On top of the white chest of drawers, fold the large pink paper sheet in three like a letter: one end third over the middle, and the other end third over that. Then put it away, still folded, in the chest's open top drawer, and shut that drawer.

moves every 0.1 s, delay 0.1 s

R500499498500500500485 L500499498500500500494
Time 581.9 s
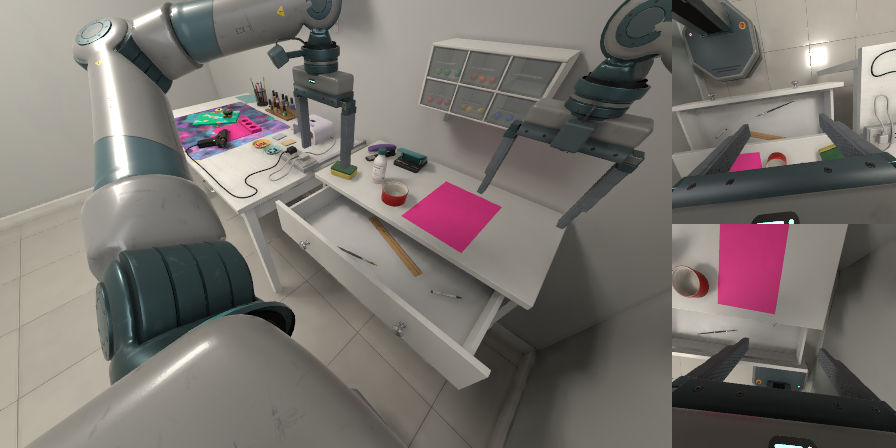C546 R587574335500600500569500428128e620520257 L492571378500600500430500572128e409522367

R503501503502494501500 L508503498500496500500
R507504510505484504477 L522509499500489500492
R513509520509472506500 L540518499500480500500
R520513527513461508476 L556525499500473500491
R523515532517454507500 L567531498500468500500e561483518
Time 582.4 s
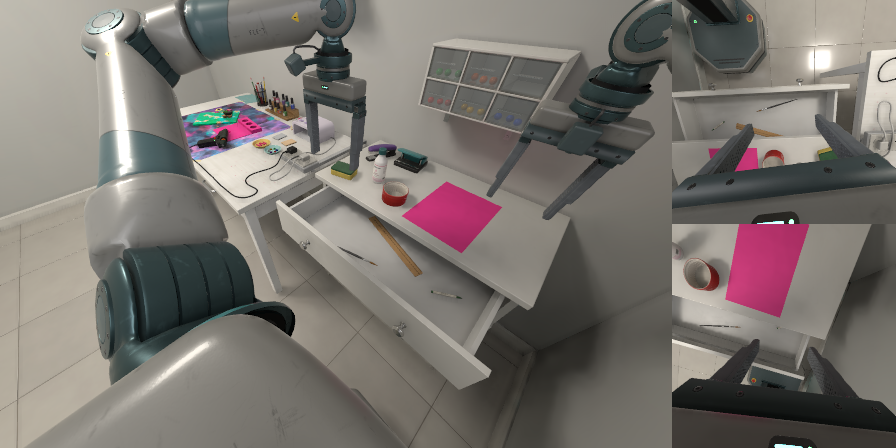C546 R590576339495600505582507442075e622523257 L499574378500600500422500562105e414519368

R524516535520451506476 L571533498501465500491
R523516536522450504500e511537498 L573534498501464499500e572495519
R524516537524450502477e509537499 L573534498501463499491e574500517
R524516537526451500500e506537501 L574535498500463499500e576502514
R524517537528452498482e504539503 L575535498500463499491e578501509
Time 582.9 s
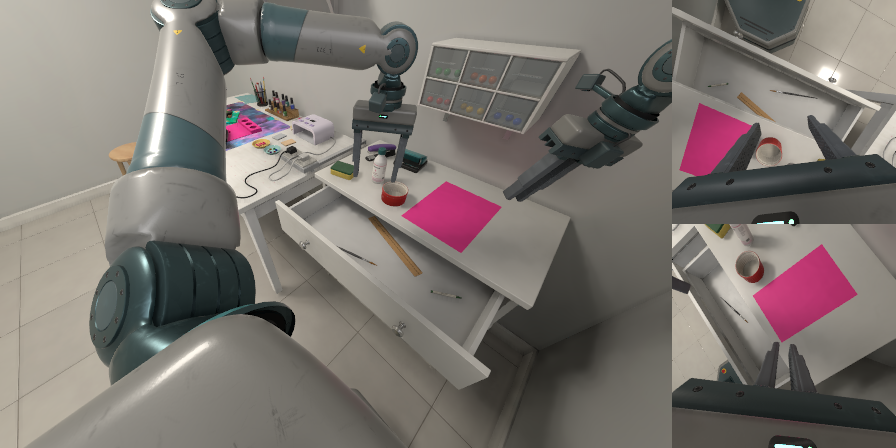C546 R600583355476594525597520517018e627540256 L529589378499600500401499514087e446513376

R525525538529455497500e500541506 L575535499500464499500e579502504
R526536539528459495500 L575534498501464499491
R524548537522470496500 L574534498501464498500
R521557532514482497500 L574534499501463498492
R516556525507492498500 L573536500501464498500
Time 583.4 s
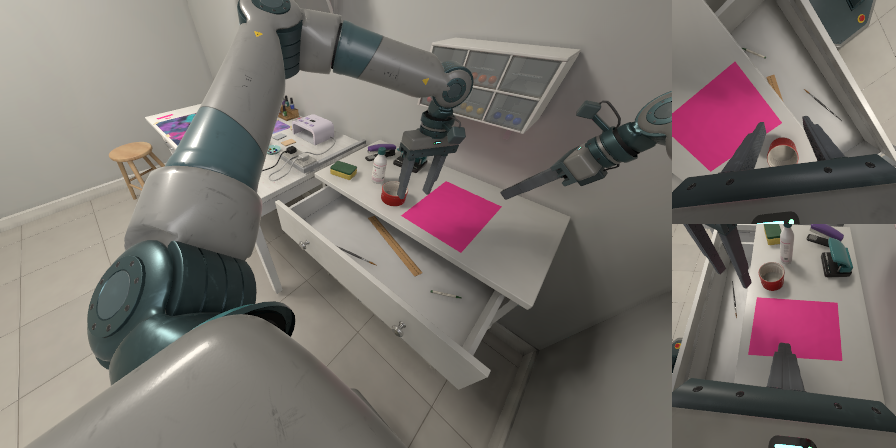C546 R609595369463585538577504564000e626553259 L556602378499600499405499470061e470514376

R511549518 L572537501501465499500e579522487
R507533511 L563540504501472499500e571527487
R504518504501500499500 L551543509501481499500e559533489
L535542512501489499500e542534493
R500501499 L523535513
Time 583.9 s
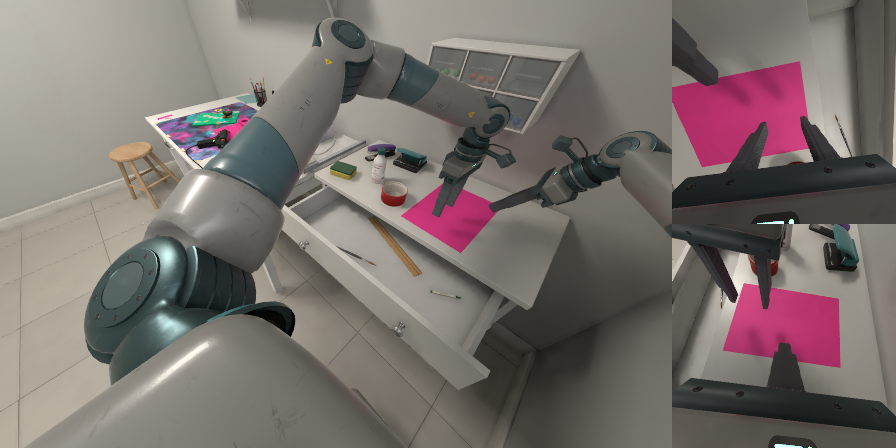C546 R612612376462584540573500568000e619563265 L581618380499600499424499435061e498522372

L513523510
L507512505
hold
hold
hold
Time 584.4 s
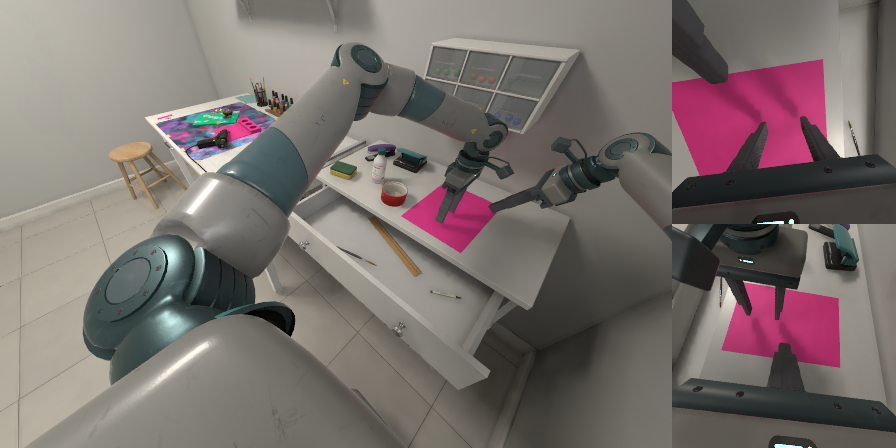C546 R613612376463584540574500568000e620563265 L586626383500600500426500433061e506530371

L499499499
hold
hold
R499498498 L498497498
R499497497
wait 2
L500499499
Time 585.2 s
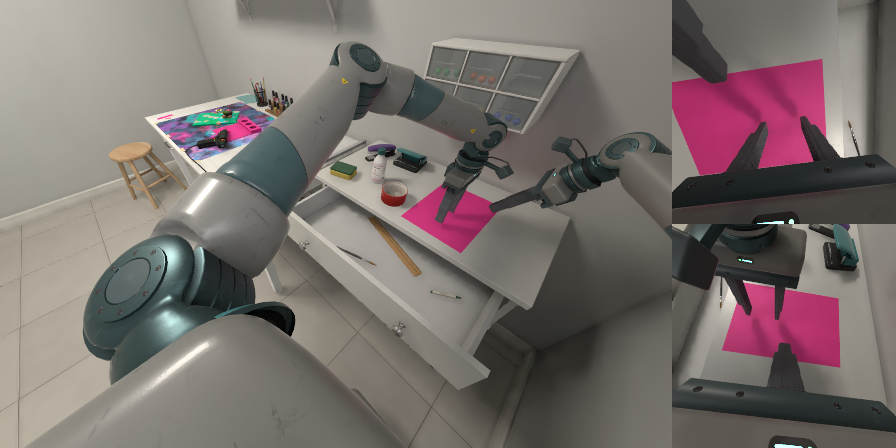C546 R613612375463584540574500568000e620563265 L585626383500600500426500433061e505530371

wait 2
L500500499
L501502500
L502504501
L502505501
L501506500
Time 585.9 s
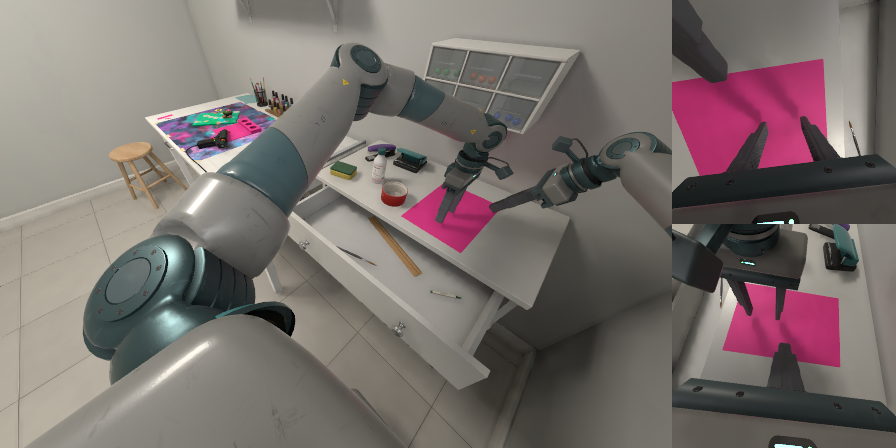C546 R613612375463584540574500568000e620563265 L586627383500600500426500433061e506530371

L500506499
L500506498
L500506498
L500507499
L500507499
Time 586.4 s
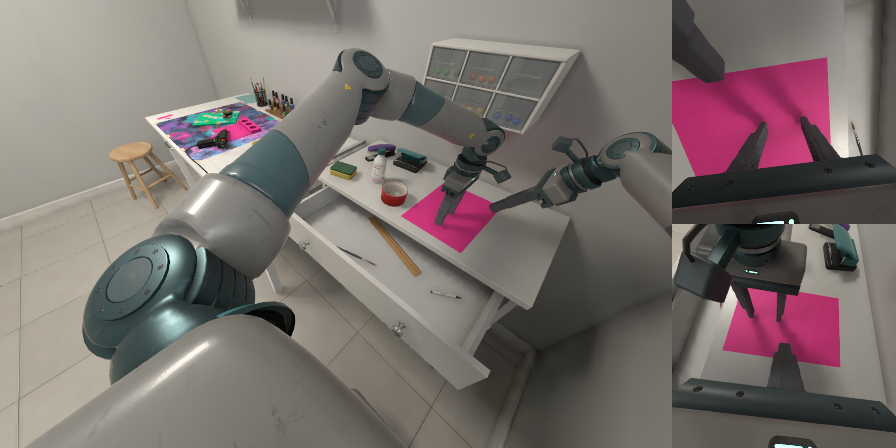C546 R613612375463584540574500568000e620563265 L586630383500600500426500433061e507532371

L499507499
R499499499 L499507499
R499499498 L499499499500500500497
hold
hold
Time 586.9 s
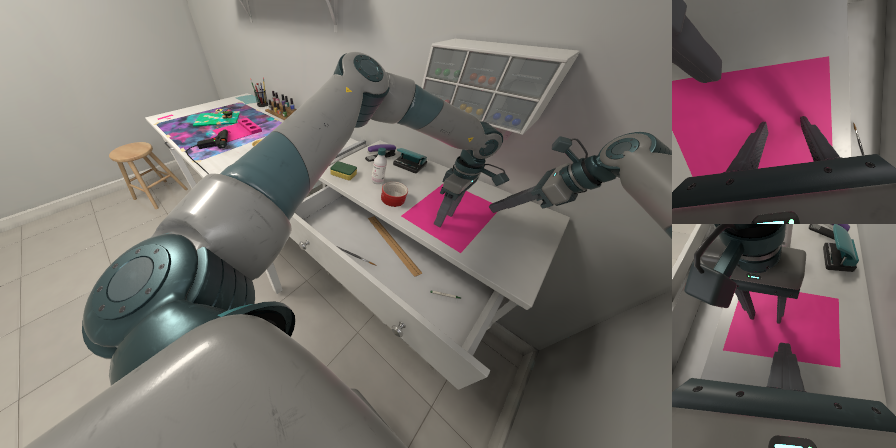C546 R613612376463584540574500568000e620563265 L586631384500600500426500433059e507533372

hold
hold
hold
L499500498500500500503
L498501498
L493502494500500500497
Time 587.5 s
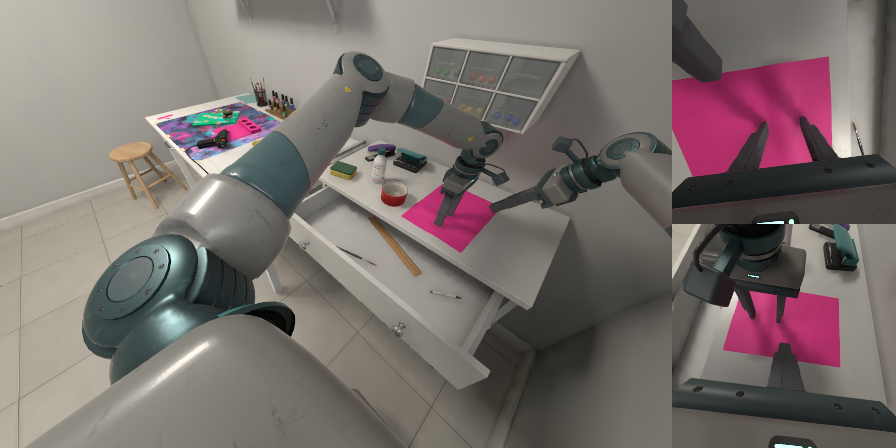C546 R613612375463584540574500568000e620563265 L586631383500600500426500433061e506533371

L486502490
L477502485500499500500
L470502481500498500500e477497510
L468502479e472501512
L470502480500498500500
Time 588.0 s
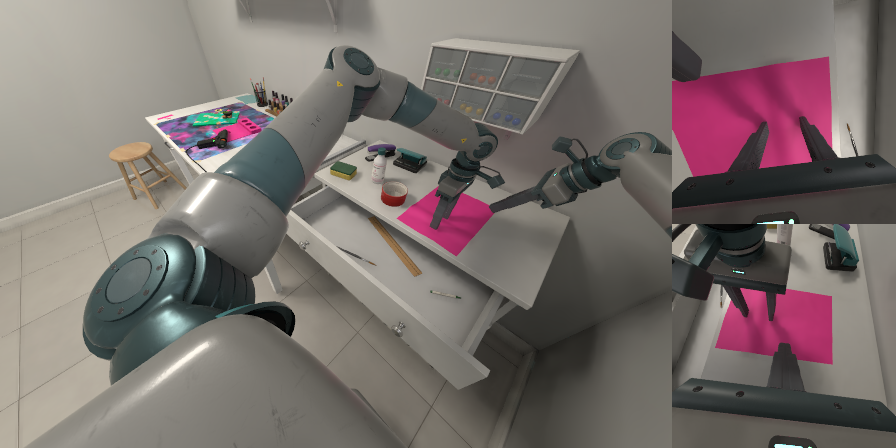C546 R613612375463584540574500568000e620563265 L581631380500600500426500432058e501531373

R500499499 L475502483500498500503
L480502486
L487502491
L492502494
hold
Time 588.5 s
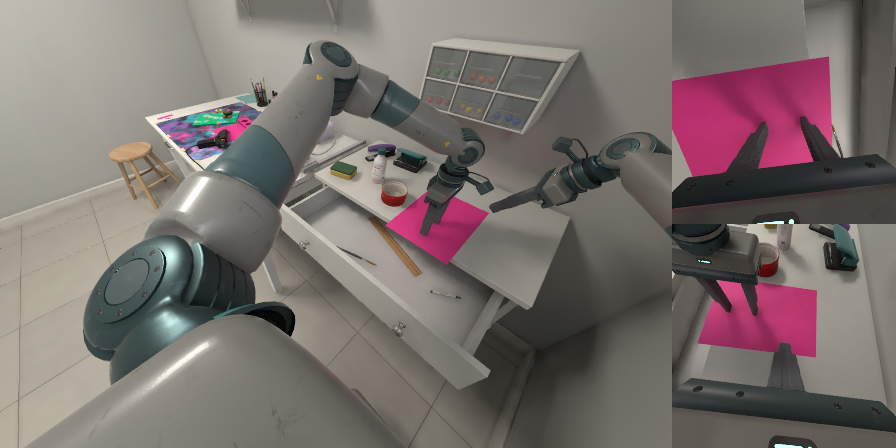C546 R613612375463584540574500568000e620563265 L572631374500600500428500431061e493530376

hold
hold
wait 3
R496510503 L499499499
R493523508 L498494498501500499500
R489535513 L492481493506500495500
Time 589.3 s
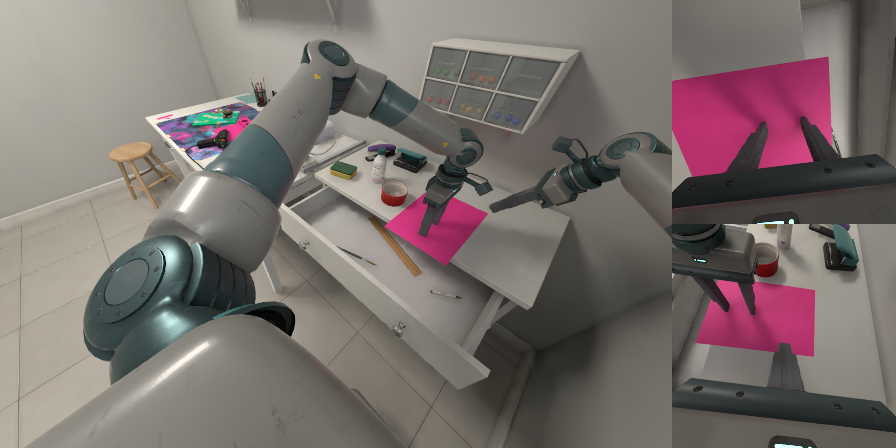C546 R613612376463584540574500568000e620563265 L571631373500600500428500431061e492529377

R488539514 L485468486512500489497
R490534510 L476467478518500483500e452475505
R493526505 L471472472522500478500e448484507
R497519501 L471486471523501476500e455501509
R499512500 L474499472523501475500e467524512
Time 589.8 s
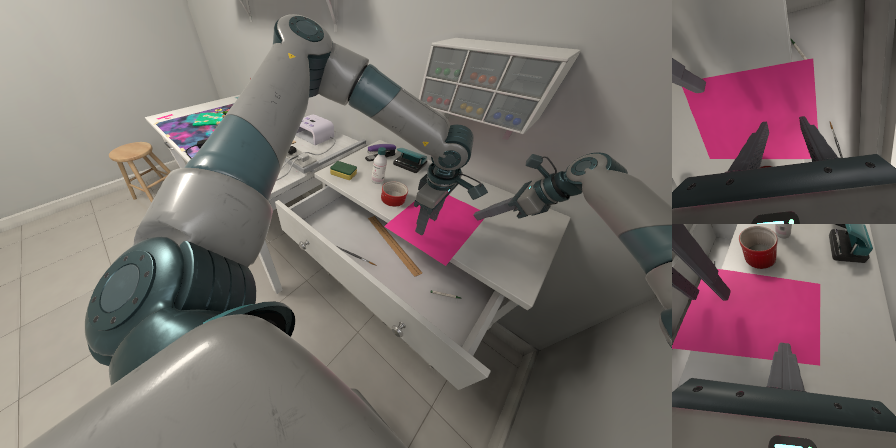C546 R609625381463584540573500568000e613570270 L564622368515597517430523432058e479521378

R500508499 L478508474522501476500e477548516
R500506499 L489516482518501478503e486565516
R499505499 L501520494515500481500e497564512
R499504498 L509521504511500486500
L511518508508500491500
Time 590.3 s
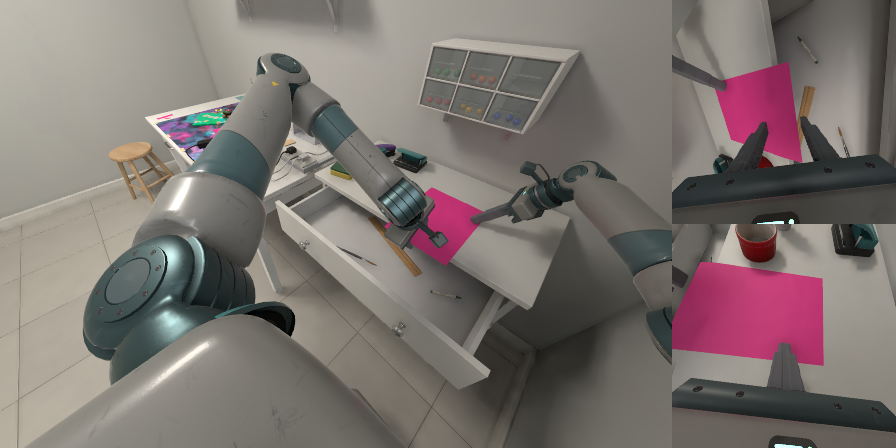C546 R609629381463584540574500568000e612572271 L557625361543580542442560445061e470537383

L509512507
hold
L502502501
hold
R499504498
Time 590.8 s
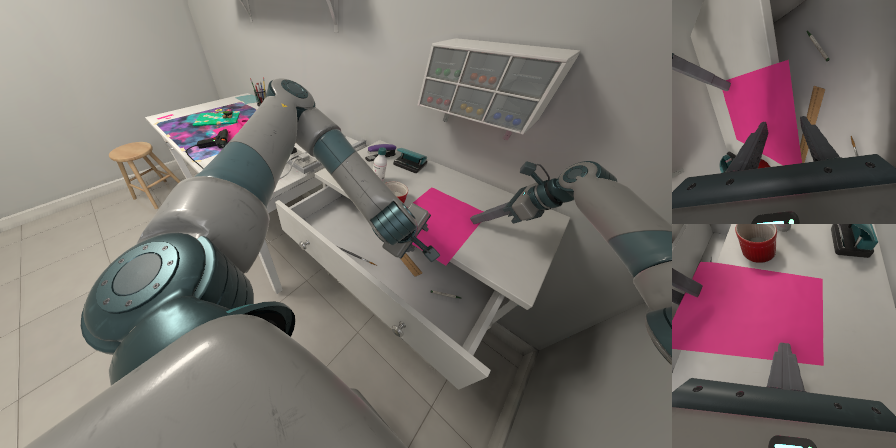C546 R609629381463583541574500568000e613572271 L560631363549573547447568450061e471546384

hold
hold
hold
L501499500
L502499500
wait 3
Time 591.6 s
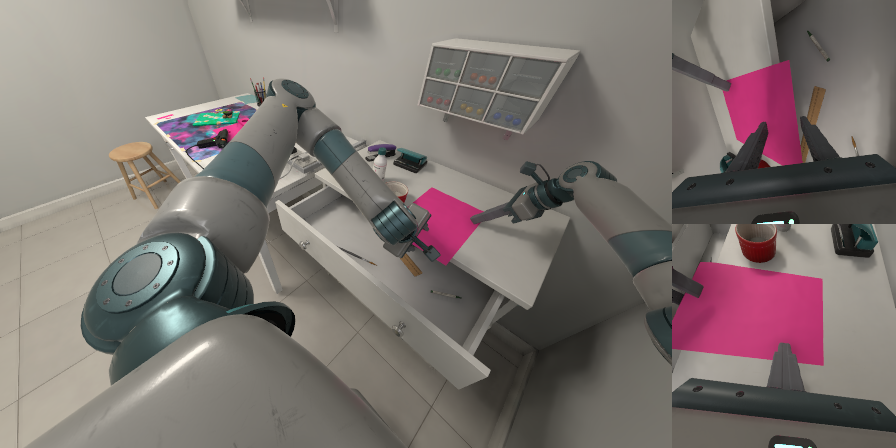C546 R609629381463583541574500568000e612572271 L560631363549573547447568450061e471546384

L500499499500500500460
L500499499500500500460
L500499499500500500460
L500500499500500500480
L500500499
hold
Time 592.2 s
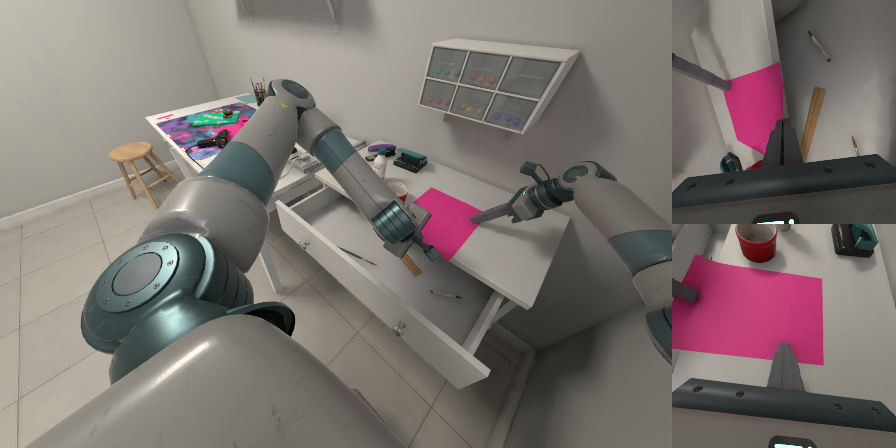C546 R609629381463583541574500568000e612572271 L561631364549573547447568450002e471546384

L499499499
L499494499498500503500
L500487499494500506500
L501479500490500511500
L502474501487500514500
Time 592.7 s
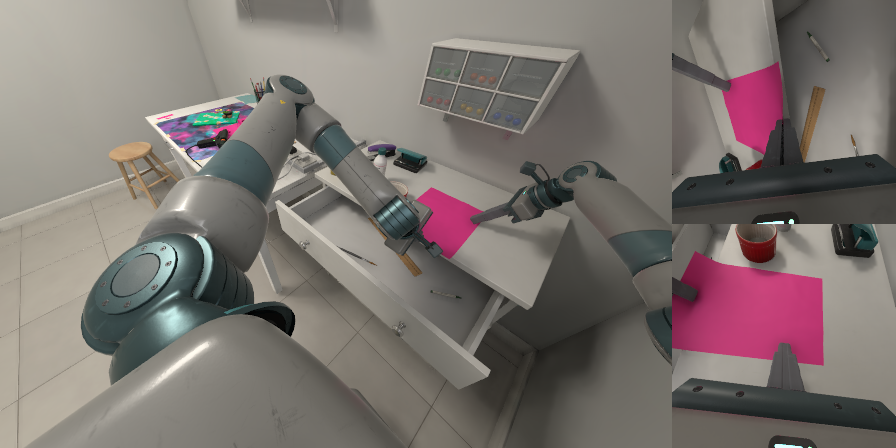C546 R609629381463583541573500568000e612572271 L561628364546577544444563447002e470541384

L504472503485500516500e501453492
L505471503484500517500
L507472504483500517500
L507474504483499517500
L508476505483499517500
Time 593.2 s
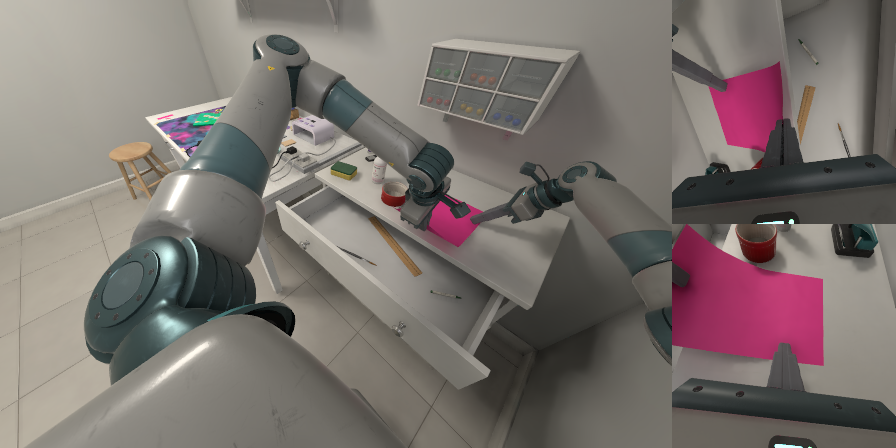C546 R609629381463583541574500568000e612572271 L562618366526593526432537436002e472526381

L509479505483500517500
L510480507483500517500
L513482509483500518500
L516483513483500518500
L519485516483500517500
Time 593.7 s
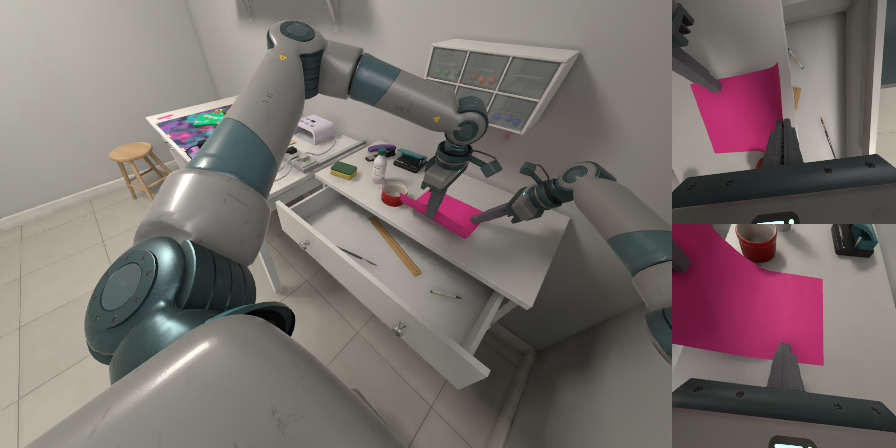C546 R609629381463583541574500568000e612572271 L567610370502600503428504431002e483523378

L523491519484500516500
L526498523486500514500
L529508526489500511500e565528481
L531520528e560530480
L530531528499500502500
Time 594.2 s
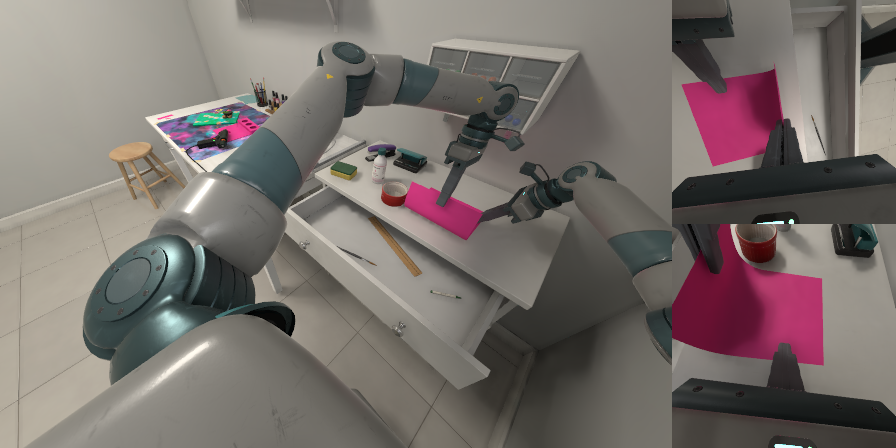C546 R609629381463583541574500568000e612572271 L576609378484598485429478433002e501529374

L525539525504500497500
L519541519506500495500
L511537512507500494500
L506528506506500495500
L502516503
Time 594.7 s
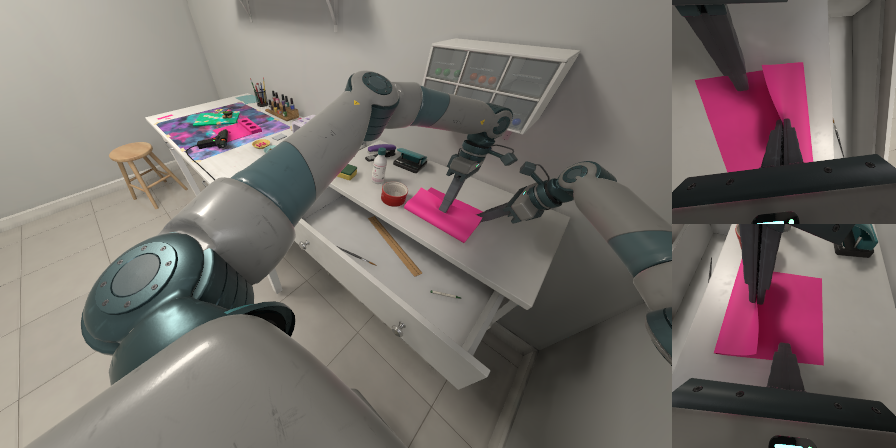C546 R609629381463583541574500568000e612572271 L584625386488599489429484432002e512540370

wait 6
L499500499
hold
hold
L498500498
L498500498500500500531
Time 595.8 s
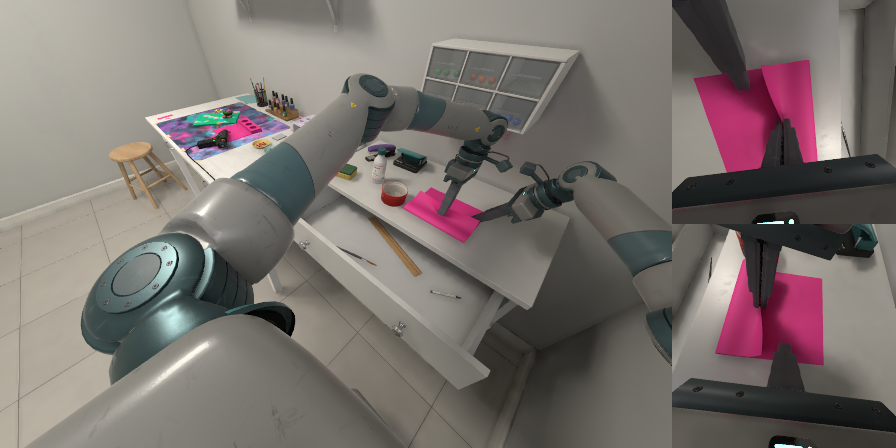C546 R609629381463583541574500568000e612572271 L585627387489599491428486432002e511541371

L498499498
hold
hold
L500500499500500499500
L504503503503500496500
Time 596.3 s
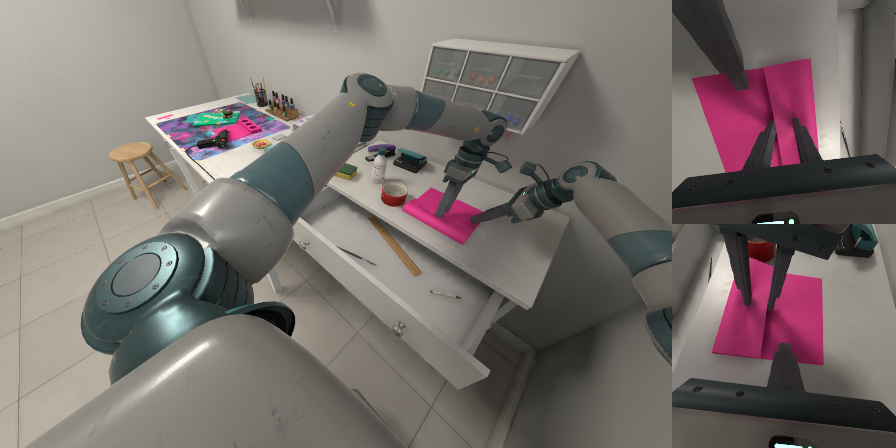C546 R609629381463583541574500568000e612572271 L584627386489599491428486432033e510541371

L507506506506500493500
L508509508509500491500
L507509506509500491500
L505508504507500493500
L503507502505500495500
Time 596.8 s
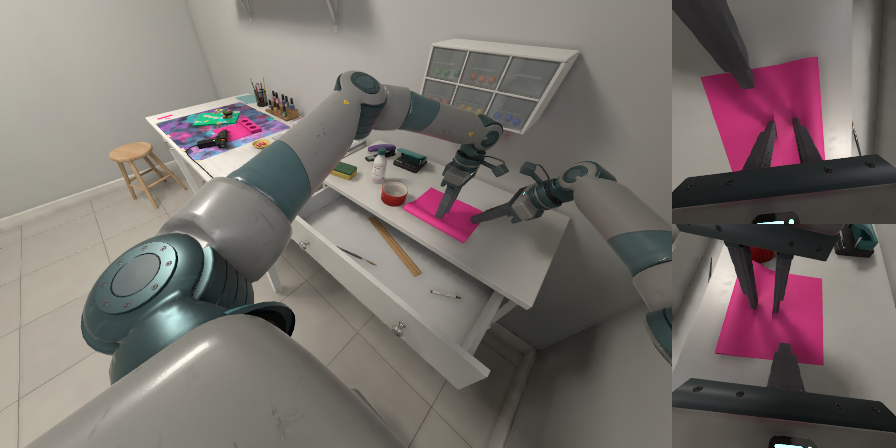C546 R609629381463583541574500568000e612572271 L586630389499600499428499431033e506540373

hold
hold
L500502499
hold
hold
R506493491
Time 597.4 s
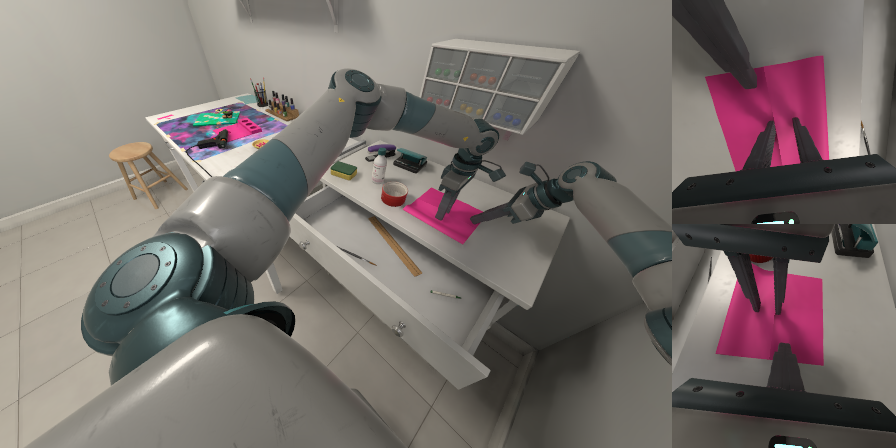C546 R609629381463583541574500568000e612572271 L587631389502600503428503431033e505540374

R510482484499500500510
R506467477499503500507
R495457472498506499522e534483469
R480463474497515498500
R470475479495524498500
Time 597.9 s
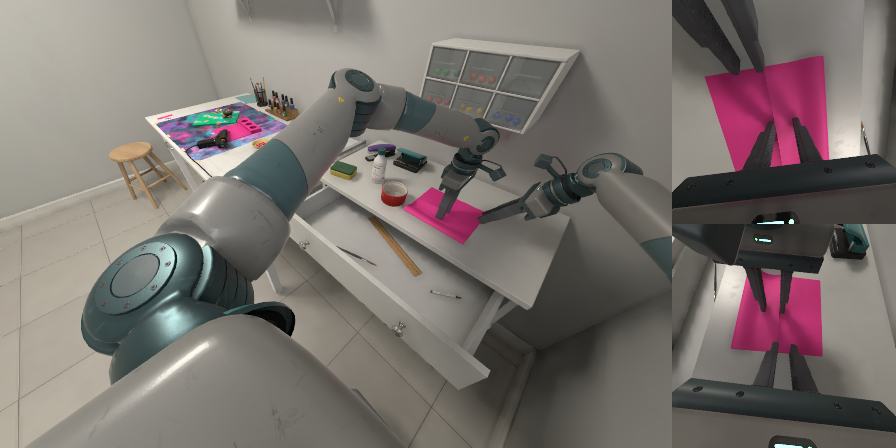C546 R610620375465584541576500565022e620570264 L587631389502600502428503431033e504539374

R462488484494532498519 L499502499
R460493488494536499500
R460496489496538499500e499499501
R460497492497541499517e487516513
R460498497499545499500e476524524
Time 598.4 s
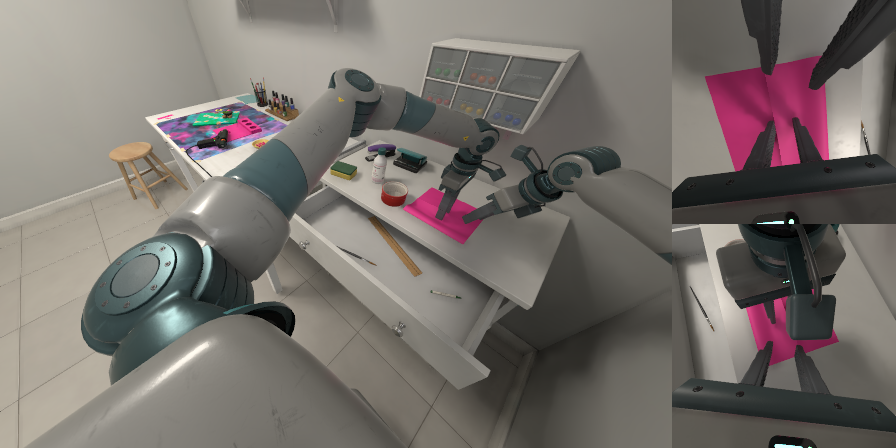C546 R596616369488588545597500525055e627564257 L587631389502600502428503431033e505540374

R463498505501549499517
R468500515503552498500
R473502521505552497514
R476503523508550496500
R480505522509544496505
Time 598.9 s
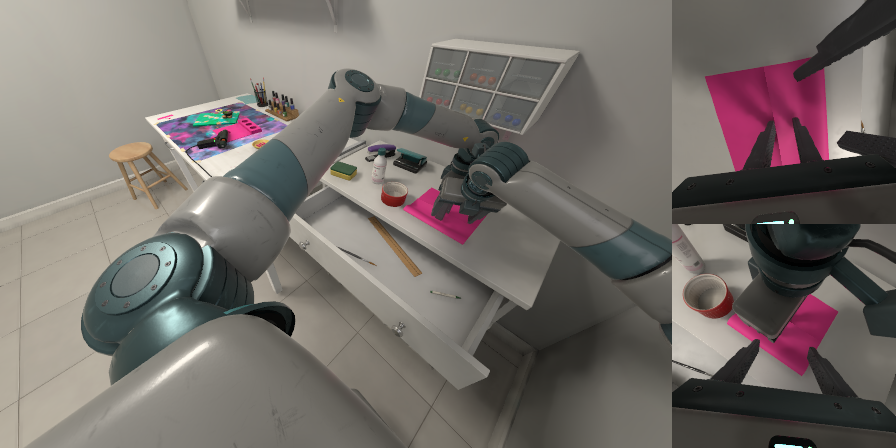C546 R582616373521587544591498460089e614570270 L587631389502600502428503431033e505540374

R485509517509534496500
R491514511507522497500
R495518504504512498500
R496521499
R495521496e497512499
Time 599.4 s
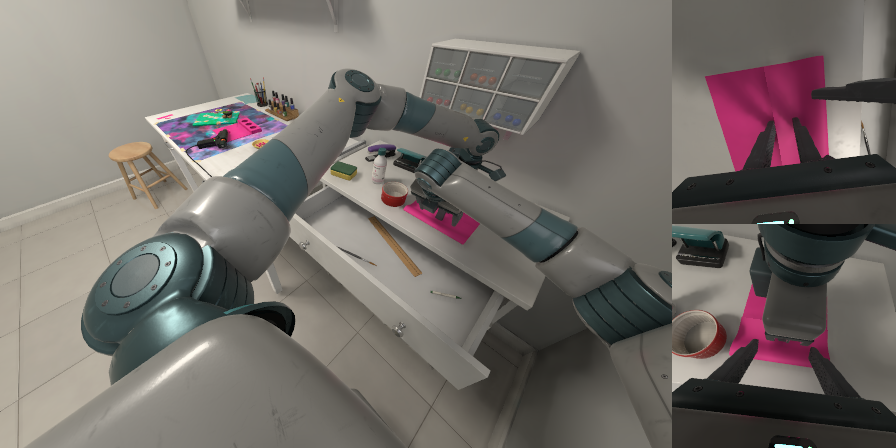C546 R578621379541582539569500428094e597573282 L587631389502600502428503431033e505540374

R494519495e499510498
R495516495
R496513495
R498510496
R498507497
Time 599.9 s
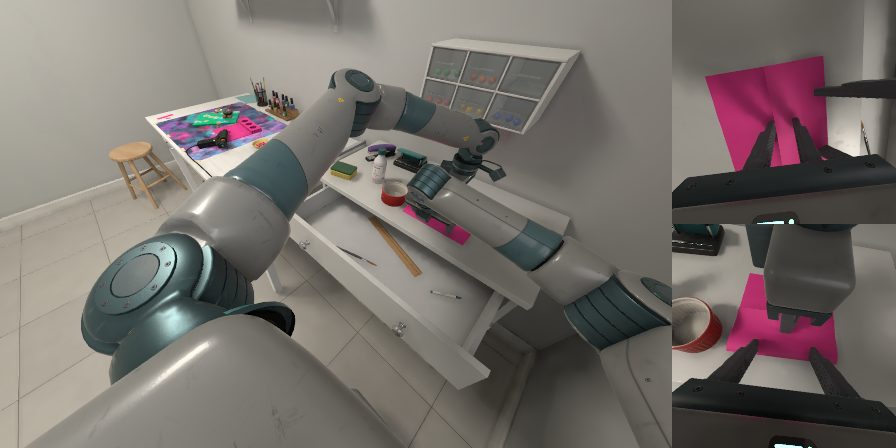C546 R576628378542582539569500427094e596577282 L587631389502600502428503431033e505540374

hold
R499500498
R499495498
R501484496498496501492
R505467490495489502500
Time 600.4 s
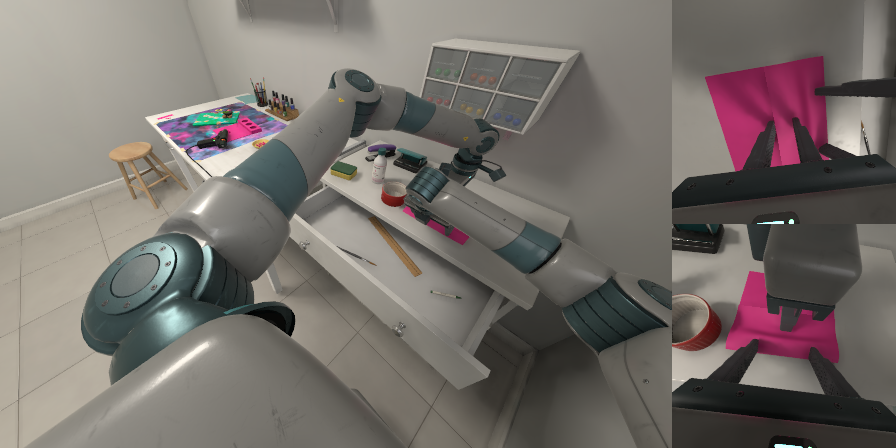C546 R575628377541582540569500428086e597578281 L587631389502600502428503431033e505540374

R513457484491480503490 L499501499
R521461479487469504489e543472475 L499497499
R527470476486461505486e548476468 L499492499500493500506
R531477475487455505500e549480463 L499485499500479499500
R532480475489453506487 L499482498499464499511
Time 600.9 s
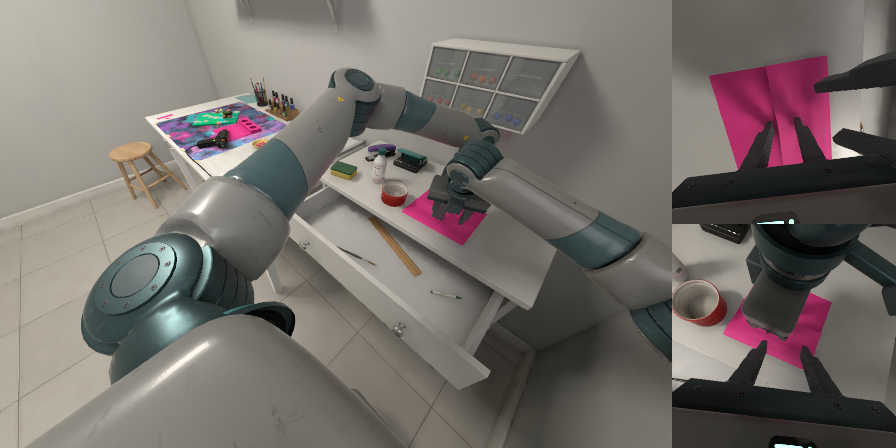C546 R583615370521590539592495462062e612568272 L587629389502600502433503426039e504538373

R534482477493451506500 L499486498499451500500
R538487484497452506480e534494465 L499492498498445500511e508493495
R544494495502454506500e525499472 L500496499498443500500e509494494
R549500506505457506482 L500498499499444500510
R550504513509460506500 L500498499499445500500
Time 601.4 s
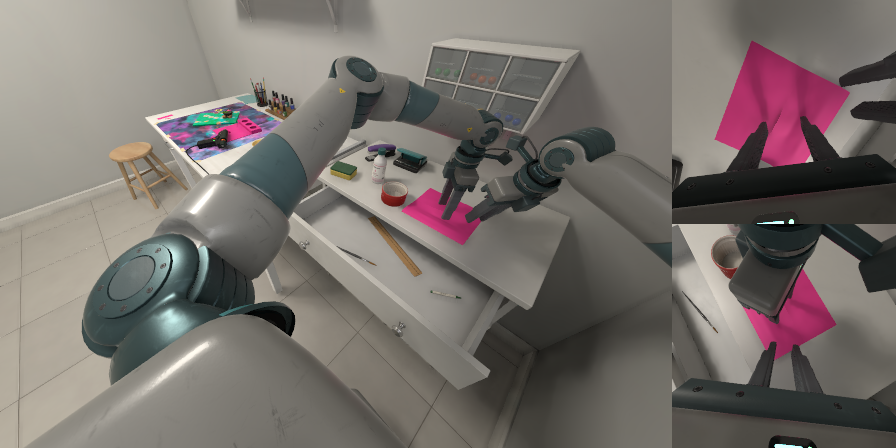C546 R599611365488592537597502525011e625565259 L587626389501600501498501400071e505534372

R550507517511462505489 L499498499499446500509
R546507516513467504500 L499499498499448500500
R540506514513472503500 L499501498499451501500
R527505509510480502500 L499507498499463501500
L499513499500477500500
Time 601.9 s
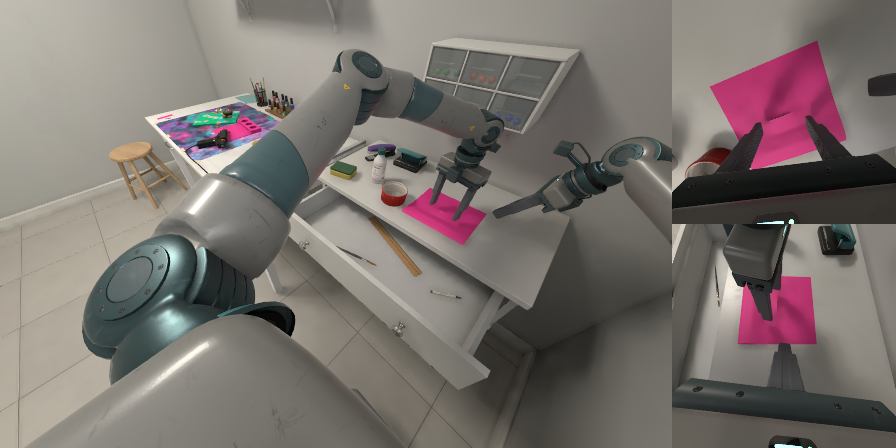C546 R615613371466585540578502563000e623568260 L587626389500600500558500419080e506532371

L499516499500489500500
R501499500 L499514499
hold
hold
hold
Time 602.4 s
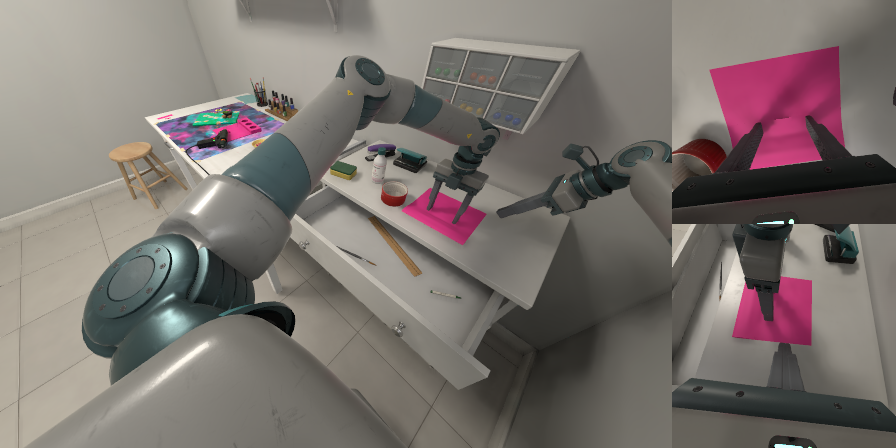C546 R618614372463584540573500568000e621568263 L587631389500600500569500428080e508535371

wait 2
L503502496500509500500
L505502493500519500500
L507502491500529500500e510506496
L506502491500535500500
L505502491500541500500
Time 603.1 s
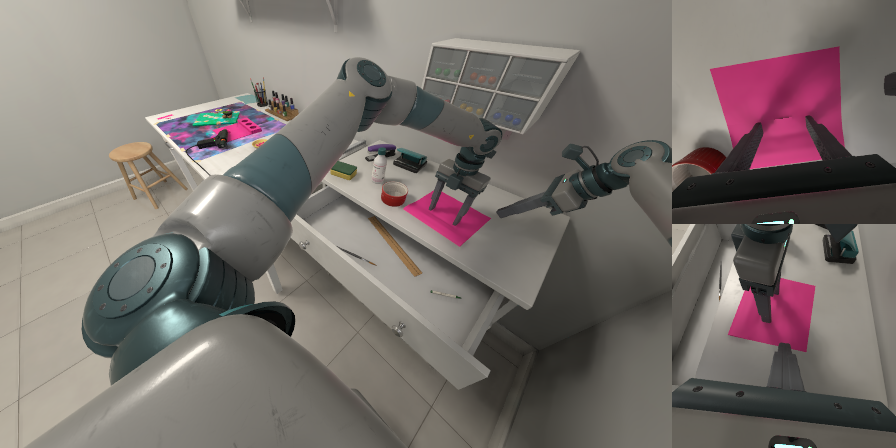C546 R618614372463584540573500568000e621568263 L588631387500600500554500416080e509535371

L504502492500545500500
L503502493500549500500
L502502494500552500500
L501502494500554500500
L500502494500556501500
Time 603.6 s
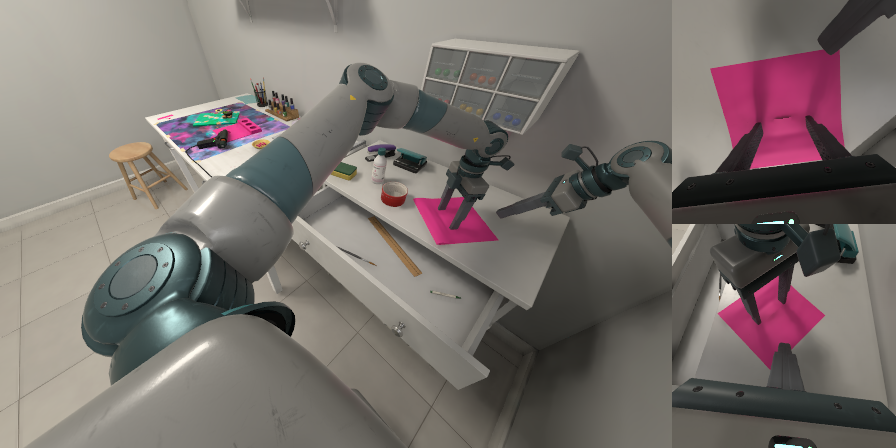C546 R618614372463584540573500568000e621568263 L590631385500600500501500400080e509537371

L498502494500558500500
L497502494500560500500e500507501
L494502494500560500500e497508503
L493502494500560500500e495506503
L491502494500560500500
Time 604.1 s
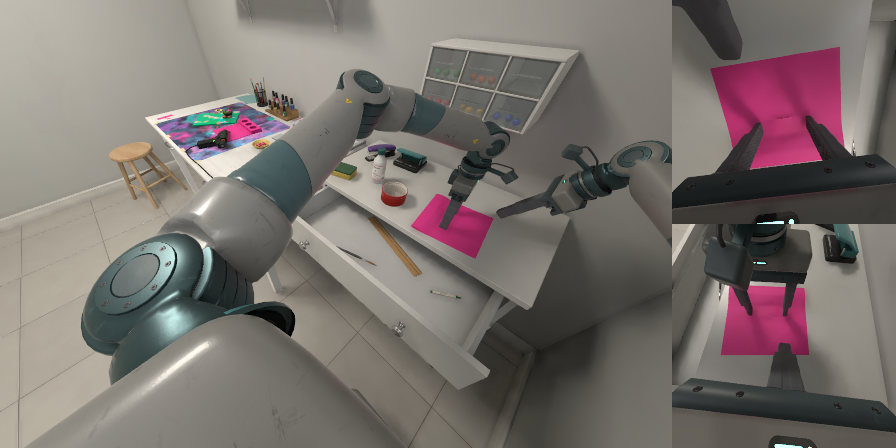C546 R618614372463584540573500568000e621568263 L590631383500600500430500428080e508539372

L489502493500559500500
L487502493500558500500
L485502492500556500500
L483502492500553500500
L482502492500551500500
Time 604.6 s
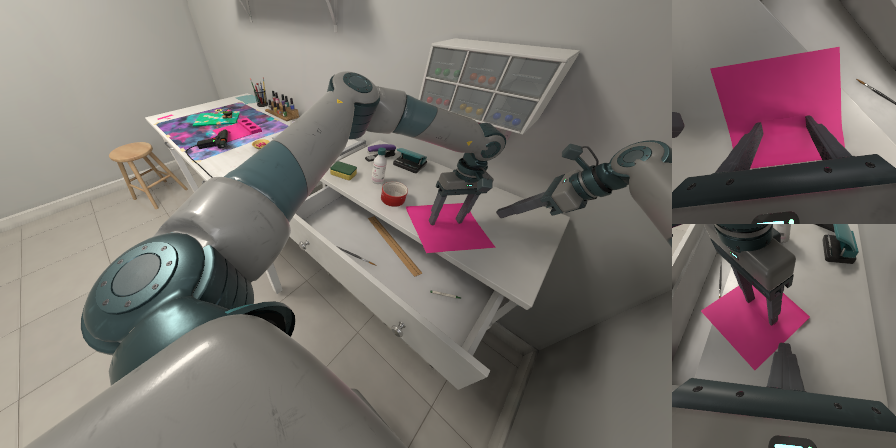C546 R618614372463584540573500568000e621568263 L586631381500600500400500499080e504541374

L481502493500547500500e487501506
L480501494500543500500e486501506
L479501495500539500500
L480501497500533500500
L485501498500523501500
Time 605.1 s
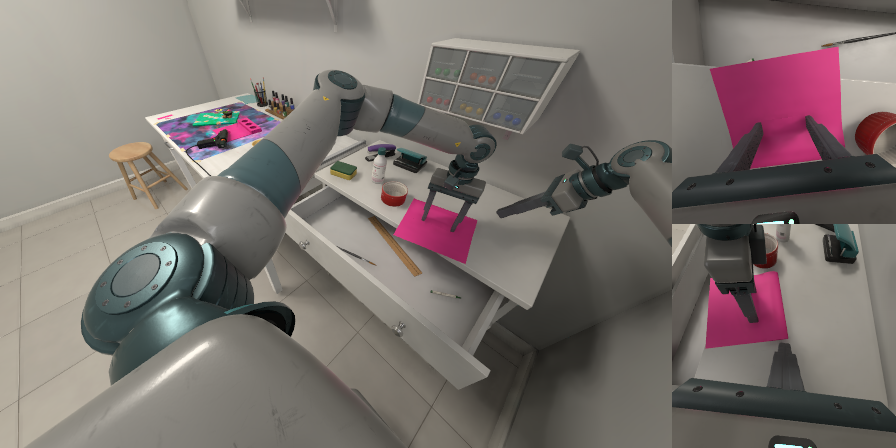C546 R618614372463584540573500568000e621568263 L579631378500600500419500558080e497540377

hold
L495501499
hold
L498501499500501500500
hold
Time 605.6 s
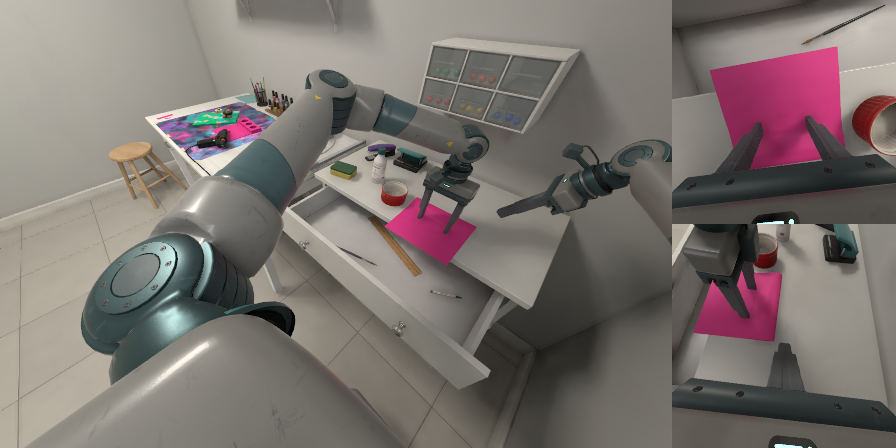C546 R618614372463584540573500568000e621568263 L576631378500600500432500573080e493540378

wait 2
L499499499
L498494498501498500490
L493483494503486496490
R498500498 L488472489506472492490
R491504499 L483471484507460488491
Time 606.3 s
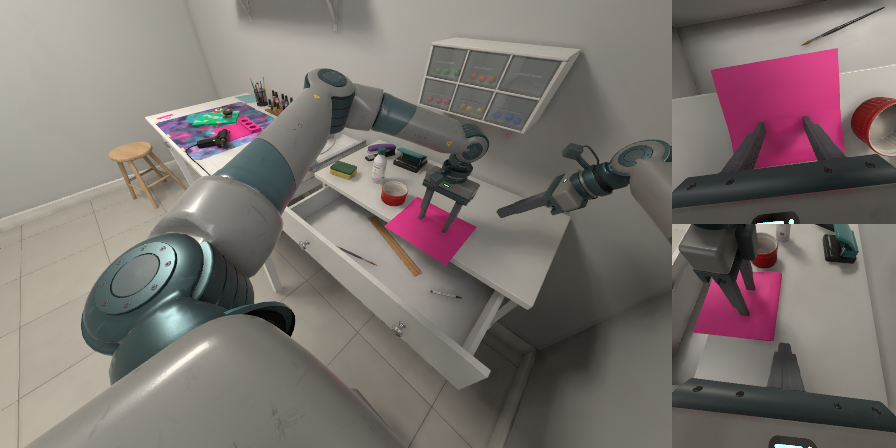C546 R618614372463584540573500568000e621568263 L575630377501600501429500571070e492539378

R482510500 L481478481506455486500
R472519503 L480487480505453485500e470485504
R465524504 L480491479503453483500e471490504
R464526505 L480492479502453482500e472493504
R468524503 L479493478501454480500e474499504
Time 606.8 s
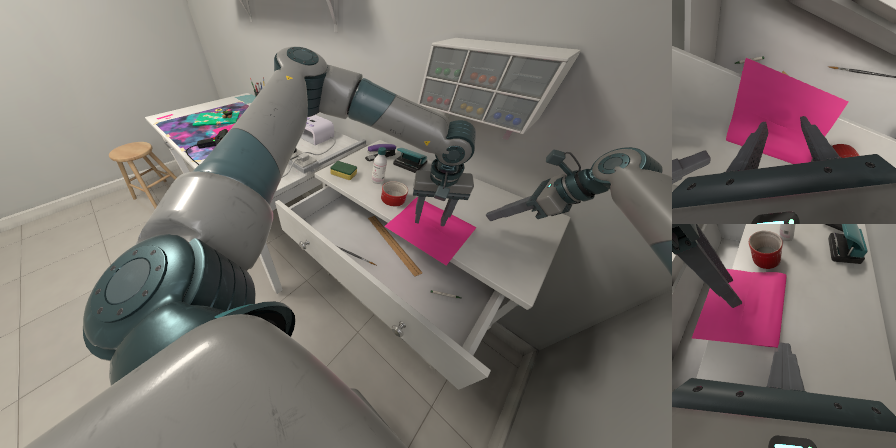C546 R611619373463584540574500568000e621573263 L568622371515598515403512521061e479531381

R477521502 L479494478500455477500
R487518500 L479498478500456475500
R495513499 L479506478502460471500
R498510499 L481513480504464468500
R499508499 L490520488505473470500
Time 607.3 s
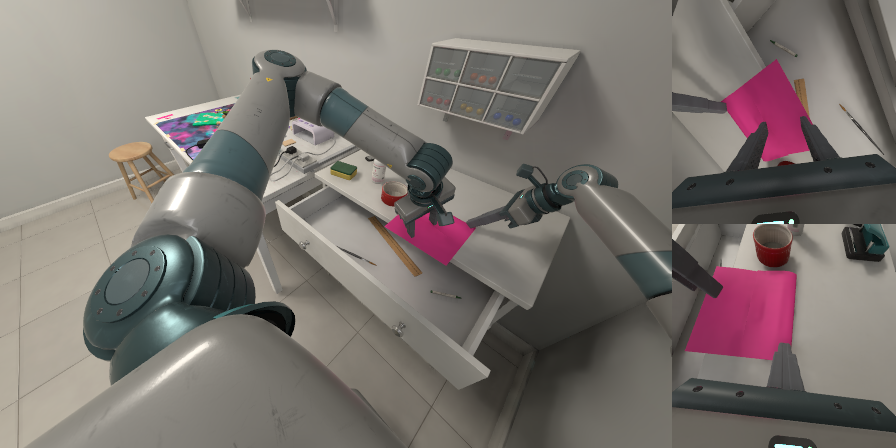C546 R602628375463584540574500568000e619579263 L560621364531590531417541464061e468534383

R499506499 L501523498505482474500
R500504498 L508522505505490482500
L510519508504495490500e505527501
L508511506503498495500e506512500
L505505504e504503500
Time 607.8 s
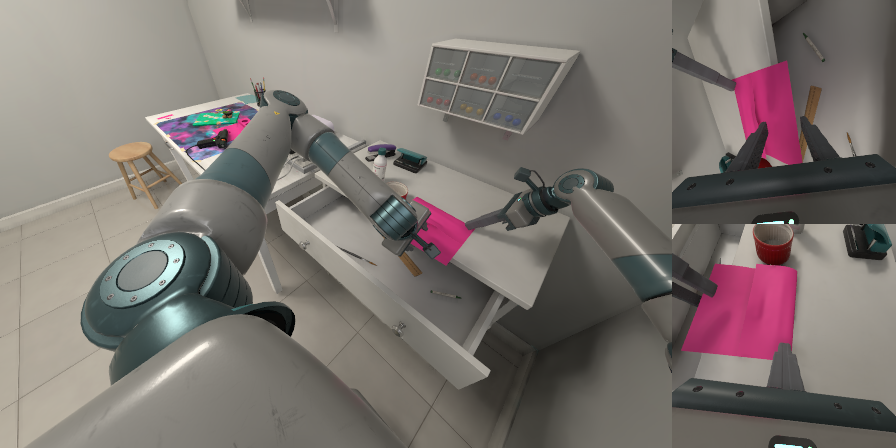C546 R602629375463584541573499568000e619580263 L559630363548574547446567449061e468553385

Le502501500
hold
hold
hold
L500499499500500500460
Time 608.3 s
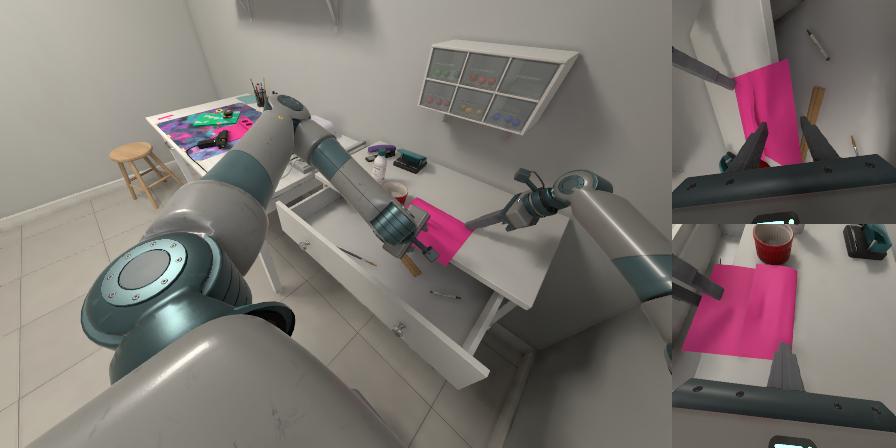C546 R602630375463583541573499568000e619580263 L560632364549573548447568450061e468553385

L500499499500500500460
L500499499500500500460
L500499499500500500472
hold
hold
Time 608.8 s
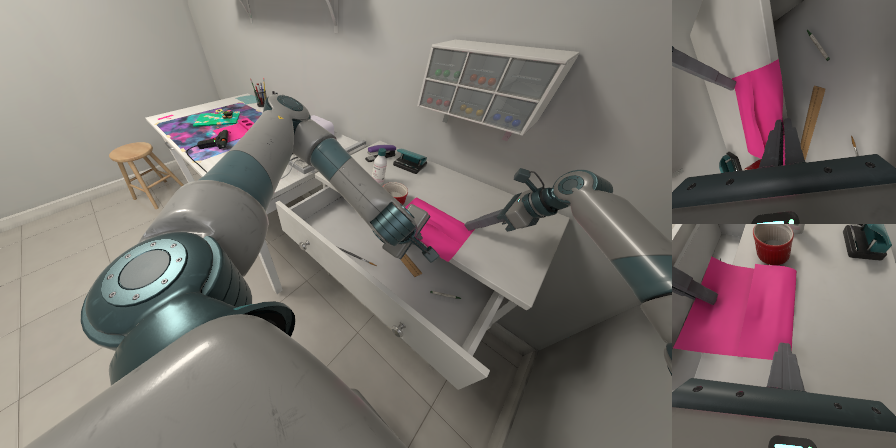C546 R602630375463583541573499568000e619580263 L560631364549573548447568450002e468553385

L500496499498500502500
L500489499495500505500
L501483500491500510500
L503478502488500514500
L505475504485500516500
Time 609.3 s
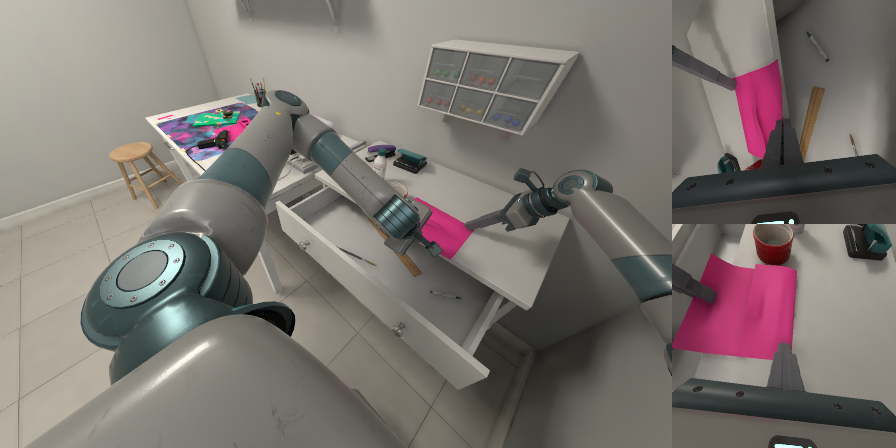C546 R602630375463583541573499568000e619580263 L560629364546577544445564447002e468550385

L508474505483500517500
L509475507482500518500
L511477508482500518500e519471493
L513480510482500518500
L515482511483500518500
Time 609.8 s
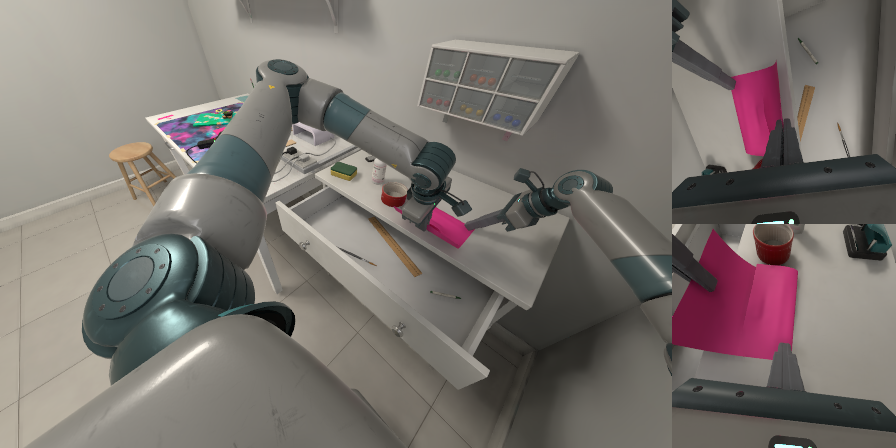C546 R602630375463583541573499568000e619580263 L563620367526593526433536436002e471536383

L517484513483500517500
L518486515483500517500
L521489517483500517500
L523493520483500517500
L527498522485500516500
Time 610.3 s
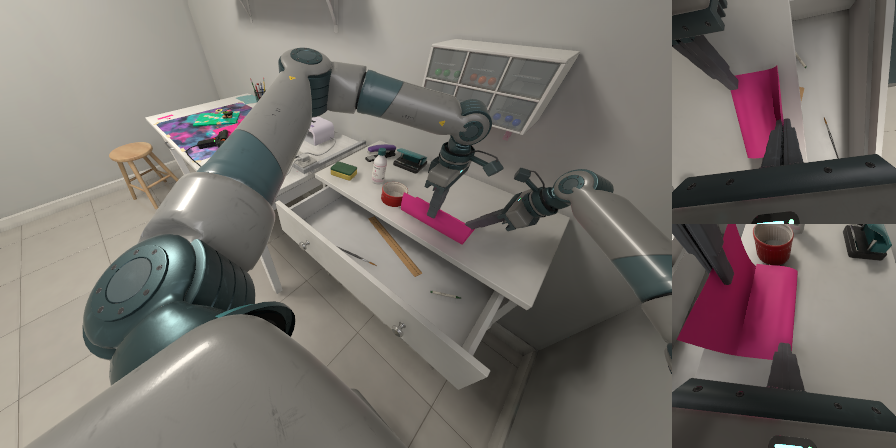C546 R602630375463583541573499568000e619580263 L569614373502600502428503431002e485532380

L528506525487500513500
L529513527491500510500
L526524525496500505500
L523532522502500500500
L515533515505500496500
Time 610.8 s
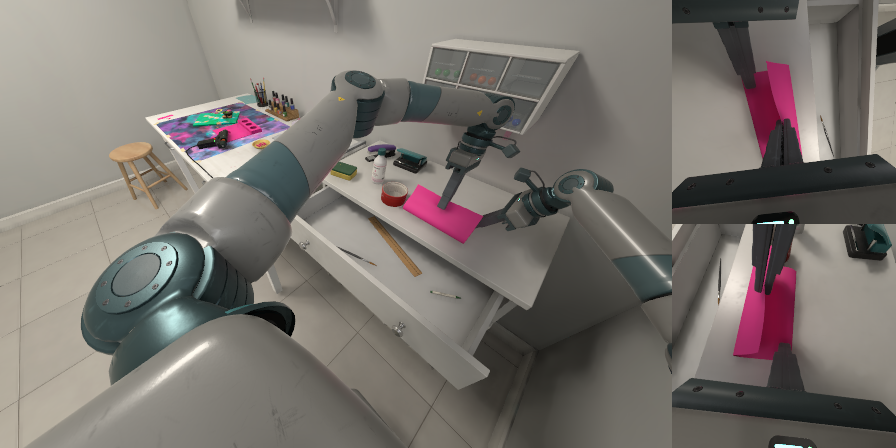C546 R602630375463583541573500568000e619580263 L580617383484598484429478433002e509541372

L508528509507500494500
L503518504
hold
hold
hold
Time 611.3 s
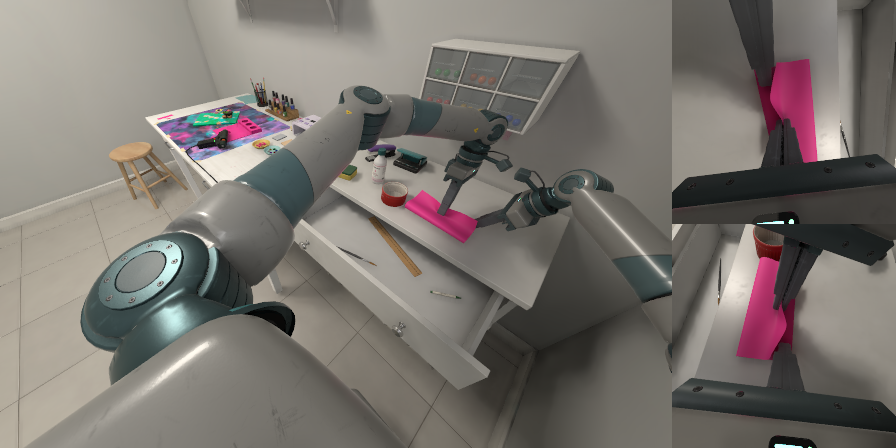C546 R602630375463583541573499568000e619580263 L585627387489599490428486432002e510546372

hold
L499500499500500500531
hold
hold
hold
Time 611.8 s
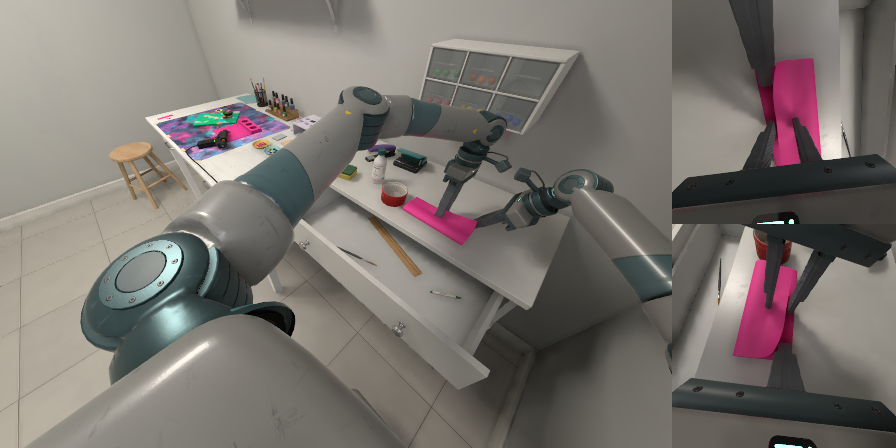C546 R602630375463583541573499568000e619580263 L584627387489599490428486432033e510546372

L501499499501500499500
L504502503504500496500
L507506506507500493500
L508509508509500491500e491497505
L507510507509500491500
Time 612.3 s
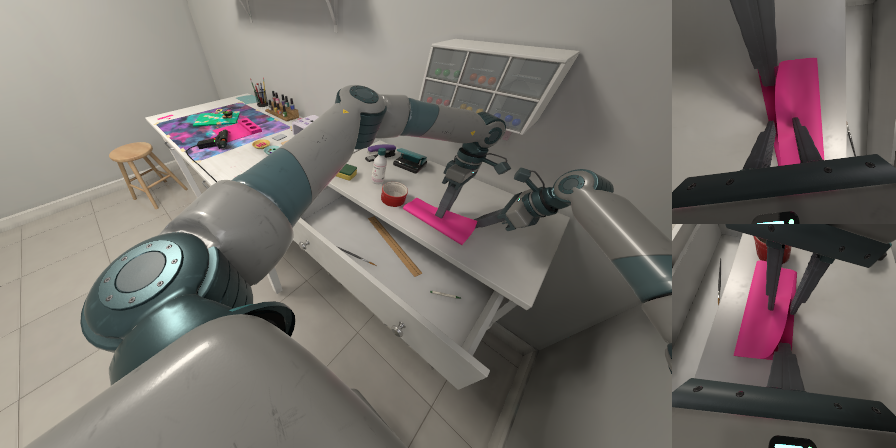C546 R602630375463583541573499568000e619580263 L586629388495600496428494431033e507546373

L505508504507500492500
L503507501
hold
hold
hold
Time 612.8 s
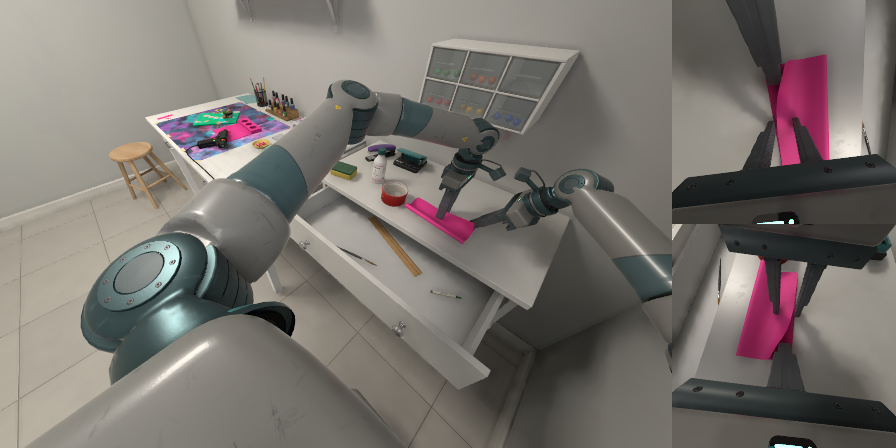C546 R602629375463583541573499568000e619580263 L588631390502600502428503431033e504544375

hold
R506494492
R511482485499501500510e513488490
R506466477498503500507e520484482
R495455473498508499520e524481479
R481463479495519498500e518484482 L499502499501500499500
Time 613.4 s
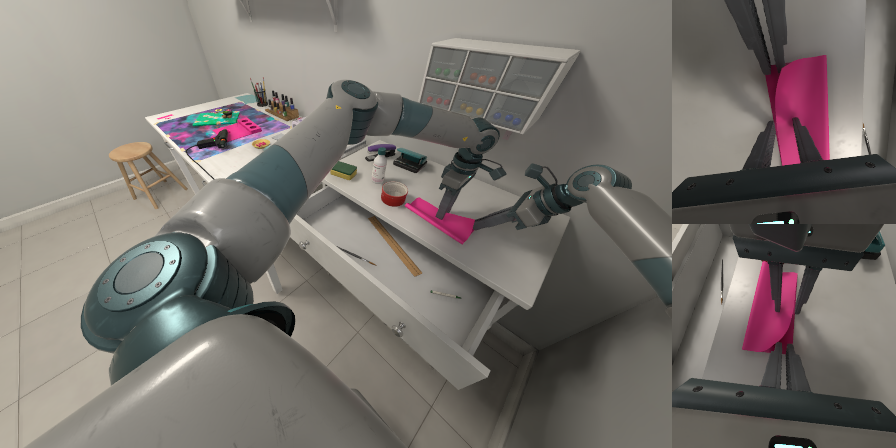C546 R604622370464584541576500565018e624576257 L587631390502600502428502431033e504544375

R474476488493531498522e509489492
R468488496493540498500e494506506
R466494501495545498518e481523516
R466496505497549498500e472525525
R468497509499552498516
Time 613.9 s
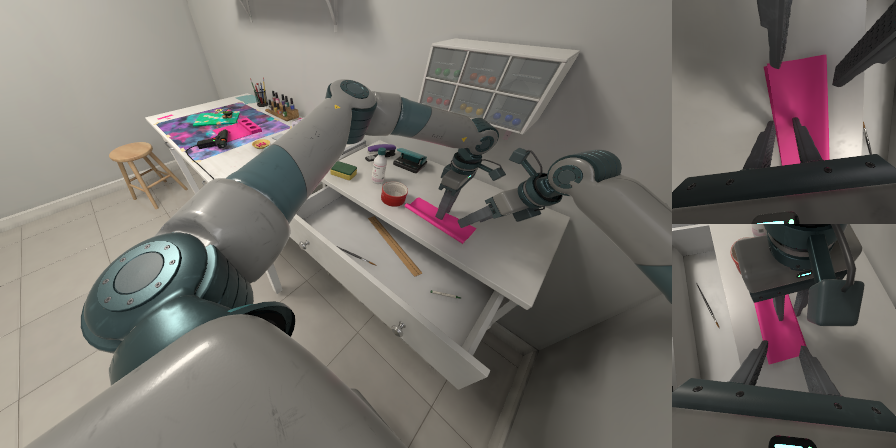C546 R593616367487588545596501527058e625576256 L587631390502600502428503431033e503544375

R470498515501553498500
R472500520503553497514
R475502523506551497500
R477503524509549496505
R481506521509542496500
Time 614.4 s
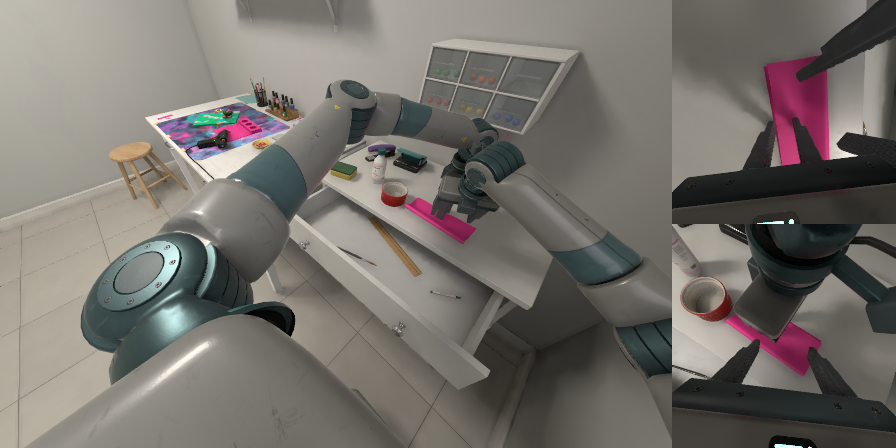C546 R582616375526586543587498451093e605581275 L588631390503600502428503431033e504544375

R486511517509531496500
R492516510506520497500
R495519503
R496520498
R495521495501501500500
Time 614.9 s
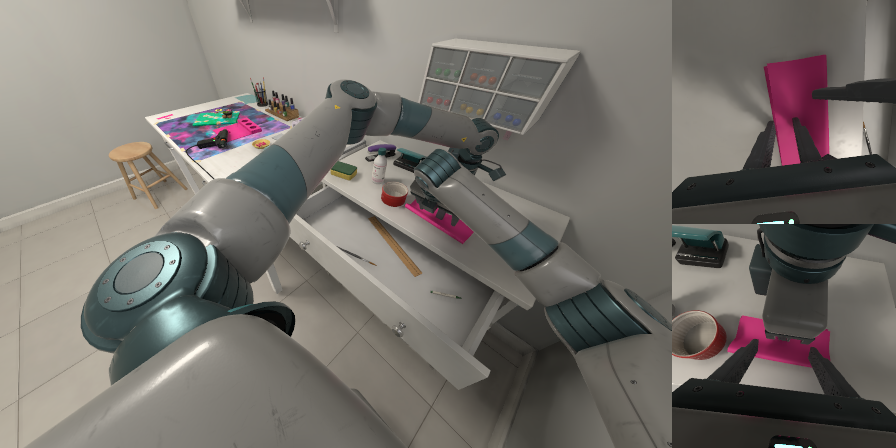C546 R578622380541582539569500428093e593583282 L588631390503600502428503431033e504544375

R495519494e500512496
R496515494e501508497
R497512495
R497509497
R498507497
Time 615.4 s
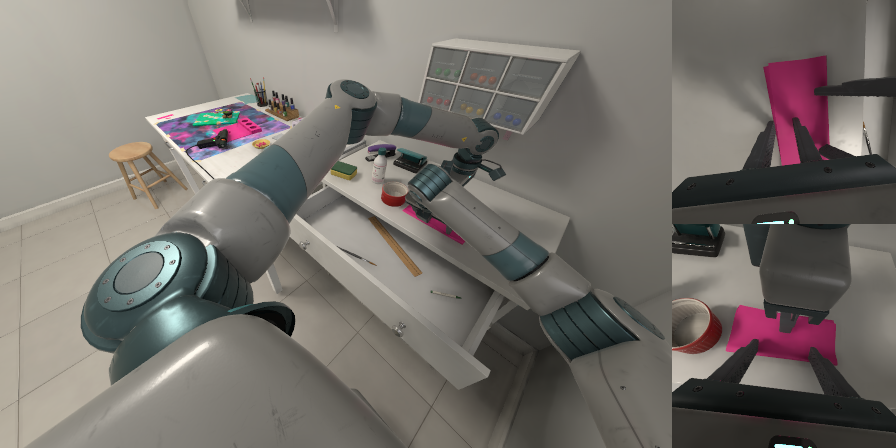C546 R576628378542582540569500428093e593588280 L588631390502600502428503431033e504544375

hold
R498501497
R499496498499500501493
R502482494497495502500
R506464488493487503490
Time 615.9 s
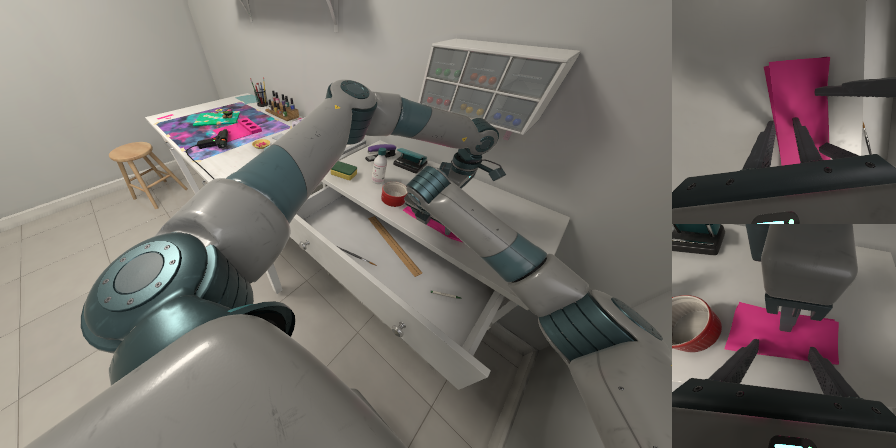C546 R576629378542582540569500428086e593588280 L588631390502600502428503431033e504544375

R514457482489475504490 L500500499
R523462477486464505478 L500497499501500500505
R530471474485456505500e553475468 L500491499
R534476472487452506493 L500482498500500500525
R536478475491449506500 L498478496
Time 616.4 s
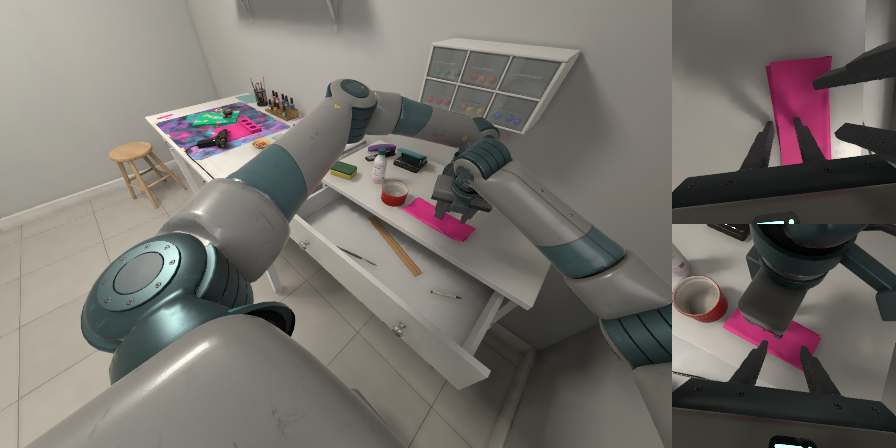C546 R583616370521590539592495462052e606580274 L587630390502600503428503431053e504544374

R540480479495449507507 L495478494500500500531
R547482491499451507500 L492484492499500501500
R554484504504455506500e521483482 L490492490
R557486514508460506506e510483494 L489497490499500502522
R556487518510465505500 L490499490
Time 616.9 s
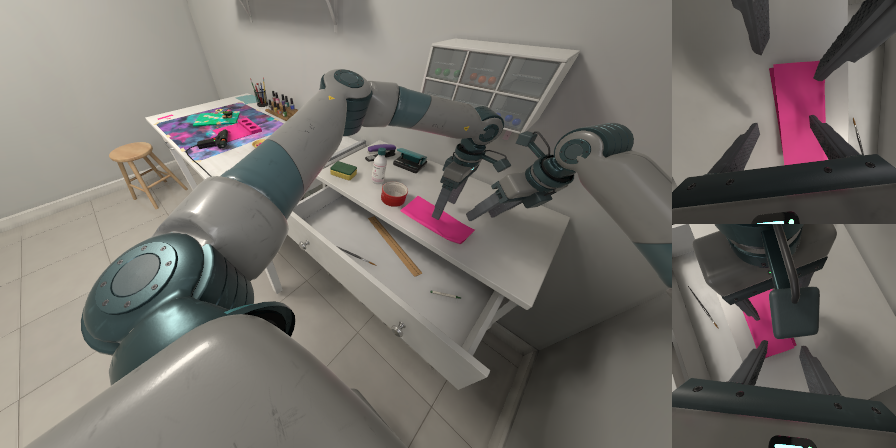C546 R601609366487592537596503527066e621573262 L585624388502600502428502431108e501540375

R553488518511469504504e489486515 L491499491499500501513
R546490516511473503500e481486522 L493499492499500501500
R539492514511477502500 L494499493
R528495509508483502500 L495499495499500501500
R516498505505490500500
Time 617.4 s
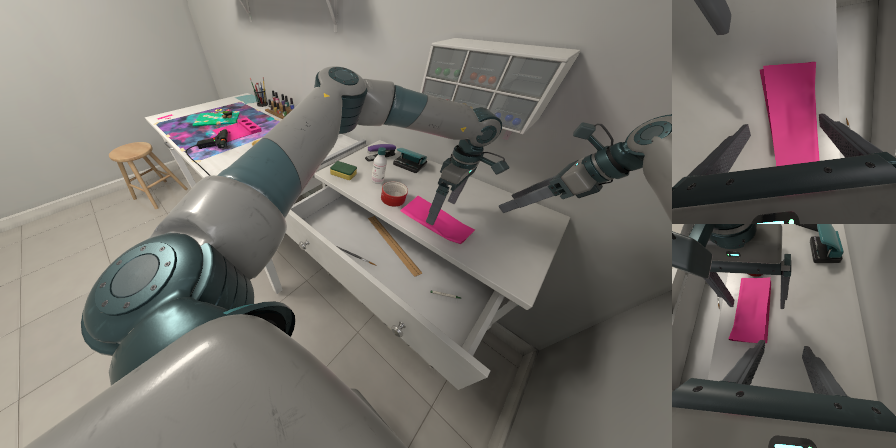C546 R620604373465585540578502563070e619566266 L582624385500600501428501431128e498539376

R506499501
L499499498
hold
hold
R499500498500500500500
hold
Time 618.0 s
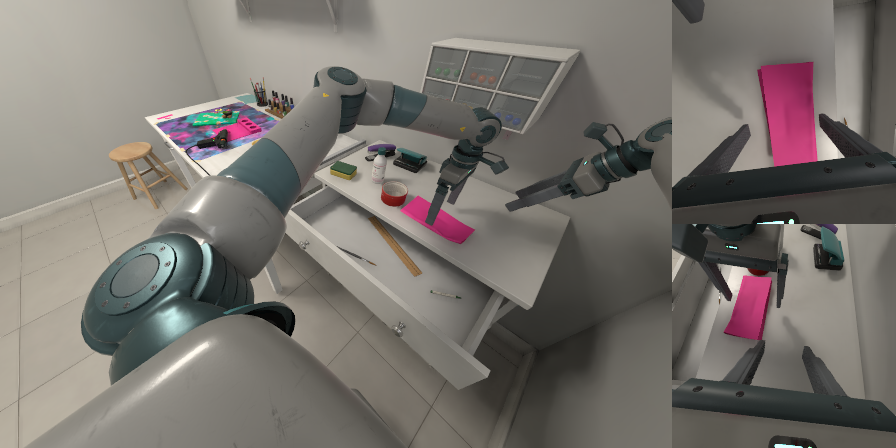C546 R623604374463584540574500568070e615562270 L581624384500600500428500431128e498539376

R499499497 L503499494500500500488
L508498486
L515497474500501500479
L522496463
L525496458500502500485
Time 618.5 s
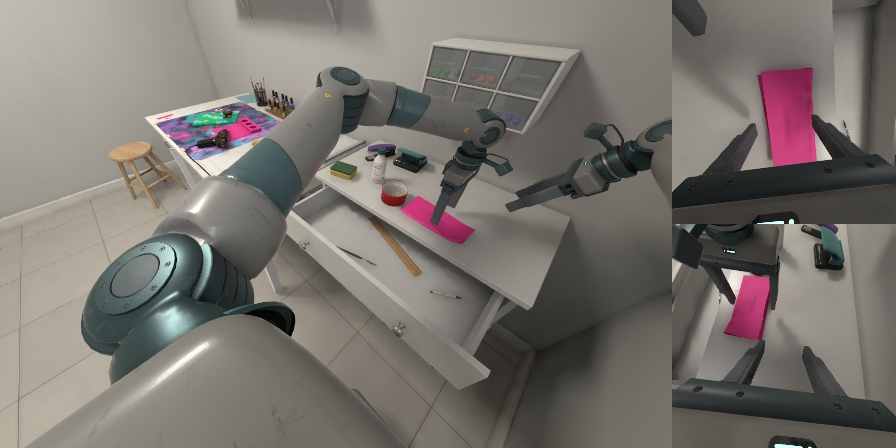C546 R623604374463584540573500568070e615562269 L584624381500600500428500431095e500539375

L525497458
R499499498 L520502466500502500500
L512509478
L505515489
L501519495
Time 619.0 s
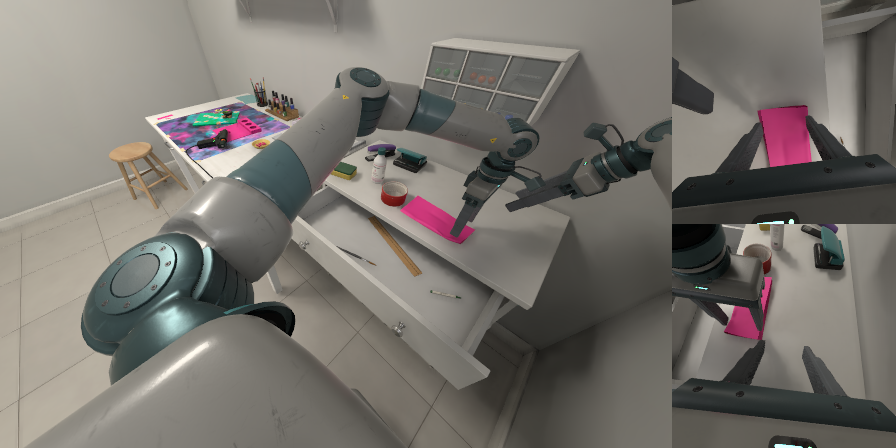C546 R623604374463584540573500568070e615562270 L592624367499600500426500433080e509539371

L500519498
L500518499
L500514499500500500497
L500509499500500500509
L499501499e503499498
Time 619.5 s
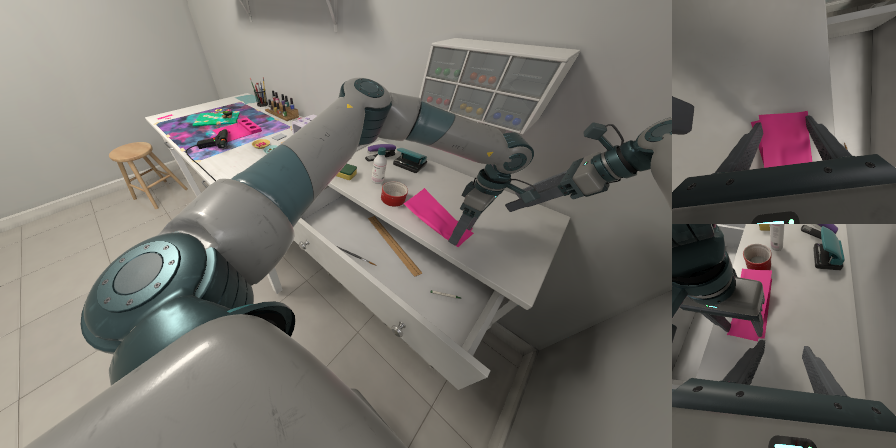C546 R623604374463584540573500568070e615562270 L593631366500600500426500433078e510543371

L499494499500500500500e503496498
L497485501
L494473505
L485470515500500500531
L472477528
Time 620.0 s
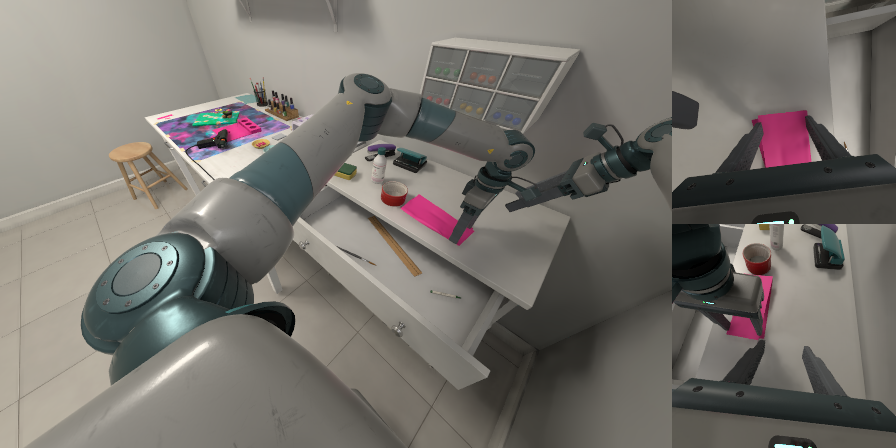C546 R623604374463584540573500568070e615562270 L592626367500600500426500433094e508539372

L464489537500500500520
L463499540
L470504532
L482503519
L491501508
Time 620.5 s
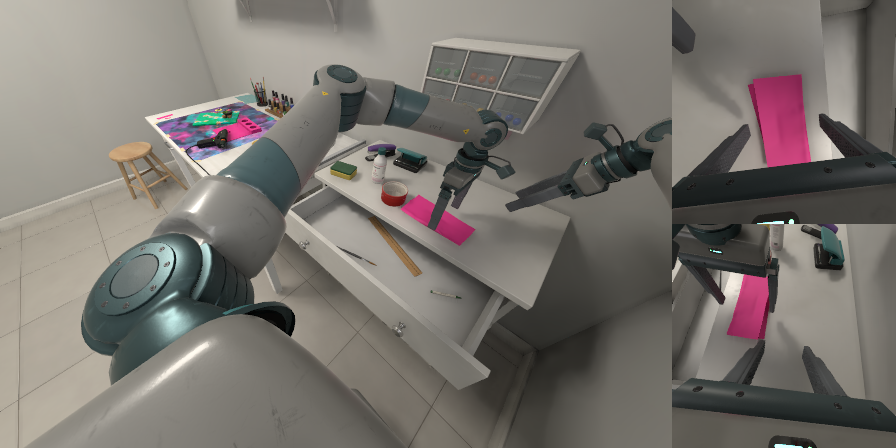C546 R623604374463584540573500568070e615562269 L581623379500600500426500433128e497538376

hold
hold
hold
L500505499
L501511500500500500497
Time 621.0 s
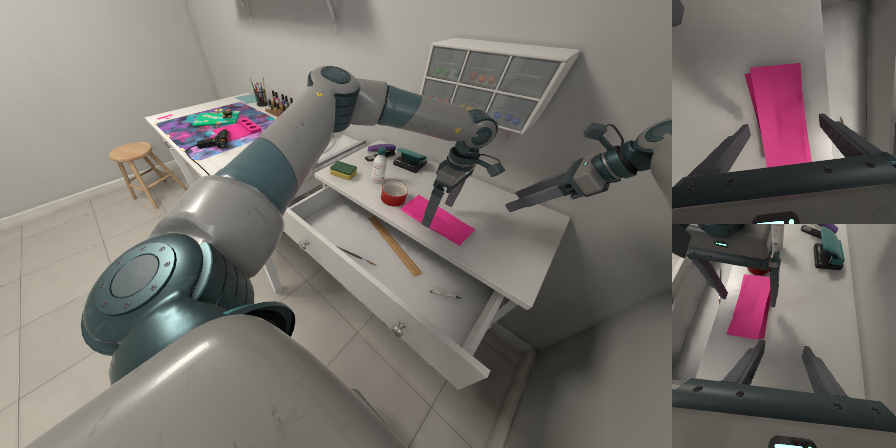C546 R623604374463584540573500568070e615562270 L579624382500600500426500433128e495539377

L501516500
L501518500500500500496
L501515500
L501512499
hold
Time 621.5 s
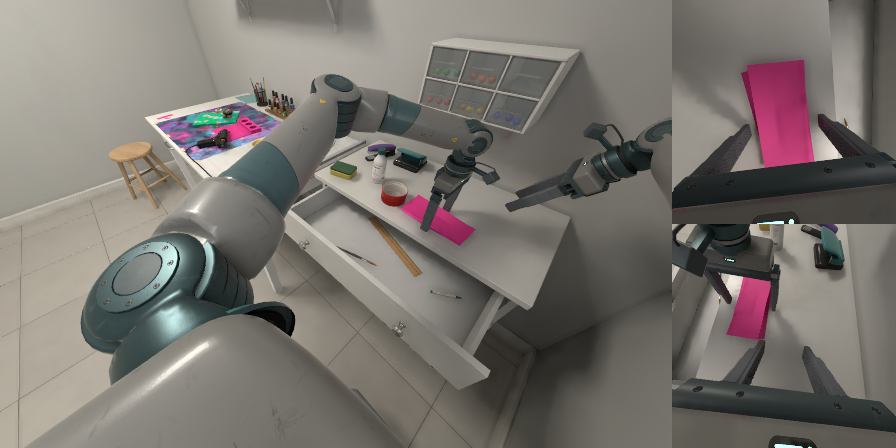C546 R623604374463584540573500568070e615562270 L579630382500600500426499433124e496542377

hold
L500500499
L500500499500500500478
hold
hold
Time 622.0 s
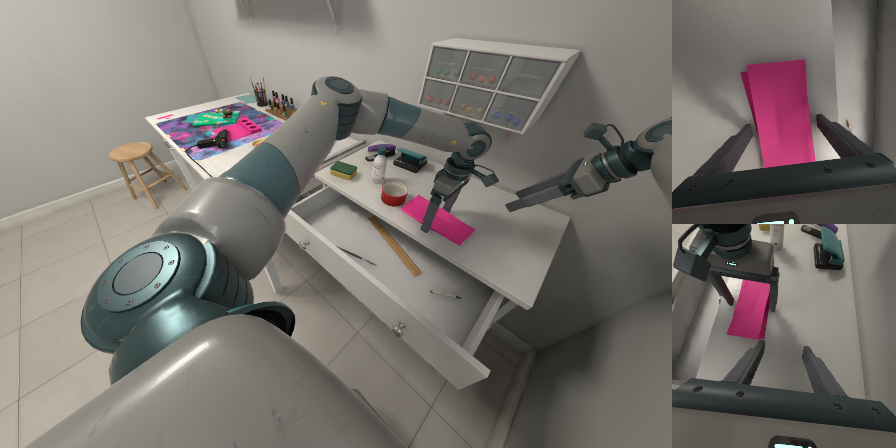C546 R623604374463584540573500568070e615562270 L579631382500600500426500433104e496543378

hold
L499500499500500500487
hold
hold
hold
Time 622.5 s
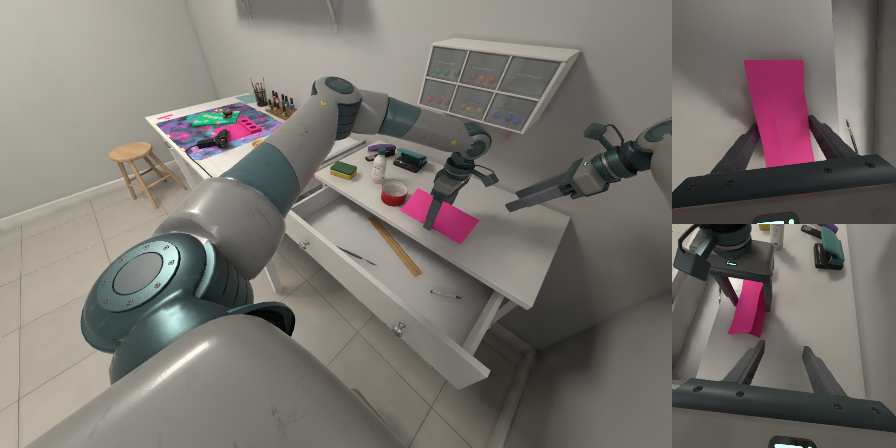C546 R623604374463584540573500568070e615562270 L579631382500600500426500433089e496543378

L500499499
L500490499e504495498
L500481499e502490498
L500473499e502487498
L499473498e502488498
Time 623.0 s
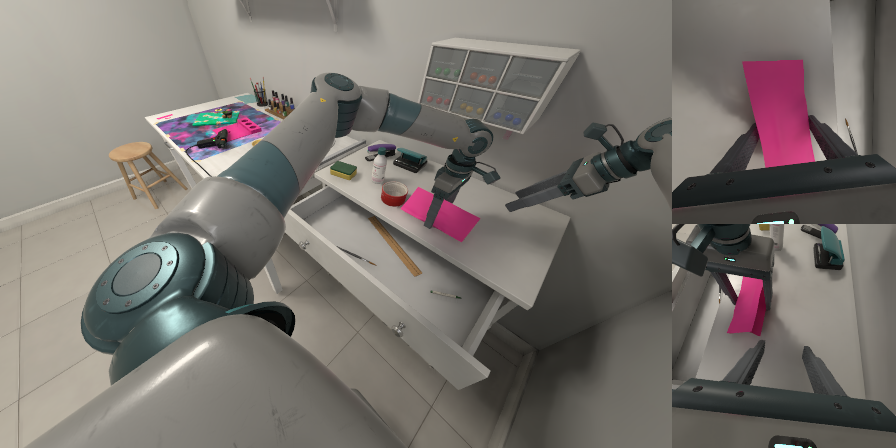C546 R623604374463584540573500568070e615562269 L579628382500600500426500433089e496542377

L499480498
hold
hold
hold
hold
hold
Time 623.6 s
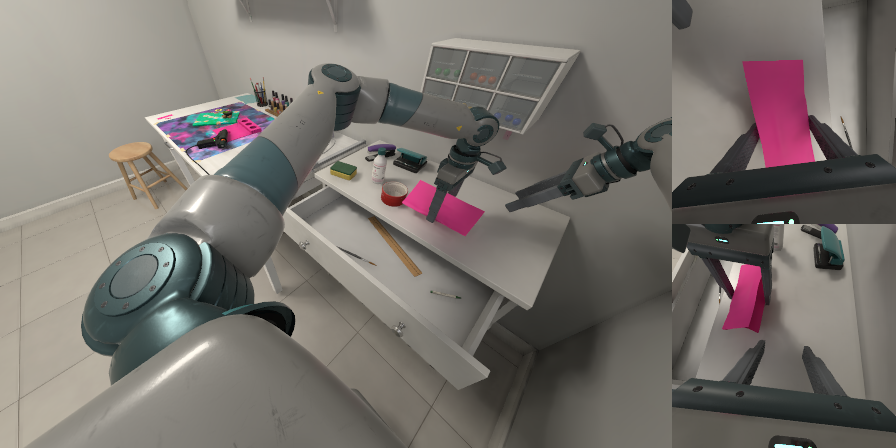C546 R623604374463584540573500568070e615563270 L579623382500600500426500433089e495538377

hold
L500499498
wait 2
L492497487
L482496475500499500500
L471494460
L463494450500498500500
L458494443e473487505
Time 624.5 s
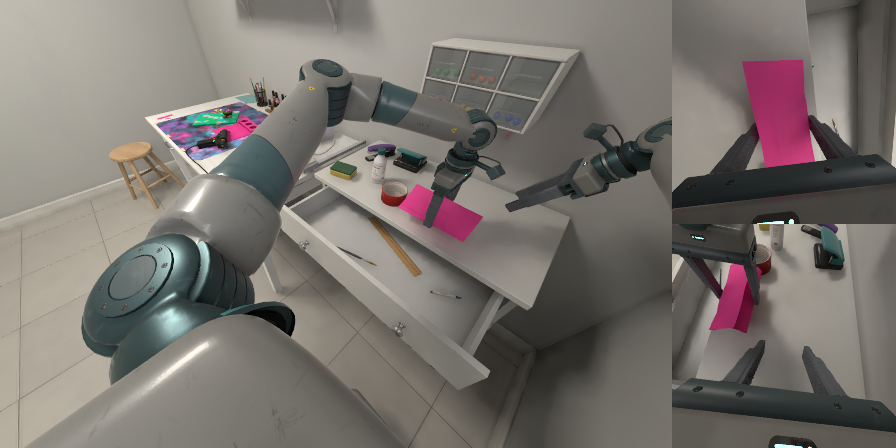C546 R623604374463584540573500568070e615563270 L572621373500600500426500432089e489535379

L456496439
L458503439500501501500
L460513439500503501500
L464526442499505501500
L469537448499506501500e503517503
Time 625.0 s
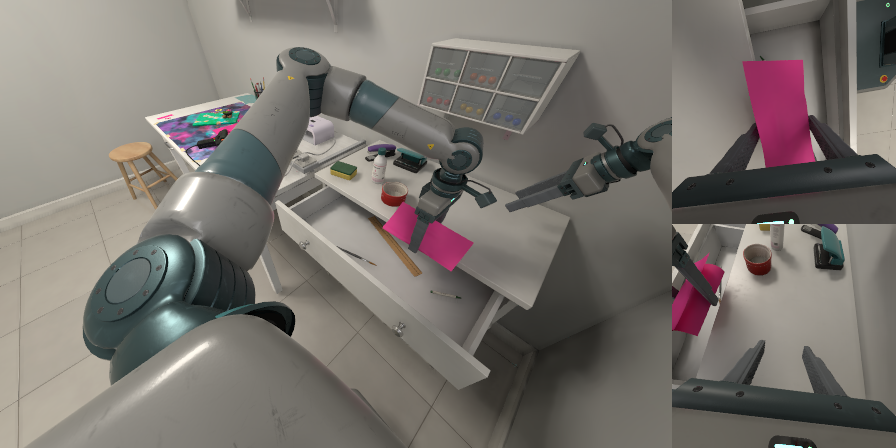C546 R623604374463584540573500568070e615562270 L556624349500600501425501434089e481533381

L478550463499505501500e509526503
L488561478e515535502
L494569490499502500500e514544502
L498572496e514547501
L499568498e514545499
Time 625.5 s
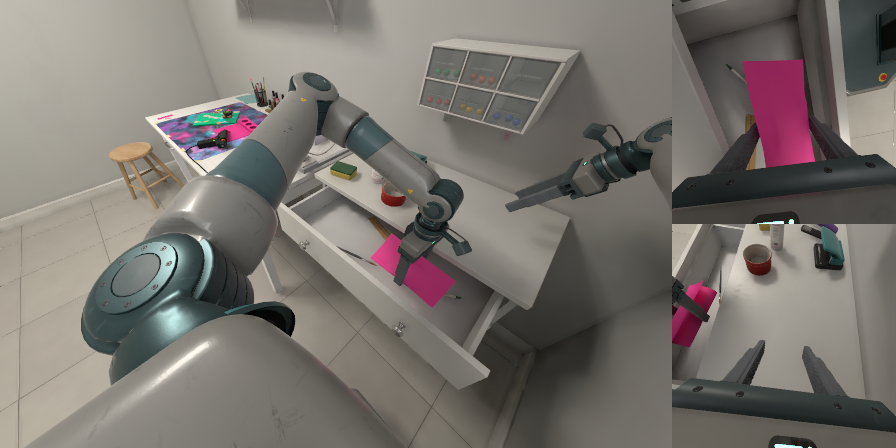C546 R623604374463584540573500568070e615562270 L551645340499600500422500437089e484542381

L499560498
L499547499
L499534499
L500520499
L500509499501500500522
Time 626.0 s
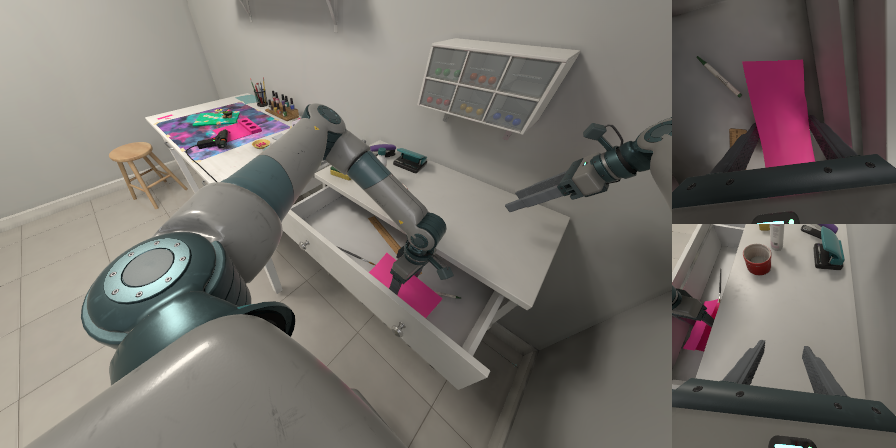C546 R623604374463584540573500568070e615563270 L550666340500600500422500437089e488557381

hold
hold
L500499499
L500498499
L500492499
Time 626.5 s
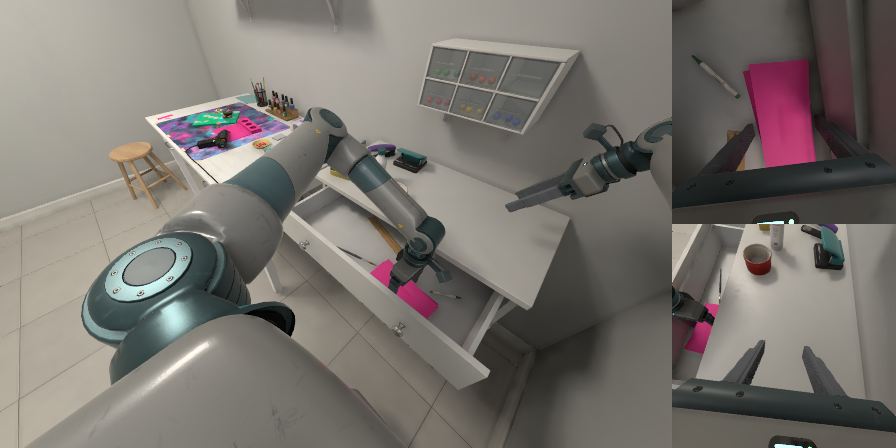C546 R623604374463584540573500568070e615563270 L550668340500600500422500437111e489559381

L500485499
L500477499
L500474499
L500479499
L500487499
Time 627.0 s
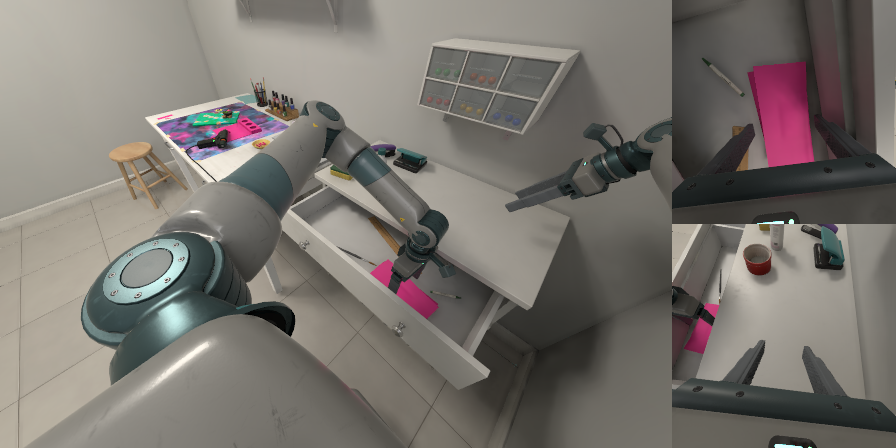C546 R623604374463584540573500568070e615562270 L550661340500600501422500437111e488556381

hold
L500498499500500500468
hold
hold
hold
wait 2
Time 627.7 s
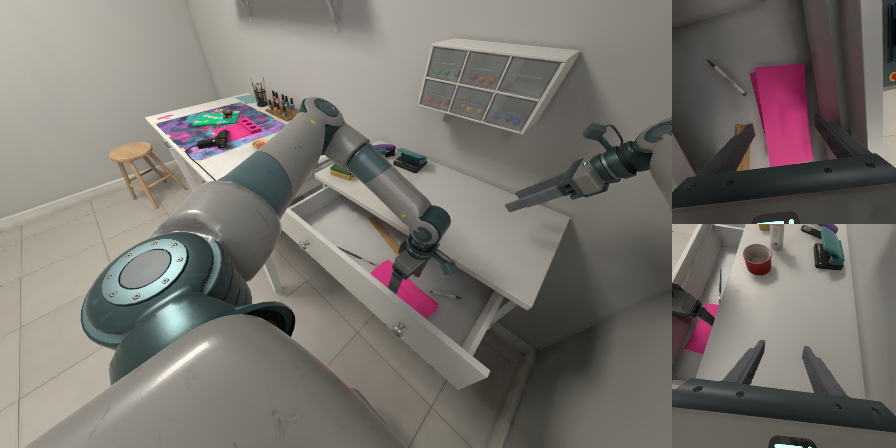C546 R623604374463584540573500568070e615562270 L550659340500600500422500437111e487554381

hold
hold
L499500499
L499507499
L499516499e504510499
L500522499e507513498
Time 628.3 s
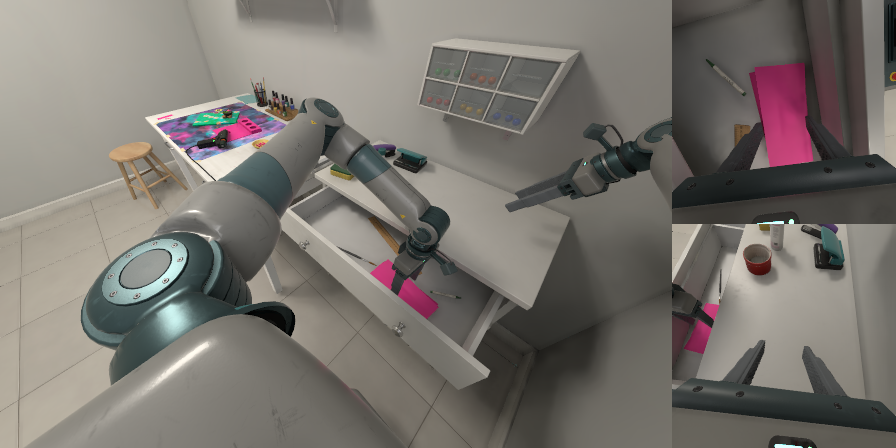C546 R623604374463584540573500568070e615562270 L550661340500600500422500437079e487554381

L500523499
L501519499
L500514499
L499509499
L499504499
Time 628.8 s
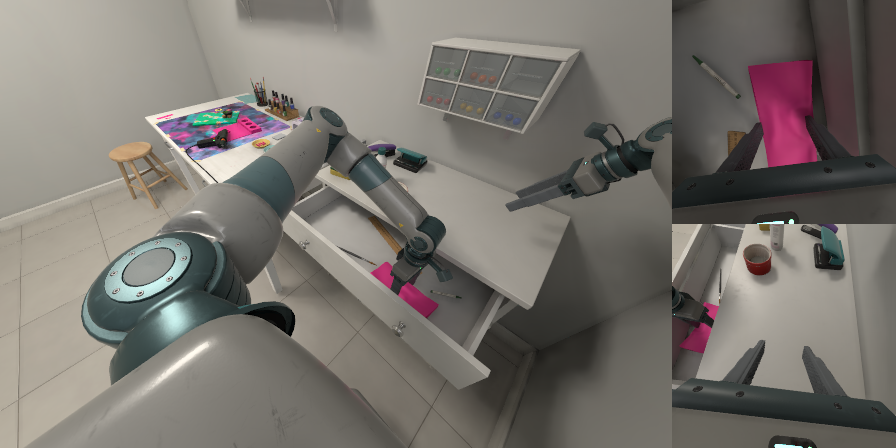C546 R623604374463584540573500568070e615562270 L551667340500600500422500437079e489558381

L499499499
L499491499
L499473499
L499453499
L500439499e490462502
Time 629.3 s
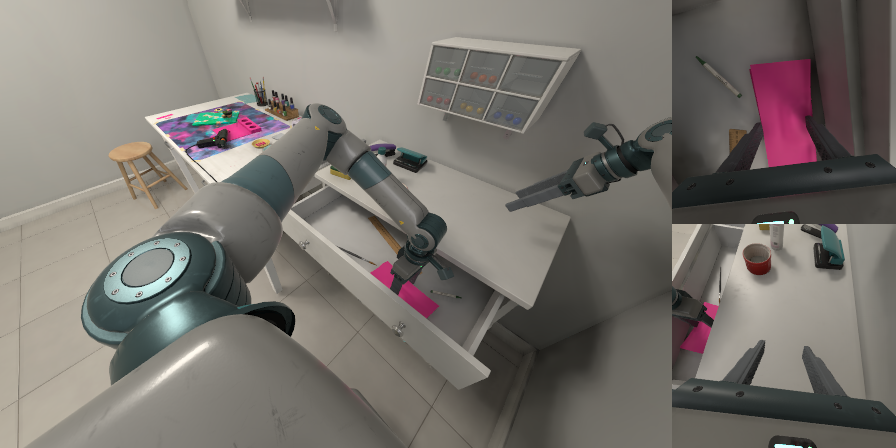C546 R623604374463584540573500568070e615562270 L550664340499600500422500437079e488557381

L500435498e490458501
L500441498e493462499
L500450499e493469499
L500467498
hold
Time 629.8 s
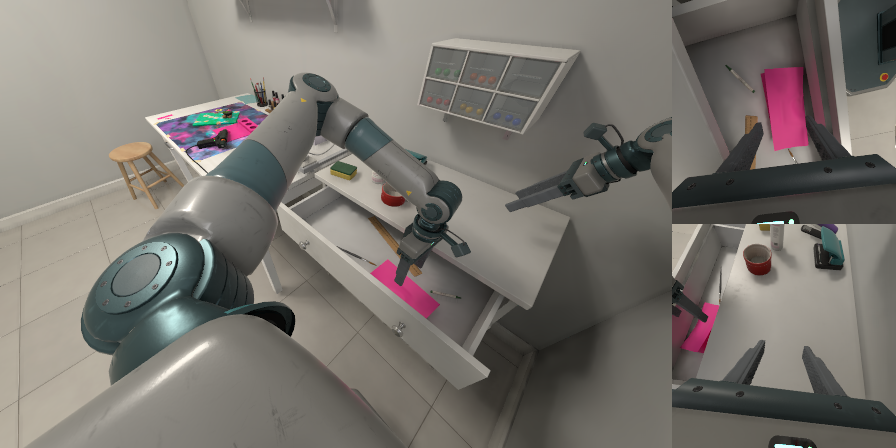C546 R623604374463584540573500568070e615562270 L550641340500600500422500437079e484543381

hold
L500498499
hold
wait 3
L499501498500489500503
L497502497500478500509
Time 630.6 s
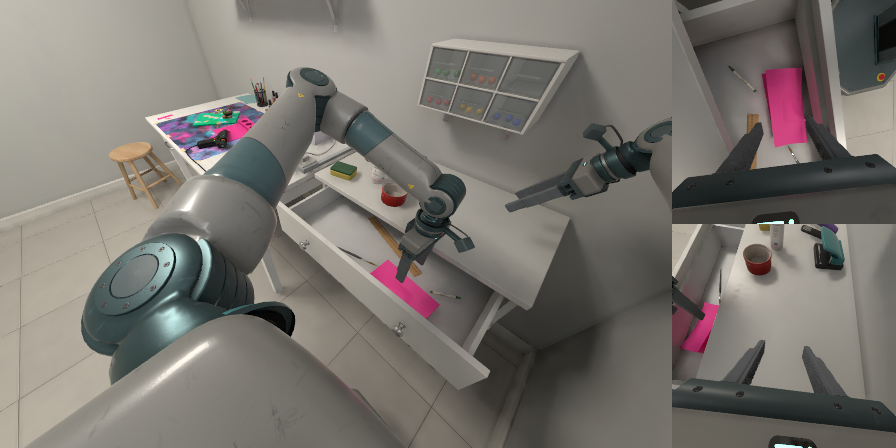C546 R623605374463584540573500568070e615563270 L550639340500600500422500437079e483540381

L495504495500464500500
L494506494500455500505e501506500
L494507494500448500500
L494508494500445500505
L494507494500444500500
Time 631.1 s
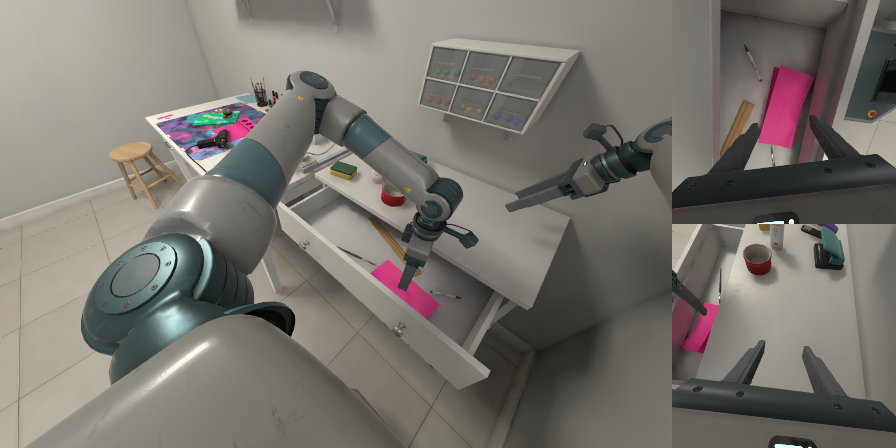C546 R623604374463584540573500568070e615562270 L549641339500600500465500406098e483542382

L493509493501443500519e501510501
L490517490501443500500e500515502
L487527487501445500511e503521501
L486537486500454500500
L487543487500465500500
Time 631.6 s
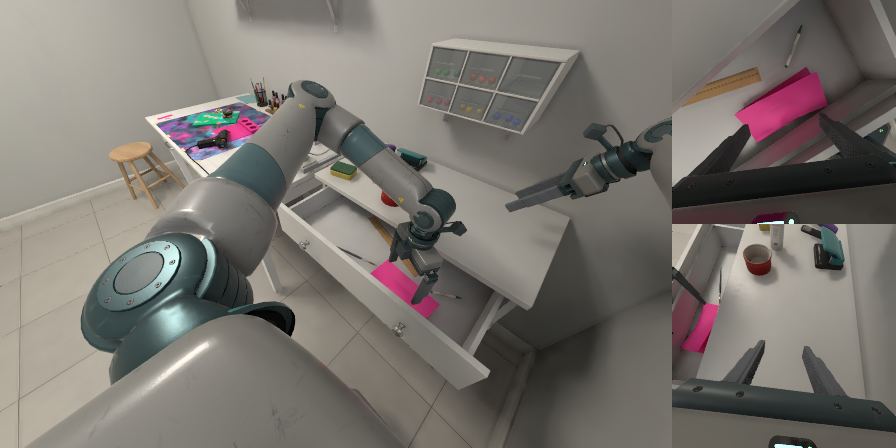C546 R623604374463584540573500568070e615562270 L546646336500600500534500406128e483547382

L490541490500479500500
L493535493
L497527496
L499522497
L500518498
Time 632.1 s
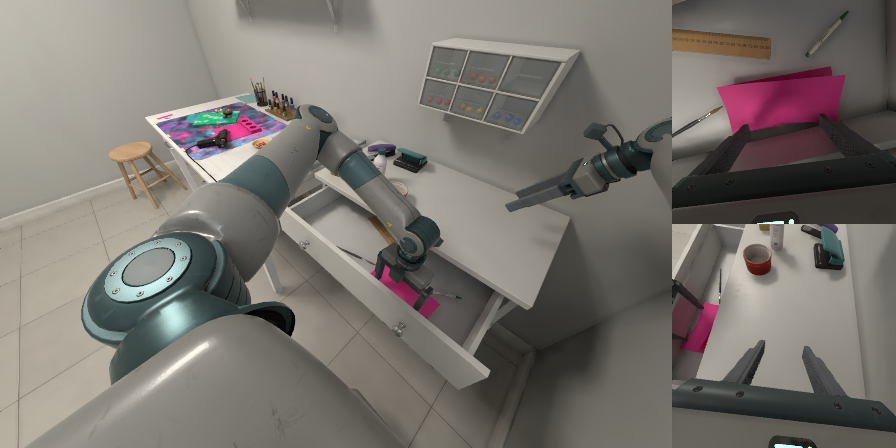C546 R623604374463584540573500568070e615562270 L542662332499600500561500421128e483559382

L500515499e503509499
L500513499e503508499
L500511499e503506499
hold
L499504499
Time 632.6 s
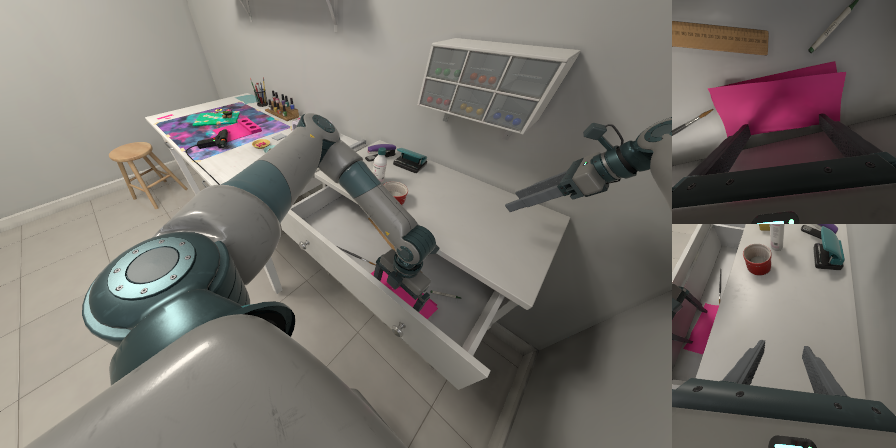C546 R623604374463584540573500568070e615562270 L542668332500600500561500421128e485563382

L499499499
L499492499
L500476500
L502459501e495472503
Re497497503 L503447502e494465502
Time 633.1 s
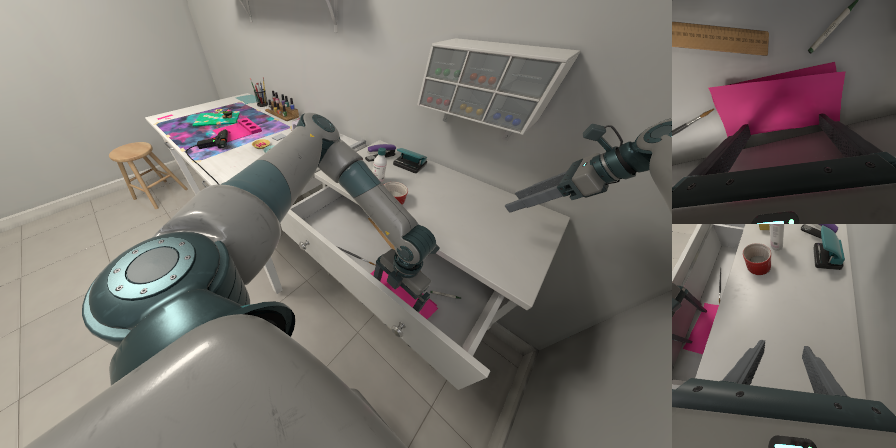C546 R623605374463584540573500568070e615563270 L542666332499600500561500421128e484562382

L504446502e495465501
L504451502500500500500e495469500
L503460502e495474500
L502473501
L501485500
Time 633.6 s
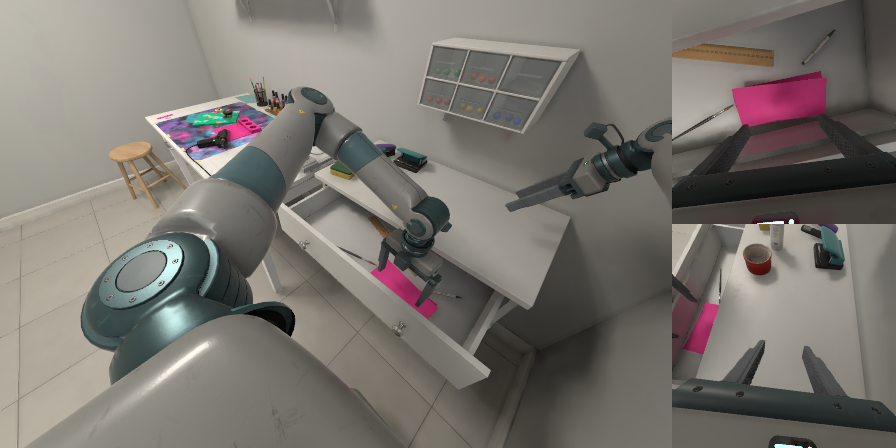C546 R623604374463584540573500568070e615562270 L543646334500600500561500421128e481548382

hold
hold
L500499499
hold
L498493498500499501475
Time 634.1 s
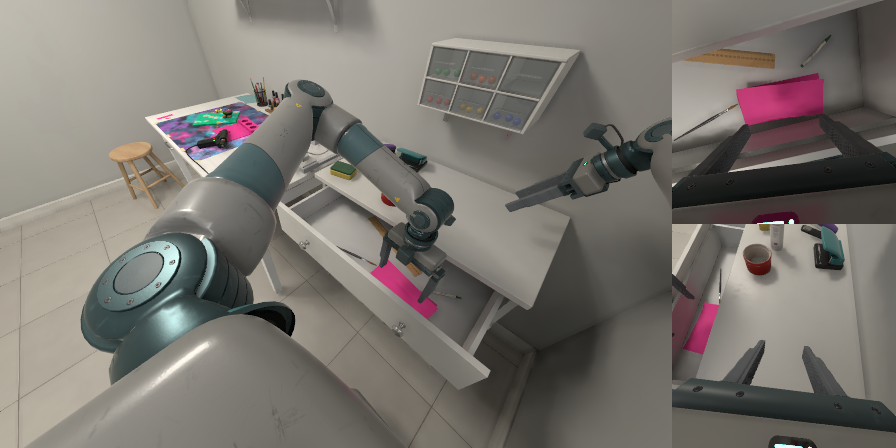C546 R623604374463584540573500568070e615562270 L544643334500600500561500421128e481546382

L495481497499496502500
L489467493498493503460
L482455489496491504460
L470459480495492506460e483476500
L458473470494495507464
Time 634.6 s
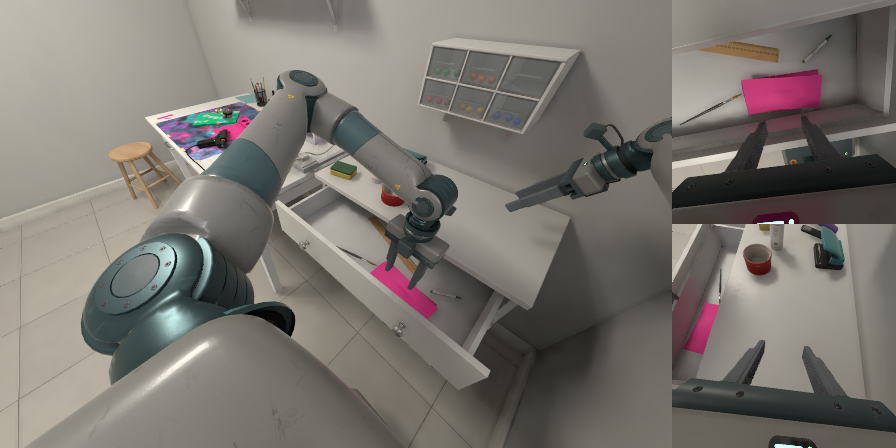C546 R623604374463584540573500568070e615562270 L540633332497600497567500426049e478541382

L451493464494498507466
L450510463493499507500
L460525471
L477539484e502530502
L492545495500500501500e506530503
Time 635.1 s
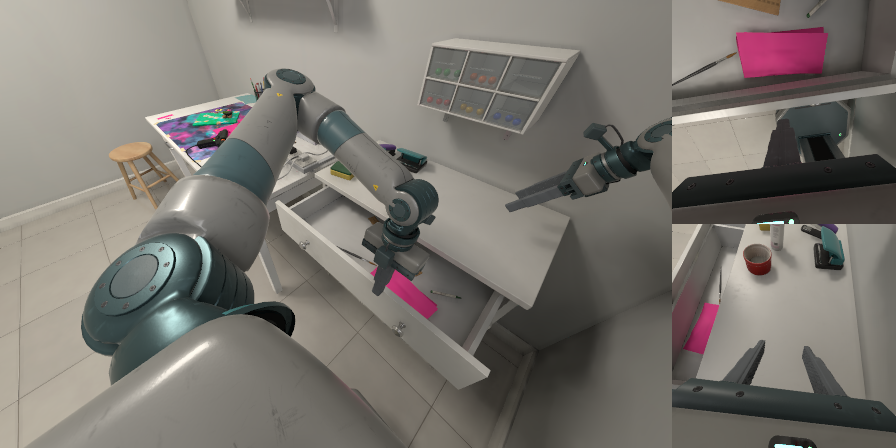C546 R624604374463584540573500568070e615562270 L523634320489599489569500428000e472541383

L502542501501500499500e508528501
L505532503502500498500e507522500
L506519504503500497500e504513500
L507509505503500497500e503504500
L507503506503500497500e501501500
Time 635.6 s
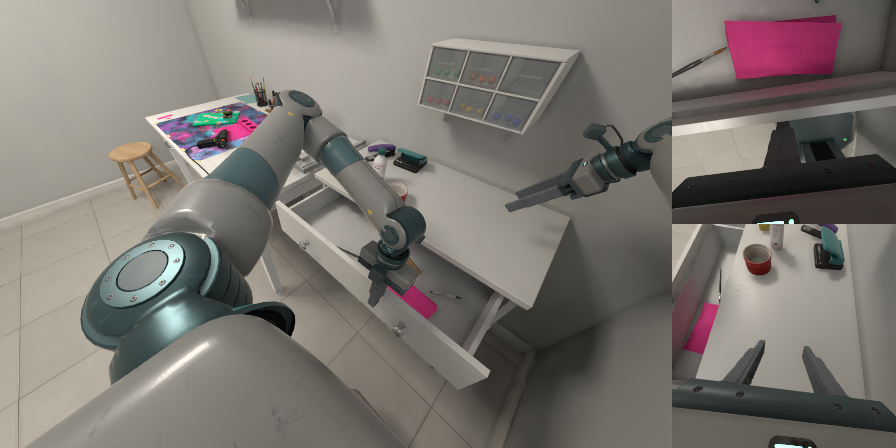C546 R623604374463584540573500568070e615562270 L523648321490599491569500428000e475551384

L508500507503500497500
L508499508504500497500
L510499509504500496500
L515499514505500495500
L519499517506500494500
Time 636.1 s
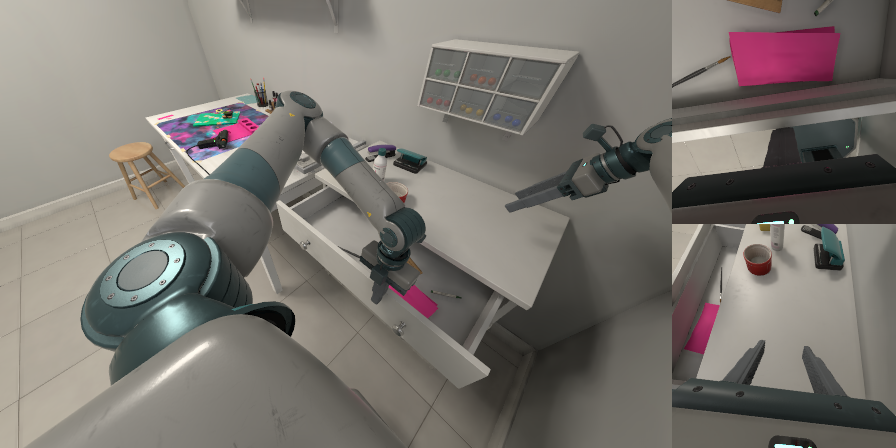C546 R624605374463584540573500568070e616563270 L526649324494600495569500428000e475551384

L522499521507500493500
L525498523508500492500
L528498526509500490500e500498500
L531497529510500490500e502496500
L533497531511500489500e504497499
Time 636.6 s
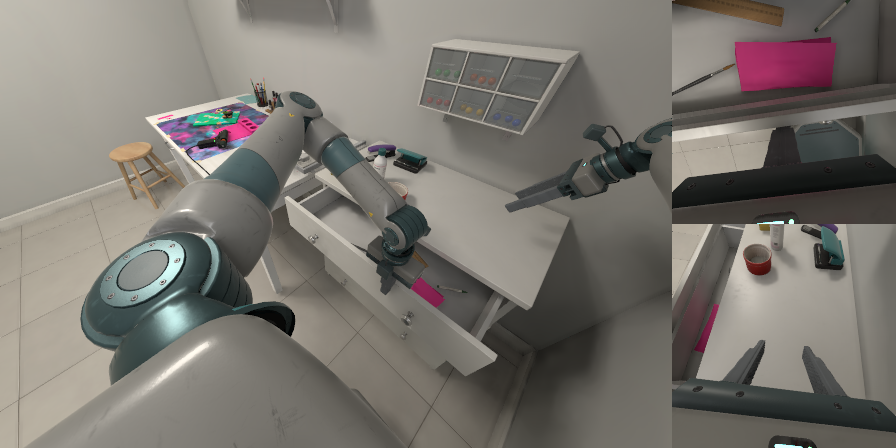C546 R624605375463584540573500568070e615562270 L534649331504600504569500428000e475551384

L534497532511500489500
L534496532511500489500
L533496531511500489500
L534496531511500489500e503505500
Re497498503 L533496531511500488500e503504500
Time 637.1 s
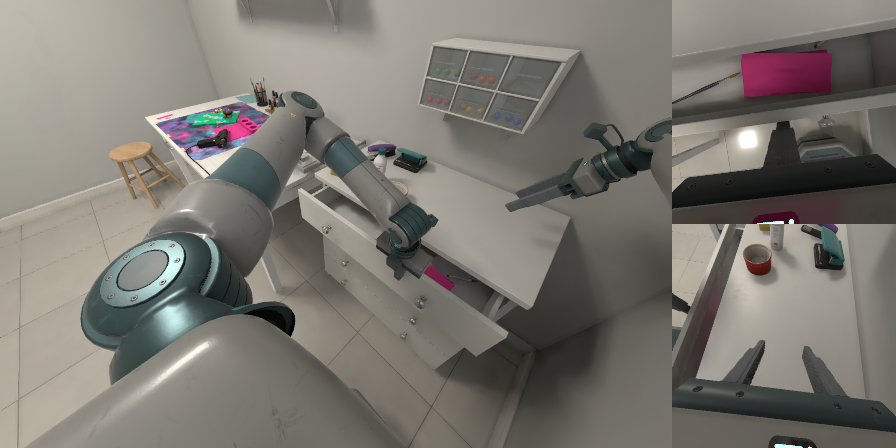C546 R624604374463584540573500568070e615562270 L547649344519596518569500428000e476552384

Re497498503 L533496531512500488500e503505500
L531496529512500488500e504508500
L529496526511500488500e504509500
L525495523510500489500
L522495520509500490500
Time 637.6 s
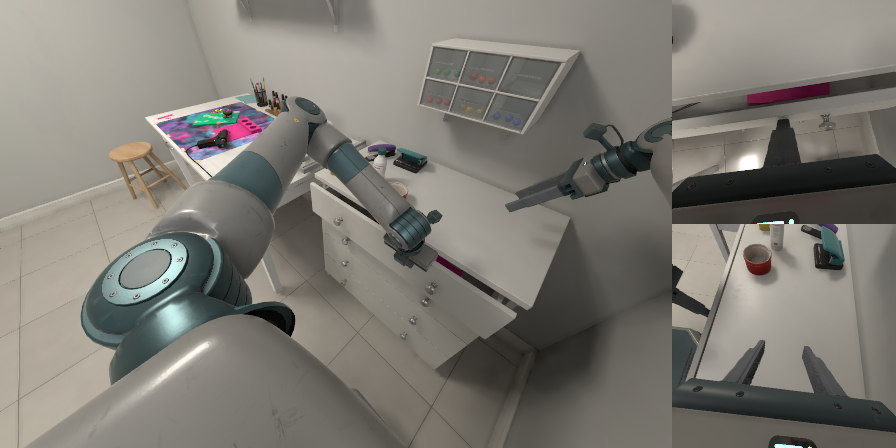C546 R624604374463584540573500568070e615562270 L557649354531590530569500428000e477554384

L518495516507500493500
L515495513505500495500
L513496511
L511496509
L509496507
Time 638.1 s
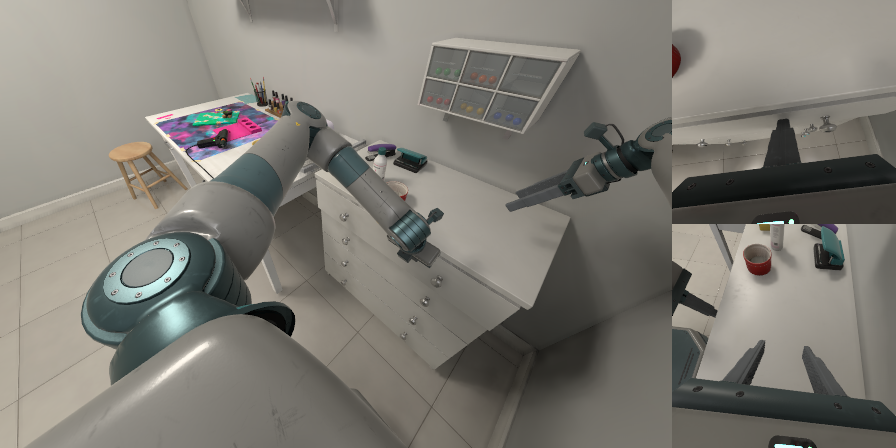C546 R624604374463584540573500568070e615562270 L563649359537586536569500428000e477556383

L507496506
L505497503
L503497502
hold
hold
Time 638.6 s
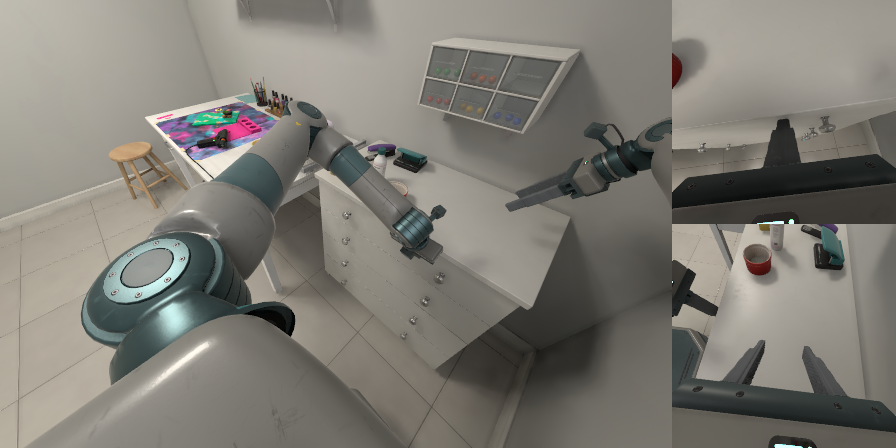C546 R623604374463584540573500568070e615562270 L565648361538585537569500428000e478556383

L500499499
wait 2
L501499500
L503499502
L504499503
L505499504
L506499505e505497499
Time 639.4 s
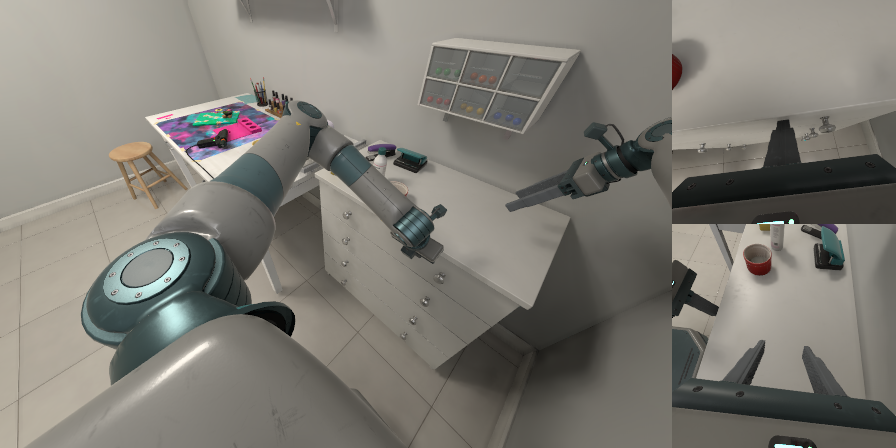C546 R624604374463584540573500568070e616562270 L566648362538585536569500428000e478556384

L507499506
L500499499
hold
hold
R499499498
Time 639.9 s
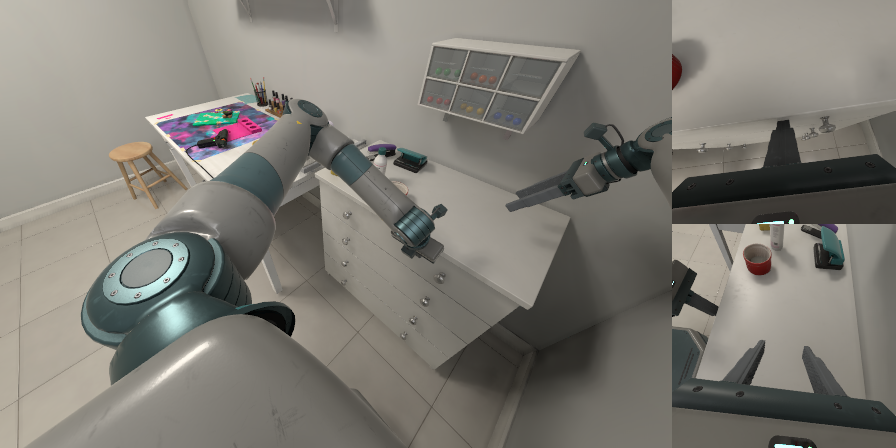C546 R624604374463584540573500568070e615562270 L565648362538585536569500428000e478555383

hold
R499499497 L501499500
L499498498500500500510
L492492490498500502508
L483483482495499505522
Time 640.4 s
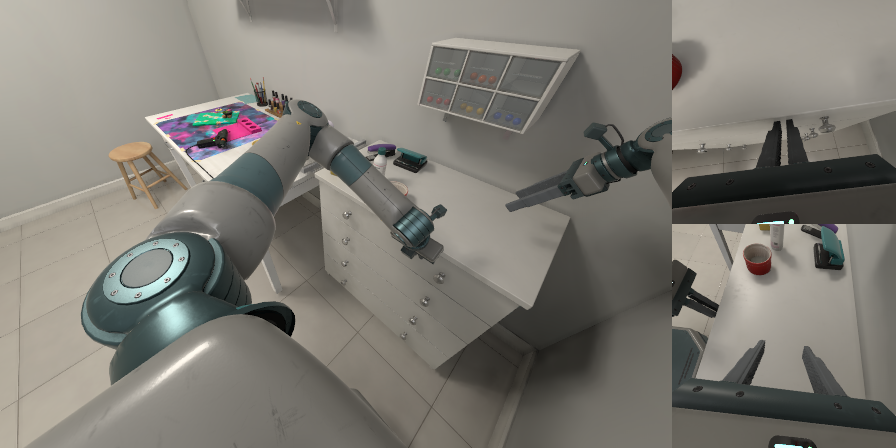C546 R624604374463584540573500568070e615562270 L565648361538585536569500428010e478556383

L476468474491499510500
L474455473487500513540
L478446478485500516532e493450497
L483444483485500516519
L489449487486500514500
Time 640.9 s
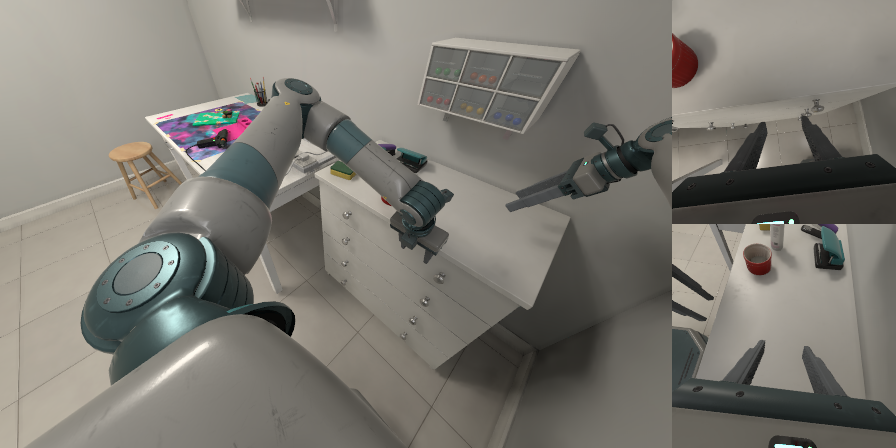C546 R624604374463584540573500568070e616562270 L557634353525594524570500428078e475545383

L493459489489500511500
L496473493493500507500
L498486496496500504500
hold
hold
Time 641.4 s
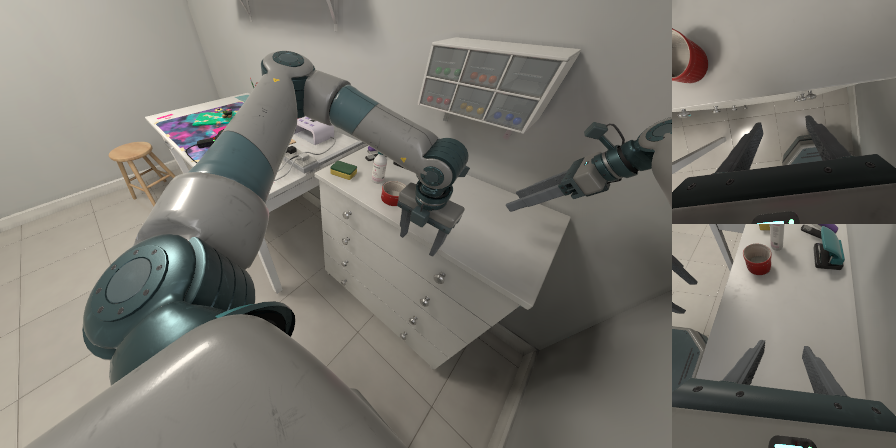C546 R624604374463584540573500568070e615562270 L554621350513598513570500428080e474534382

hold
hold
hold
hold
hold
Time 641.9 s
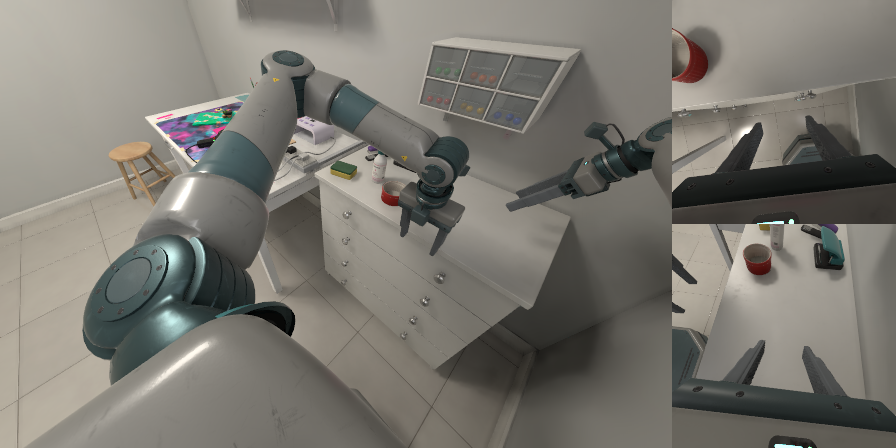C546 R624604374463584540573500568070e615562270 L554621350513598512570500428080e474533382

hold
hold
hold
hold
hold
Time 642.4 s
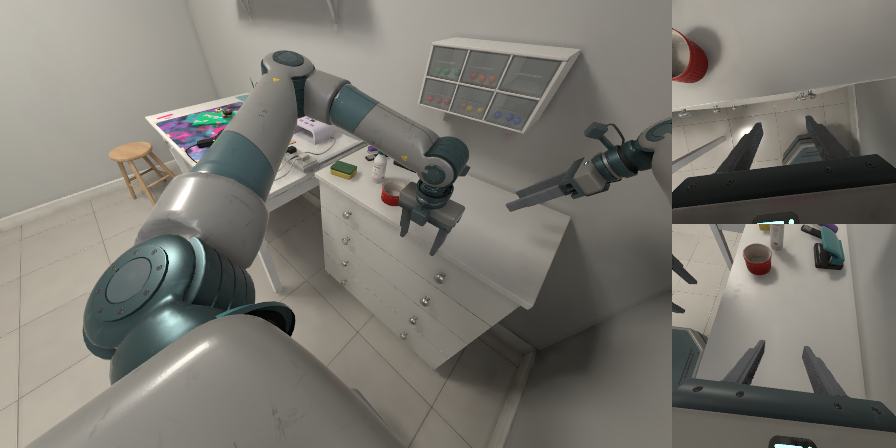C546 R624604374463584540573500568070e615562270 L554621350513598512570500428080e474533382

done
